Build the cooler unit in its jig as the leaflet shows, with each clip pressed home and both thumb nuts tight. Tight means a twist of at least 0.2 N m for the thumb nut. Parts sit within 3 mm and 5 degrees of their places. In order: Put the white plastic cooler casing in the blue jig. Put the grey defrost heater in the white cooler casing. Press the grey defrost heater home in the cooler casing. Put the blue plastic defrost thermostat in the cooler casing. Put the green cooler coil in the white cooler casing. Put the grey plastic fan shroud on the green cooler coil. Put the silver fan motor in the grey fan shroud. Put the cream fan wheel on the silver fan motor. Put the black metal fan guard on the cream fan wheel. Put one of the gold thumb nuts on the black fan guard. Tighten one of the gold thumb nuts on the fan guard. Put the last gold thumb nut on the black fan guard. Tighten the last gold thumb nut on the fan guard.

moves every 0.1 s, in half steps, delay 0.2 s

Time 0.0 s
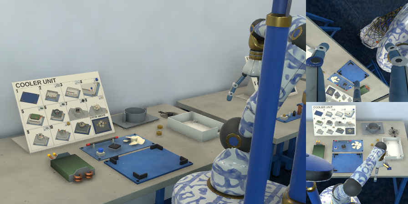C517 R596605611500600499443500418142t500418647i571541647m429541647e607538531

hold
R500494500
R500480500e500482500
R500464500e500464500
R500454500e500454500
R500458500e500456500
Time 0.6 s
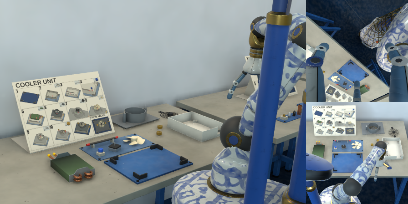C517 R596603611500600499443500418142t500418647i571541647m429541647e607537531

R500468500e500462500
R500484500
hold
hold
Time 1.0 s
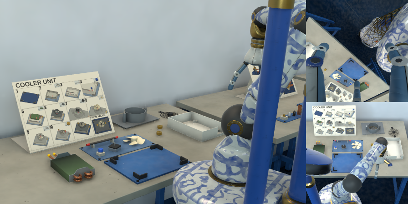C517 R596594611500600499443500418142t500418647i571541647m429541647e607528531

hold
hold
B501497500
B502488500
B505475500
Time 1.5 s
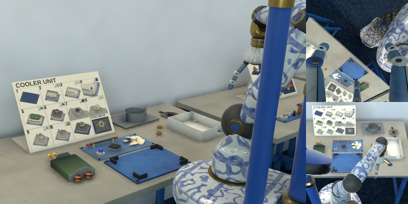C517 R596594612500600499443500418142t500418647i571541647m429541647e607528531

B508464500
B510456500
B510451500
R500500500 B510450500
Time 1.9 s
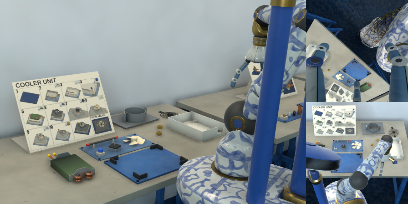C517 R601594622500600500443500418142t500418647i571541647m429541647e611528540

B510453500
B508461500
B506471501
B503484500
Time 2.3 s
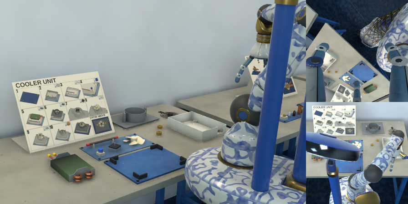C517 R608594641500600499443500418142t500418647i571541647m429541647e619528559

hold
hold
hold
hold
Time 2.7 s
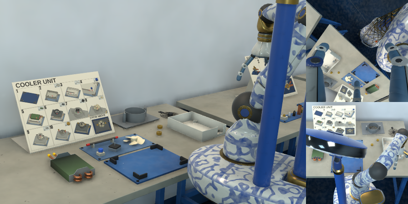C517 R610594646500600499443500418142t500418647i571541647m429541647e622528566

hold
hold
hold
R500502502500502500500
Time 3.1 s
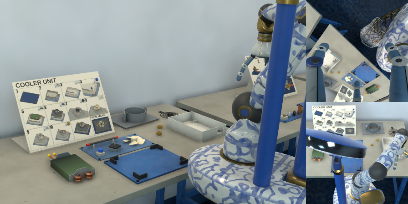C517 R611594646500600499443500418142t500418647i571541647m429541647e622528566

R494508510500512500500
R488518524500526500500
R478532542500546500500
R470540554500562500500
R470540552500560500500
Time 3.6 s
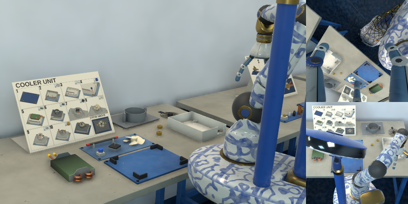C517 R609596649500600499436500423142t500418647i571541647m429541647e619526569

R476534544502550500500
R482528538502544500500e428488547
R482526538502544500500e472498542
R476532550502556500500e542514550
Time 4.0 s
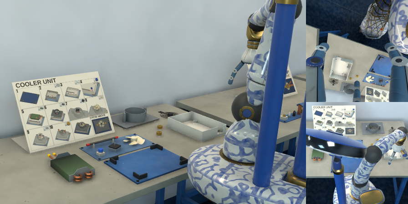C517 R604604659500600498411499454142t500418647i571541647m429541647e602520581

R469548564502572500500e573526569
R461560576502584500500
R455562580502590500500
R457562580502592500500
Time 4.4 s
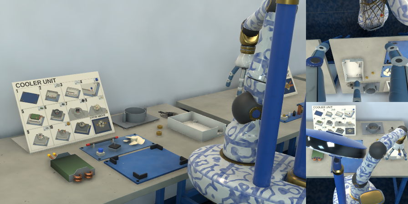C517 R599612668500600499400500494142t500418647i571541647m429541647e606522593

R459560580502592500500
R457560580502592500500e513554594
R457560580502594500500e515564592
R459560578502592500500e515572590
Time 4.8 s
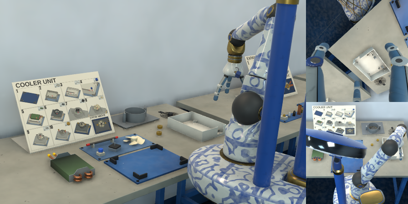C517 R591625685500600498417501556142t500418647i571541647m429541647e611531614

R457560580504592500500e507578586
R457560580504592500500e497580580
R459560580504592500500e485582576
R459558580502590500500e481590572
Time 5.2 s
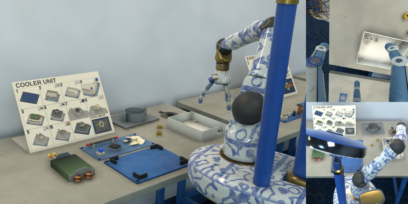C517 R582638702500600498469502595142t500418647i571541647m429541647e613546633

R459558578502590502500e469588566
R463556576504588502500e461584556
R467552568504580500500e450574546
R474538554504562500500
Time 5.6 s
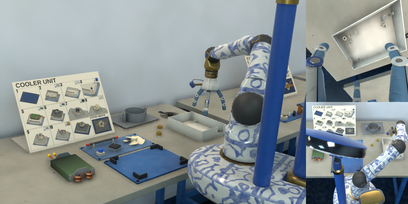C517 R574649716500600498526502597142t500418647i571541647m429541647e607565649

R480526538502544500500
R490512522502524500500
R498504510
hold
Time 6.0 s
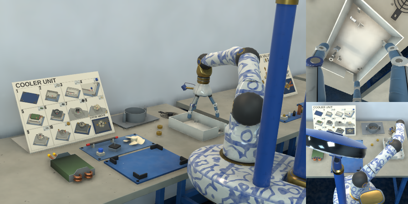C517 R567660729500600499573501569142t500418647i571541647m429541647e597578657

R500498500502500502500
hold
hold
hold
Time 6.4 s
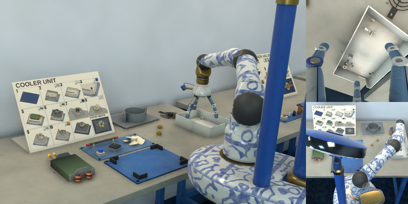C517 R566660731500600500576500566142t500418647i571541647m429541647e596579657

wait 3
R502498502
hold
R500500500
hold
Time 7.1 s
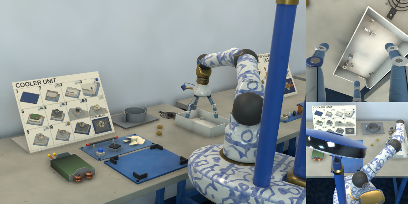C517 R567660731500600500576500565142t500418647i571541647m429541647e597579657

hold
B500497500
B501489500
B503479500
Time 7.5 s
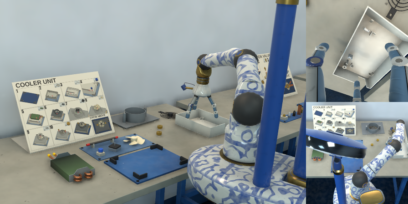C517 R567660731500600500576500566142t500418647i571541647m429541647e597579657

B504470500
B505462500
B506455500
B506450501
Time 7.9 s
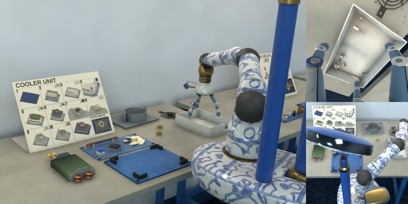C517 R571660740500600500576500566142t500418647i571541647m429541647e600579664

B506449501
B506448500
B506451500
B506454500
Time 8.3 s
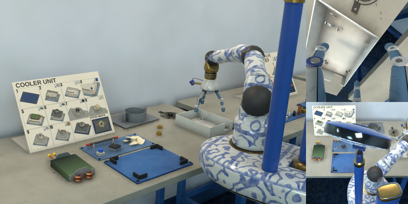C517 R580660758500600500575500566142t500418647i571541647m429541647e609579682

B505462500
B504471500
B503481500
B501491500
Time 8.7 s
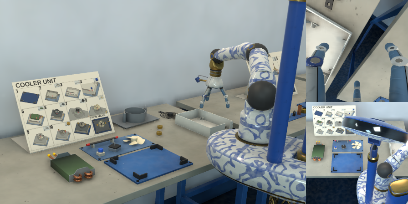C517 R589660774500600500575501566142t500418647i571541647m429541647e618579699

hold
hold
hold
hold
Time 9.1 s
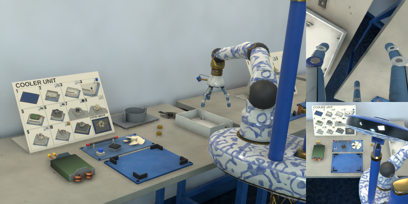C517 R590660777500600500575500566142t500418647i571541647m429541647e620579704

hold
R496500486
R490500470
R482498446
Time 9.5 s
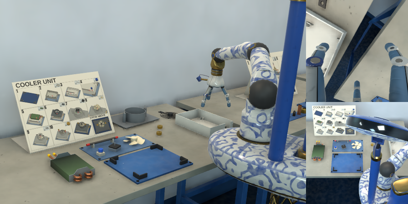C517 R590660777500600500575500566142t500418647i571541647m429541647e620579704

R473498426e532452476
R467498408e538450470
R465498398e530448468
R465498402e518452470
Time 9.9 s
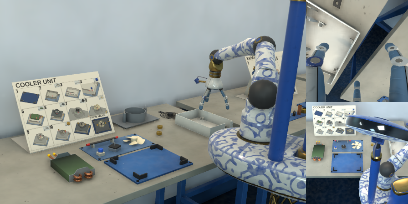C517 R586660764500600501575500566142t500418647i571541647m429541647e625571700

R471500416
R477500440
R486498462
R494498480
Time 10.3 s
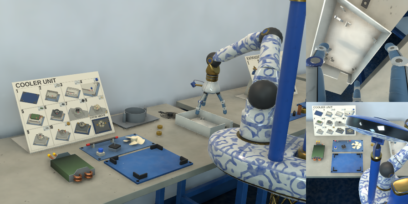C517 R579660746500600501575499566142t500418647i571541647m429541647e629561693

R498500494
hold
hold
hold
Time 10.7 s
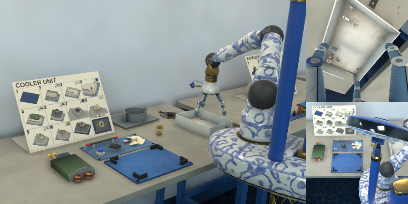C517 R578660742500600500575500566142t500418647i571541647m429541647e629559692

hold
hold
R500512502
R498526502
R498536504
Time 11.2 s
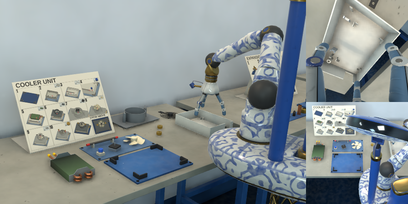C517 R578660742500600500575500566142t500418647i571541647m429541647e629559692

R498538504
R498538502
R500536500
R500532500
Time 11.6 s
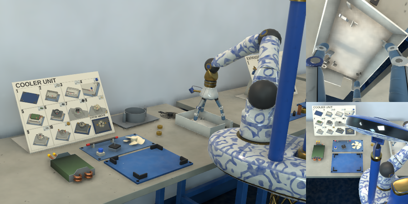C517 R578668743500600500575500566142t500418647i571541647m429541647e629563695

R500526498
R500516498
hold
hold
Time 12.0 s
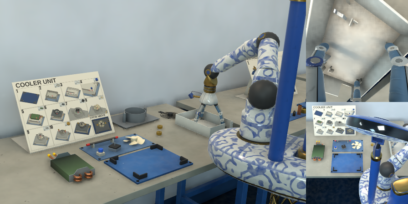C517 R578674743500600500576500566142t500418647i571541647m429541647e628566697

hold
Rt500498499i502501499m498501499
Rt500491495i508505495m492505495
Rt500482488i517510489m483510489
Rt500477484i521512485m479512485
Rt500482485i517510486m483510486
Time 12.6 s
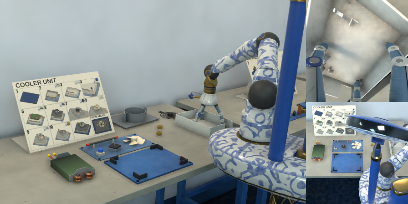C517 R578675743500600500575500566142t500415645i573542645m427542645e628567697

Rt500489491
Rt500489491i507507492m493507492
Rt500487490i507508492m493508492
Rt500485488i507509491m493509491
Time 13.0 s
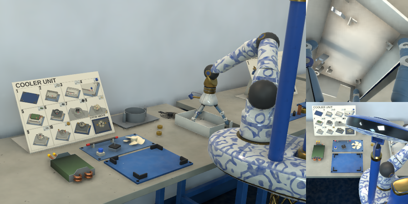C517 R578675743500600500575500566142t500401634i591549634m409549634e628567697

Rt500483487i507509491m493509491
Rt500481485i507510490m493510490
Rt500480483i507511489m493511489
R500492500t500478481i508511488m492511488
R500478500t500477479i508512487m492512487
R500464500t500476478i509513487m491513487
R500460500t500475476i509514485m491514486
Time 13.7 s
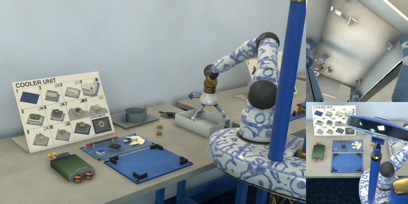C517 R578674743500600500575500566142t500400633i593549632m407549632e628566697

R500466500t500473475i508514485m491514485
R500480500t500472474i506515486
Rt500471473i505516485m493515485
Ri505517484m494516484
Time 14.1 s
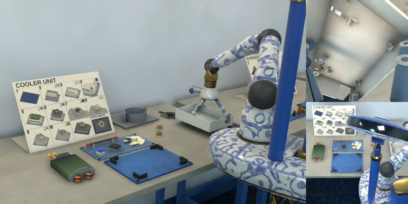C517 R578667743500600500575500566142t500401633i597549631m403549631e628563695

Rt500471472i505517483m494517483
Rt500470471i505518482m494518482
R498498496500498500500i504518481m495518481
R488498482500492500500t500469470i504518481m495519481
R476496464500486500500t500469469i503519481m496519481
R461496442500478500500t500468468i503519481m497519481
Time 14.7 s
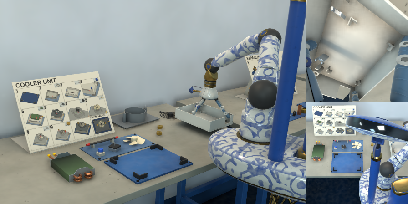C517 R577667742500600500575500566142t500401633i597549631m403549631e628562694

R449496424500470500500i503520481m497520481
R441498413498464500500t500467467i503519481m497520481
R437496407498462500500t500467466i503519481m498520481
R437496407498464500500t500466466i503519481m498521481
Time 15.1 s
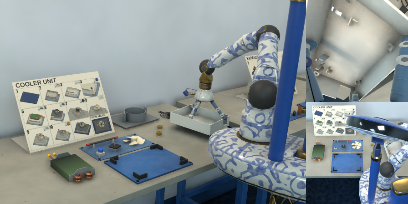C517 R569666729500600501561499579142t500402633i597550631m403549631e626558693

R435496407498464500500t500466465i502520481m498521481
R437498407498462500500t500465464i502520481m498521480
R437496407498462500500t500465463i502520481m498522480
R437496405498464502500t500464462i501520481m499522480
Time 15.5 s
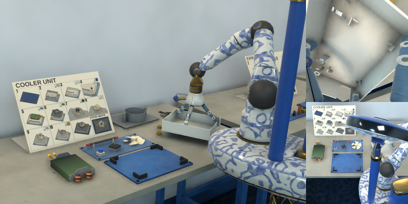C517 R556666710501600501538499592142t500402634i597551630m403550631e618554691

R437496405498464502500t500463462i501520481m499522480
R437496407498462500500t500463463i500521482m499522480
R437498407498462500500t500463463i500521481m499523480
R437498407498462500500t500463463i500521481m500523480
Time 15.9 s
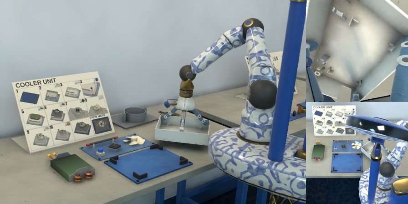C517 R543666691500600501512499599142t500404633i598552629m404552630e608552691

R437496407498464500500t500463463i500522481m500523480
R437496407498464500500t500463463i500522481m500524480
R437496407498462502500t500463463i499522481m500524479
R439496409498462502500t500463463i499523481m500524479
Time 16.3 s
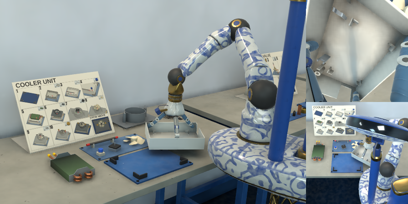C517 R529666671501600501485500599142t500404633i597552629m404552630e593553690

R439496407498464500500t500463463i499523481m501525479
R437496407498464500500t500463463i499523480m501525479
R437496409498464502500t500463463i499524480m501525479
R443496415498466502500t500463463i498524480m501525479
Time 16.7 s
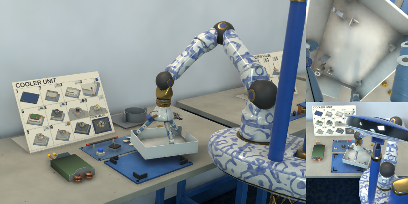C517 R516665652501600500459500591142t500404633i597552629m404552630e577557686

R449496422498470502500t500463463i498524480m501525479
R463498444498478502500t500463463i498524480m501525479
R478498464500486500500t500463463i498524480m501525479
R490496486500494500500t500463463i498524480m501525479
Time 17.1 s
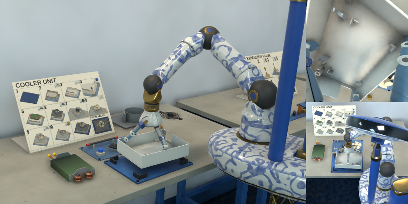C517 R505665635500600500439500579142t500404633i597552629m404552630e561561680

Rt500463463i498524480m501525479
Rt500463463i498524480m501525479
Rt500463463i498524480m501525479
Rt500463463i498524480m501525479
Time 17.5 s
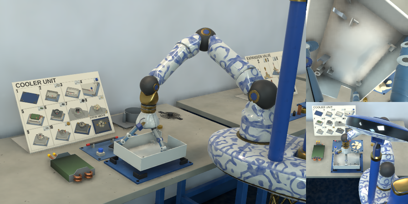C517 R503665632500600500435500576142t500404633i597552629m404552630e557563677

Rt500463463i498524480m501525479
R500498500t500463463i498524480m501525479
Rt500463463i498524480m501525479
Rt500463463i498524480m501525479
Rt500463463i498524480m501525479
R500500500t500463463i498524480m501525479
R498508502498498498500t500463463i498524480m501525479
R494516504496498498500t500463463i498524480m501525479
R494520504496500498500t500463463i498524480m501525479
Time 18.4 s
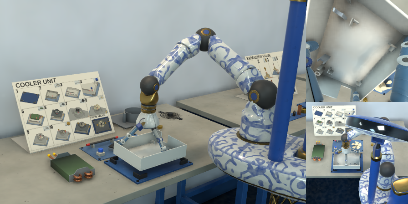C517 R503665632500600500436500576142t500404633i597552629m404552630e557563678

R494520504498500498500t500463463i498524480m501525479
R496522502498500498500t500463463i498524480m501525479
R498524500t500463463i498524480m501525479
R500526498t500463463i498524480m501525479
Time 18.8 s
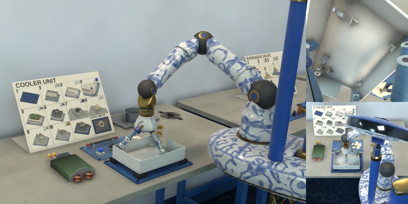C517 R501670633502600498435503576142t500404633i597552629m404552630e556567679

R498528496t500463463i498524480m501525479
R496516496t500463463i499524480m501525480
Rt500463464i500524479m501525479
Ri500524479m501525479
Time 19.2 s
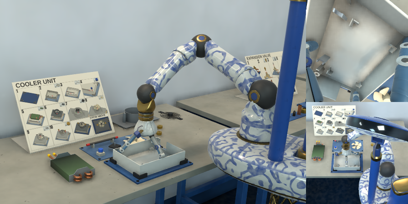C517 R502674633503600496435505576142t500404633i595553631m404552630e554570679

Rt500463463i500524479m501525479
Rt500488495i500502499m501503499
Rt500492499i495500502m505500502
Rt500501506i487495509m513496509
Rt500511510i481492512m518493511
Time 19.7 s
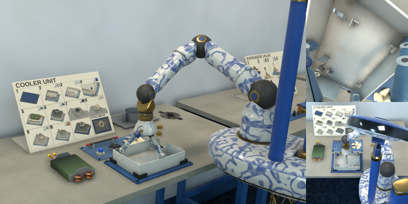C517 R502674633504600495435506576142t500404633i595553631m404552630e554571680

Rt500517511i483491510m516493510
Rt500512507m517492509
R502504500t500506503i490495505m515493508
Ri489494505m514493506e502508508
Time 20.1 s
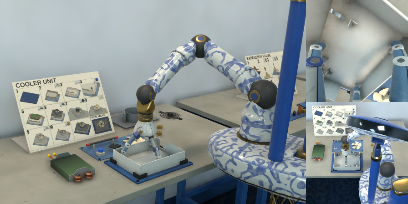C517 R501674633503600498435503576142t500415645i580546642m416547640e553570679

Ri487494506m515492507
R504500500t500504500i490495504m515492505
R504484500t500509500i492497504m517491504
R502462504t500511500m515492502
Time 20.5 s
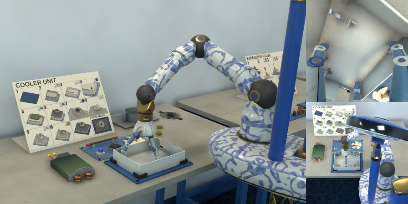C517 R501674633502600499435502576142t500419647i579544643m422545643e553570679

R494430510t500508500m510494500
R476420520t500505500m510494500
R440444547500500500500t500504500m510494500
R409476573m510494500
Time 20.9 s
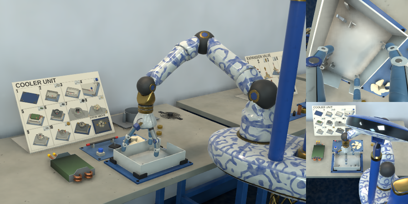C517 R500664634502600497435503576130t500431647i571541647m442534647e557566679

R395500585502500502500t500504500m510494500
R395506585t500505500m510494500e458580502
R411508569t500506500m510494500e460622514
R435510557t500506500m510494500e472642518
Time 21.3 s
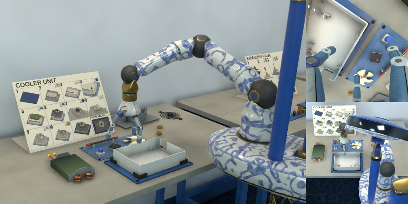C517 R482659648502600498435503576117t500435647i571541647m454526647e554570679

R466510534504502504500t500506500m510494500e488596512
R490506516t500506500m510494500
Rt500505500m511494500
Rt500505500m510494500
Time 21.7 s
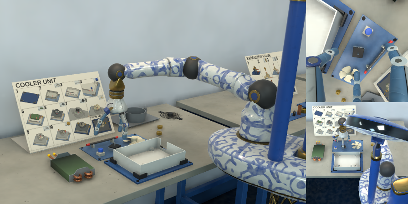C517 R470661658501600498435502576103t500443647i571541647m466519647e548594682

Rt500505500m505498500
Rt500506500m504498500
Rt500506500m502499500
Rt500507500
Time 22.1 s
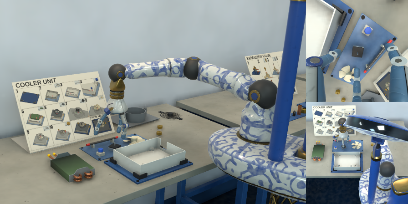C517 R470661658500600499435501576091t500450647i571541647m476514647e548594682

Rt500511500
Rt500512500
Rt500513500
Rt500505499i496498501m503498499
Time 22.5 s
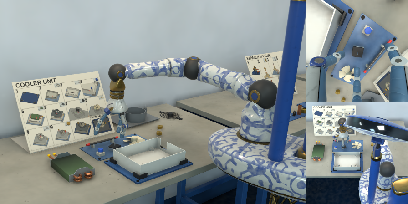C517 R470661658500600499435501576082t500461647i571541647m478513647e548594682

Rt500511496i479488505m515491493
Rt500504500i497498500m499500500
Ri498499498
Rt500500501i499499496
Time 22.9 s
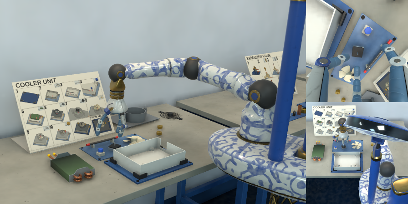C517 R470661658500600499435501576059t500473645i560535650m485508643e548594682

Rt500501500i495497498
Ri492495499
Ri490494499
Ri490494500
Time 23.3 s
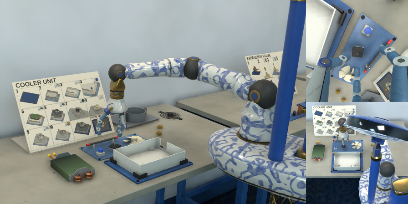C517 R470661658500600499435501576063t500474646i557533647m478513646e548594682

Ri489494500
Ri489494500
Ri489494500
Ri490494500
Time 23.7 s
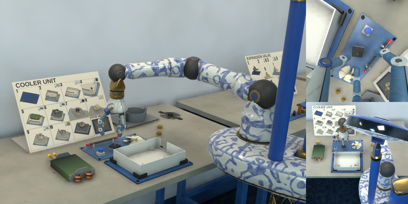C517 R470661658500600499435501576053t500474646i545526646m478513646e548594682

Ri490494500
Ri490494500
Ri490494500
Rt500506498i493496498m508496497
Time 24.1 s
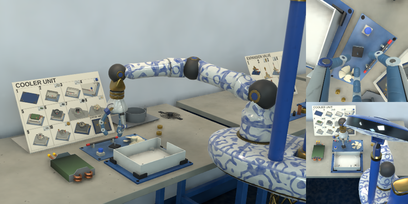C517 R470661658500600499435501576044t500474646i532519646m478513646e548594682

Rt500500501i499500500m500501500
R514492498t500498501i497498501m498501501e506486506
R530480496e520462514
R556462493i497498500e542432524
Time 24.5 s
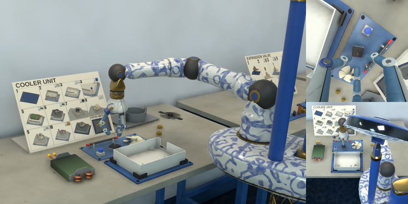C517 R470661658500600499435501576035t500476646i525515646m480512646e548594682

R580448491e562404525
R604436491e580402529
R616430489
R622424489500500498500
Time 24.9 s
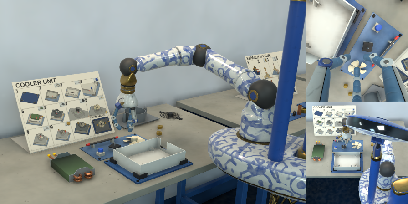C517 R483653657499600500435500576036t500474647i523513646m477513647e557581686

R620426489
R614430489e596448513
R600438489e586462507
R576454491e564476503
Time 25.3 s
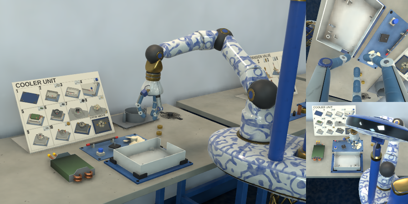C517 R508637654498600501435499576036t500474647i522513646m477513647e577564692

R552468496500500496500
R526484498
hold
R502498500
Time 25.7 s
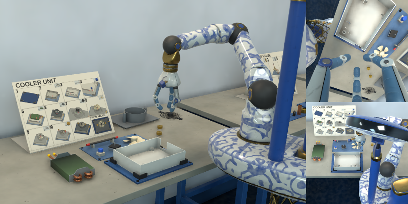C517 R522629653499600501436499576036t500474647i522513646m477513647e592558693

hold
hold
R500496500
R500488504500500502500
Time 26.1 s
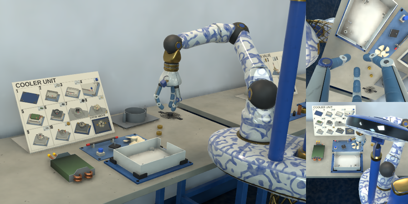C517 R523628653500600500436500576036t500474647i522513646m477513647e593557693

R502474512500502506500e524484494
R504460518500504510500e540472488
R506446520502506512500e552462480
R508432524504506516500e562454469
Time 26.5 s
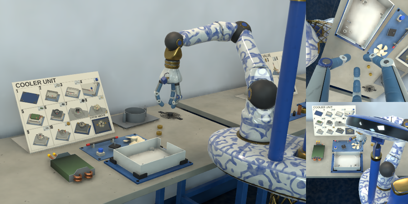C517 R523625654497600500436498577036t500474647i522513646m477513647e595556692

R510422524506504518500e570446457
R514416520506504518500e573440445
R516414514510504518500e573436429
R516414508512504516500e567436413
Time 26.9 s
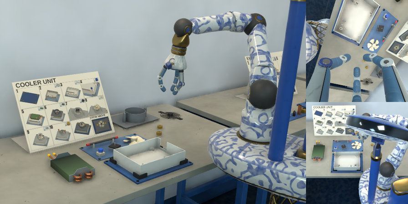C517 R525610659486599504440488579036t500474647i522513646m477513647e608547686

R516420498516502514500e557436399
R510434488516500510500e541438390
R502450482518498506500e523440380
R492470476516496500500e499448380
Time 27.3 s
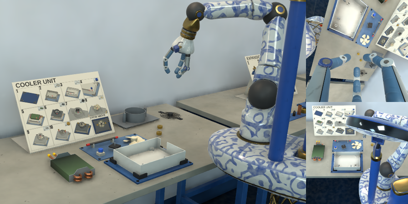C517 R528593660474596513444474578036t500474647i522513646m477513647e623534669

R482490474514496496500e477456380
R474512474512496492500e457464390
R468536480508496488500e437474403
R464556486504496484500e421482421
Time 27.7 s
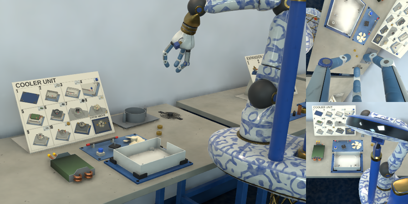C517 R526587656475594523442466574036t500474647i522513646m477513647e624522644

R464572492498496482500e411492441
R468582498492498482500e410498463
R472588502488498484500e412506483
R476590506486498486500e416510497
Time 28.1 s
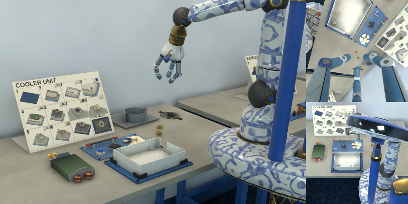C517 R519598653484595525437471571036t500474647i522513646m477513647e608518627

R482588508484500488500e424514513
R488582508482502490500e432516521
R492572508482504494500e444516527
R494562504482502496500e454516528
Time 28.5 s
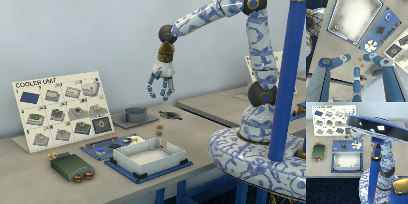C517 R514619654496599514434487574036t500474647i522513646m477513647e589520626

R496550504486502498500e466514526
R498536504490502498500e476512522
R500522502492502498500
R500510500
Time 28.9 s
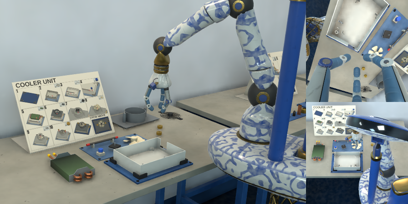C517 R513631654500600503435498576036t500474647i522513646m477513647e579524631

hold
hold
R500500500
hold
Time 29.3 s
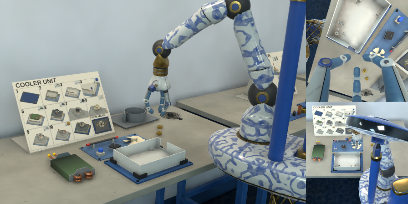C517 R513633654500600500435500576036t500474647i522513646m477513647e577525633

hold
R486506504
R470516510
R446530516
R428538521
R408548525
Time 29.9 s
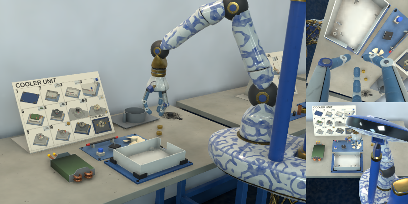C517 R510635655500600500435500576036t500474647i522513646m477513647e574526634

R394556529500502502500
R388560533
R388558533
R390556531
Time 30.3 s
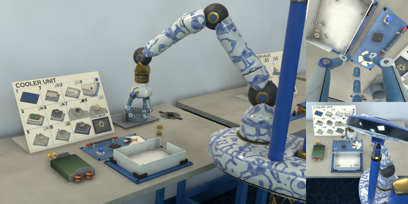C517 R492644660501600500436501577036t500474647i522513646m477513647e557538639

R390558531
R402552529500500504500
R418544525
R440532519
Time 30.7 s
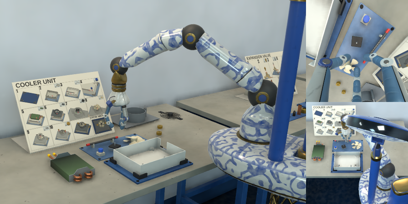C517 R469656667501600500436501577036t500474647i522513646m477513647e539559645

R460522512
R480510506
hold
hold
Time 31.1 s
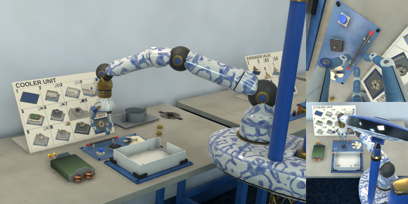C517 R456664671501600499436501577036t500474647i522513646m477513647e531579647

hold
hold
hold
hold
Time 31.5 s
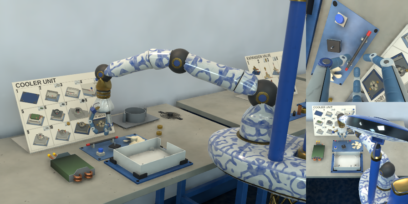C517 R455664671500600500436500577036t500474647i522513646m477513647e530580647

R498512502
R498526502
R500538502
R500542500
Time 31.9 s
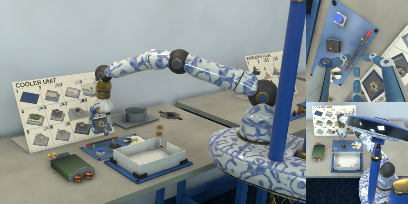C517 R455666671500600500436500577036t500474647i522513646m477513647e530581647

R500536500
R500530500
R500516500
hold
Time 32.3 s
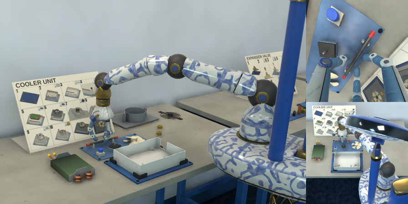C517 R455674671500600500436500577036t500474647i522513646m477513647e529586648

R500500500
hold
Rt500503500i498499500m503499500
Rt500505500i496498500m505497500
Rt500505500i496498500
Rt500505500i496498500m505497500
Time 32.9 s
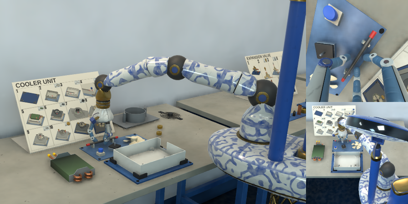C517 R455675671500600500436500577035t500474647i522513646m478513647e529587648

Rt500505500i496498500m505497500
Rt500505500i496498500m505497500
Rt500505500i496497500m505497500
Rt500505500i496497500m505497500
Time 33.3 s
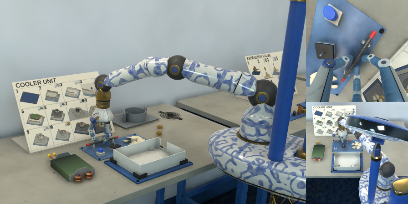C517 R455675671500600500436500577023t500481647i517510646m484509647e529587648

Rt500500499i496497500m506497499
Ri496497500m506496499
Rt500500499i500500499m506496499
Rt500505498i497498498m503498498
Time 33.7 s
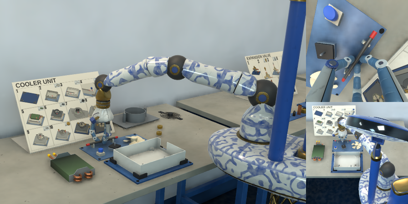C517 R455675671500600500436500577014t500484647i513508647m488507648e529587648

Rt500509497i493496496m506495495
Rt500512496i489493494m511492492
Rt500511495m511491492
Ri493494496m509492494
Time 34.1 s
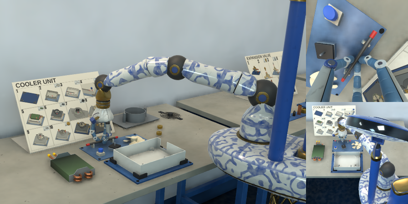C517 R455675671500600500436500577011t500484647i511507646m492506647e529587648

Ri494494496m508492494
hold
hold
R500482500t500511495m507491495
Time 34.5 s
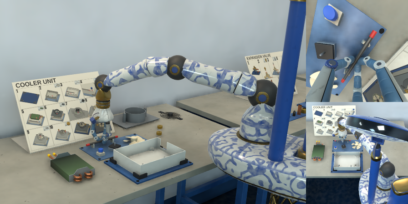C517 R455675671500600500436500577006t500485647i508506645m494506645e529587648

R504462496
R524450478496500496500
R546450456492500492500
R563462437486500488500
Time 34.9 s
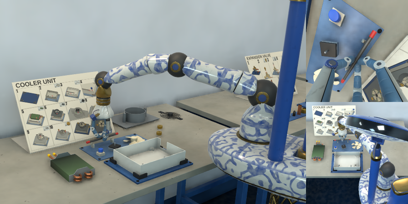C517 R456670670500600500436500577006t500485647i508506645m494506645e529584648

R575474425484500486500
R579480419482500484500i495493496m506491495
R583480417482500484500
R581482419482500484500
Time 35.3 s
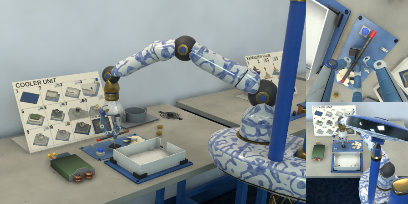C517 R470664657507599491436512576006t500485647i508506645m494505645e535567645

R581484419482500484500
R581488417482500484500
R583490417482500484500t500512494i495494497m505491495
R583490417482500484500
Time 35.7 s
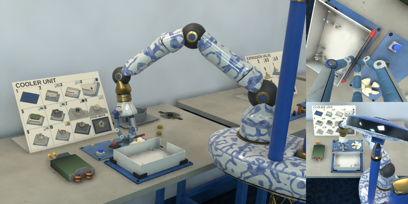C517 R487660640517596479438527574006t500485647i508505644m494505645e541555642

R579494421482500484500
R571506429484500486500
R561520439486500488500
R538532462
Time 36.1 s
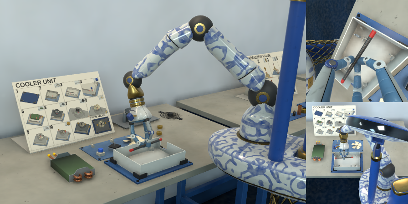C517 R504659624526591468442541570006t500485647i508505645m494505645e547547639

R512534488496500496500
R502524498i496494497m504491496
hold
Rt500513493
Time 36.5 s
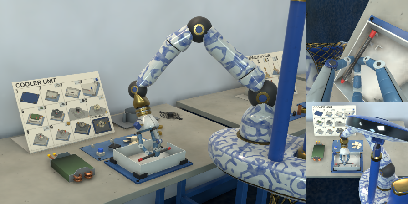C517 R510665617530588464444547568006t500485647i508505645m494505645e546548639

hold
hold
hold
hold
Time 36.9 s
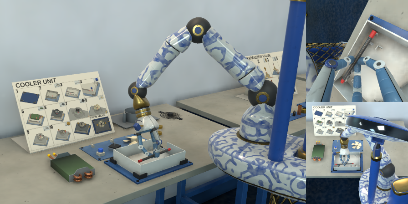C517 R510665617530588463444547568006t500485647i508505645m494505646e545549640

R500506500
R500512502498502502500
R502516502498502504500
R502514502498502504500
R500514500
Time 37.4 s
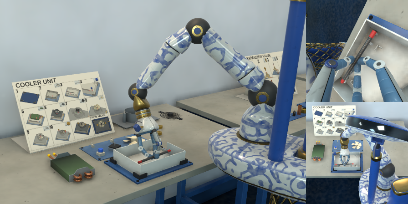C517 R510667617529588462444547568006t500485647i508505645m494505646e545550640

R500514500i497493497
R500514500
R502512500
hold
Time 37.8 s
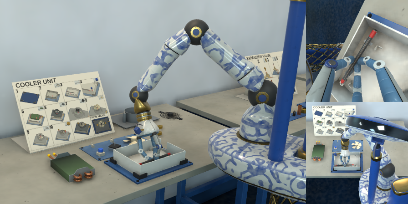C517 R510670617528588462444547568006t500485647i508505645m494505646e544551641

R500502500
hold
hold
Rt500510495i498495498m503494497
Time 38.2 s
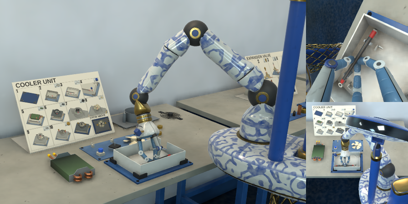C517 R510671617528588462444547568006t500484647i508505645m494505645e543552641

Rt500503498i499498499m501498499
Rt500499500i501500500m499500500
Rt500499500i501501500m499501500
Rt500499500i502501500m498501500
Rt500498500i503501500m497501500
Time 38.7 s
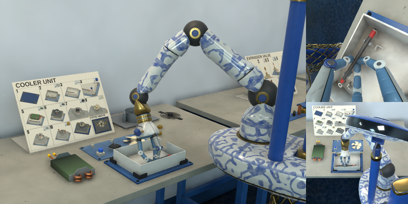C517 R510672617528588462444547568009t500482647i508506645m493506646e543552641

Rt500495499i506503500m492503500
Ri507503501m491504500
Rt500499500i506503502m492503501
hold
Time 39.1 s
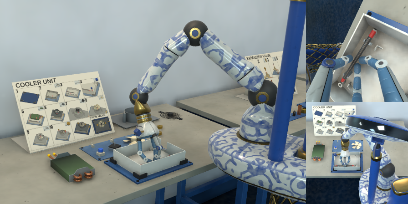C517 R510672617528588462444547568018t500479647i512508645m488508646e543552641

R500498500i502501501
R498490504i502501500
R496482508
R494480510
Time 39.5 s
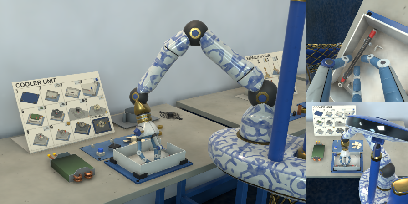C517 R510671617528588462444547568025t500479647i517510647m482510646e543552641

R494482508
R496488506
R498494502
hold
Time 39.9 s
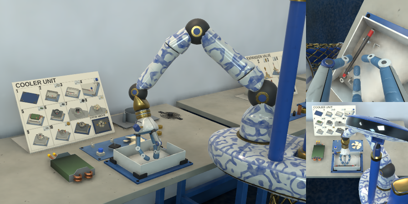C517 R509667619528588462444547568026t500479647i518511646m482510646e545550642

hold
R504496494510500506500t500503500i498499500m502499500
R508492488518498510500t500506500i496498500m504498500
R512488484522498512500m504498500
R510490486520498510500t500506500i496497500m504498500
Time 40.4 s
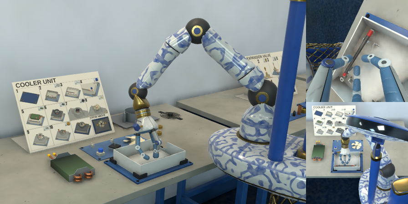C517 R509667619527588462444547568026t500479647i518511646m482510646e545549640

R504494492512498508500t500505500i496497500m504498500
Rt500505500i496497500m504498500
R500508500t500506500i496498500m504497500
R500516500t500506500i496498500m504497500
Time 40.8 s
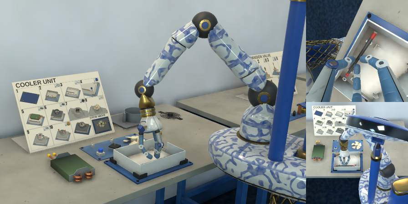C517 R511665616520595476439531573013t500487647i513508647m487507647e550543633

R500518500t500506500i496498500m505497500
R500514500i496497500m505497500
R502516498t500503499i495498500m505499500
R502522496
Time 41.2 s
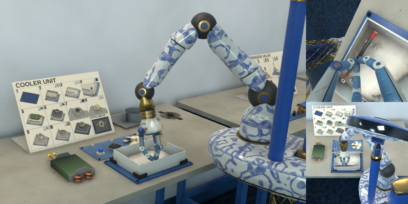C517 R510667617520595477439531573002t500493647i509505647m491503647e548544633

R504526496t500506497i495500498m505500498
R506530494500500498500t500508496i494500497m507501497
Rt500513493i488497493m513498493
Rt500525484i474490481m527490481
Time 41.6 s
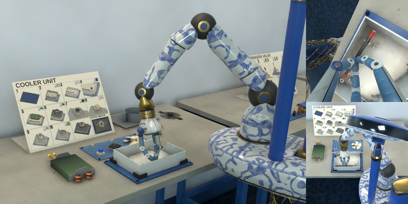C517 R510668617519595476439530573001t500492649i509501647m491500646e548544633

Rt500532477i466485471m535485471
Rt500528481i473486478m530487477
Rt500524486i478488484m525489484
Rt500520489i483491489m520491488
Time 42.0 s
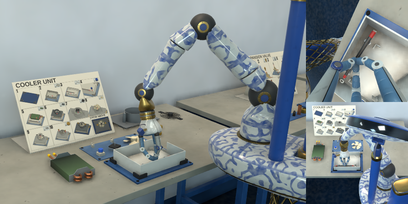C517 R510668617520595476439531573000t500493647i505502644m494501644e547545633

R504522494t500517491i485493491m517493491
R504506494t500507495i494498496m508498496
R502484496t500488498i510507501m491508501
R490452502502494502500t500476500i522513502m479514502
R472426514502486506500t500480500i521513503m479514502
R434444535506470510500t500485500i515509502
R398476553508456516500
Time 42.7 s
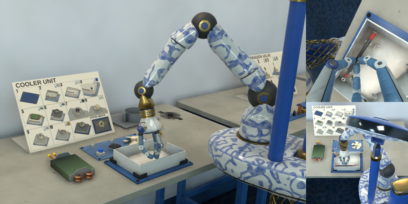C517 R509664617520595477438530572016t500482646i514507645m486507645e550542632

R379498561510448520500t500496500
R379502563510448520500
R377504565512446522500
R381504563510448522500
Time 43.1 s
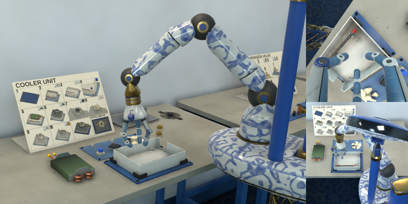C517 R491657626515598486418520553049t500468646i528516647m472516646e546546634

R393506557510452520500
R408510551510460518500
R444522531506476512500
R474530514
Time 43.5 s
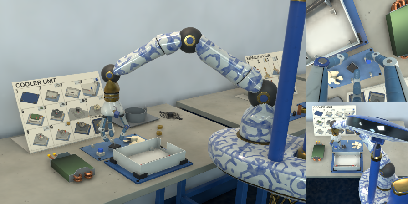C517 R467657639505600497402506520050t500467647i528516647m471516646e537560637

R492522504502496504500
hold
hold
hold
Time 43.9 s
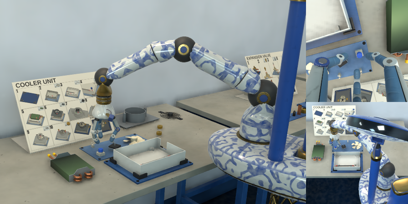C517 R459662644501600500400501509050t500467647i528516647m471516646e533567638

Rt500488500i501501500m499501500
Rt500469500
Rt500478501
Rt500486501
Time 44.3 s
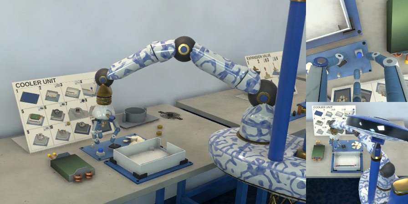C517 R459662644500600500400500509056t500460647i529517647m471517646e533567638

Rt500492501
Rt500492501
Rt500492500
Rt500492500
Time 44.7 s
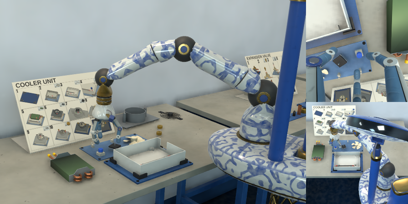C517 R459662644500600500400500509072t500437648i529517647m470517646e533567638

Rt500492500
Rt500492499
Rt500491498
Rt500491498
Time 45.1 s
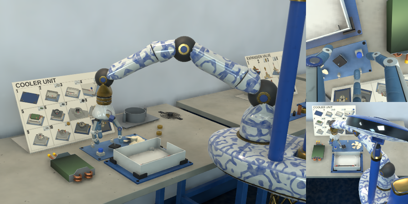C517 R459662644500600500400500509079t500426648i529517647m470517646e533567638

R500502500t500492498
R502514500t500494498
R502528500
R502538500
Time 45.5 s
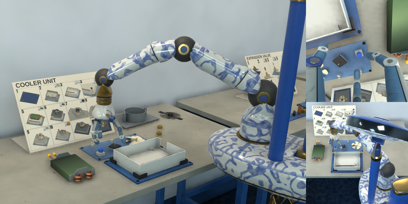C517 R459663644500600500400500509086t500415646i529517647m470517646e533567638

R500542500
R500538502
R500530502
R500516500
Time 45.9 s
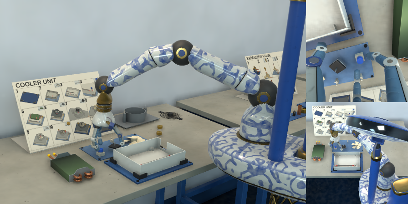C517 R459671643500600500400500509088t500413645i529517647m470517646e532570638

hold
hold
hold
Ri492495500m508495500
Ri491495502m509495502
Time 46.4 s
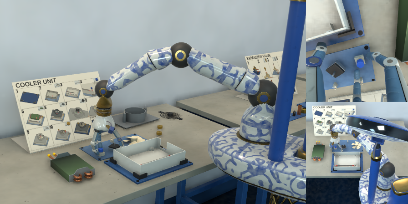C517 R459674643500600500400500509088t500413645i529517647m470517646e531573638

Ri491495502m509495502
Ri491495502m509495502
Ri489493499m510494500
Ri487492497m512493498
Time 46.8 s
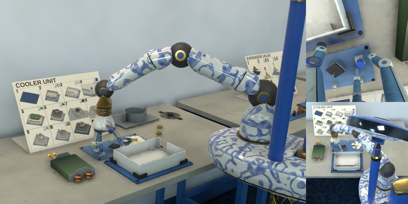C517 R459674644500600500400500509075t500413645i521512649m479512648e531573638

Ri485492496m514492497
Ri485492495m515492495
Ri485493494m515493494
Rm515493494
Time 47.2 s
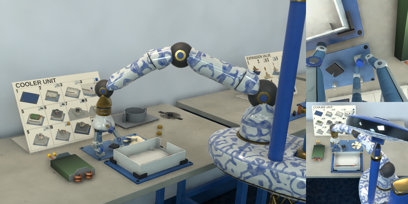C517 R459673644500600500400499509069t500413645i517509651m482509651e531572638

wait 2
R504492500
R506478500
R504460500
R502452500
R500458500
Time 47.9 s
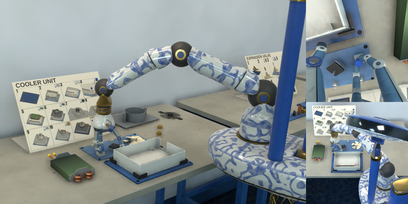C517 R459672644500600500400500509064t500413645i515506650m484507651e531571638

R500470500
R500484500
R500494500
hold
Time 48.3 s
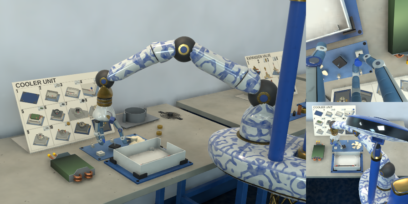C517 R459663644500600500400500509063t500413645i515504649m484505650e533567638

hold
R504484500
R514472498
R544474494
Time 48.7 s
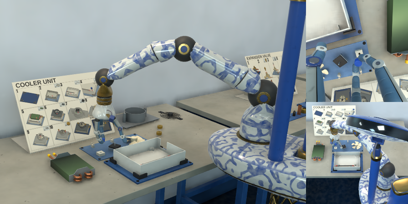C517 R459662644500600500400500509063t500413645i515504649m484505650e533567638

R576486487
R598492485
R606494483
R610494483
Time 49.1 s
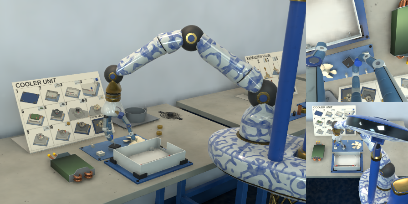C517 R470658642499600500400499509063t500413645i515504649m484504650e539556638

R612494483
R610494483
R610496483
R608496485500500496500
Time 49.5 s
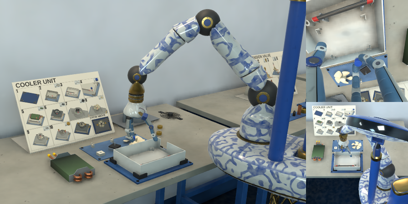C517 R493657639499600500400499509063t500413645i515504649m484504650e552541636

R610496485
R610494485
R606498485
R588516487
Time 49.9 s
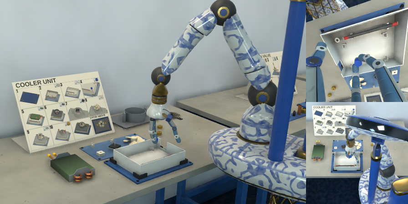C517 R515656635499600500400499509063t500413645i515504649m484504650e565531634

R566536489
R536542494
R512536498
R502522500
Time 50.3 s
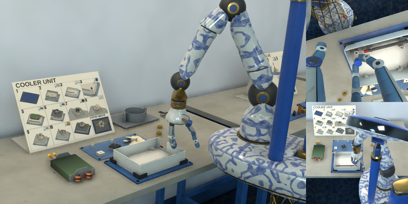C517 R532661633500600500400500509063t500413645i515504649m484504650e573527632

hold
hold
R500500500
hold
hold
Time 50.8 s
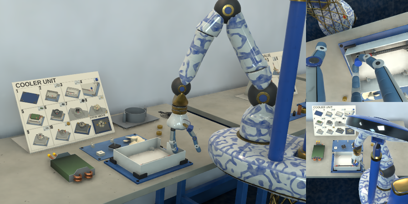C517 R533665633500600500400500509063t500413645i515504649m485504650e569529632

hold
R500502500
R500506500
R500508500500500502500
R500508500
R500510500
R498512500
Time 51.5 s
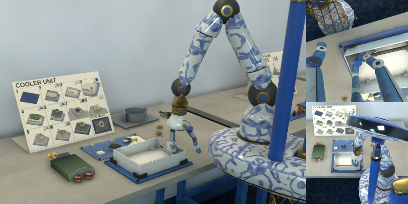C517 R533666632500600500400500509063t500413645i515504649m484504650e567529632

R500514500
R500514500
R500514500
R500514500
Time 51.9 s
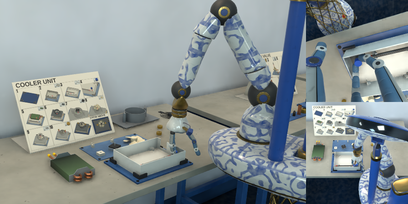C517 R532668632500600500400500509063t500413645i515504649m485504650e565531632

R502518500
R502520500
R502518500
hold
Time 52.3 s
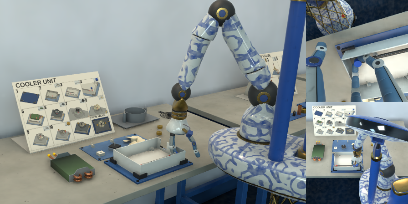C517 R532670632499600500400499509062t500413645i515502648m485503649e563532632

R502496500
R500484500
R500478500m511498496
R500480502i488498495
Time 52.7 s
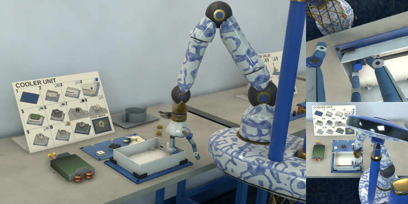C517 R532672632500600500400500509062t500413645i514503649m486503649e562533632

R500486502
R500494500
hold
hold
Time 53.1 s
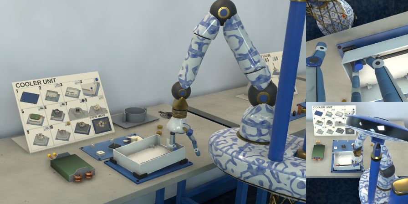C517 R532668633500600500400500509062t500413645i515503649m486503649e565531632

hold
Ri511506500m489506500
Ri509505499m491505499
Ri509505499m491505499
Ri506504500m492505500
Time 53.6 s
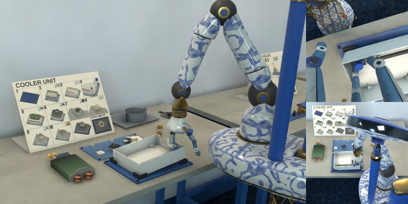C517 R532668632500600500400500509067t500413645i518505649m483505649e565531632

Ri502503500m496504500
Ri499503499m500503499
Ri498503499m502502499
Ri499502499m502501499
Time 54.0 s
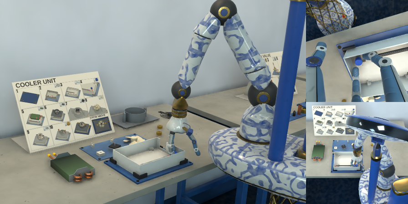C517 R532668632500600500400500509078t500413645i525510648m475511649e565531632

Rm501501499
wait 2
R500482500t500518504i528517500m472517500
R500464500t500519502i533520500m467519500
R502456500i530518499m469518499
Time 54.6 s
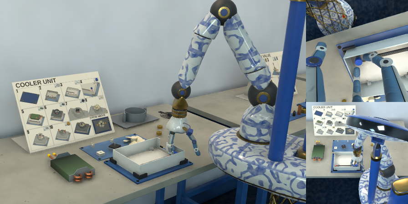C517 R532668632500600500400500509077t500413645i523512647m477513647e565531632

R502462500
R500476500m493504499
hold
hold
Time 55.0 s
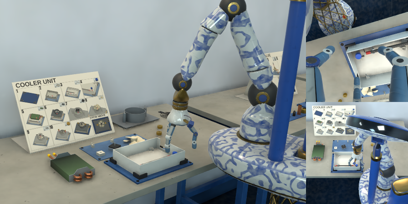C517 R532659632499600500400499509118t500432647i557533647m442533647e573527632

hold
B501500500
B507501500
B516504500
B524507500
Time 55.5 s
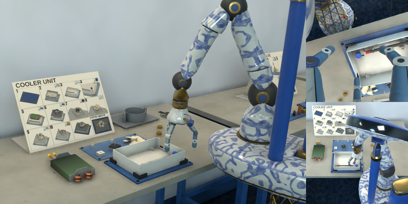C517 R532659632500600500400500509119t500432647i558534647m441534647e574526632

B527508500
B523507500
B514504500
hold
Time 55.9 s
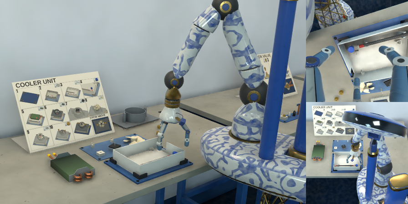C517 R524659635500600500400500509119t500432647i558534647m441534647e565526635

hold
hold
hold
R500482500
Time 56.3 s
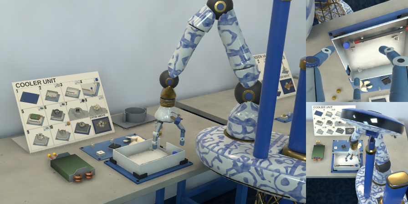C517 R521659637500600500400500509119t500432647i558534647m441534647e562526636

R496464498500498500500
R466460490500490500500
R430472481500482500500
R394492471500472500500
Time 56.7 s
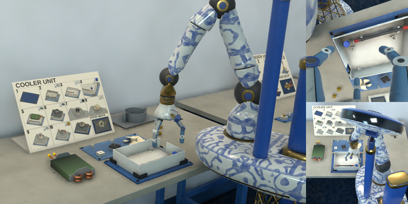C517 R520656637499600500400499508119t500432647i558534647m441534647e565525635

R376508463500466500500
R366516461500464500500
R366516461500464500500
R366516461498462502500
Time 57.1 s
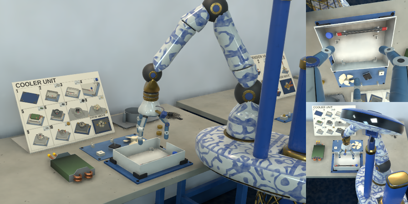C517 R501653631500600500400500490119t500432647i558534647m441534647e555530635

R366516461498462502500
R366518461500464504500
R370518463500464504500
R380516465500466504500
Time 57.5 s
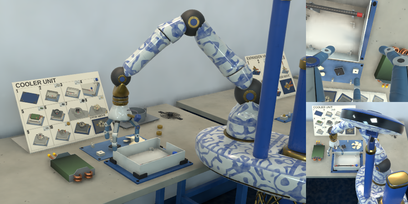C517 R473656623502600500407501464119t500432647i558534647m441534647e536544635

R396514471500472502500
R422510479500480504500
R450508486500486504500
R476502494
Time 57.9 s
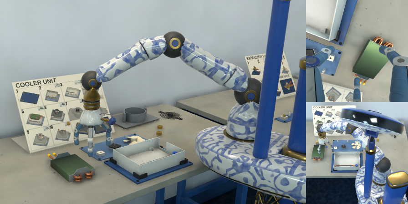C517 R448659616502600500418501443119t500432647i558534647m441534647e521565631

hold
R498500500
hold
Rt500496501i501501500m499501500
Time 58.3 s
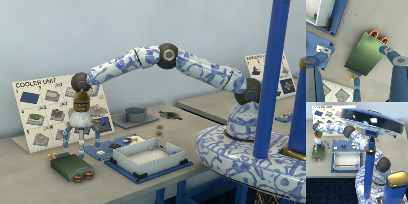C517 R442660614501600500421501438119t500432647i558534647m441534647e517572629

Rt500491499
Rt500490498
Rt500490498
Rt500492498
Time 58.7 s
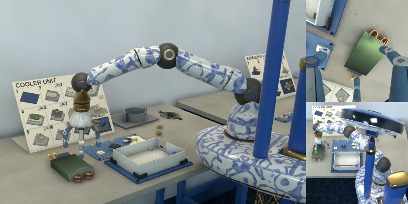C517 R441660614500600500421500438125t500426647i559534647m441534647e517572629

Rt500493498
Rt500493498
Rt500494498
Rt500494498
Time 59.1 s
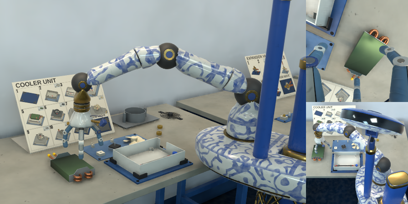C517 R441660614500600500421500439132t500415644i559534647m441534647e517572629

Rt500495498
hold
hold
hold
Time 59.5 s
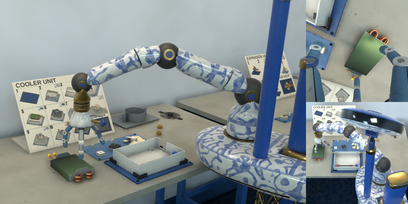C517 R441660614500600500421500439138t500407641i559534647m441534647e517572629

hold
hold
R498498500
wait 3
R500514500
R500528502
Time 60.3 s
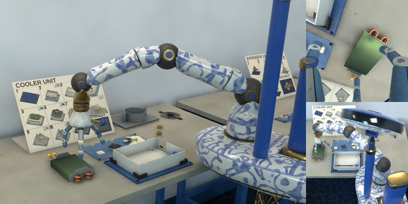C517 R441660614500600500421500439138t500406641i559534647m441534647e517573629

R500538504
R500540504
R500538502
R500530500
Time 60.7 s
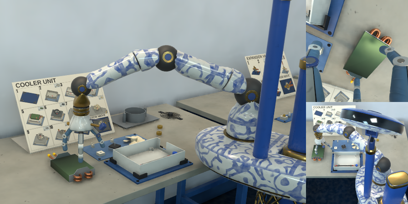C517 R441665614500600500421500438138t500406641i559534647m441534647e516575629

R502516500
R502504500
hold
hold
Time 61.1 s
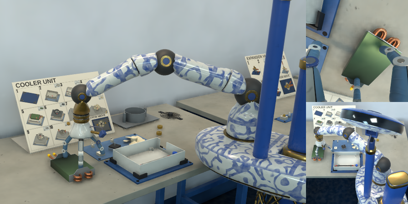C517 R441671614500600500421500438138t500406641i559534647m441534647e515578629

Ri508504500m493504500
Ri508505499m492505499
Ri509505499m492505499
Ri509505498m492505498
Ri510505497m491504498
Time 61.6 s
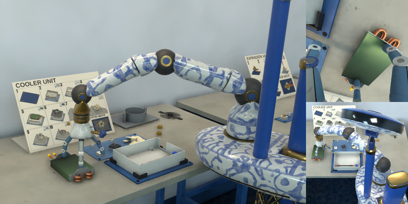C517 R441671614500600500421500438142t500406641i566538647m434538647e515578629

Ri515506494m487505496
Ri521507489m482505492
Ri524505488m476506488
Ri525503488m475503488
Ri526500488m474501488
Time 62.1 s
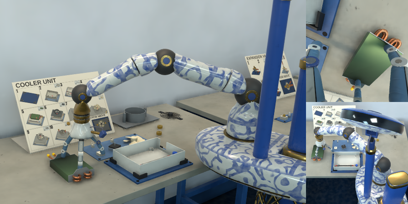C517 R441671614500600500421500439142t500406641i567542647m434542648e515578629

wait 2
R500486500
R500472500
R500464500
R502468500
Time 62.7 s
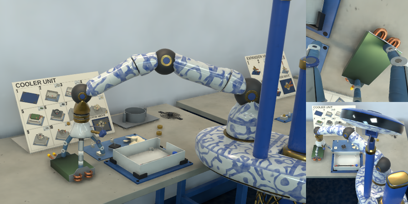C517 R441670614500600500421500438142t500406641i567539648m434539648e515578629

R500480500
hold
hold
hold
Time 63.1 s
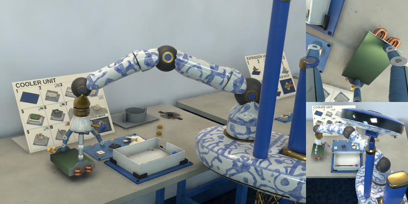C517 R441665614500600500421500439142t500406641i567539648m434539648e516575629

R516490504500510500500
R534480506500522500500
R558468509498536500500
R574462511498548500500
R588458517500556500500
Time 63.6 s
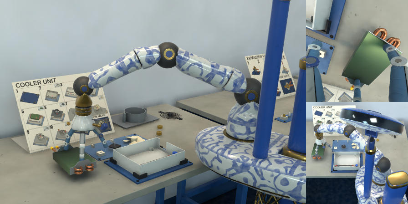C517 R444663615500600501417500445142t500406641i567539648m434539648e518570630

R598458517500562498500
R602468517498566498500
R602480517498566498500
R602488519500566498500
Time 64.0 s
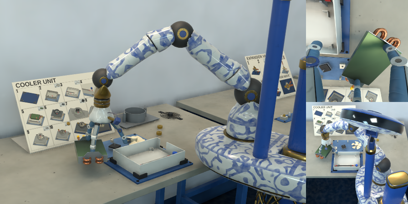C517 R462655618499600500402499480142t500406641i567539648m434539648e530550631

R602494519500566498500
R602498517500566498500
R602498517500566498500
R596498515500560498500
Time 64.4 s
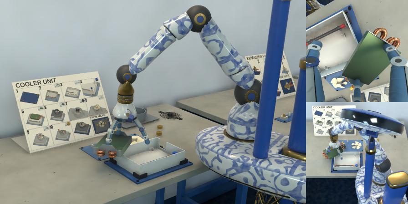C517 R483653622499600500404499528142t500406641i567539648m434539648e544536629

R586498515500554498500
R566502511500542498500
R544506508500528498500
R522504504500514498500
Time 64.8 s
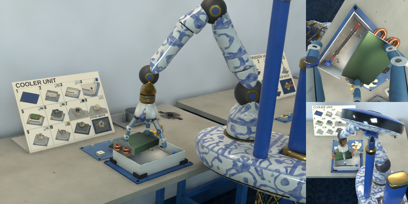C517 R502653625499600500425499566142t500406641i567539648m434539648e556528627

R506500502
hold
hold
hold
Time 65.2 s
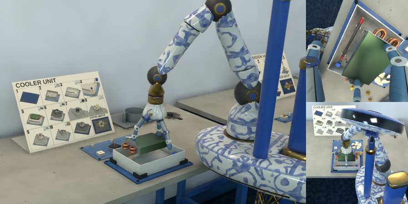C517 R509654626500600500435500576142t500406641i567539648m434539648e559527627

hold
hold
R500506500504500500500
R500512498506502502500
R500514498506502502500
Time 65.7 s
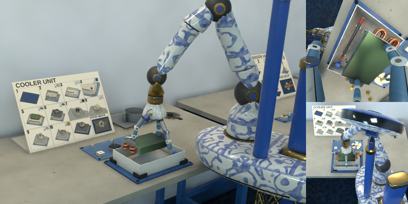C517 R508654626500600500435500576142t500406641i567539648m434539648e559527627

R502514498506502502500
R500518500
R500522500
R500526500
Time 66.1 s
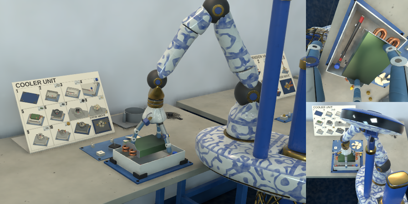C517 R508657626499600504436497577142t500406641i567539648m434539648e557528625

R500526500
R500528500
R502528500
R502526500
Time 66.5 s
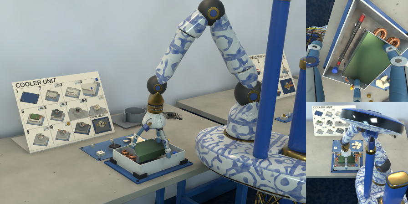C517 R508662626499600504436496577142t500406641i567539648m434539648e552531624

R500522500
R500512500
hold
hold
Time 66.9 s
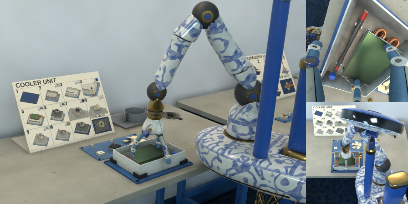C517 R508668626499600504436496577142t500406641i567539648m434539648e548534624

hold
Ri498499499m500499499
Ri496497500m503497499
hold
R500500502
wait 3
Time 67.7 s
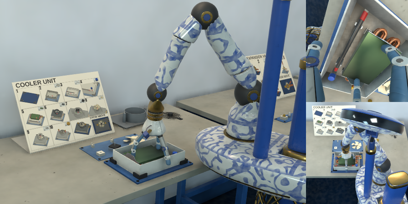C517 R508669626499600504436496577142t500406641i563536648m437536647e547534624

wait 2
R500482500t500517506i499500499m501500499
R500460504500502500500t500522506
R496442526500506500500t500517507i490495502m511494502
R491442558498512500500t500502501i500500499m499500500
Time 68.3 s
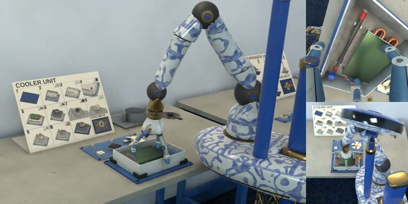C517 R508666626499600504436496577135t500416645i562536648m438536647e548533624

R483462596498522500500t500504501i493496501m507496501
R479482626500528500500t500505500i495497500m506496500
R477496640500530500500t500501499i504502499m496502499
R475498642500532500500t500500498
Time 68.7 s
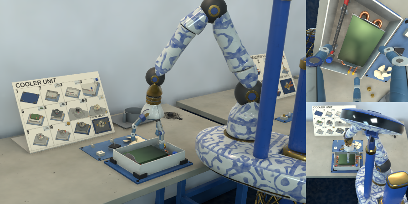C517 R506657641499600503445496584119t500427648i557533648m444532648e556529630

R477498644500532500500
R477496642500532500500t500500499m497502499
R477496640500532502500
R477498640500530502500
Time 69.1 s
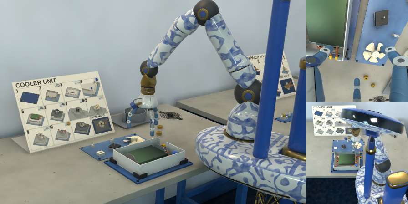C517 R501656670500600502466498594125t500429647i561535647m439535647e551533642

R477498642500530502500
R477498640500530502500
R475496638502532502500
R475496640502532502500
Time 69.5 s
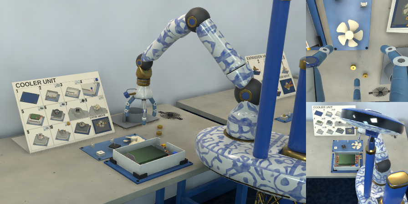C517 R496655700500600501488499599127t500429646i562536647m438536647e546541655

R475498640500532502500
R477498640500530502500
R479498630502528502500
R481498610502524504500
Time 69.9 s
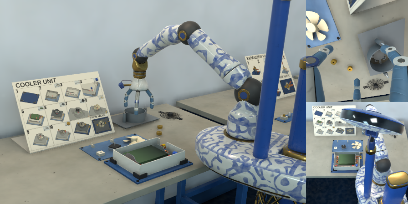C517 R491655729500600501511499599127t500429646i562536647m438536647e540556670

R485500582502518504500
R490500554500512502500
R492500524
R496500508
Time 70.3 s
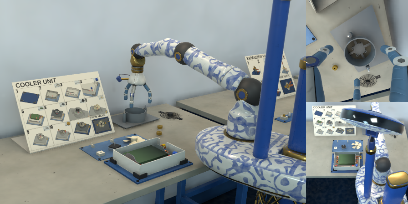C517 R488654748500600501525499597127t500429646i562536647m438536647e539580685

hold
R498500500
hold
hold
hold
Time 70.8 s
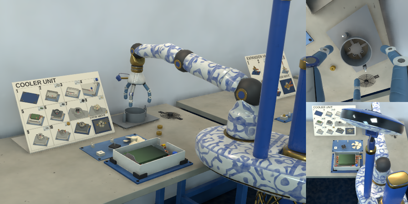C517 R487654752499600501527500596127t500429646i562536647m438536647e540588689

R502512498500502500500
R502526498
R502536498
R502540498
R500540498
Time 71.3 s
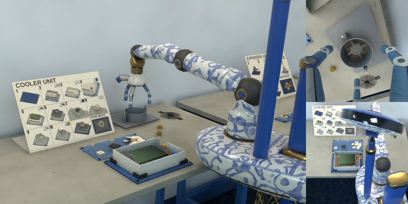C517 R488657751499600501528500596127t500429646i562536647m438536647e540588688

R500538498
R500532500
R500526500
R500516500
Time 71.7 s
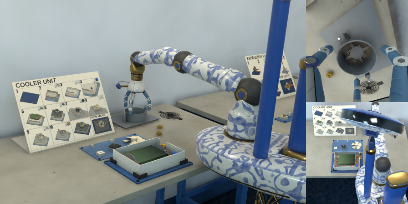C517 R488665751499600501528500596127t500429646i562536647m438536647e539590688

R500506500
hold
hold
Rt500505500i498499500m503498500
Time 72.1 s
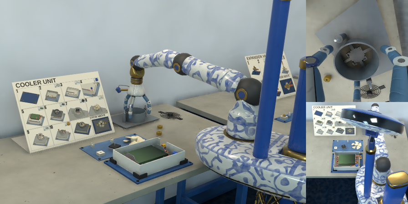C517 R488669751499600501528500596127t500429646i562536647m438536647e539592688

Rt500507500i496498500m504497500
Rm504497500
Rt500502500i496498500m505497500
Rt500501500i496498500m505498500
Rt500501500i496498500m505498500
Rt500502500i496498500m505497500
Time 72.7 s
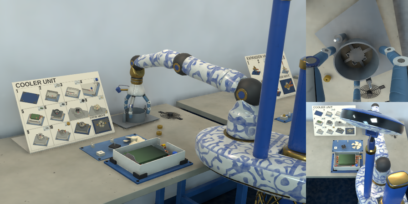C517 R488669751499600501528499596116t500435646i558533647m443532646e539592688

Rt500503500i496498500m505497500
Rt500503500i496497500m500500501
Rt500502500i501500500m499501500
Rt500510501i486492500m516491500
Rt500521499i471483497m530483496
Rt500531497i460477492m540477491
Rm538478491
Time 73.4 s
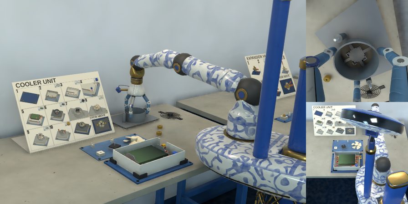C517 R488669751499600501528500596108t500438646i554531647m447531647e539592688

hold
Ri462478492
hold
R500496500
R500480500
R504464496500496498500
R518458478500480498500
R534462458500464500500
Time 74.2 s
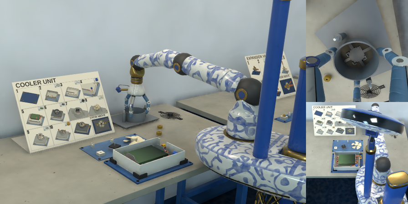C517 R488668751499600501528500596103t500439647i552530647m450529647e539591688

R547466438500448500500
R557472425500438500500
R563476419500432498500
R565476417500430498500
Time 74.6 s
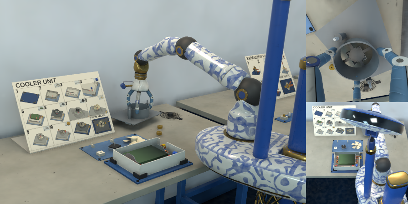C517 R493661745499600501510499599103t500439647i552530647m450529647e541570682

R563478419498430498500
R563478419498428498500
R551476418498430498500
R531476414498430498500
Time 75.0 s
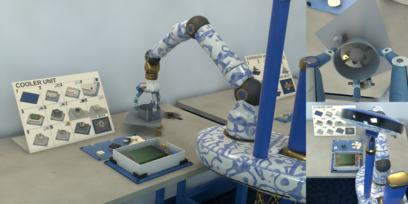C517 R507656727499600501456499590103t500439647i552530647m450529646e550549673

R509480406498430498500i462477492
R493482402498430498500
R485486398498430498500
R481492400498430498500
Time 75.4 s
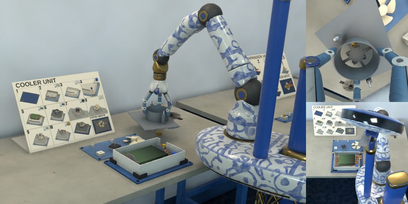C517 R515652709499600501418499557103t500439647i552530647m450529646e559537665

R481496398498430500500
R483498400498432500500
R483498400500430500500
R483498398500430498500
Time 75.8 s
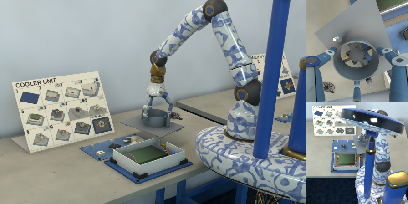C517 R511650687500600500400500509103t500439647i552529647m450529646e562531657

R483500398498430498500
R483500398498430500500
R481498400498432500500
R483498398498430500500
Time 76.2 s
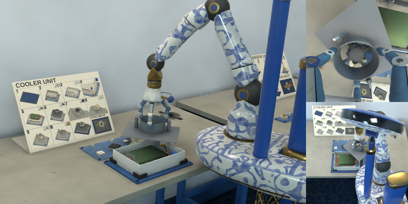C517 R508650666501600501409501459103t500439647i552529647m450529646e562529651

R483500402498434500500
R485500408498438500500
R489500424498448500500
R492500446498462500500
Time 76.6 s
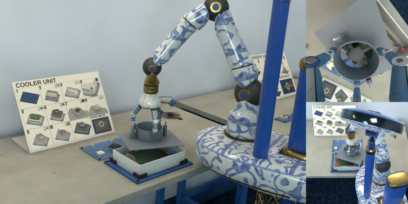C517 R504650646500600500440501420103t500439647i552529647m450529646e560529646

R496502470498480500500
R498500488498492500500
hold
hold
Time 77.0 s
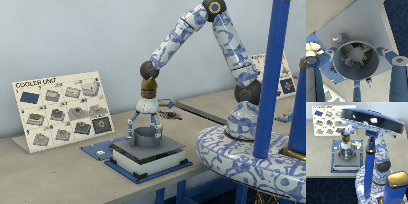C517 R502651634501600500464500407103t500439647i552529647m450529646e558530644

hold
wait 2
R500504500
R500508500500502498500
R500510500
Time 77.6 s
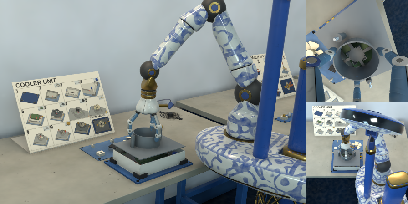C517 R502651633501600499466500406103t500439647i552529647m450529646e558530644

R500510498502500498500
R500514498
R500518500
R500512500
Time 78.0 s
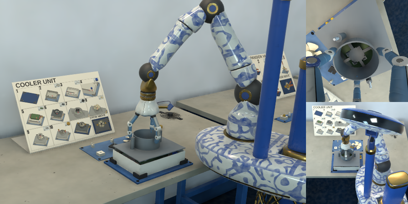C517 R502653633502600500465500406103t500439647i552529647m450529646e556531644

hold
R500502500
hold
hold
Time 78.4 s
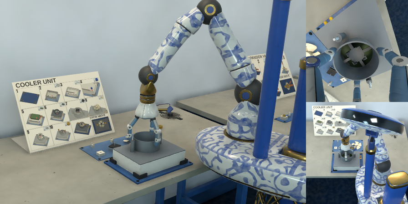C517 R502655633502600500465501406103t500439646i552529647m450529646e554532644

R500508500
R500514500
R500520500
R500526500
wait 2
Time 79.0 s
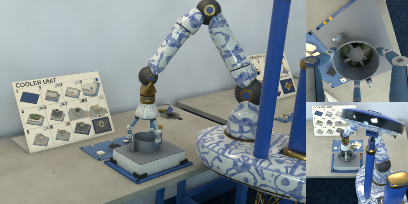C517 R502656633502600500465501406103t500439646i552529646m450529646e553532644

R500514502
R502506502
R500498502
R500492502
R500492502
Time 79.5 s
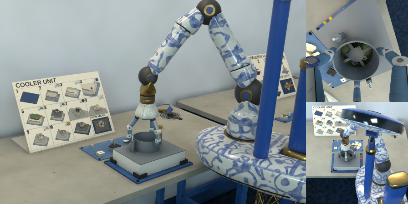C517 R502656633502600500465501406103t500439646i552529646m450529646e553532644

hold
hold
hold
R500498500t500516500i480489499m520489498
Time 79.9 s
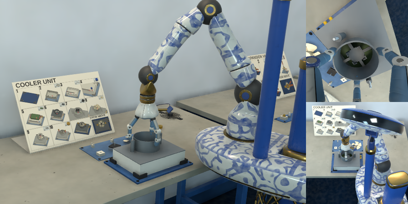C517 R502655633502600500465501406103t500439646i552529646m450528646e554532644

R500502500t500499500i500500501m500500501
Ri501500500m499500500
Rt500499500i501500500m499501500
Rt500499500i501501500m499501500
Rt500498500i502501500m498501500
Rt500493500i507504500m492504500
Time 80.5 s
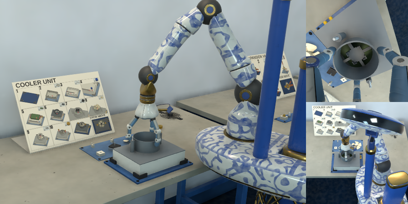C517 R502656633502600500465501406109t500436646i555530647m448530647e554532645

Rt500492500i507505500m491505500
Rt500495500i504503500
Rt500499500
Rt500501500
hold
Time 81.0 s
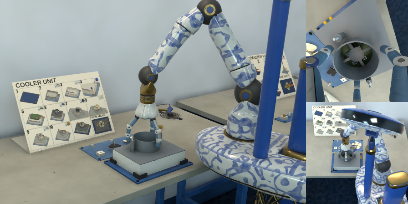C517 R502656633502600500465501406126t500428646i561535647m439535647e554532645

R500496502t500506500i498499500m502499500
R500480500t500511500i493497500m507496500
R498460502t500511500i490495500m510495500
R486440512t500508500i490495500m510495500
R466432526500498500500t500493500i490494500m510494500
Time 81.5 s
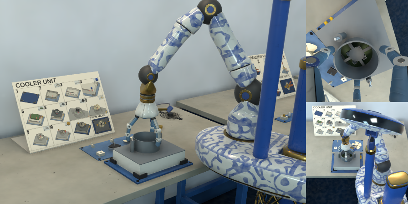C517 R502654633502600500465501406118t500435646i559534647m441533647e555531644

R432454553500494500500i490494500m510494500
R405492573500490502500i490494500m510494500
R393524585500488502500i490494500m510494500
R399540583500490502500i490494500m510494500
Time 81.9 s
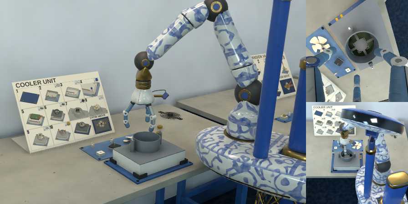C517 R495642639501600500467501406099t500434647i546527647m454526647e558530646

R421562565500492502500i490494500m511494500
R444578545i489494500m511494500
R466570526502496504500i489494500m511494500
R480550514i489494500m511494500
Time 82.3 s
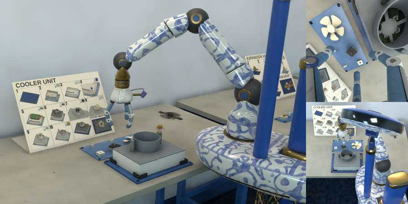C517 R475650655502600499474500403082t500431646i534520647m466519647e543544656

R492526506i489493500m511494500
Rt500507500i497498499m503498499
Rt500522500i490494495m510494495
Rt500510500i497499500m502499500
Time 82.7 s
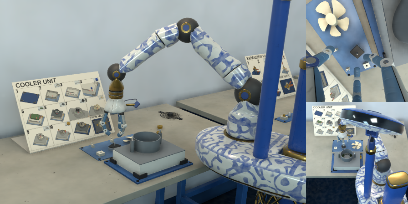C517 R469661658500600500476500403062t500431646i521512647m479512647e537552659

Rt500508500i498499501m502499501
Rt500507500i500500502m500500502
Rt500512500
Rt500512500
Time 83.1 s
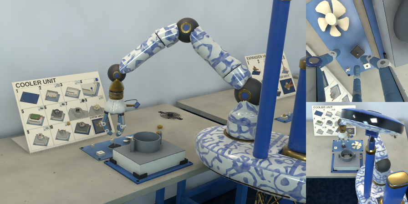C517 R470661658500600500476500403045t500446647i516509646m484509646e537552659

Rt500512500
Rt500512500
Rt500512500
Rt500512500
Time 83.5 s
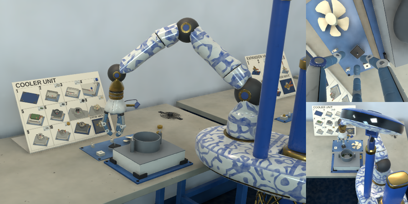C517 R470661658500600500476500403034t500461647i515509647m485509646e537552659

Rt500513500
Rt500506497i492495496m509495496
Rt500517491i477487485m523487485
Rt500504501i501501501m499501501
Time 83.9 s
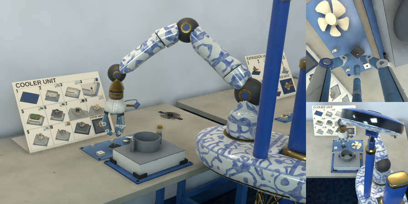C517 R470661658500600500476500403025t500474647i515509647m485509646e537552659

Rt500506499i495497498m504498498
Rt500493504i508507505m492507505
Rt500500501i502502501m498501501
Rt500497502i507505503m493504503
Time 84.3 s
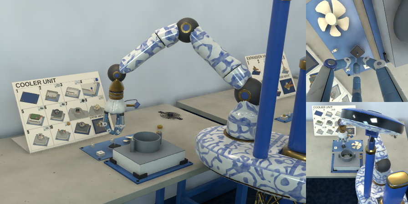C517 R470661658500600500476500403005t500486644i508504643m492504643e537552659

Rt500499501
hold
hold
hold
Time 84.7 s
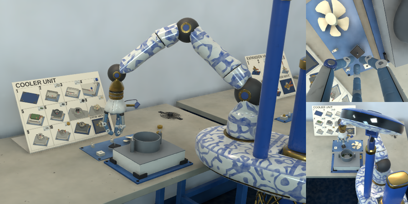C517 R470661658500600500476500403015t500484646i513508646m487507646e537552659

R500512500
R500528500500498500500
R502540500
R502542498
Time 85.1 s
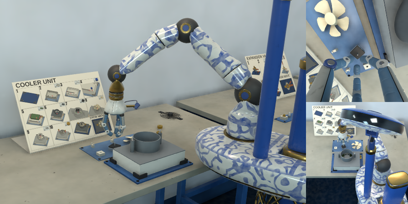C517 R470663658500600500476500403018t500483646i514509646m486508646e536552659

R502536498
R500528500
R500516502
hold
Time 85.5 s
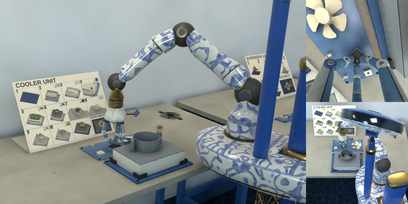C517 R470671658500600500477500403018t500483646i514509646m486508646e533556659

hold
hold
Rt500505500i497497500m503498500
hold
Rt500505500i496497500m504498500
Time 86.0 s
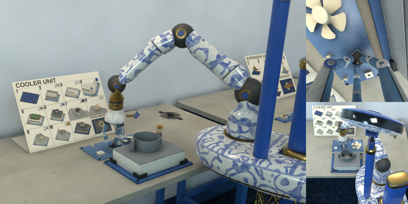C517 R470672658500600500477500403018t500483646i514509646m486508646e533558660

Rt500505500i496498500m504498500
Rt500505500i496498500
Rt500505500i496498500m504498500
Rt500505500i495498500m504498500
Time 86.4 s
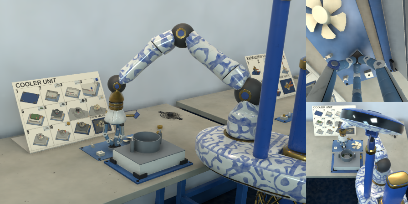C517 R470672658500600500477500403006t500490647i510505647m490506646e533557660

Rt500499500i500500499m504498500
Rt500503498i496497497m503498498
Rt500507496i491495495m507496495
Rt500506497i493496496m505497496
hold
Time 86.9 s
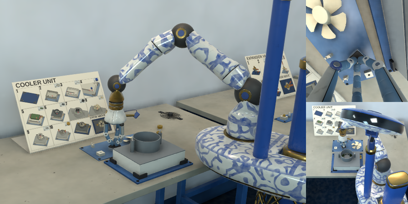C517 R470672658500600500477500403003t500492647i509505647m492505647e533557660

hold
R500482500
R504464498
R516442488500504500500
R532428476500510500500
R546418466500516500500m506497497
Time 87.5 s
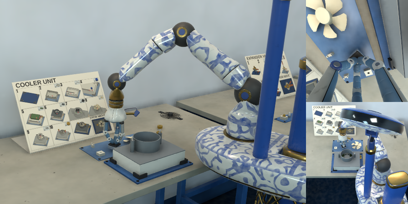C517 R470669658500600500477500403001t500493646i508504646m492504646e534555659

R552414460500518498500t500506497i492496496m507496496
R556416457500518498500i492495496m508496496
R560424455498520498500
R570438447498522498500i492495495
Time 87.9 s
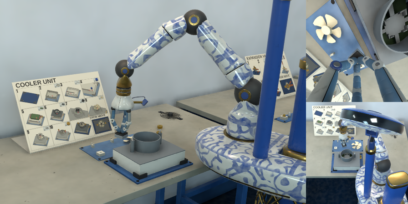C517 R477655653499600501469500405001t500493646i508504646m492504646e544542654

R577454441498526498500
R579478439500526496500
R573504445500524496500
R548540464498516498500
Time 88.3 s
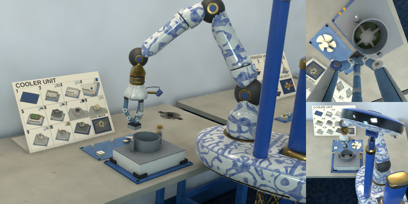C517 R492640641499600501452500412000t500493646i508504647m492504646e559529645

R520568486
R502566498
R500546500500500498500
R502522500
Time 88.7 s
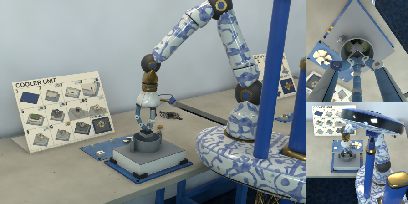C517 R502644634499600501442500418000t500493646i508504646m492504646e561527641

hold
hold
hold
hold
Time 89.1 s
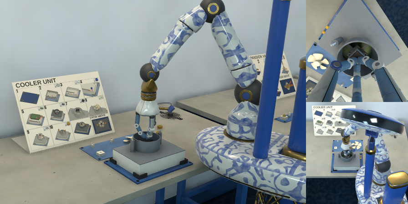C517 R502653634501600500442501418000t500493646i508504646m492504646e556530642

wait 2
R500502500
R500504500500502500500
R500506500
R500506498500502500500
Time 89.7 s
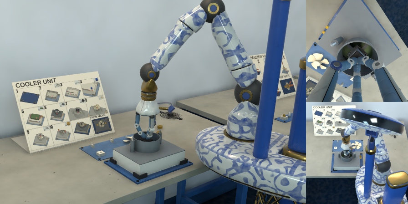C517 R502653634501600500442501418000t500493646i508504646m492504646e556530642

R500508498
R500510500
R502512502
R502510502
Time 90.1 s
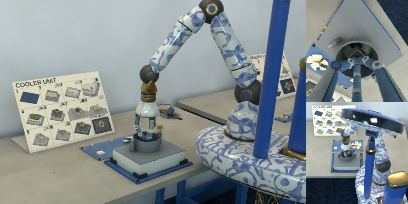C517 R502655634501600500441501419000t500493646i508504646m492504646e555531642

R500506500
hold
hold
hold
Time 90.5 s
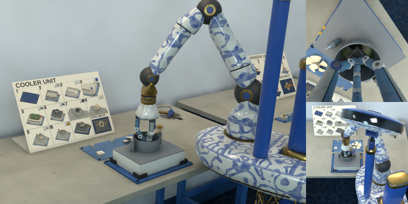C517 R502657634501600500441501419000t500493646i508504646m492504646e553532643

R500506500
R500512500
R500516500
R500522500
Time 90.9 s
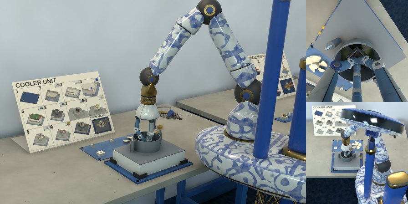C517 R502657634501600500441501419000t500493646i508504646m493504646e553532643

hold
hold
R500512500
R500504500
R500496498
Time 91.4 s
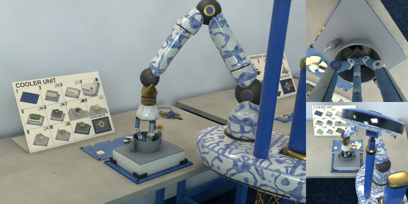C517 R503658634500600501441501419000t500494646i508504646m493504646e553532643

R500490498
R500490500
hold
hold
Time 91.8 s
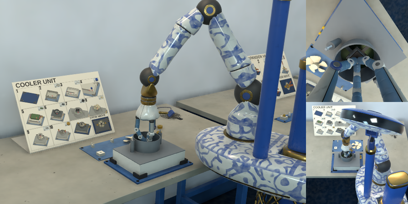C517 R503657634501600500441501419001t500493647i508504646m492504646e553532643

hold
R500498500t500503499i495498498m504498498
R500500500t500499500i499500500m500500501
Ri501500500m499501500
R500500500t500498500i501501500m499501500
Ri502501499m498501499
R500496500t500497499i502502499m497501499
R500482500t500491500i507504500m493504500
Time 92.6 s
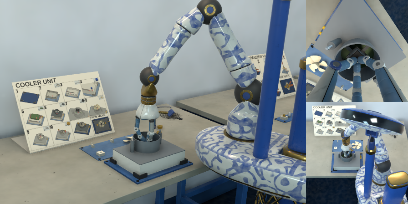C517 R502657634501600500441501419004t500491647i510505647m491505647e554532643

R500462502t500486500i511507500m489507500
R500438508500504500500t500486500i512507500m488507500
R496426520500512500500i508505500m492505500
R485454558500534500500
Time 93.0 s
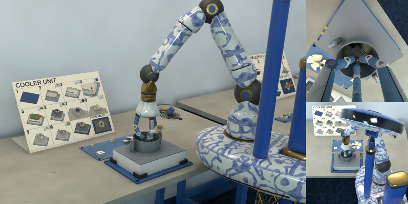C517 R502653634501600501441501419020t500482647i516509646m485509646e556530642

R471494598498556500500
R465530618498566500500
R469548616500566500500
R471558612502564500500
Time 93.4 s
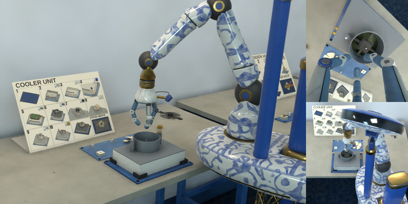C517 R499644645500600500424500435038t500473646i524514646m477513646e561528644

R471562610502564502500
R473558598502556502500
R479550582502548502500e466546542
R485536558502534502500
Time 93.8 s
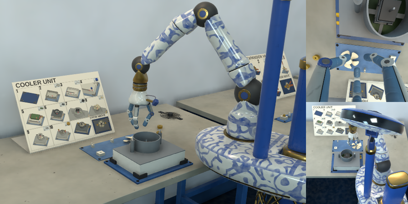C517 R493655668501600499403500476038t500473646i524514646m477514646e551537654

R490524538502522502500
R496512518
R498504506502504500500
hold
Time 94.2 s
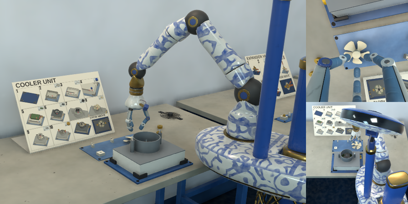C517 R490662681500600500400500500038t500473646i524514646m477514646e545545661

hold
hold
hold
hold
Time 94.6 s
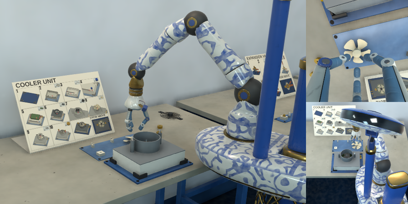C517 R489663683500600501400500504038t500473646i524514646m477514646e545545661

R500512500
R502528500
R502540500498498502500
R502542500
R502536500500500500500
R500528500
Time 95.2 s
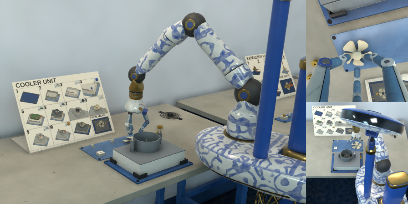C517 R489668682500600500400500503038t500473646i524514646m477514646e543548662

R500516498
hold
hold
hold
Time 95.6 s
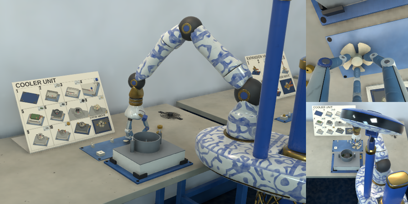C517 R489674682500600500400500503038t500473646i524514646m477514646e540551664

hold
Rt500502500i498499500m502499500
Rt500504500i496498500m504498500
Rt500504500i496498500
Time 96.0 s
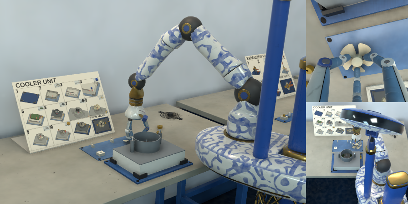C517 R490674682500600500400500503038t500473646i524514646m477514646e540551664

Rt500504500i496498500m504498500
Rt500504500i496497500m504497500
Rt500504500i496497500
Rt500505500i498499500m499500500
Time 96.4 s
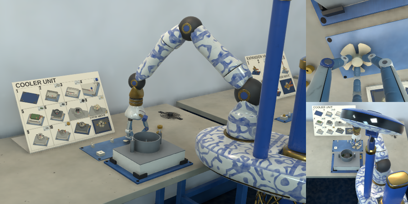C517 R490674682500600500400500503028t500478646i519511646m481511646e540551663

Rt500503499i495497498m505497498
Rt500507497i490494495m511494495
Rt500510495i486491492m515491492
Ri487492493
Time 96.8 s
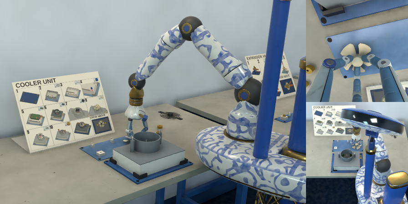C517 R490674682500600500400500503025t500480647i518511647m482511647e540551663

Rm513492493
hold
Ri487493494
hold
R500498500
R500484500
R502464498
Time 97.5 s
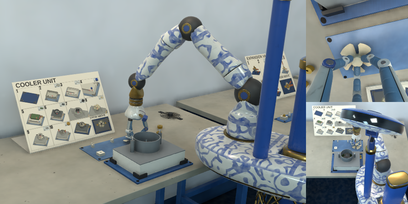C517 R490674682500600500400500503023t500481646i517510646m483510646e540551664

R506442482
R510428462
R515422442
R519422432
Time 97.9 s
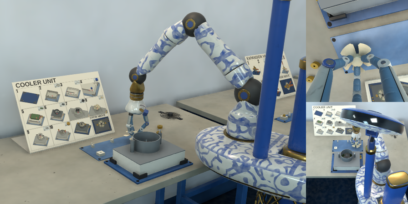C517 R490666680500600500400499503023t500481646i517510646m483510646e543547661

R519422426
R519426422
R523438414
R525452408
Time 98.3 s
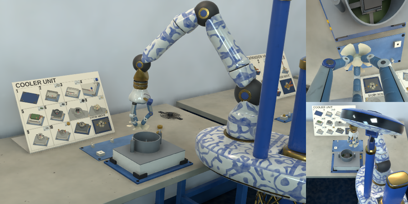C517 R494649666499600501400499503023t500481646i517510646m483510646e553535651

R527466400
R527480398
R523498408
R517516428498500498500
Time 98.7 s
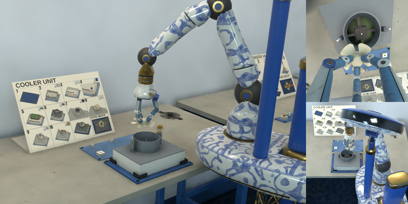C517 R499640646499600501400499503023t500481646i517510646m483510646e562527641

R510530460
R504532484
R502522498
hold
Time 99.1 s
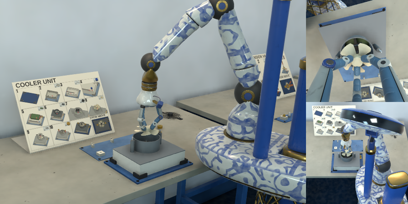C517 R502644634500600500400500503023t500481646i517510646m483510646e563526636

hold
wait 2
Ri487494494m513493494
hold
hold
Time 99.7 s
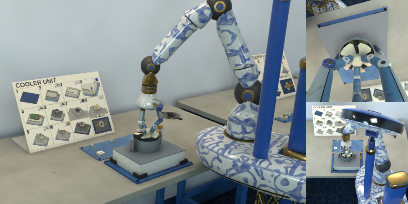C517 R502646634500600500400500503023t500481646i517510646m483510646e561527636

R500504500500500498500
R500508500500498498500
R498508500
R500510500500498500500
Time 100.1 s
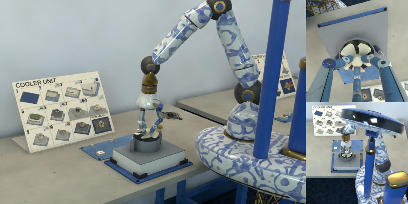C517 R503646634501600500400501503023t500481646i517510646m483510646e560527636

R500514500
R500520500
R500522500
R500520500
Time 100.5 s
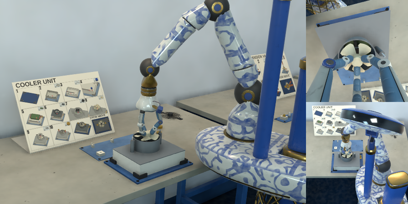C517 R502649634501600500400501502023t500481646i517510646m483510646e559528637

R500512500
hold
hold
R500506502
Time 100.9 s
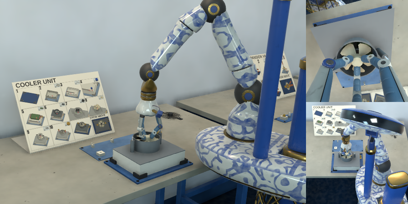C517 R502653633501600500400501502023t500481646i517510646m483510646e556529637

R500512502
R500514500
R500514500
R500520502
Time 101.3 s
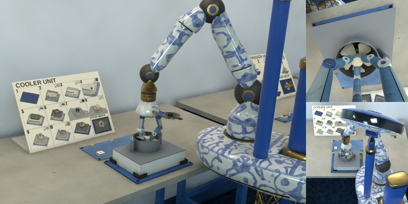C517 R502654634501600500400501502023t500481646i517510646m483510646e555530637

R500524502
Rt500509496i487492493
R498520502
R498514502
R500504502
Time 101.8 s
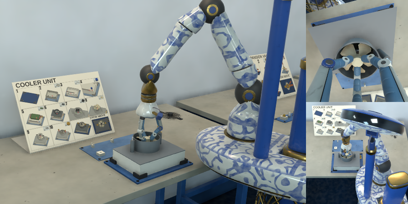C517 R503655633501600500400501502023t500481645i517510646m483510646e554530637

R500496502
R500490502
hold
hold
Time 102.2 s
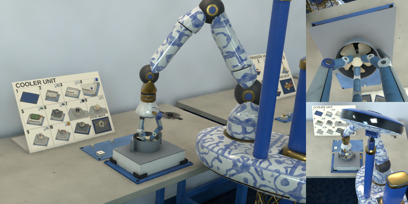C517 R502654634501600500400501502023t500480646i518509646m483510646e555530637

R500494500
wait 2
R500496500t500505498i494497497m507496497
R500498500t500501500i500500501m501500500
Rt500499500i501500500m499501500
Rt500499500i501501500m499501500
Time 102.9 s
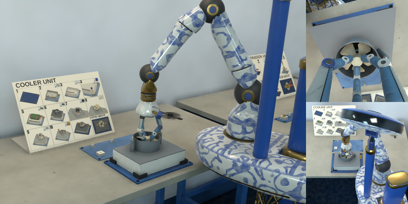C517 R502654634501600500400501502024t500480646i517509646m483510646e555530637

Rt500498499i501501499m498501499
R500498500t500498499i502501499
R500480500t500496500i503502500m497502500
R502460504i503502500m496502500
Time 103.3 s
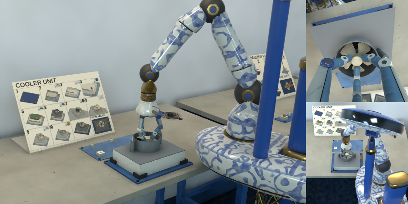C517 R502654634501600500400501502028t500477646i519510646m481511646e555530637

R506444524
R512444550500502498500i502501500m498501500
R519472588500504498500t500499500
R525502618500506500500
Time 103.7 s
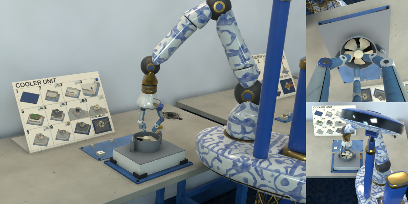C517 R503645637501600500400501502036t500474646i522512646m478513646e561527637

R529520632500506500500i500501500
R531524634500506500500
R531524634502506500500
R531524632502506500500
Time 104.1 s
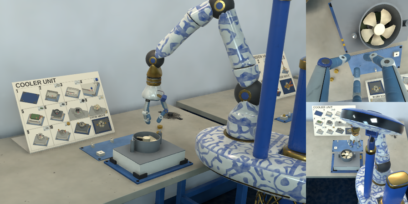C517 R507644657501600499400501506037t500473646i523513646m477513646e565526643

R531524636502506500500
R529524636502506500500
R529522632502506500500
R529522632502506500500
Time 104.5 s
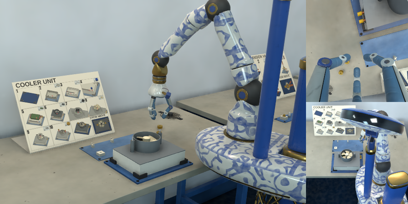C517 R515650689501600499401501510037t500473646i523514646m477513646e564530656

R529524634502506502500
R529524636502506502500
R531524634504506500500
R531522632504506500500
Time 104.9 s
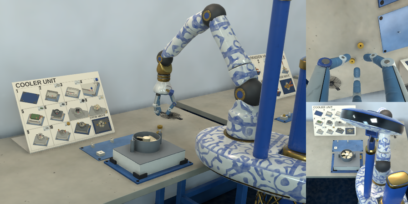C517 R521655716501600499401501514037t500473646i523514646m477513646e563538670

R529524634502506502500
R527524632502506502500
R529524632502506500500
R527522630504506500500
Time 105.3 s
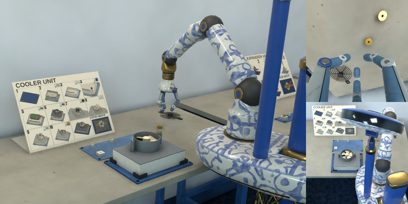C517 R526659741501600499402501518037t500473646i523514646m477513646e564551686

R525522620504506502500
R521518602504506502500
R515514576
R508510548502502500500
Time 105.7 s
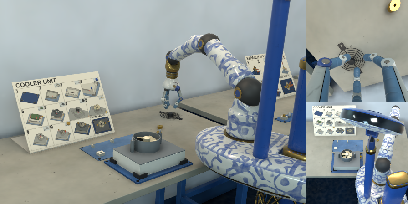C517 R533664770500600499403501522037t500473646i523514646m477513646e566571699

R502504524
hold
hold
R498500500
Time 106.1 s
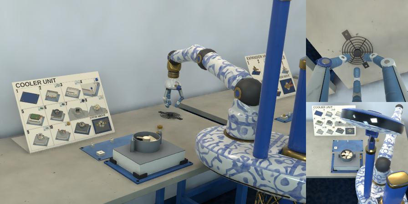C517 R535666778500600499403500524037t500473646i523514646m477513646e566589705

hold
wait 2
R500514498
R500528496
R500540496
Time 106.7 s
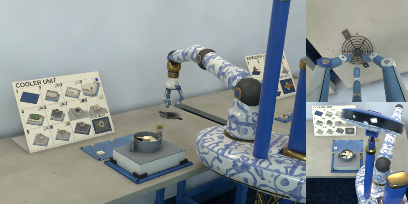C517 R535666779500600500403500524037t500473646i523514646m477513646e566589705

R500542496
R500538498
R500530500
R500518500
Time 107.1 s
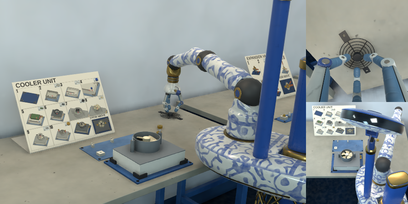C517 R535673778500600500403500524037t500473646i523514646m477513646e565591705

hold
hold
Rt500502500i499499500m501499500
Rt500504500i497498500m503498500
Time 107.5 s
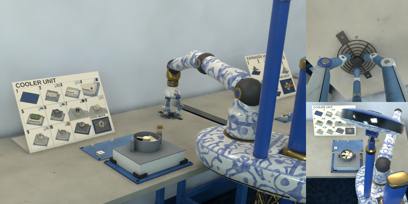C517 R535677778500600500403500524037t500473646i523514646m477513646e565594705

hold
Rt500504500i497498500m503498500
Rt500504500i497498500m503498500
Rt500504500i497498500m503498500
Rt500504500i497498500m504498500
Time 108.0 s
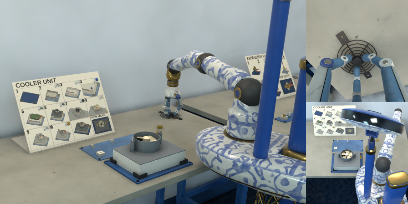C517 R535677778500600500403500524029t500478646i520511646m480511646e565594705

Rt500504500i497498500
Rt500499500i501500500m504498500
Rt500503499i495497498m504498498
Rt500509496i488493494m512494494
Rt500514493i482490490m516491490
hold
Rt500513494
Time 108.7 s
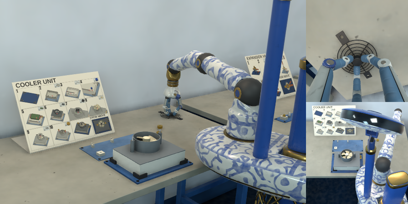C517 R535677778500600500403500524021t500482646i517509646m485509646e565594705

Rm516491491
Rt500513494i483490491
Ri482490490m517490490
R500496500t500514493
R500482500i482489489
R498466494500498500500
R490458464500490500500
R483460430500480500500
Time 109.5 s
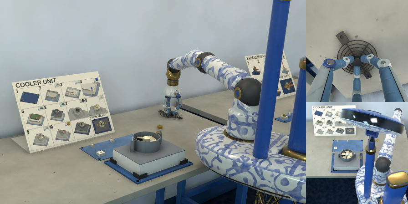C517 R535675778500600500403500524020t500483646i516509646m485509646e565593705

R479464402500472500500
R477470394500470500500
R475472392498468500500
R475472392498468498500
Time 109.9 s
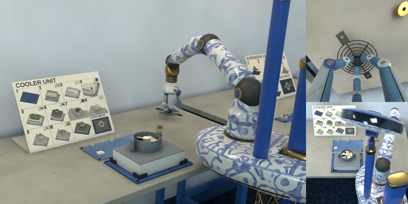C517 R531668763500600501400500509020t500483646i516509646m485508646e565571699

R475472392498468498500
R473472392498470498500
R475472390498468498500
R475474390498468500500
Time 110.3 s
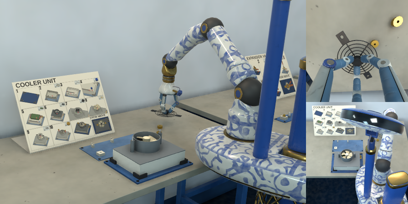C517 R526662740500600501401500486020t500483646i516509646m485508646e565553688

R475474392498468500500
R475472392498468498500
R473472392498468498500m517489489
R475474394498470498500
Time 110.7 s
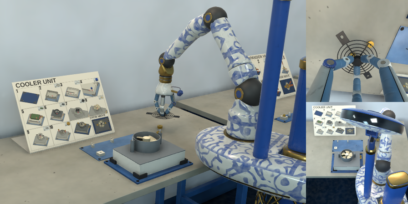C517 R521657718500600501407500464020t500483646i516509645m485508646e566541676

R475474392498468500500
R473472390498468500500
R475472394498468498500
R475474394498470498500
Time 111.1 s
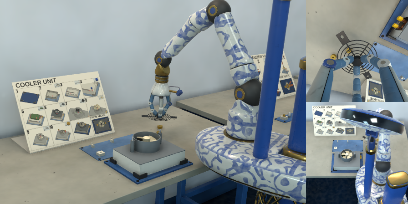C517 R516651695500600501417501444020t500483646i516509645m485508645e566533665

R475474392498468500500
R475474392498468500500
R475476392498468500500
R475480394498470498500
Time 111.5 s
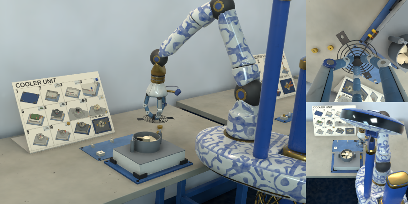C517 R511646673500600501433501426020t500483646i516509645m485508645e567528654

R475484392498468498500
R475488390498468500500
R477492396498470500500
R479494408498474500500
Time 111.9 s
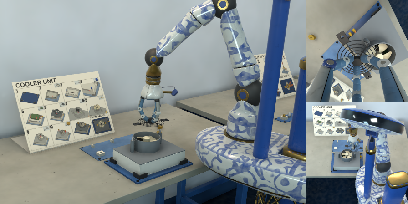C517 R506642650501600501451502413020t500483646i516509645m485508645e567526646

R485508440498482500500
R494522472
R498518492498498500500
R500508498
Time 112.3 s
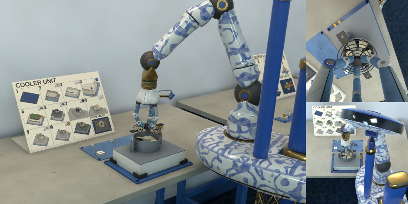C517 R502642634501600501466501406020t500483646i516509645m485508645e564526642

hold
hold
hold
hold
hold
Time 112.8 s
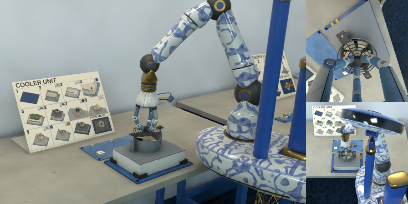C517 R502644633501600500466501406020t500483646i516509645m485508645e562527642

R500500502
R500502502500498500500
R502504502
R502504502502498502500
R500506500
R500508500
R500510500
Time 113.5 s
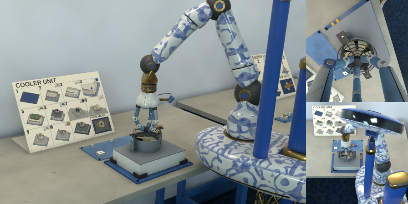C517 R502645634501600501467501406020t500483646i516509645m485508645e561527643

R500508500
R500504500
hold
hold
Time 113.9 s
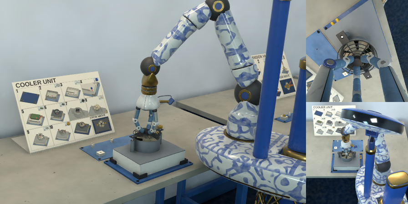C517 R502647634500600501467501406020t500483646i516509645m485508645e560528643

R500504500
R500510500
R500514500
R500512500
R500508500
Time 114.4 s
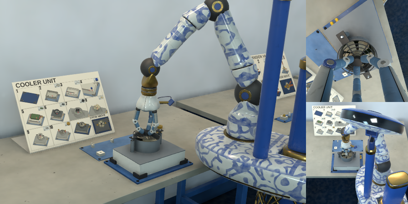C517 R502648634500600501467501406020t500483646i516509645m485508645e559528643

hold
hold
hold
R502498500t500508497i491494496m509495496
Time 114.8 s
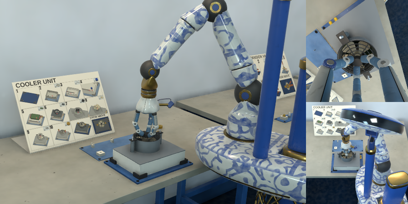C517 R502650634500600501467501405020t500483646i516509645m485508645e558529643

Rt500499500i499500500m501500500
R500498500i501500500m499500500
Rt500499500i501501500m499501500
Rt500499499i501501499m499501499
R500496500t500498499i502501499m498501499
R500482500t500494500i505503500m495503500
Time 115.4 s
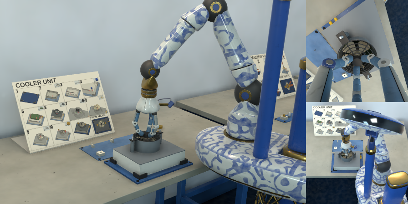C517 R502650634500600501467501405024t500480646i518510646m483509646e558529643

R502468506t500494501m495503501
R508462532i503502501m496503501
R513468566
R521490600t500499500
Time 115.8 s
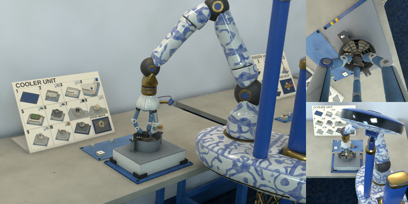C517 R502646634500600501467501406033t500475646i522512646m479512646e561528643

R525516620
R525536628500502500500
R525544630500502500500
R527548626
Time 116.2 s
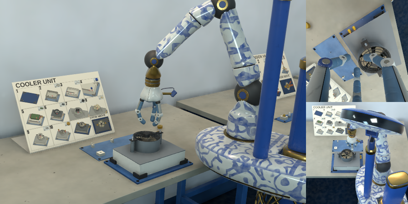C517 R506644652500600501467501406037t500474646i523513646m477513646e566527648

R529550626
R527550626
R525550622502502500500
R523546610
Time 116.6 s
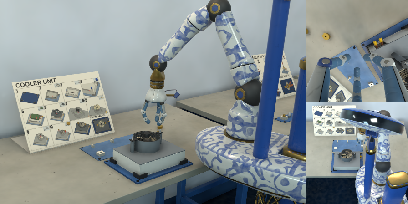C517 R512654679500600500467500406037t500473646i523513646m477513646e565532662

R519538596
R515528572
R510520546
R504510520
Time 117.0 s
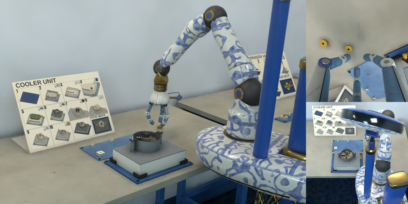C517 R516663700500600500466500406037t500473646i523513646m477513646e565541676

R500502508
hold
hold
hold
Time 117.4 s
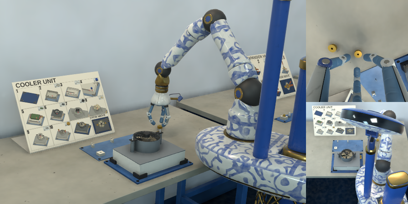C517 R518666708500600500466500406037t500473646i523513646m477513646e565544679

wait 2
R500512498
R502528496
R502540494
R500542496
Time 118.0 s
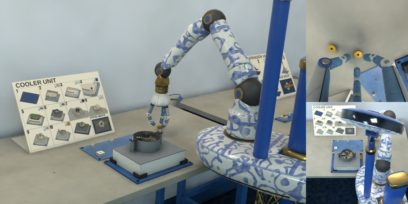C517 R518668708500600501466501406037t500473646i523513646m477513646e565544680

R500538498500500502500
R500530500
R502516500
R500504500
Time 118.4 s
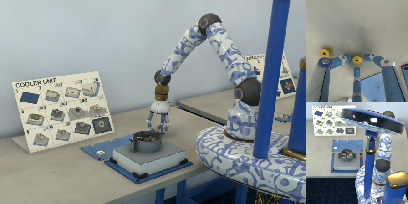C517 R518676708500600500466500406037t500473646i523513646m477513646e562549682

hold
hold
Rt500504500i496498500m504498500
hold
Rt500504500i496498500m504498500
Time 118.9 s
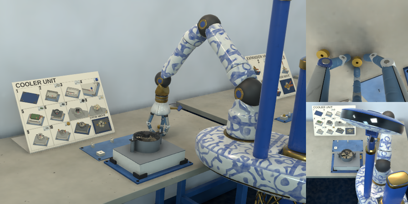C517 R518677708500600500466500406037t500473646i523513646m477513646e561550683

Rt500504500i496498500m504498500
Rt500504500i496498500m504498500
Rt500504500i496498500m504498500
Rt500504500i500499500m502499500
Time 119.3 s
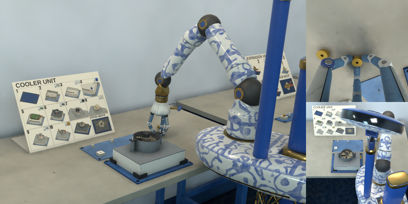C517 R518677708500600500466500406026t500479646i518511646m482511646e561550683

Rt500504498i494496497m506496497
Rt500510495i486492492m513492492
Rt500514492i480489488m519489488
Rt500514493i482490490m518490490
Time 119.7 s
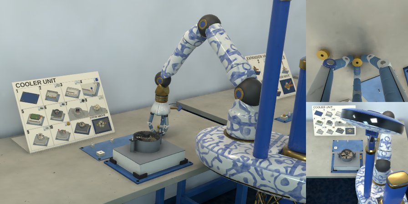C517 R518677708500600500466500406022t500481646i517510646m484510646e561550683

hold
hold
R500482498
R498462492500498500500
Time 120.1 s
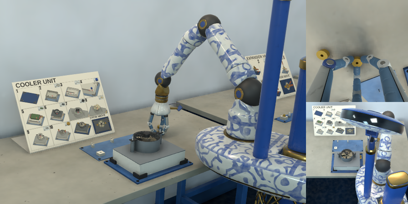C517 R518677708500600500466500406020t500482646i515510646m484509646e561550683

R490450466500482500500
R479446438500466498500
R471448416500456498500
R467448406498450500500
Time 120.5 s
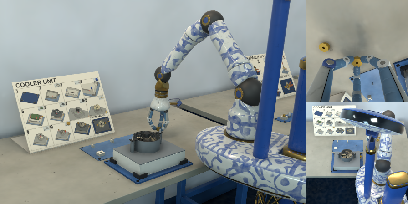C517 R517670703499600500474500404020t500482646i515510645m484509646e563546680

R465450402498448500500i484489491m518491490
R467450402498448498500
R467450402500448498500
R467450402498448500500
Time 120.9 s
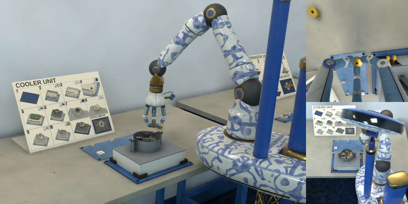C517 R510659684500600501509501400020t500482646i515510646m484509646e564538671

R467452400498448500500
R467456400498446500500
R463464396498444500500
R463472396498444500500
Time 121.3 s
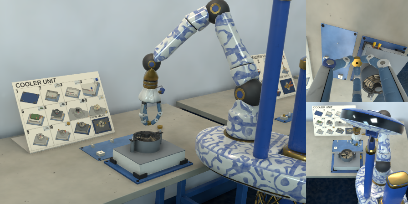C517 R503649663500600501545501411020t500482646i515509646m484509646e564533662

R463480396498444498500
R463482394500444500500
R465490398498448500500
R469496406498450500500
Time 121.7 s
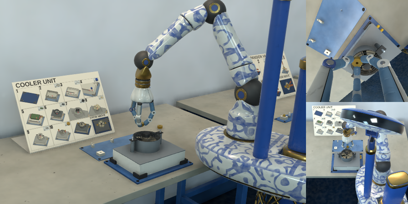C517 R495643642501600500577500436020t500482646i515509646m484509646e560533657

R475504430498462500500
R486508456500476502500
R494506478498488502500
R498502492
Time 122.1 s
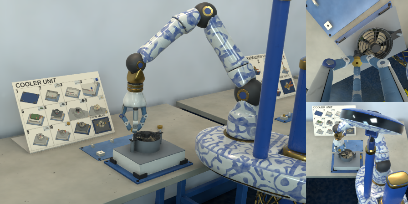C517 R489643624501600500593499464020t500482646i515509646m484509646e552536654

hold
hold
hold
hold
Rm519492490
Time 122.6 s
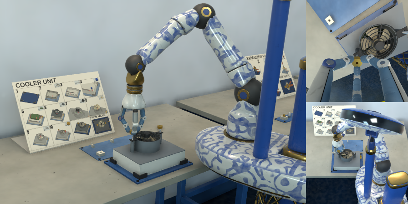C517 R489644622500600500594500467020t500482646i515509646m484509646e550537654

hold
hold
R500502502
R500506502
R500506502500502498500
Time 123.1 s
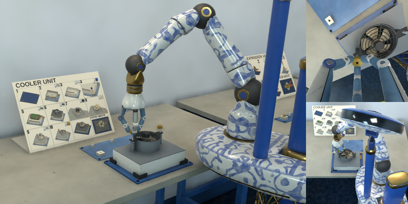C517 R489644622500600500594500467020t500482646i516509646m485510646e550537654

R500506502i482490490m517490490
R500510502
R500514500
R500516500
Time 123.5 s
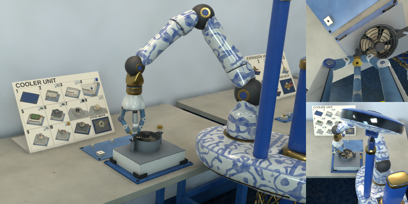C517 R489645623501600500594499466020t500482646i516509646m485510646e549538654

R500516500
R500512502
hold
hold
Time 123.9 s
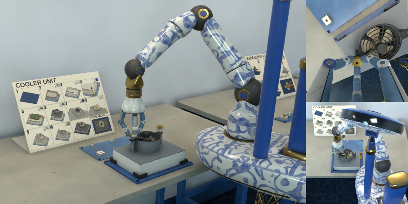C517 R489648623501600499594499466020t500482646i515510646m485509646e547539654

R500502504500524500500
R500502504500550500500
R500502502502578500500
R500502502502598500500
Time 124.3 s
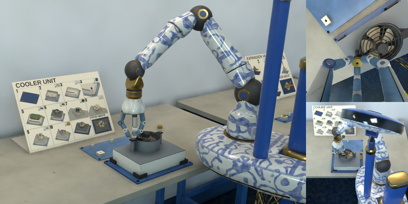C517 R489649623501600499592499461020t500483645i515510646m484510646e547539654

R502502502500608500500
R502502502500610500500
R500502502500610500500
R500502502502610500500
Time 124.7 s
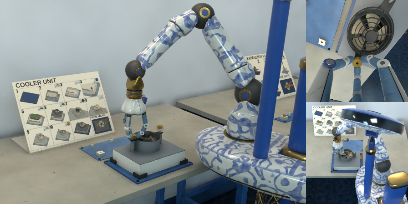C517 R489649623500600500551500414020t500483645i515510646m484510646e548536647

R500502502502610498500
R500502502500610498500
R500502502500612500500
R500502502500610500500
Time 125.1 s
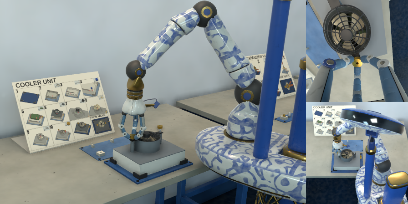C517 R489649623500600501475500403020t500483645i515510646m485510646e549534640

R500504502502608500500
R500504502502610500500
R500502500500608500500
R500502502500610500500
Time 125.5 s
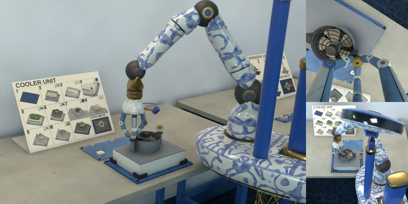C517 R489649623500600501414501450020t500483645i516509646m485510645e549533634

R500504502500610500500
R500504500500610500500
R498504502500610500500
R498504502502610498500
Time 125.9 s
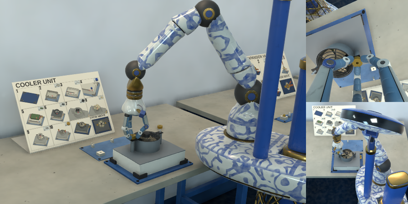C517 R489649623500600501403500525020t500483645i516509646m485510645e550532629

R498504502502610498500
R498504502500610500500
R498504502500610502500
R498504502502610500500
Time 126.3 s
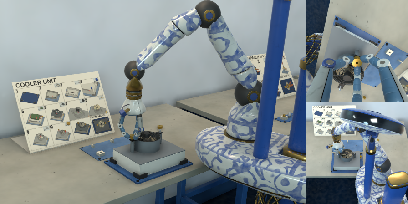C517 R489649623502600501448500586020t500482646i516508646m485509645e549533624

R498504502502608500500
R498504502502610500500
R498504502500610500500
R498504502500606500500
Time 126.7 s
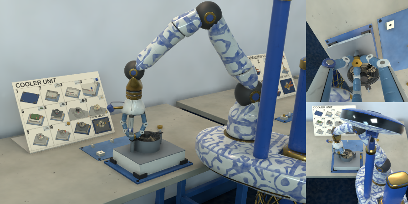C517 R489649623502600500514499599020t500482646i515508645m485509645e550533618

R498504502500590500500
R498504504502568500500
R498504504502538500500
R498504502500516500500
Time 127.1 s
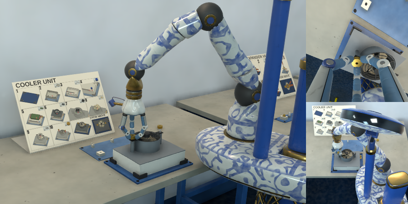C517 R489649623501600500583499556020t500482645i515509645m484509645e550534613

hold
hold
Rt500510496i488493494m514493494
R500504502500498500500t500503499i496497498m505498498
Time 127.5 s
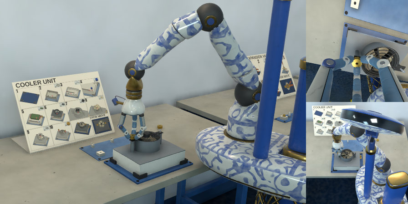C517 R489649623501600500591499541020t500482645i515509645m484509646e550534612

R500504502500494500500t500499500i501500500m499500500
R500504502500486500500t500499500i501500500m499501500
R500504502500466500500t500498500i502501500m499501500
R500502502500444500500t500498500i502501500m499501500
R500500500500418500500t500497499i503501500m499501499
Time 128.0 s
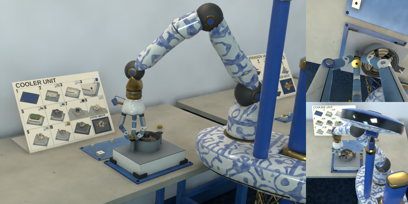C517 R489649623501600500589499546023t500481646i516510646m482510646e550534613

R500498500500398500500i502501500m499501499
R500498500500388500500t500499500
R500498500500386500500t500499501i502501501m499501501
R500498500498384500500t500499501i503501501m499501501
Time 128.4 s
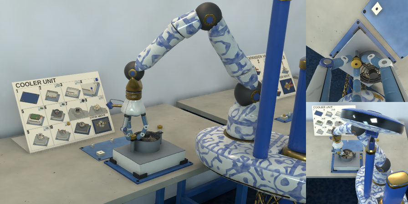C517 R489649623502600500551499586028t500478645i518511646m481511646e549534616

R500498500498386500500t500498501m499501501
R500498500498386500500
R502500500500384500500
R502500500500384500500m499500500
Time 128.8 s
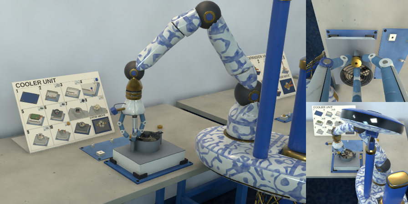C517 R489649623501600501471500596032t500476646i521512646m479512646e549533622

R502498500498384500500
R500498500498386500500
R500498500500386500500
R500500500500384500500
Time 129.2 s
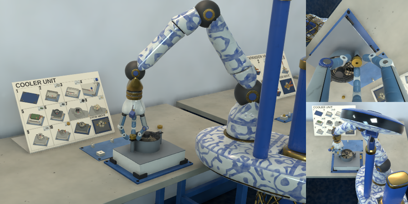C517 R489649623501600501410500543033t500475647i521512647m479512647e550532628

R500500500498386500500
R500500502498384498500
R500498502500386500500
R500498500500386500500
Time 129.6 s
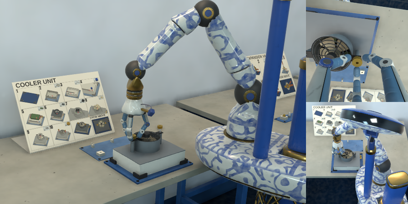C517 R489649623500600501407500462034t500475647i521512647m478512647e549533633

R500498500500388500500
R500500500500386500500
R500500500500386500500
R500498500498384500500
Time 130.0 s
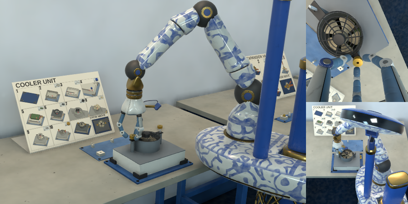C517 R489648623501600501465501406034t500475647i521512647m478512647e549534640

R500498500498384500500
R500500502500384500500
R500500500500390500500
R500500500500406500500
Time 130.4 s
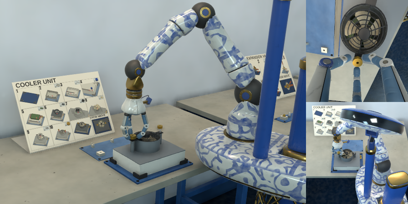C517 R489648623501600500537500407034t500475647i521512647m478512647e548536647

R500498500500428500500
R500498500500460500500
hold
hold
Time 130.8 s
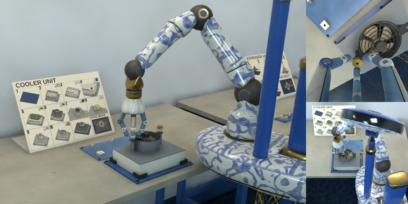C517 R489648623501600501592499460034t500475647i521512647m478512647e547539653

hold
R502500498t500505500i496498500m504498500
hold
R502500498t500505500i496497500m504498500
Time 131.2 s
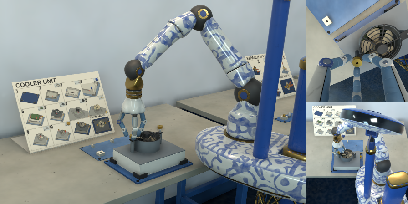C517 R489648623501600501594499466033t500475647i521512647m478512647e547539653

Rt500505500i496497500m504498500
Rt500505500i496497500m504498500
Rt500501499i498499499m502499499
Rt500507496i492495495m508495495
Rt500512493i485491491m515491491
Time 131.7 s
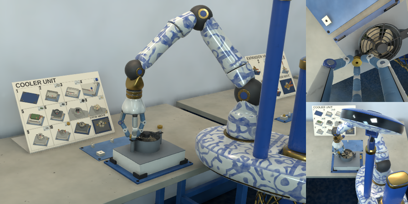C517 R489648623501600501594499466023t500481647i517510647m482510647e547539653

Rt500516492i481489489m519490489
Rt500515493
hold
Ri483490490m518490490
hold
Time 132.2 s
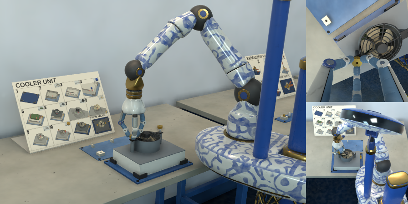C517 R489648623501600501594499466020t500482646i515509646m484509646e547539653

R500498500500504500500
R500498500500524500500
R500498500500548500500
R502498500500574500500
R502500500500596500500
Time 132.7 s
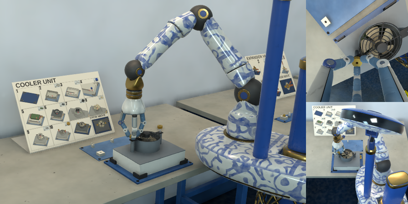C517 R489648623501600501593499463020t500483646i515509646m484509646e547539652

R500500500500606500500
R500498500500608498500
R500498498500608498500i481491489m516488490
R500500498500608500500
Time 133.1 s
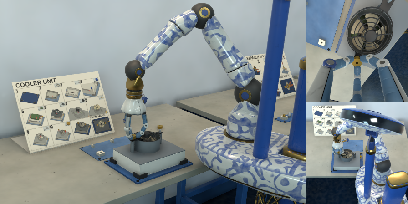C517 R489648623501600500558500419020t500482646i516508646m485510646e548536647

R502500498500608500500
R500500500500608500500
R500500500500608498500
R500500500500608498500
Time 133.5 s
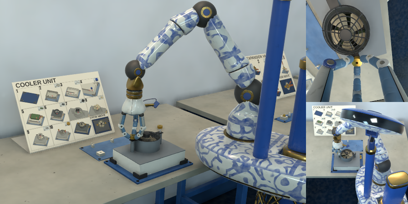C517 R489648622501600499474500403020t500482646i516508646m484509646e549534641

R500500500500608500500
R500500500500608500500
R500500500500606500500
R500500500500608498500
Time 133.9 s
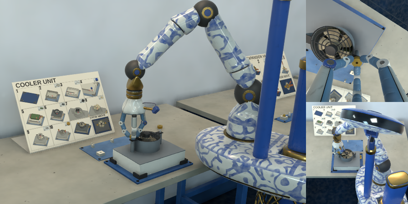C517 R489648622501600499414500450020t500482646i516508646m484509646e549533635

R500500500500608498500
R500500500500606500500
R500500500500608500500i481492490
R500500500500608500500
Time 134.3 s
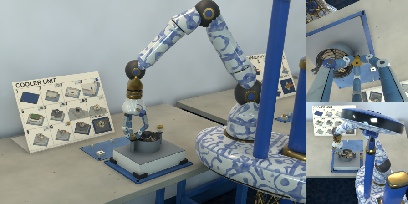C517 R489648622501600499403501524020t500482646i515508646m484509646e550532629

R500500500500608500500
R500500500500608500500
R500500500500606498500
R500500500500608498500m516488490
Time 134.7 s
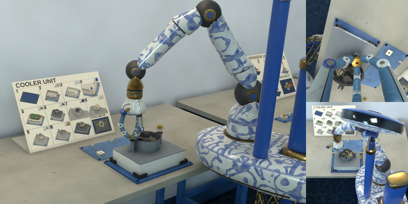C517 R489648622500600499449500586020t500483646i515509646m484509646e550532624

R500500500502606500500
R500500500502608500500
R500502500500608500500
R500502500500604500500
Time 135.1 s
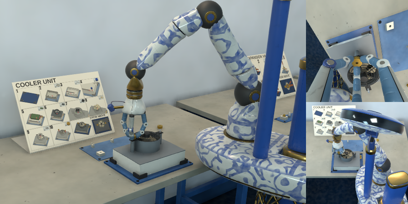C517 R489648622500600500523500597020t500482646i515509646m484509646e550532619

R500500500500588498500
R500500500500568498500
R500502500500536500500
hold
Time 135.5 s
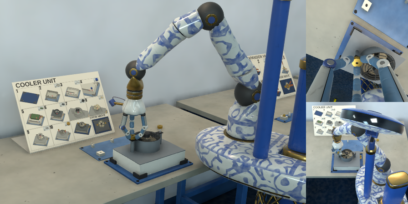C517 R489648622500600500582500557020t500483646i515509646m484509646e550533613

R500500500502502500500
hold
hold
R500500500500498500500t500511495i486492493m512491493
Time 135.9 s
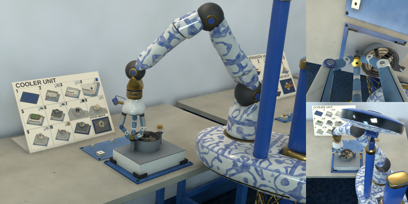C517 R489648622500600500590500543020t500483646i515509646m484509646e550534612

Rt500504498i495497498m504497498
R500500500500494500500t500499500i501500500m499500500
R500502500500486500500t500499500i501501500m499500500
R500502500498466500500t500498500i501501500m499501500
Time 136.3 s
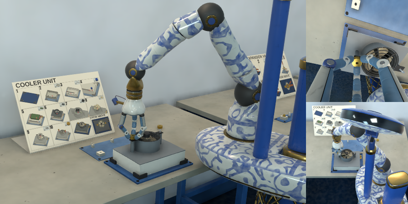C517 R489648622500600501590499543021t500482646i515509646m483509646e550534612

R500500500498444500500t500498500i502501500m499501500
R500500500500420500500t500496500i503501500m497502500
R500498500500398502500t500497500
R500498500500388500500i502501500
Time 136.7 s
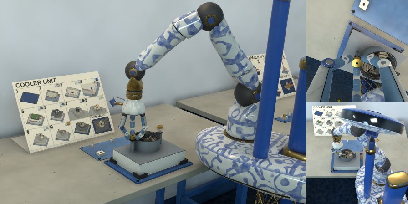C517 R489649622500600500578500563026t500480646i518511647m481510646e550533614

R500500500500384500500t500499500i502501500m499501500
R500500500500386500500t500499500
R502500500498386500500t500499500
R502498500498384500500
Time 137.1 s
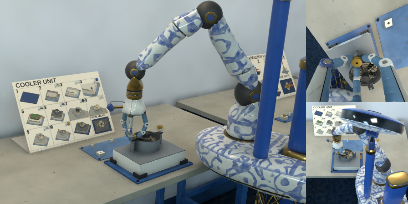C517 R489649622500600500511500599031t500476646i520512646m479512646e550533619

R500498500500386502500t500499500
R500500500500384502500
R500500500500384500500
R500500502500384500500
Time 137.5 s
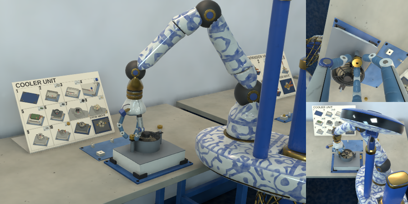C517 R489649622500600500434500576033t500475646i521512647m479512646e550532625

R500498502500386500500
R500500500500386500500
R500500500500384500500
R502500500500386500500
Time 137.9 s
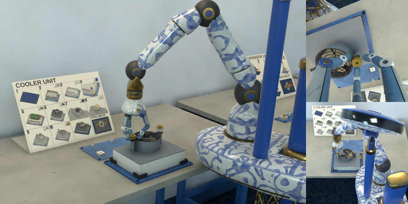C517 R489649622500600500400500503033t500475646i521512647m479512646e550532631

R502500500500386500500
R500500500500384500500
R500500500500386500500
R500498502500386500500
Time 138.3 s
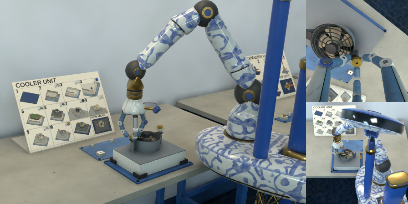C517 R489649622501600500431500427033t500475646i521512647m479512646e549533637

R502500502500386502500
R500500500498386502500
R500500500500386500500
R498500500500386500500
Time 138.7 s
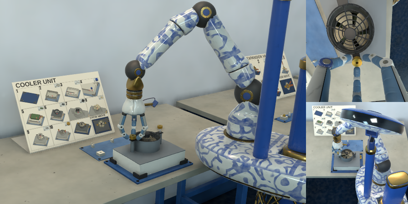C517 R489649623500600500508500400033t500475646i521512647m479512646e549535643

R500498500500390502500
R500498502500408502500
R502500502500428500500
R500500500500460500500
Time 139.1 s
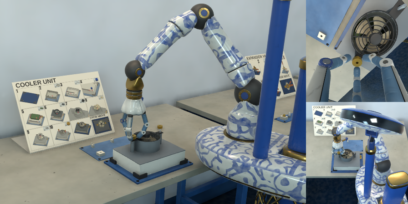C517 R489649622501600500571500430033t500475646i521512647m479512646e548538650

R500500500500486500500
hold
R500500500
Rt500502500i498499500m502499500
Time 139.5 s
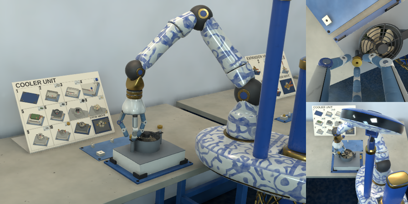C517 R489649623500600500594500467033t500475646i521512647m479512646e548539653

Rt500504500i496498500m504498500
Rt500504500i496498500
Rt500504500i496498500m504498500
Rt500504500i496497500m504498500
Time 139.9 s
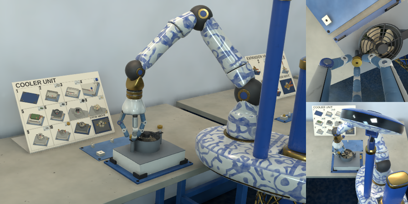C517 R489649623501600500594500466028t500478646i519511647m481511646e547539653

Rt500504500i496497500m499500500
Rt500502499i496498498m503498498
Rt500507496i489494494m511494494
Rt500510495i487492492m515492493
Ri487493493m513492494
hold
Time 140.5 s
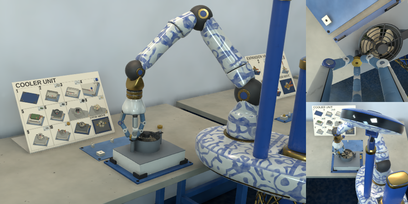C517 R489649623501600500594500466021t500481646i515509646m484510646e548539653

hold
R500498500500524500500
R500500500500550500500
R500500500500578500500
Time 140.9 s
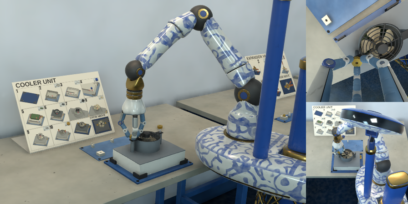C517 R489649623501600500594500466021t500482646i515509646m484509646e547539653

R502498500500596500500t500510496i486493493m513492493
R502500498500606498500
R500500498500608498500t500511495i485492492m515491492
R500500498500608500500t500513494i483491491m517491491
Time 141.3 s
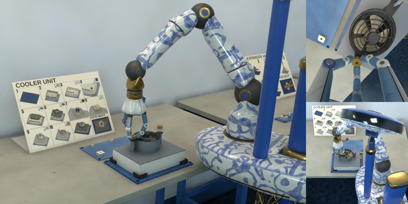C517 R489649622500600500558500419020t500481646i515509646m484509646e548537649

R500500498500610500500t500514493i482491490m518490490
R500500498500608498500
R500500500500606498500i483491490
R500500498500606500500
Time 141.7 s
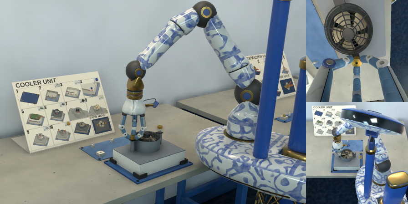C517 R489649622500600500483500401020t500482646i515508646m484509646e549534642

R500500498500608500500
R500500498500606498500
R500500498500608498500
R500500498500608498500
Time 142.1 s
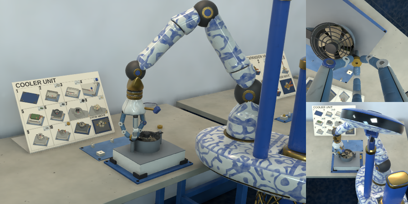C517 R489649622500600500419500441020t500482646i515508646m484509646e549533636

R500500498500608500500
R500500500500608500500
R500500500500606500500
R498500500500608498500
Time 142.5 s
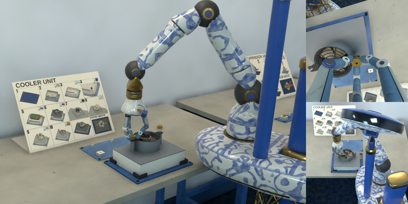C517 R489649622501600500400501505020t500482646i515508646m484509646e549533630

R498500500500606498500
R498500500500608500500
R500500500500606500500
R500500500500608500500
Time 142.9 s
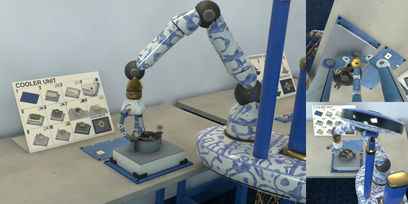C517 R489649622501600499440501580020t500482646i514509646m484509646e549533625

R498500500500608500500
R500500500502608500500
R500502502500608498500
R500502502500606498500
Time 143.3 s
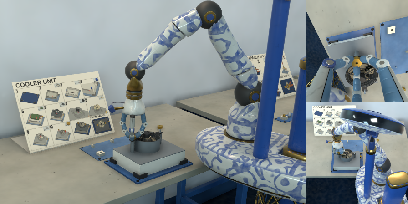C517 R489649622500600499514501599020t500482646i514509646m484509646e550533620

R500500502500604500500
R500500500502588500500
R500502502502568500500
R498502502500538500500
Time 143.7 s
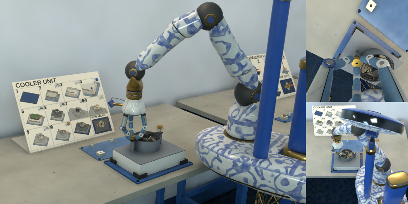C517 R489649622500600499578500563020t500482646i514509646m484509646e550533615

hold
hold
Rt500510495i488492493m514493493
Rt500503499i496497498m505497498
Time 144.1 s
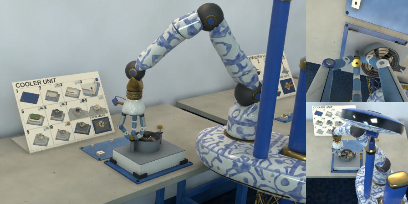C517 R489649622500600499590500543020t500482646i514509646m484509646e550534612

R500500500500492500500t500499500i501500500m499500500
R500500500500484500500t500499500i501501500m499500500
R500502500500466500500t500498500i501501500m499501500
R498502500500444500500t500498500i502501500m499501500
R498500500500418500500t500497500i503501500m498502500
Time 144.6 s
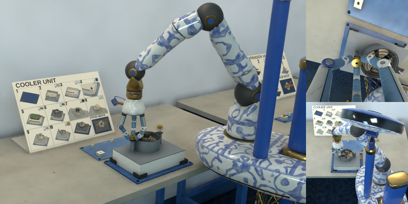C517 R489649622500600499587500550024t500480646i516510646m482509646e550534612

R500498500500396502500t500498500
R500498500500388502500
R502498500500386500500i502501500m499501500
R500500498500386500500t500499500i502501500
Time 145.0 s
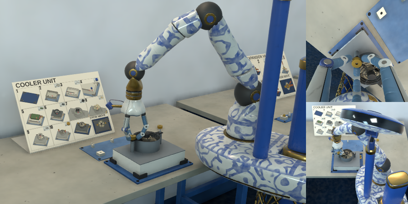C517 R488649622500600500541500591029t500477646i519511646m480511646e550533616

R500500498500386500500t500498500i502501500m499501500
R502498500500386500500
R502498500498384500500
R500500500498386500500
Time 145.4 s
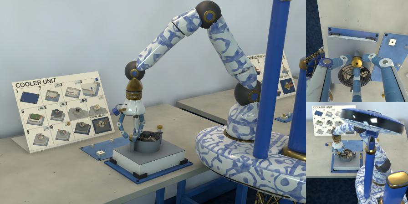C517 R489649622500600500460500592032t500476646i521512646m479512646e550533622

R500500500500386500500
R502500500500386502500
R502498500500386500500
R502498500500384500500
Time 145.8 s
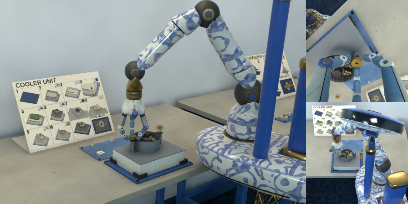C517 R489649622501600500406500533033t500475646i521512646m479512646e549533628

R500500500500384500500
R502500500498388500500
R502500502498386500500
R500500502500386500500
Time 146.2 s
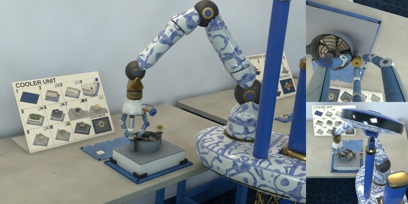C517 R489649622500600500412500452033t500475646i521512646m479512646e549533633

R500498500500386502500
R500498500500386502500
R502500502500384500500
R500500502500386500500
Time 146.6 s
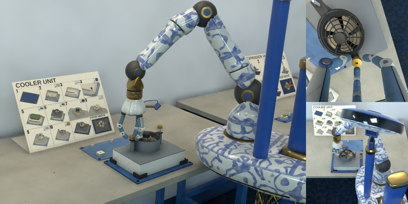C517 R489649622500600500476500403033t500475646i521512646m479512646e549534640

R498500502500386500500
R500500502500388502500
R500498500498388502500
R500498500498408500500e496516538
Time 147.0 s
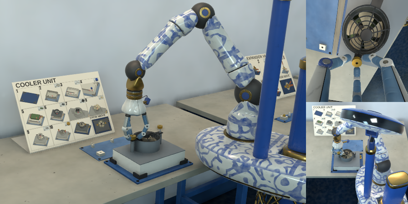C517 R489649622501600500556500417033t500475646i521512646m479512646e548536646

R498500500500428500500
R500500502500460500500
R500500500500486500500
hold
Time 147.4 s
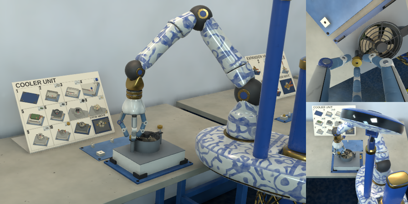C517 R489649623501600500593499464033t500475646i521512646m479512646e547539654

hold
Rt500501500i498499500m502499500
Rt500504500i496498500m504498500
hold
Rt500504500i496498500m504498500
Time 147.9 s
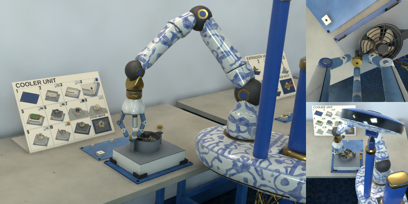C517 R489649622501600500594499466033t500475646i521512646m479512646e547540654

Rt500504500i496498500m504498500
Rt500504501i496497500m499500500
Rt500499501i500499500m501499500
Rt500504498i493496496m509495496
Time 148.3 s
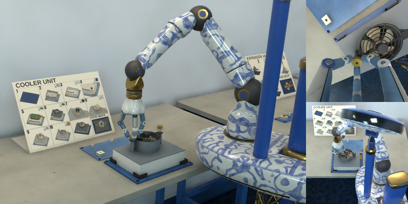C517 R489649622501600500594499466024t500480646i517510647m482510647e547539654

Rt500509495i487493493m515492493
Rt500510495i487492493m515492492
hold
hold
R500498500500524500500
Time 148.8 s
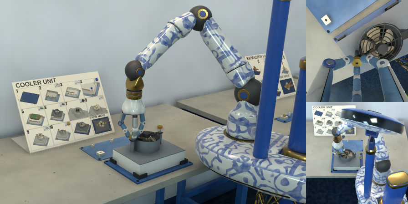C517 R489649622501600500594499466021t500482646i515509646m483509646e547540654

R500498500500554500500
R502500500500582500500i486493493m514491493
R502500500500600500500t500511495i484493492m515490492
R500498500500610500500t500512494i482492490m516488490
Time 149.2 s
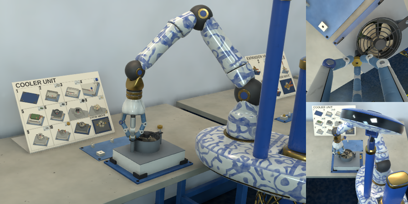C517 R489649622501600500583499444020t500482646i516508646m484510646e547539652

R500498500500612498500t500513494i482492490m518488490
R500500500500614498500m517488490
R500500500502612500500
R500500500502614500500
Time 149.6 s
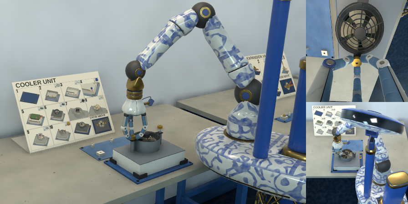C517 R489649622501600499518499402020t500482646i515508646m484510646e548536646

R500500500500614498500
R500500500500612498500
R500500500500612500500
R500500500500612500500
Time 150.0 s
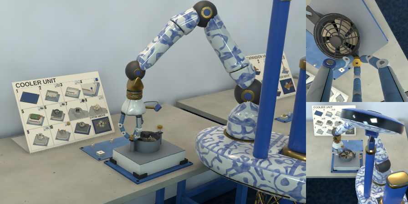C517 R489649622501600500440500420020t500482646i515508646m484510646e549534639

R500500502500614500500
R500500502500612498500i481493490
R500500500500614500500
R500500500500612500500
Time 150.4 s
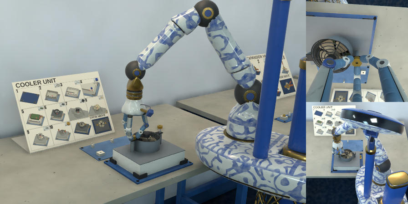C517 R489649622500600500401500488020t500482646i515508646m485509646e549533632

R500500502500612500500
R500500502500614498500
R500500502500612498500
R500500502500614500500
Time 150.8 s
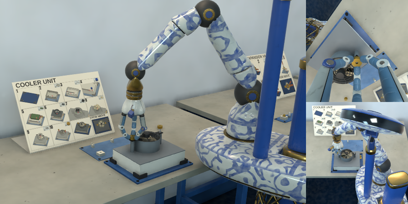C517 R489649622500600500423500564020t500482646i515508646m484509646e550532627

R500500502502614500500
R500500502502612500500
R500500502500612500500
R500500502500612500500
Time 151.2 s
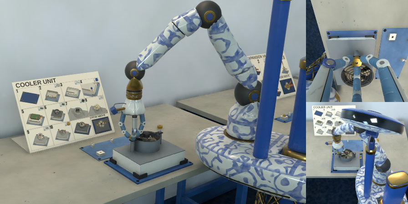C517 R489649622500600500484500599020t500482646i515508646m484509646e550533621

R500502500500610500500
R500502500500594500500
R500500500500570500500
R500500500500538498500
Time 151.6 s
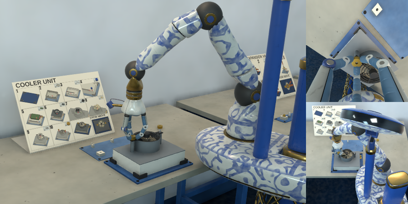C517 R489649622500600500567500574020t500482646i515509646m484509646e550533616

Rt500514493m517488490
R500500500500502500500t500509495i488496494m511491494
hold
Rt500507497i491497496m509494496
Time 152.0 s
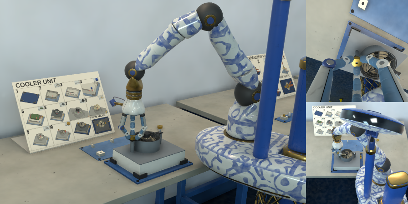C517 R489649623501600500583499556020t500482646i515509646m484509646e550534613

Rt500503499i497499499m503498499
R500500500500498500500t500500501i501500500m500501500
R500502500500494500500t500499500m499500500
R500502500500486500500t500498500i501501500m499500500
R500500500500468500500i501501500m498501500
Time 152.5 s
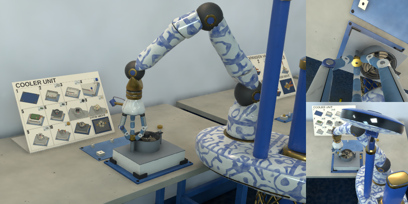C517 R489649622501600500582500557023t500481646i516509646m483510647e550534613

R500500500500446502500t500496500i503502500m497502500
R500500500500420502500m497502499
R500500500500402500500t500498500i503502500
R500498500500392500500m499501500
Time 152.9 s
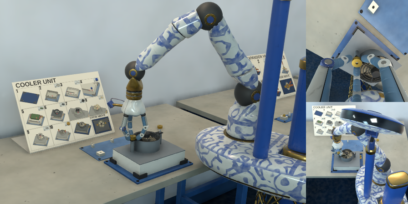C517 R489649622500600500562500578029t500477646i518511646m480511647e550533615

R500498500500390500500t500499500i502501500
R502500500500392500500
R500500500500390500500
R500500500498388500500
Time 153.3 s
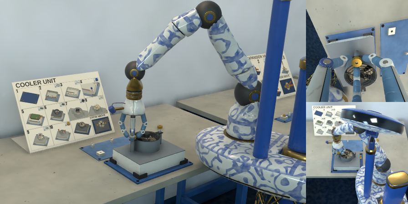C517 R489649622500600500490500599033t500476646i521512646m478512647e550533620

R500498500498390500500
R500498500500390500500
R500500500500390502500
R502500500500388500500
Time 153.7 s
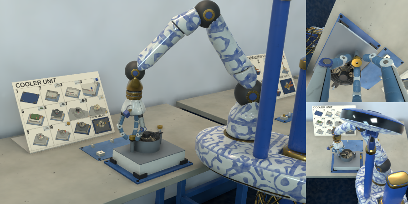C517 R489649622501600500422500562034t500475646i521513646m478512647e549533626

R502500500500390500500
R500500500500388500500
R500500500500388500500
R500498500500390500500
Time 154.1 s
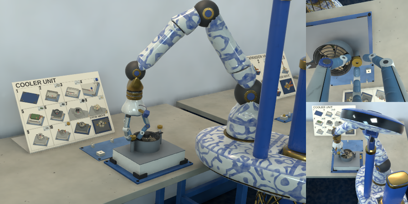C517 R489649622500600500400500497034t500475646i521513646m478512647e549533631

R502498500500390500500
R502500502500390500500
R500500502498388500500
R500500500498388500500
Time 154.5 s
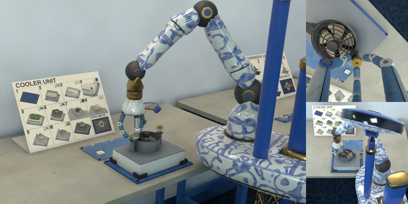C517 R489649622500600500440501420034t500475646i521513646m478512647e549533637

R500500500500392500500
R500500500500388502500
R500500500500390502500
R500500502500390500500
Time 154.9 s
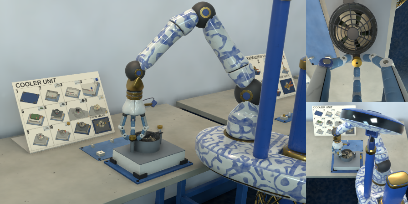C517 R489649622501600500516500401034t500475646i521513646m478512647e548535643

R500498502500394500500
R500500500500410502500
R502500500500432502500
R500500500500464500500
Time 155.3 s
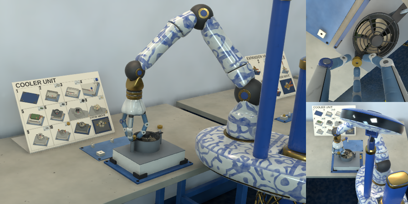C517 R489649623501600500581500441034t500475646i521513646m478512647e548538650

R500500500500488500500
R500500500
hold
R500498500500500500500t500502500i498499500m503499500
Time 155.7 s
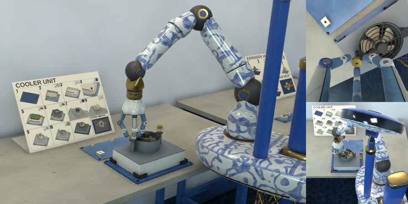C517 R489649623500600500593500462034t500475646i521513646m478512647e547539653

R498500500500496500500t500504500i496498500m504498500
R498500498500494500500t500504500i496498500m504498500
Rt500504500i496497500m504497500
R500500498500498500500t500504500i496497500m504497500
Rt500504500i500499500m502499500
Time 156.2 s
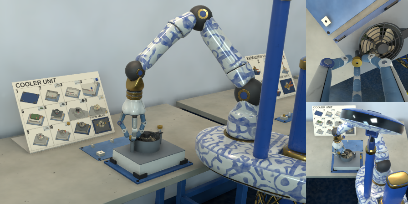C517 R489649622500600500593500464027t500479646i518511646m482511647e547539654

Rt500503498i495497497m506497497
Rt500512494i483490490m517491490
Rt500520489i474485483m526485482
Rt500522488i472484480m528484480
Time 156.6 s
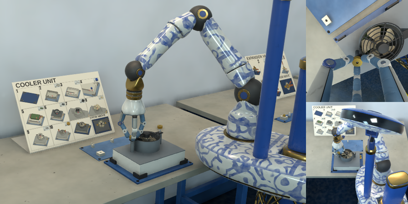C517 R489649622500600500594500465022t500481646i517510646m484509647e547539653

Ri473484481
Rm527485481
hold
hold
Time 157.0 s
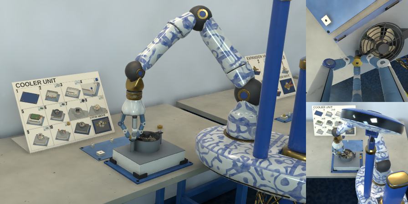C517 R489649622500600500594500465019t500483645i516509646m485509646e547539653

R500498502500524500500
R500498502500554500500
R500498500500584498500
R502498502500602498500i471487482m525483482
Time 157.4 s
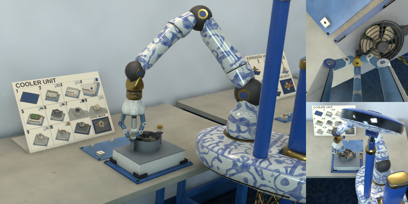C517 R489649622500600500591500460019t500483645i516508646m486509646e547539653

R502498502500614500500
R502498500500618500500
R502498500500614498500
R500498500500614498500
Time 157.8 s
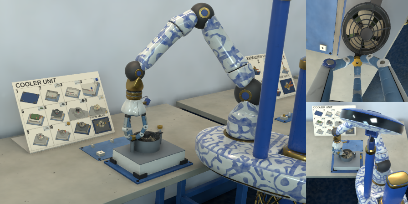C517 R489649622500600500544500410019t500483645i516508646m486509646e548536647

R502498500500616498500
R502498500502614498500
R502500500502614498500
R500500500500616500500
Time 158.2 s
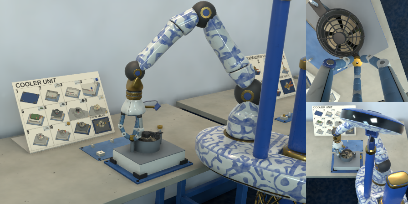C517 R489649622501600500454500411019t500483645i516508646m486509646e548534640

R500498500500614500500i471487481m525482482
R500498498500614500500
R500500498500614498500
R500500500500616498500
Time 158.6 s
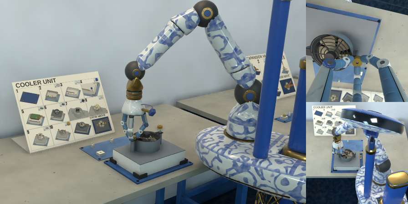C517 R489649622501600500403501474019t500483645i516509646m485509646e549533634

R500500500502616500500
R500500500502616500500
R500500500500616500500
R498500500500610500500
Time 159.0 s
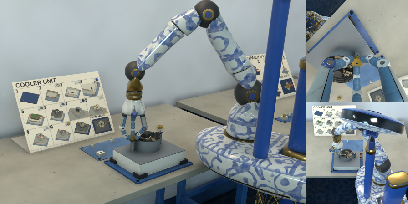C517 R489649622501600500417501555019t500483645i515509646m485508646e549533628

R498500500500596500500
R498500500500574500500
R500500500500540500500
hold
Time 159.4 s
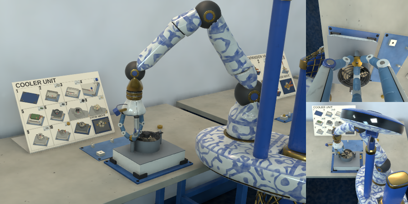C517 R489649622500600499475501597019t500483645i515509646m485508646e549533622

hold
R500500500500504500500
R500500500500510500500
R500500500500516500500
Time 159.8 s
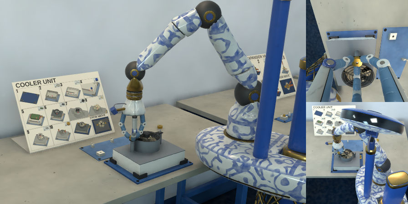C517 R489649622500600499486501599019t500483645i515509646m485509646e550533621

R500500500500520500500
R500500500500520500500
R500500500500522500500
R500500500500522500500
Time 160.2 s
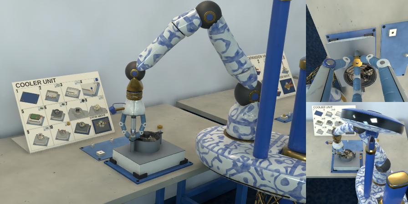C517 R489649622500600500498500600019t500483645i516508646m485509646e550533620

R500500500500522500500
R500500500500522500500
R500500500500522500500
R498500500500520500500i471489481m524481481
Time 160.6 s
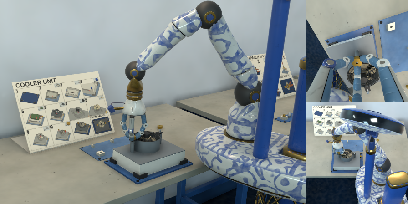C517 R489649622500600500513500599019t500483645i516508646m486510646e550533619

R498500500500522500500
R500500500500522500500
R500500500500522500500i470490481m524480481
R500500500500522500500
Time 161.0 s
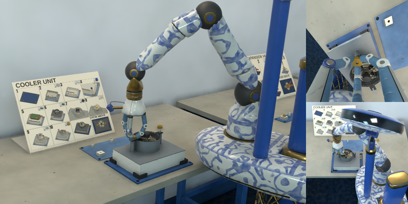C517 R489649622500600500528500596019t500483645i516507646m486510646e550533618

R500500500500522500500
R500500500500522500500i469491481m523479481
R500500500500522500500
R500500500500518500500
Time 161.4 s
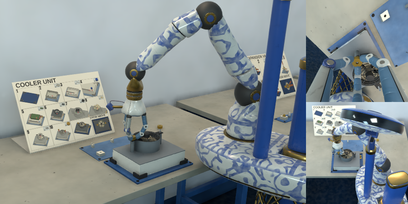C517 R489649622500600500542500591019t500483645i516507646m487510646e550533617

R500500500500514500500i469492481m522478481
hold
hold
Rt501516492i477491487m519485487
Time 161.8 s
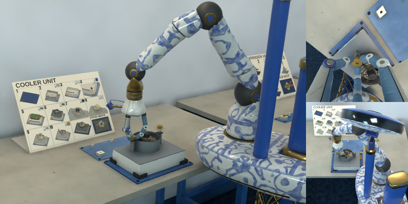C517 R489649622500600500552500585019t500483645i516507646m487510646e550533616

Rt500506498i491498497m506493497
Rt500499500i500501500m499500500
Rt500499500i500501500
Rt500498500i500501500m498500500
Ri501502500m498500500
Rt500494500i504504500m494502500
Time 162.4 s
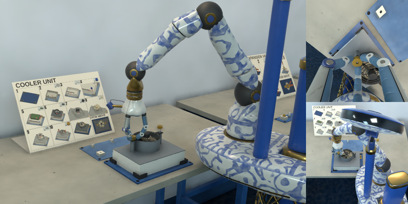C517 R489649622500600500552500585023t500481646i519507646m485512646e550533616

Rt500494500i505506500m493502500
Ri504504500
hold
Rt500499500m498500500
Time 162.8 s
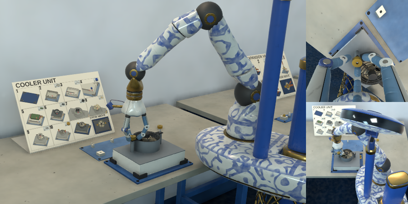C517 R489649622500600500553500585034t500475646i522512646m479514646e550533616

Ri500501500
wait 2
R500496500
R500480500
R502464506500496500500
R510462538500476500500
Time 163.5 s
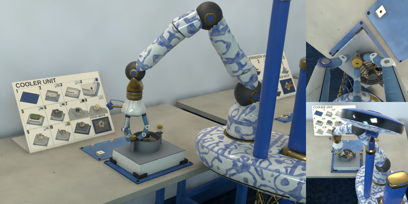C517 R489649622500600500553500585038t500473646i523513646m477514646e550533616

R521472574500452500500
R531492608500428500500
R537508626500416500500
R539518632500410500500
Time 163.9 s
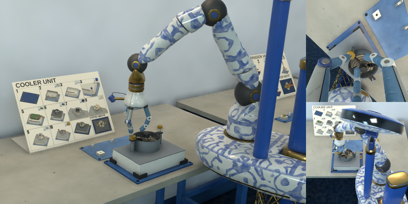C517 R491642629500600500538500593038t500473646i523513646m477514646e554530621

R539520634502408500500
R539526634502408500500
R539530632502408500500
R539534634502408502500
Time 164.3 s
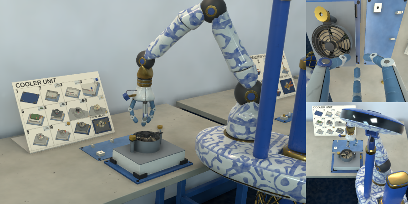C517 R499645656500600499475501597038t500473646i523514646m477514646e556529635

R539538634502408502500
R539538632502410500500
R539538632502410500500
R539538632502410502500
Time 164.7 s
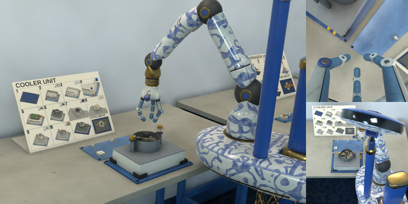C517 R507653684500600499421500561038t500473646i523514646m477514646e555533652

R539538632502408502500
R537534622502416502500
R531530604502428500500
R523522578502446500500
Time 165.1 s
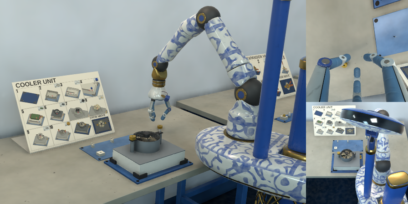C517 R515661712500600499400500500038t500473646i523514646m477514646e558542672

R514514550502464502500
R506506522502482502500
hold
R498500500
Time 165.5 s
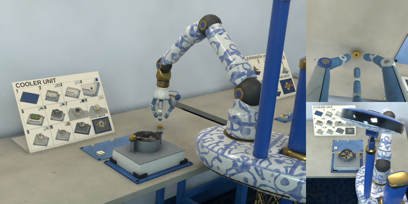C517 R520665728500600499407500463038t500473646i523514646m477514646e563550684

hold
hold
hold
hold
R498514496
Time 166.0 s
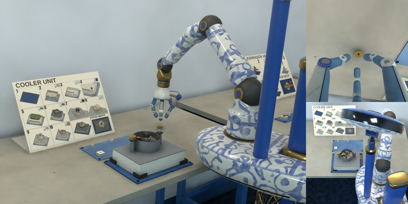C517 R520666730500600499409499458038t500473646i523514646m477514646e563550685

R498528494502500500500
R498540494
R498540496
R498538498
R500530500
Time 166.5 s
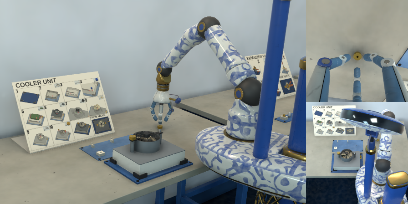C517 R520671729500600500409500458038t500473646i523514646m477514646e561553686

R500516500
hold
hold
R500500500t500502500i498499500m502499500
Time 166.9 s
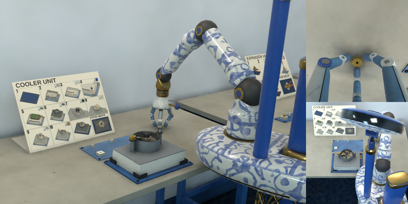C517 R520677729500600500409500458038t500473646i523514646m477514646e559556687

R500500500500500498500t500504500i496498500m504497500
Ri496498500
Rt500504500i496498500m504497500
Rt500504500i496498500m504498500
Rt500504500i496498500m504498500
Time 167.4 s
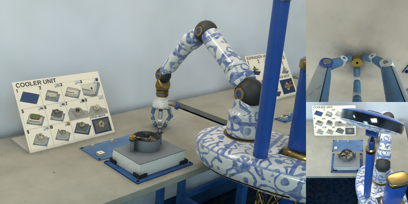C517 R520677729501600500409501458031t500477646i520512646m480512646e559556687

Rt500504500i496497500m504498500
Rt500504500i496497500m501500500
Rt500502499i496497498m505497498
Rt500508496i489493493m512493493
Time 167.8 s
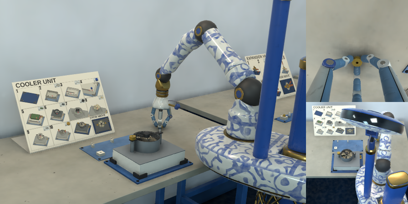C517 R520677729501600500409501458023t500481647i517510647m483510647e559556687

Rt500509495i487492492m514492492
Ri487494493
Rt500509496m512493494
hold
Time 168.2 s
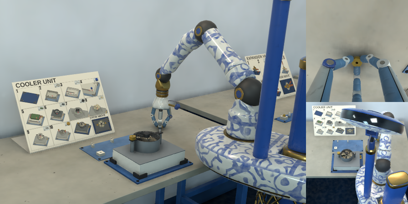C517 R520677729501600500409501458020t500482646i516508646m484509646e559556687

hold
R500480498
R500462492500494500500
R500452464500474500500t500510495i487493493m513492493
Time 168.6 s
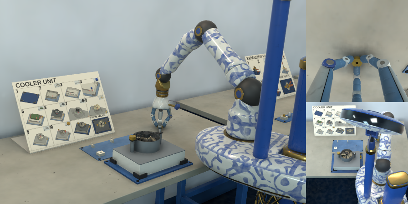C517 R520677728501600500409501458020t500482646i515509646m484509646e559556687

R497454434500452500500m514492493
R495456412500436500500t500511495i486493493
R495460404500430500500t500512494i484491491m516491491
R495462400498428498500t500513494i483490490m518490490
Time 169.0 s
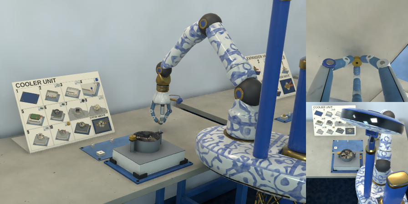C517 R519668719500600501421501438020t500482646i515509646m484509646e562548682

R495462402498428498500
R495462402498428498500
R495462400498428498500i482491490
R493462400498428498500
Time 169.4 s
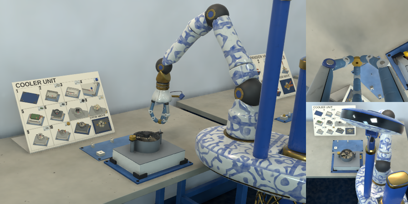C517 R518660699500600501462501407020t500482645i516508646m485509646e566538673

R493464402498430500500
R495464402498430500500
R497462400498428498500
R495462400498428498500
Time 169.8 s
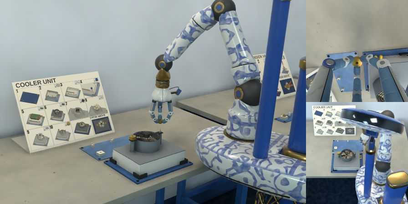C517 R517652678500600501513501401020t500482645i515509646m485509646e570531663

R493464402496430500500
R495472404496432500500
R495482414498436498500
R495496432498450498500
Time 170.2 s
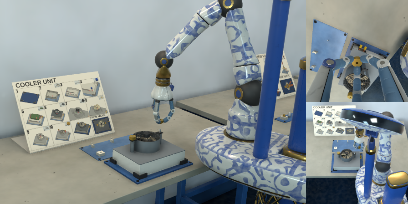C517 R516644658501600501560500420020t500482645i515509646m485509646e574526654

R496504454498468500500
R498506478498484500500
hold
R500500500498500500500m517489490
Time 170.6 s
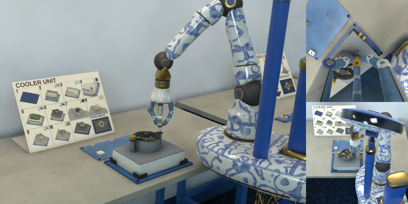C517 R516644646501600501581500441020t500482645i515509646m485509646e574525651

hold
hold
hold
hold
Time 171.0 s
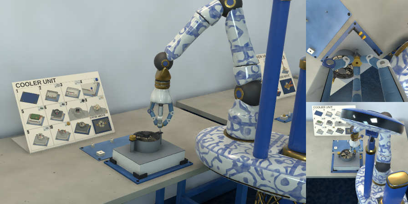C517 R516644645501600500582499443020t500482645i515509646m484509646e573525651

R500500498
R500502498
R502504498
R502506498
R502510498
R500514500
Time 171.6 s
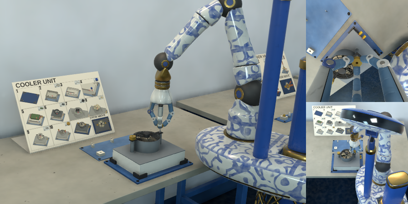C517 R516645645501600500582499443020t500482646i515509646m484509646e573525652

R500516500
R500516500
R500510500
hold
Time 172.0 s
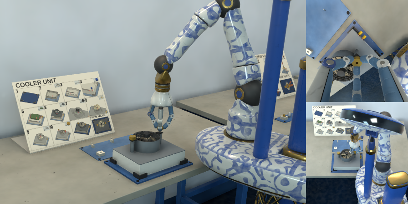C517 R516647645501600500582499443020t500482646i515509646m484509646e571526653

hold
R500502500500524500500
R500502500500550500500
R500502500500578500500
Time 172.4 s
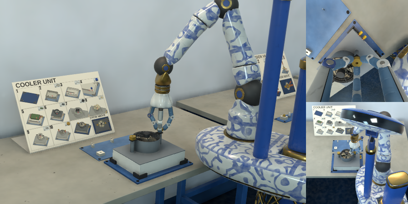C517 R516648645501600500582499443020t500482646i515509646m484508646e571527653

R502502500500598500500
R502502500500608500500
R500502500500608500500
R500502500500610498500
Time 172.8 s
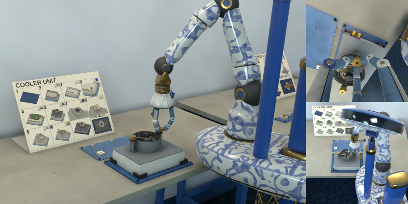C517 R516648645501600500544500410020t500482646i515508646m484509646e570526649

R500502498500608498500
R500502498500610500500
R502502500500610500500
R500502498500610500500
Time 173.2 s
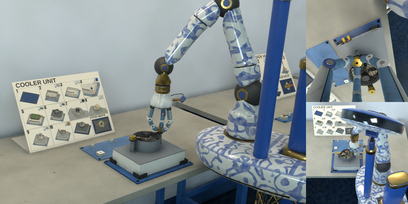C517 R516648644501600500469500405020t500482646i515508646m485509646e569525645

R500504498500610500500
R500504498500610500500
R500502498500610500500
R500502500500608500500
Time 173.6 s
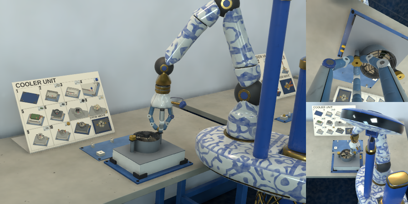C517 R516648644500600500411500454020t500482646i515508646m484509646e569524641

R500504500500610500500
R500504498500610500500
R500502500500610500500
R500502500500610500500
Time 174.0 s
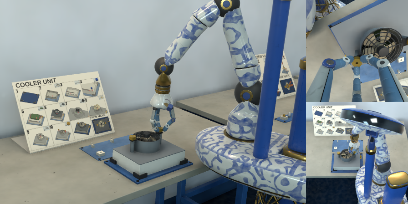C517 R516648644500600501402500521020t500482646i515508646m484509646e568524637

R500504500500610500500
R500504500500610500500
R498504500500610500500
R498504500500610500500
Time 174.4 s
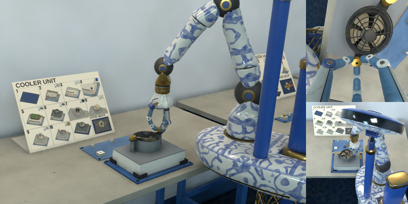C517 R516648644501600501445500584020t500482646i515508646m484509646e567524635

R500502500502610500500
R500504500502610500500
R500504500500610500500
R500504500500610500500
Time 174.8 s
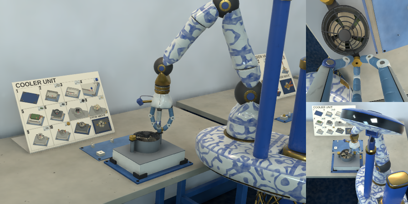C517 R516649645501600501520499598019t500482646i515508646m484509646e566524632

R500504500502606500500t500514493i482492490m516489490
R500504500502590500500
R500504500500570500500
R500504502500538500500
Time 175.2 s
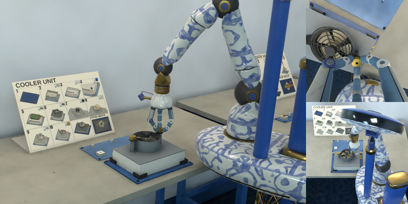C517 R516649645502600500588498548019t500482645i515509646m484509646e566524629

R500504500500514500500
hold
hold
hold
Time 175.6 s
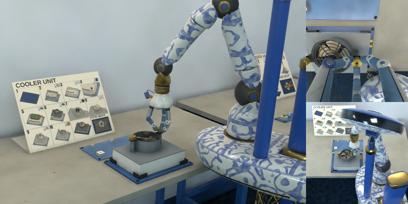C517 R516649645501600500598499518019t500483645i515509646m484508646e565524628

hold
Rt500507497i491495496m509494496
R500504500500498500500t500501500i499500500m501500500
R500504500500494500500t500499500i501500500m499500500
R500504500500486500500t500498500i501501500m499500500
R500502500500468500500t500498500i501501500m499501500
R500500500500446500500t500498500i502501500m498501500
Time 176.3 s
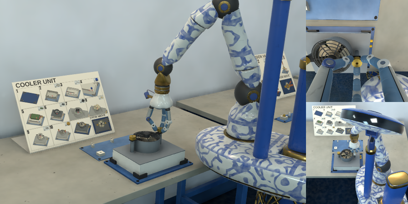C517 R516649645501600500598499519022t500481646i516510646m483509646e565524628

R500500500500418500500t500498500i503501500m498502500
R500498500500398500500
R500498500498388500500t500498500i502501500
R500498500498386500500t500498500i502501500m499501500
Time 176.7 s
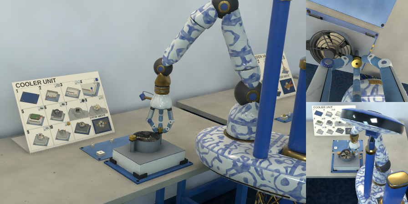C517 R516649645501600501584498555027t500479646i518511646m480510646e565524629

R500500500500386500500m499501500
R500500500500384500500t500498501
R500498500500384500500i501500500
R500498500498386500500
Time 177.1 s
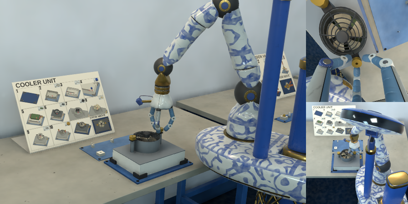C517 R516649644501600501518499598032t500476646i520512646m479512646e566524632

R502498498498386500500
R502500500500386500500
R500500500500384500500
R500500500500384498500
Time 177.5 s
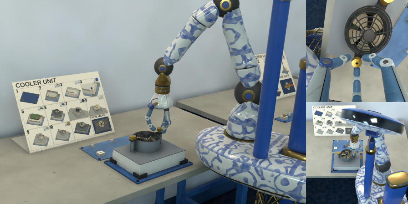C517 R516649644500600500439500579034t500475647i521512646m479512646e567524635

R500498500500384498500
R502498500500386500500
R500498500498386500500
R500500500498384500500
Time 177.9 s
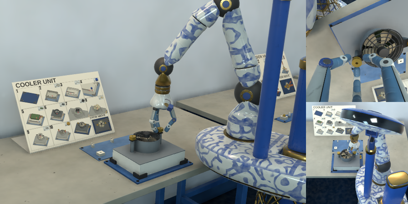C517 R516649644501600501402500518034t500475647i521512646m479512646e568524638

R500500500500384500500
R502500502500386500500e504502524
R500498500500384500500
R500498502500384500500
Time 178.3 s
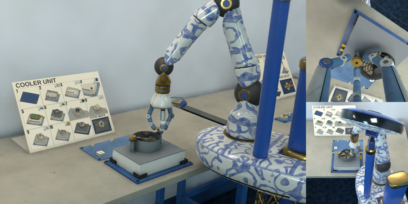C517 R516648644500600500427500432034t500475647i521512646m479512646e569524641

R500500500500386500500
R500500500500384500500
R500498500500384500500
R500498500500388500500
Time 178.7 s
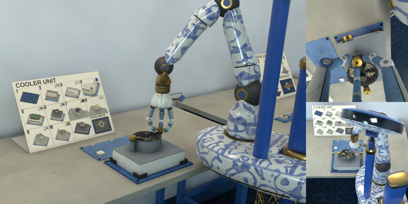C517 R516648644501600500501500400034t500475647i521512646m479512646e570525646

R500500500500406500500
R500500502500430500500
R500498500500460500500
hold
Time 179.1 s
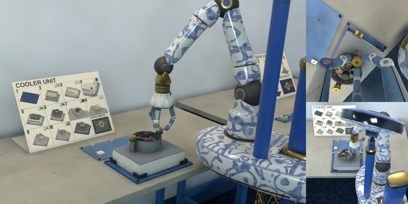C517 R516648644501600500571500430034t500475647i521512646m479512646e570526651

R500500500
hold
hold
hold
Rt500505500i497498500m504498500
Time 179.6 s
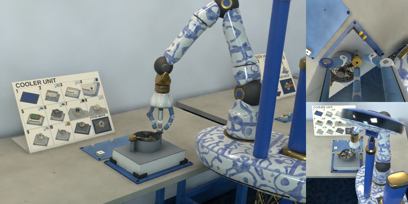C517 R516648645501600500582499443034t500475647i521512646m479512646e571526652

hold
Rt500505500i496498500m504498500
Rt500505500i496498500m504498500
Rt500505500i496498500m504498500
Rt500500499i496498500m499500500
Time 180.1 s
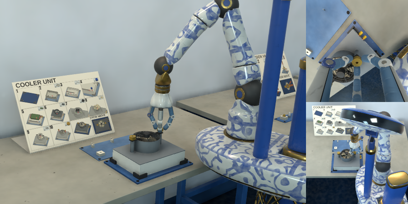C517 R516648645501600500582499443025t500480647i518510646m482510647e571526652

Rt500506497i494496497m507496496
Rt500512494i487493493m514491492
hold
hold
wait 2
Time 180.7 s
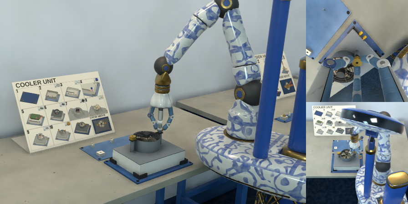C517 R516648645501600500582499443021t500482646i516509646m484509646e571526652

hold
R500500500500526500500
R500500500500554500500
R500500500500584500500
R500500500500604500500t500512494i486492492m515491492
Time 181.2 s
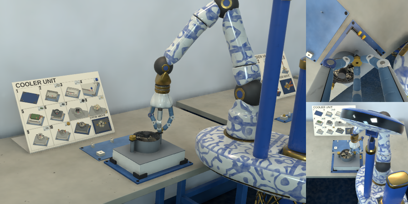C517 R516648645501600500579499438021t500482646i516509646m484509646e570526652

R500500500500614500500t500514494i485491491m516490491
R500500500500616500500t500515493i483490490m518489490
R500500500500614500500
R500500500500616500500
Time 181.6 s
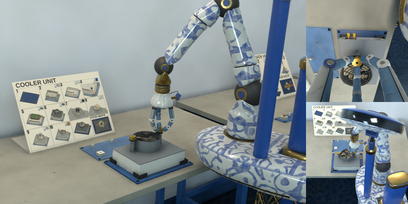C517 R516648645501600500520500402020t500482646i516509646m484509646e570525647

R500500500500616498500
R500500500500616498500
R500500500500616500500
R500500500502618500500
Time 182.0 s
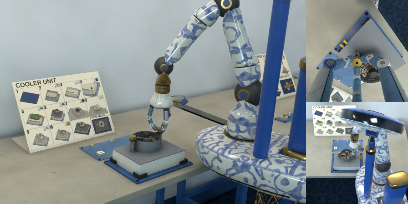C517 R516648645501600500434500425020t500482646i516509646m484509646e569524643

R500500500500614500500
R500500500500614500500
R500500500500616500500
R500500500500616500500
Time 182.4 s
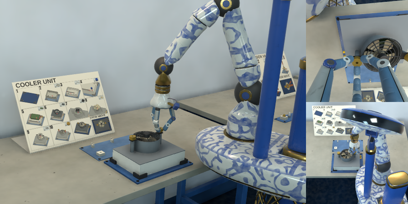C517 R516648645501600500400501500020t500482646i516509646m484509646e568524639

R500500500500614500500
R500500500500616500500
R500500500500618500500
R500500500500616500500
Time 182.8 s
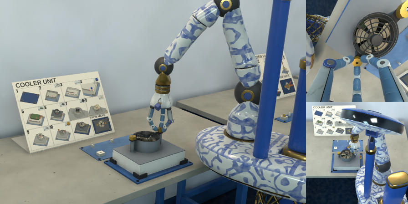C517 R516648644501600500433500574020t500482646i516509646m484509646e568524636

R500500500500616500500
R500500500502616500500
R500500500502616500500
R500500500500616500500
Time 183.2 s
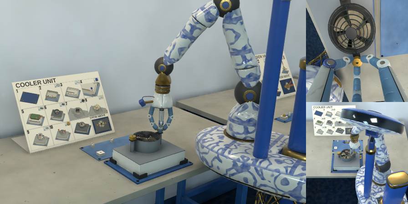C517 R516648644500600500511500599020t500482646i516509646m484509646e567524633

R500500502500616500500
R500500502500612500500
R500500500500594500500
R500500500500570500500
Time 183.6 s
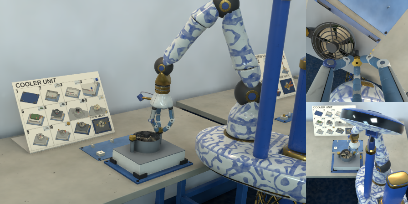C517 R516648644501600500581499559020t500482646i515509646m484509646e566524630

R500500500500540500500
hold
Rt500510496i488493493m512492494
hold
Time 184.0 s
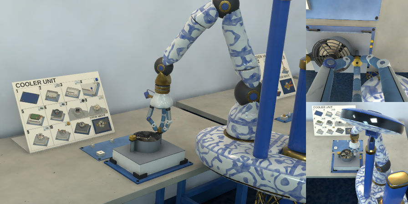C517 R516648644500600500598500520020t500483646i515509646m484509646e566524628

hold
Rt500508496i491494495m509494495
Rt500503499i497498499m503498499
R500500500500494500500t500499500i501500500m499500500
R500500500500486500500t500499500i501501500m499501500
R500500500500468500500t500498500i501501500m499501500
R500500500500444500500t500498500i502501500m498501500
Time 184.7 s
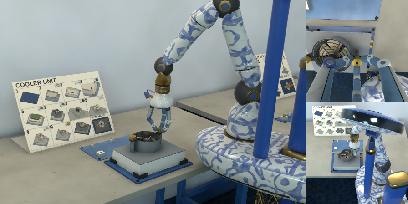C517 R516648644500600500598500521023t500481647i516510646m483509647e566524628

R500500500500418500500t500495500i504502500m497502500
R500500500500398500500m497502500
R500500500500386500500
R500500500500386500500
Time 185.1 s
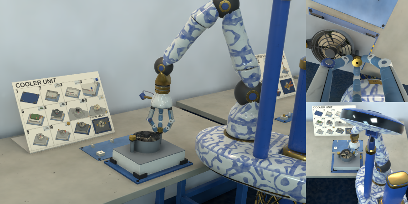C517 R516648644501600500583499556028t500478647i519511646m481511647e566524630

R502500500500386500500
R502500500500386500500
R500498500500386500500
R500498500498386500500
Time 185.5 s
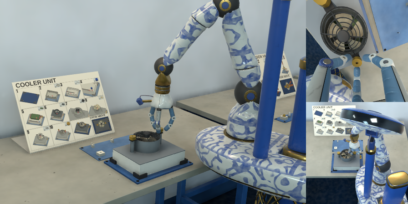C517 R516649644501600501515499599033t500475647i521513646m479512647e567524632

R500500500498386500500
R500500502500384500500
R500500500500386500500
R500500500500386500500
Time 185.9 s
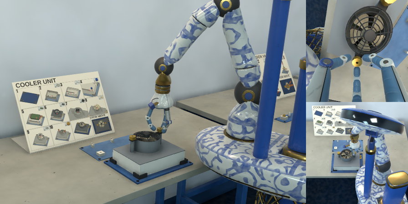C517 R516648644500600500437500578033t500475647i521513646m479512647e568524635

R500500500500384500500
R500500500500386500500
R500500500500386500500
R500500500500386500500
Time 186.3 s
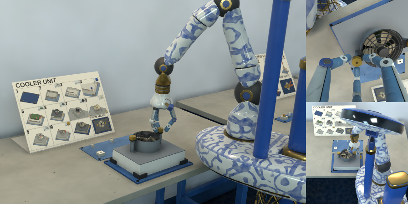C517 R516649644500600500400500506033t500475647i521513646m479512647e568524638

R500500500500386500500e504504524
R500500500500386500500
R500498502500386500500
R500498500500386500500
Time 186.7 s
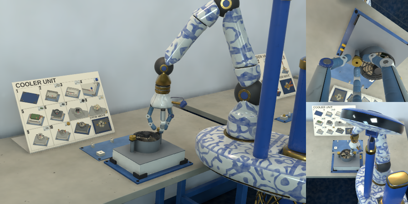C517 R516649644500600500428500431033t500475647i521513646m479512647e569524642

R500500500500386500500
R500500500500386500500
R500500500500386500500
R500500500500388500500
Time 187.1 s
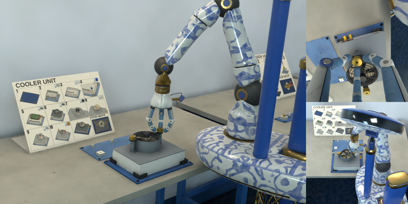C517 R516648645501600500502500400033t500475647i521513646m479512647e570525646

R500500500500406500500
R500498500500430500500
R502498500500460500500
hold
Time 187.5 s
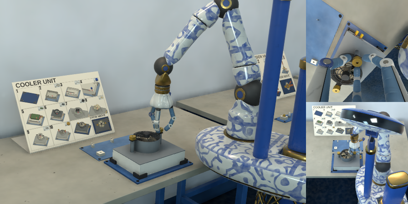C517 R516649645501600500566500425033t500475647i521513646m479512647e570526651

hold
hold
Rt500505500i497498500m504498500
hold
Rt500505500i497498500m504498500
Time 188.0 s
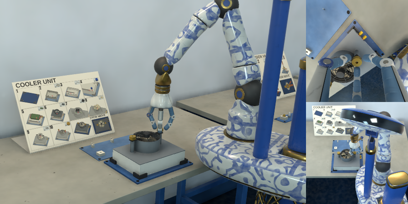C517 R516648645501600500583499444033t500475647i521513646m479512647e571526653

Rt500505500i497498500m504497500
R500500500t500501500i497498501m504497500
Ri497498501m501500500
Rt500503499i499499500m502499499
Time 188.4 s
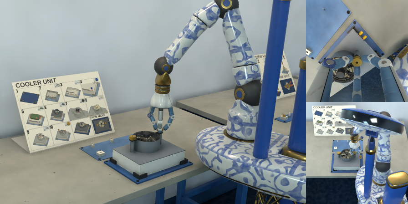C517 R516648645501600500583499444024t500481647i518510646m483510647e571526653

Rt500509496i493496495m509495495
Rt500514494i487492492m515491492
hold
Rt500512495
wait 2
R500500500500526500500
R500500500500554500500
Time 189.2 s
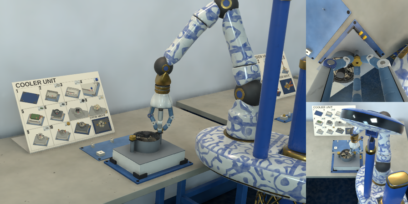C517 R516649645501600500582499443020t500482647i516509646m484509646e570527653

R500500500500582500500i486493493m514490492
R500500500500602500500
R500500500500610500500t500513494i484492492m515489492
R500500500500612500500t500515493i482491490m517488490
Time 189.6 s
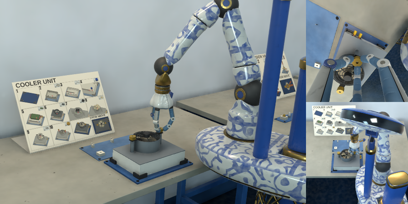C517 R516649645501600500550500413020t500482647i516509646m485510646e570526650

R500500500500614500500t500516492m517487489
R500500500500614498500i481491489
R500500500500614498500
R500500500500614500500
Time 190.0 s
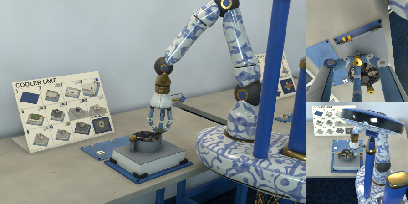C517 R516649645500600500481500402020t500483646i516509646m485509646e569525645

R500500500500614500500
R500500500500616500500
R500500500500614500500
R500500500500612500500
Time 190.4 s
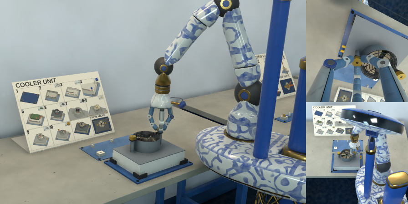C517 R516649645501600500415501447019t500483646i516509646m485509646e568524641

R500500500500614500500
R500500500500614500500
R500500500500614500500
R500500500500616500500
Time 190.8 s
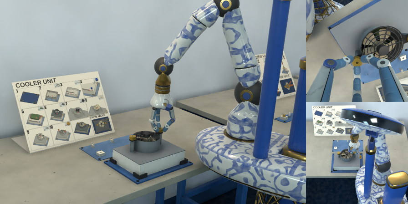C517 R516649645501600500407501536019t500483646i516509646m485509646e568524638

R500500500500616500500
R500500500500614500500
R498500500500614500500
R498500500500614500500
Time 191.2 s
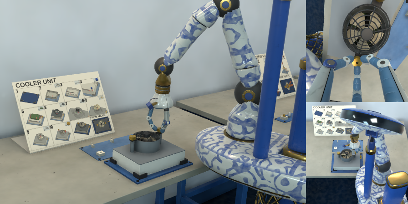C517 R516649644501600500464500593019t500483646i516509646m485509646e567524635

R500500502502614500500
R500500502502614500500
R500500500500614500500
R500500500500612500500
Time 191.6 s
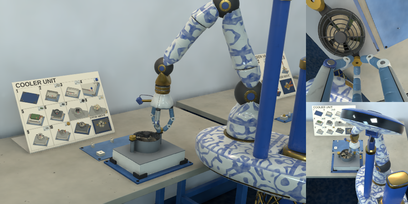C517 R516649644501600500544500590019t500483646i516509646m485509646e567524632

R500500500500594500500
R500500500500572500500
R500500502500540500500
R500500500502514500500
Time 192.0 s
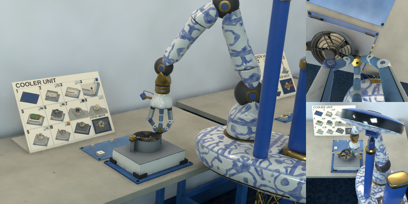C517 R516649644500600500592500538019t500483646i516509646m485509646e566524629

Rt500513494i485493492m514488491
R500500500500500500500t500511495i486493493m513489492
Ri487494494m512490493
hold
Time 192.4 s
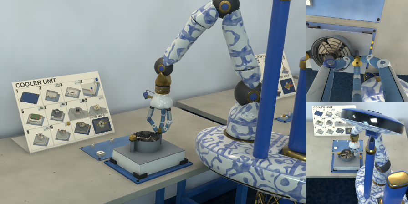C517 R516649644500600500596500527020t500483646i516509646m485509646e566524628

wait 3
Rt500508497i490495495m509492495
R500500500500498500500t500503499i497498499m503497499
R500500500500494500500t500499500i501500500m499500500
R500502500500486500500t500499500i501501500m499501500
R500502500500468500500t500498500i501501500m499501500
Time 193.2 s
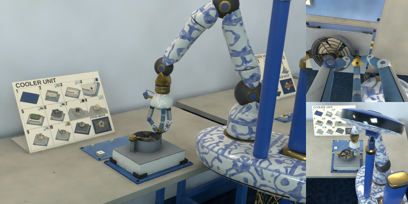C517 R516649644500600500596500527021t500482647i516510646m484509647e566524628

R500500502500446500500t500498500i502501500m498501500
R500500502500420500500t500495500i504502500m496503500
R500500500500400500500i504502500
R500500500500388500500i502501500
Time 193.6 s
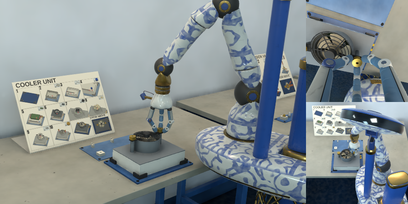C517 R516649644500600500587500549026t500479647i518511646m482510647e566524629

R502498500500388500500
R502498500500386500500i501500500
R500500500500388500500
R498500500500388500500
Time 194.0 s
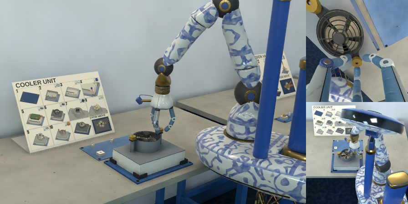C517 R516649645501600500530500596034t500475647i521513646m479513647e566524632

R500500500498386500500
R500500500498388500500
R500500500500388500500
R500498500500386500500
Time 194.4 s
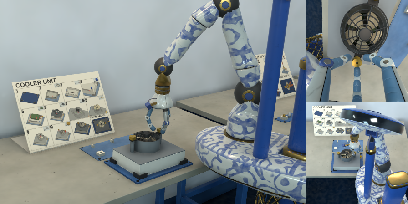C517 R516649644500600500450500587034t500475647i522513646m478513647e567524635

R500498500500386500500
R500500502500388500500
R500500500500388500500
R500500500500388500500
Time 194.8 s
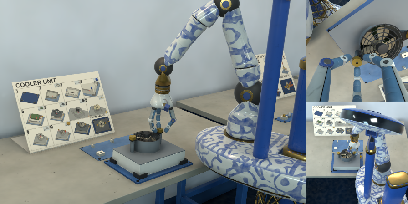C517 R516649644500600500403500523034t500475647i522513646m478513647e568524638

R500500500500388500500
R500500500500388500500
R500500500500388500500
R500500500500386500500e504504526
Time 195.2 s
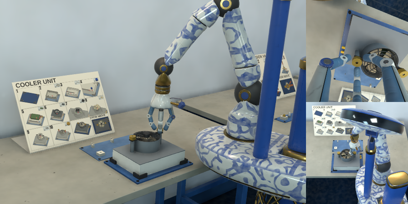C517 R516649645501600500417500445034t500475647i522513646m478513647e568524641

R500500500500388500500
R500500500500388500500
R502498500500388500500
R502498500500388500500
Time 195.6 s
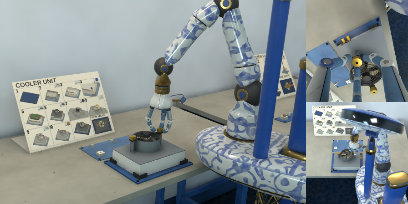C517 R516649645501600500484500401034t500475647i522513646m478513647e569525646

R500500500498390500500
R500500500498410500500
R500500502500430502500
R500500500500460502500
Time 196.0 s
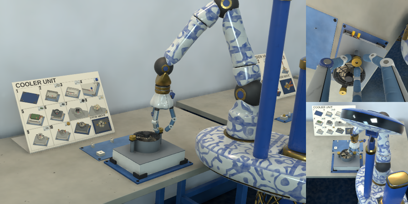C517 R516649644501600500559499420034t500475647i522513646m478513647e570526651

R500500500500486500500
hold
hold
Rt500504499i498499500m503498499
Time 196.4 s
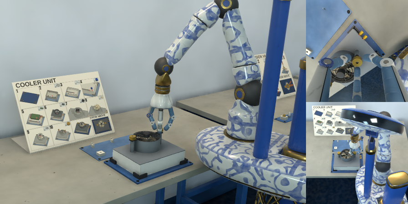C517 R516649645500600500583500444034t500475647i522513646m478513647e570527653

Rt500506499i496498500m505497499
Ri496498500m505497500
Rt500504500i496498500
Rt500499500i496497500m504497500
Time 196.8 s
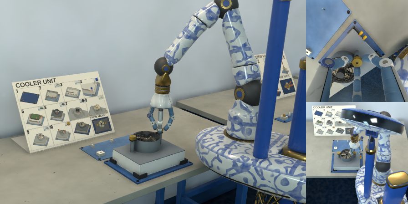C517 R516649645501600500582500443027t500480646i520512646m482511646e570527653

Ri496497500m499500500
Rt500503499i497498499m504498498
R500500500t500510496i490494494m511494494
Rt500512495i487492492m515491492
Rm514492493
Rt500510496
Ri488493494
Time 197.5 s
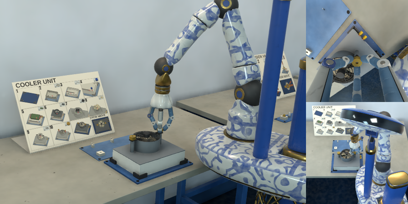C517 R516649645501600500582500443021t500482646i516509646m484509646e570527653

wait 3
R500500500500526500500
R500500500500554500500
R500500500500582500500t500511496i487493493m514492493
R500500500500602500500t500512495i484493492m515490492
R502498500500612500500t500513493i482492490m516489490
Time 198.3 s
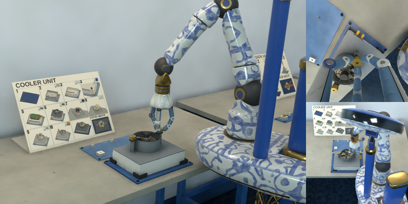C517 R516649645500600500565500424021t500482646i517508646m485510646e570526652

R502500500500616498500t500514493i481492490m517488490
R502500500500616498500
R500500500500616500500
R500500500500614500500
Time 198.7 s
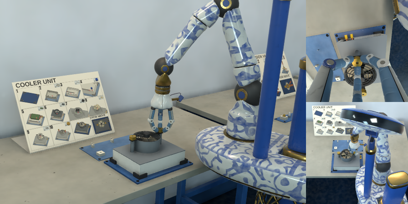C517 R516649645501600500490500400020t500482646i516508646m485510646e569525646

R500500498500616500500
R500500498500616500500
R500500498500616500500
R500500498500614500500i481493490m516487490
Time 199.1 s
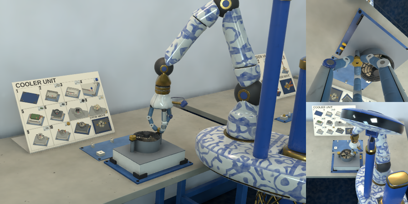C517 R516649645501600500427500432020t500482646i516508646m486510646e568524642

R500500500500614500500
R500500500500616500500
R498500500500614500500
R498500500500614500500
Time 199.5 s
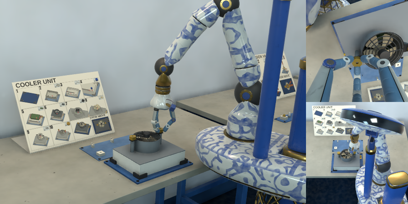C517 R516649645500600500402500519020t500482646i516509646m485509646e568524638

R498500500500614500500
R498500500500616500500
R498500500500616500500
R498500500500616500500
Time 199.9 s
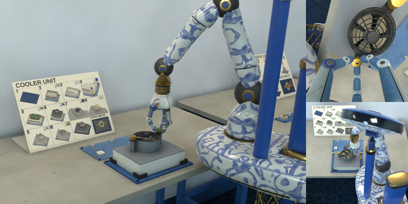C517 R516649644501600500447500585020t500482646i515509646m485509646e567524635

R500500500500616500500
R500500500500614500500
R498500500502614500500m518489489
R498500500502614500500
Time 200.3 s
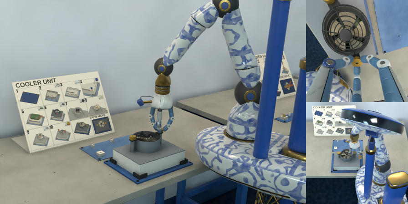C517 R516649644501600500528500596020t500482646i515509646m484509646e566524632

R500500500500612500500
R500500502500594500500
R500500502500570500500
R500500500500540500500
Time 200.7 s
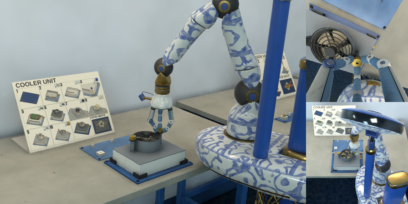C517 R516649644501600500585500553020t500483646i515509646m485510646e566524629

hold
Rt501509495i488496494m512491493
hold
Rt500507497i490497496m510493495
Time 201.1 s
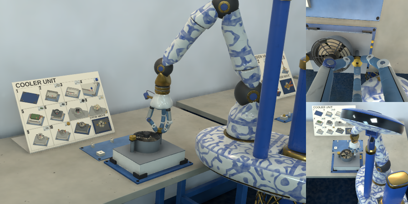C517 R516649644501600500597499523020t500483646i516510646m485510646e565524628

Rt500503500i496499499m503498499
Rt500500501i500499500m499500500
R500500500500494500500t500499500i501500500m499500500
R500502500500486500500t500498499i501501499m499500499
R500502500500468500500t500498499i501501499m499501499
R500500500500448500500t500496500i503502500m497502500
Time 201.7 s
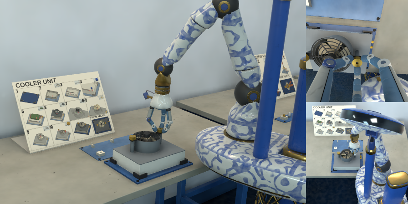C517 R516649644501600500597499526024t500481646i518510647m483511647e565524628

R500498500500422500500t500497500m497502500
R500498500500402500500
R500500500500392500500t500499500
R500500500500388500500t500499500i501500500m499500500
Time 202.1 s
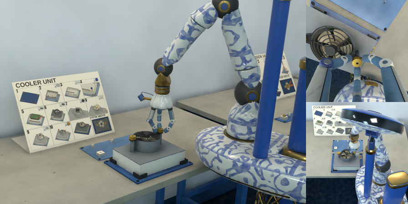C517 R516649644501600500576499565031t500477646i520512646m480512646e566524629

R500500500500390500500
R500500500498392500500
R500498500498392500500t500499501
R500498500500392500500
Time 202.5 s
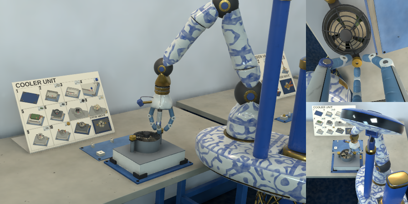C517 R516649644501600501506499600033t500476646i521512646m479513646e566524632

R502500500500390500500i501500500
R502500500500388500500
R500500500498390500500
R500498500498392500500
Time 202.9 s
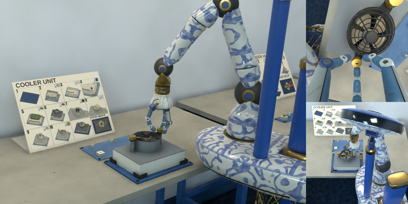C517 R516649644501600501433500574033t500475647i521512646m479513646e567524635

R500500500500390500500
R500500500500390500500
R500500500500388500500
R500498500500392500500
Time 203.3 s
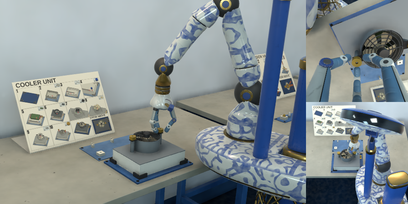C517 R516649644500600500400500504034t500475647i522512646m479513646e568524638

R502500500500392500500
R500500500500390500500
R500500502500390500500
R500498502500390500500e504504526
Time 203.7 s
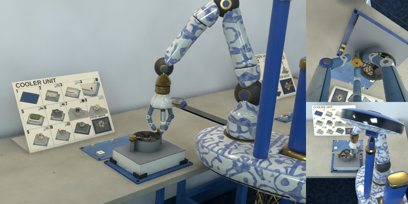C517 R516649644501600500420501440034t500475647i522512646m479513646e568524641

R500498500500390500500
R500500500500392500500
R500500500500392500500
R500498500500394500500
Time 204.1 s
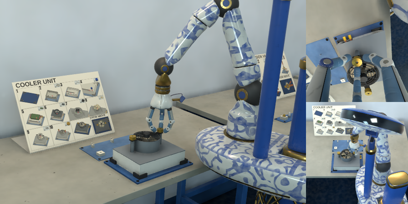C517 R516649645501600500498500400034t500475647i522512646m479513646e569525646

R500498500500410500500
R500500500500432500500
R500500500500462500500
hold
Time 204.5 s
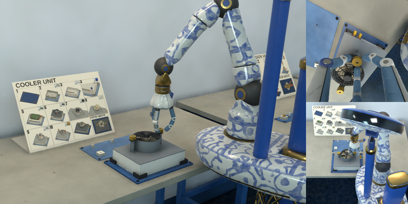C517 R516649644501600501562500422034t500475647i522512646m479513646e570526650

hold
hold
R500500500500492500500t500506500i496498501m503498501
R502500500500486500500
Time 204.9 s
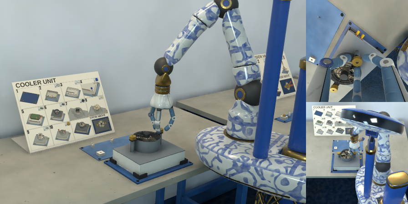C517 R516649644501600501571500429034t500475647i522512646m479513646e570526651

R502500500500488500500t500506500i496498500m504497500
Rt500506500i494497500m505497500
Rt500501500m505497500
Rt500503499i498499499m502499499
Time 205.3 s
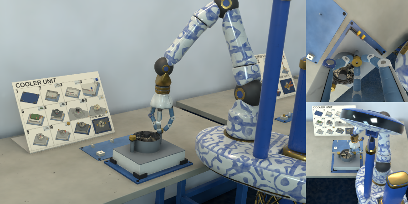C517 R516649645501600501576500435025t500480647i518510647m482510647e570526652

Rt500512494i488493493m512493493
Rt500521489i478487485m522487485
R500500500t500526485i472484479m529483479
Rt500525486i472484480m528484480
hold
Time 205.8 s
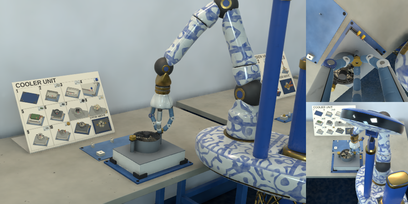C517 R516649645501600501576500435020t500482647i516509646m484509646e570526652

Rt500524487i473484481m527484481
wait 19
Rm527483481
hold
hold
hold
hold
hold
hold
hold
hold
hold
hold
R502498498500524500500
R502498498500550500500
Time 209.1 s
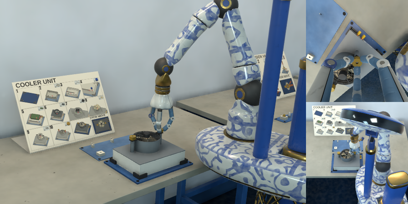C517 R516649645501600501576500435019t500483646i515509646m485509646e570526652

R502498500500578500500
R502498500500594500500m525481481
R502498500500604500500
R502498500500608500500
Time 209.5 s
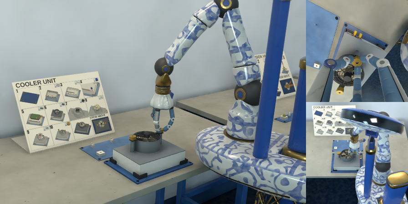C517 R516649644501600501551500414019t500483646i516508646m486510646e570526649

R500498500500606500500
R500498500500606500500
R500498500500608500500
R500498500500606500500
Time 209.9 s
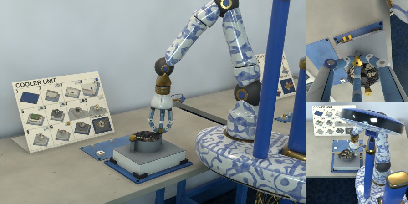C517 R516649644501600501478501403019t500483646i516508646m485509646e569525645

R500498500498606500500
R500498498498606500500
R500498498500606500500
R500498498500606500500i472486481m525481481
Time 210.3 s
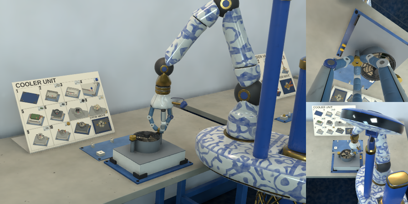C517 R516649644501600500416501447019t500483646i516508646m485509646e568524641

R500498498500606500500
R500498498500606500500
R500498500500608500500
R500498500500608500500
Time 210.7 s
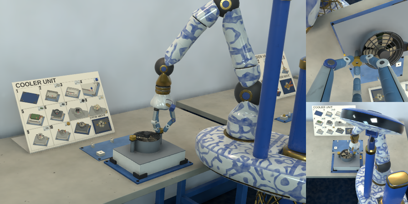C517 R516649644500600500402500520019t500483646i516508646m485509646e568524638

R500498500500608500500
R500498500500606500500
R498498500500606500500
R498498500500604500500
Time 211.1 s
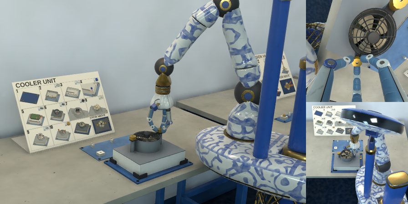C517 R516649644501600500444500583019t500483646i515508646m485509646e567524635

R498500500500588500500
R500500500500566500500
R500498500500536500500
R500498500502514500500
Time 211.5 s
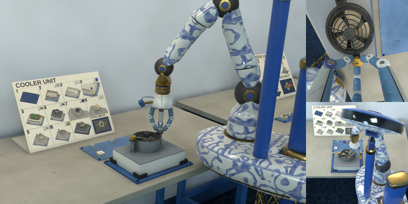C517 R516649644501600500513500599019t500483646i516508646m485509646e566524633

Ri471488481m524479481
R500498500500500500500
hold
hold
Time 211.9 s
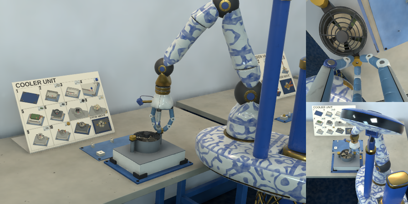C517 R516649644500600500529500596019t500483646i516507646m486510646e566524632

R500498500500506500500m523478480
R500498500500510500500
R500498500500516500500
R500498500500520500500
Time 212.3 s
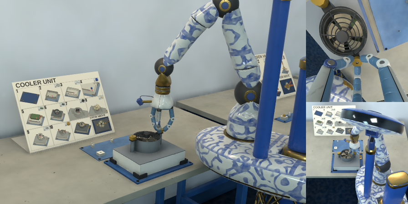C517 R516649644500600500530500595019t500483646i516507646m486510646e566524632

R500500500500522500500
R500498500500522500500
R500498500500522500500
R500500500500522500500i470489481
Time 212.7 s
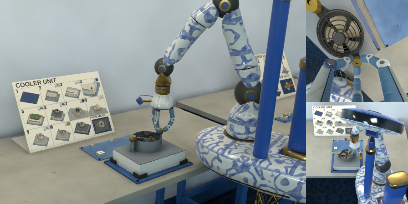C517 R516649644500600500542500591019t500483646i516507646m485509646e566524632

R500498500500522500500
R500498500500522500500
R500498500502522500500
R500498500502522500500
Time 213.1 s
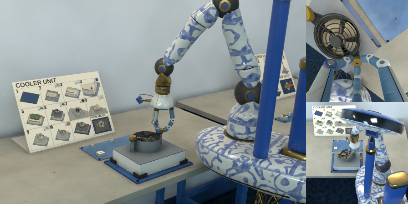C517 R516649644500600500553500585019t500483646i516507646m485509646e566524631

R500498500500522500500
R500498500500524500500
R500498500500524500500
R500500500500522500500i469491481m523478481
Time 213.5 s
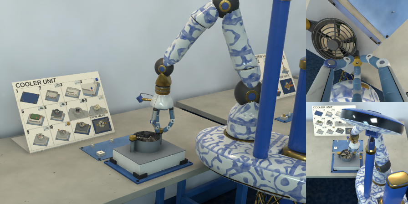C517 R516649644500600500565500576019t500483646i516507646m485509646e566524630

R500500500500522500500
R500498500500522500500
R500498500500524500500t501523487m522476481
R500498500500522500500
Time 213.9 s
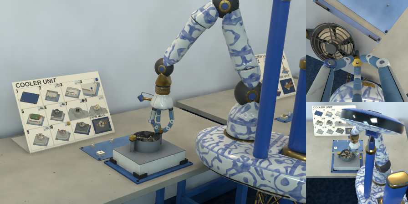C517 R516649644500600500576500565019t500483646i517507646m486510646e566524630

R500498500500518500500
R500500500500514500500t501523487i468493481
R500500500500510500500
hold
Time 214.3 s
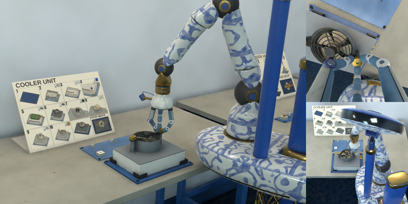C517 R516649644500600500586500551019t500483646i517506646m486510646e566524629

hold
Rt501523487i467494480m521475480
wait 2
R500500502
hold
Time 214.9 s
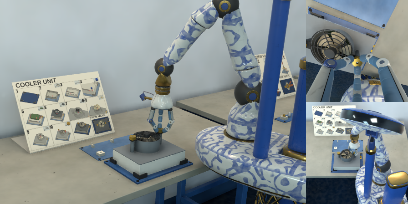C517 R516649644500600500588500548019t500483646i517507646m486510646e566524629

hold
Rt501512494i483495492m513489492
Rt500501500i500499500m501500500
Rt500499500i501500500m499500500
Rt500499500i501501500m499500500
Rt500498499i501502499m498500499
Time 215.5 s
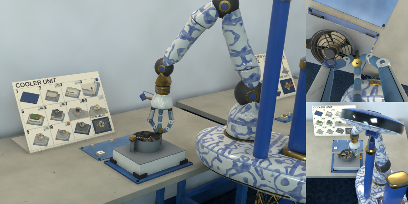C517 R516649644500600500588500548022t500482647i518506646m485511646e566524629

Ri501502500m498500500
Rt500491499i506506500m492503500
Rt500486500i511508500m487506500
Rt500483500i514510500m484508500
Rt500483500i516510500m484509500
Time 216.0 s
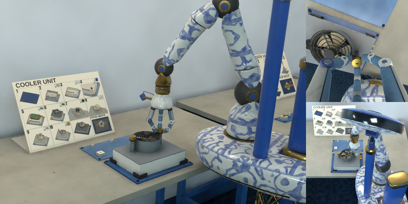C517 R516649644500600500588500548033t500475646i522511646m479513646e566524629

Rt500483500i516510500m484509500
Rt500483500i516510500m484509500
Rt500483500i516510500m484509500
Rt500483500i516510500m484509500
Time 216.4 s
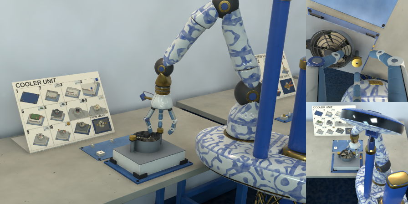C517 R516649644500600500588500548078t500453646i541522646m460524646e566524629

Rt500479500i516510500m484509500
Rt500471498i515509500m484509500
Rt500471495i513508500m487507500
Rt500482496
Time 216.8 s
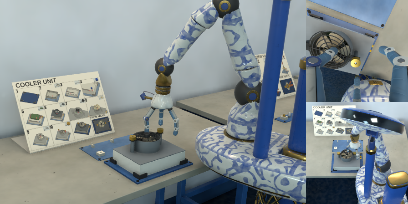C517 R516649645500600500588500547121t500436648i561535647m440535647e566524629

Rt500496499i503502500
Rt500504502
Rt500505503
Rt500504502
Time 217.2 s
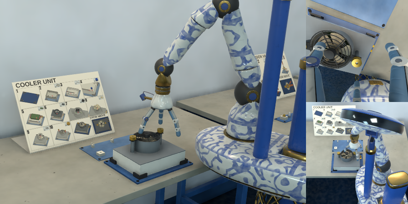C517 R516649644500600500588500547142t500413644i571541647m429541647e566524629

hold
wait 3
R500492500
R500478500
R500456502
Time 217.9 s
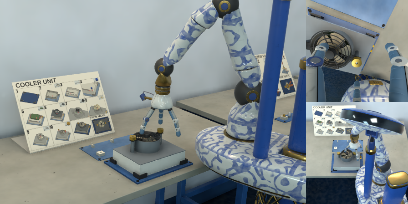C517 R516649644500600500588500548142t500418647i571541647m429541647e566524629

R500434506
R502420516
R504412528
R504414538
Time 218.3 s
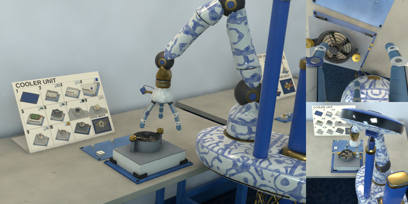C517 R516641645500600500588500547142t500418647i571541647m429541647e573522629

R502422540
R502436532
R502456522
R500474514
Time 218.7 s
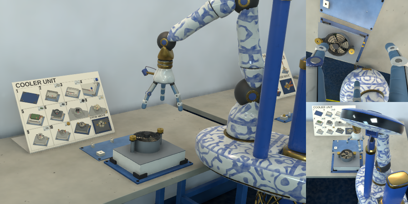C517 R517623652500600500588500547142t500418647i571541647m429541647e584519630

hold
R500498502
hold
hold
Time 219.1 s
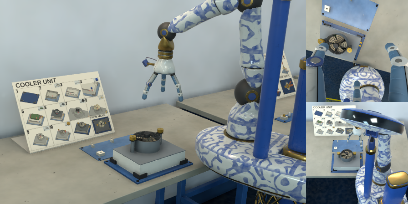C517 R517617655500600500588500547142t500418647i571541647m429541647e586519630

hold
hold
hold
hold
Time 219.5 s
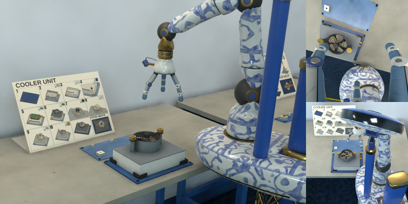C517 R517617655500600500588500547142t500418647i571541647m429541647e586519630

hold
hold
hold
hold
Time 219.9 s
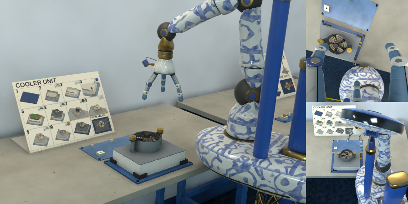C517 R517617655500600500588500547142t500418647i571541647m429541647e586519630

done
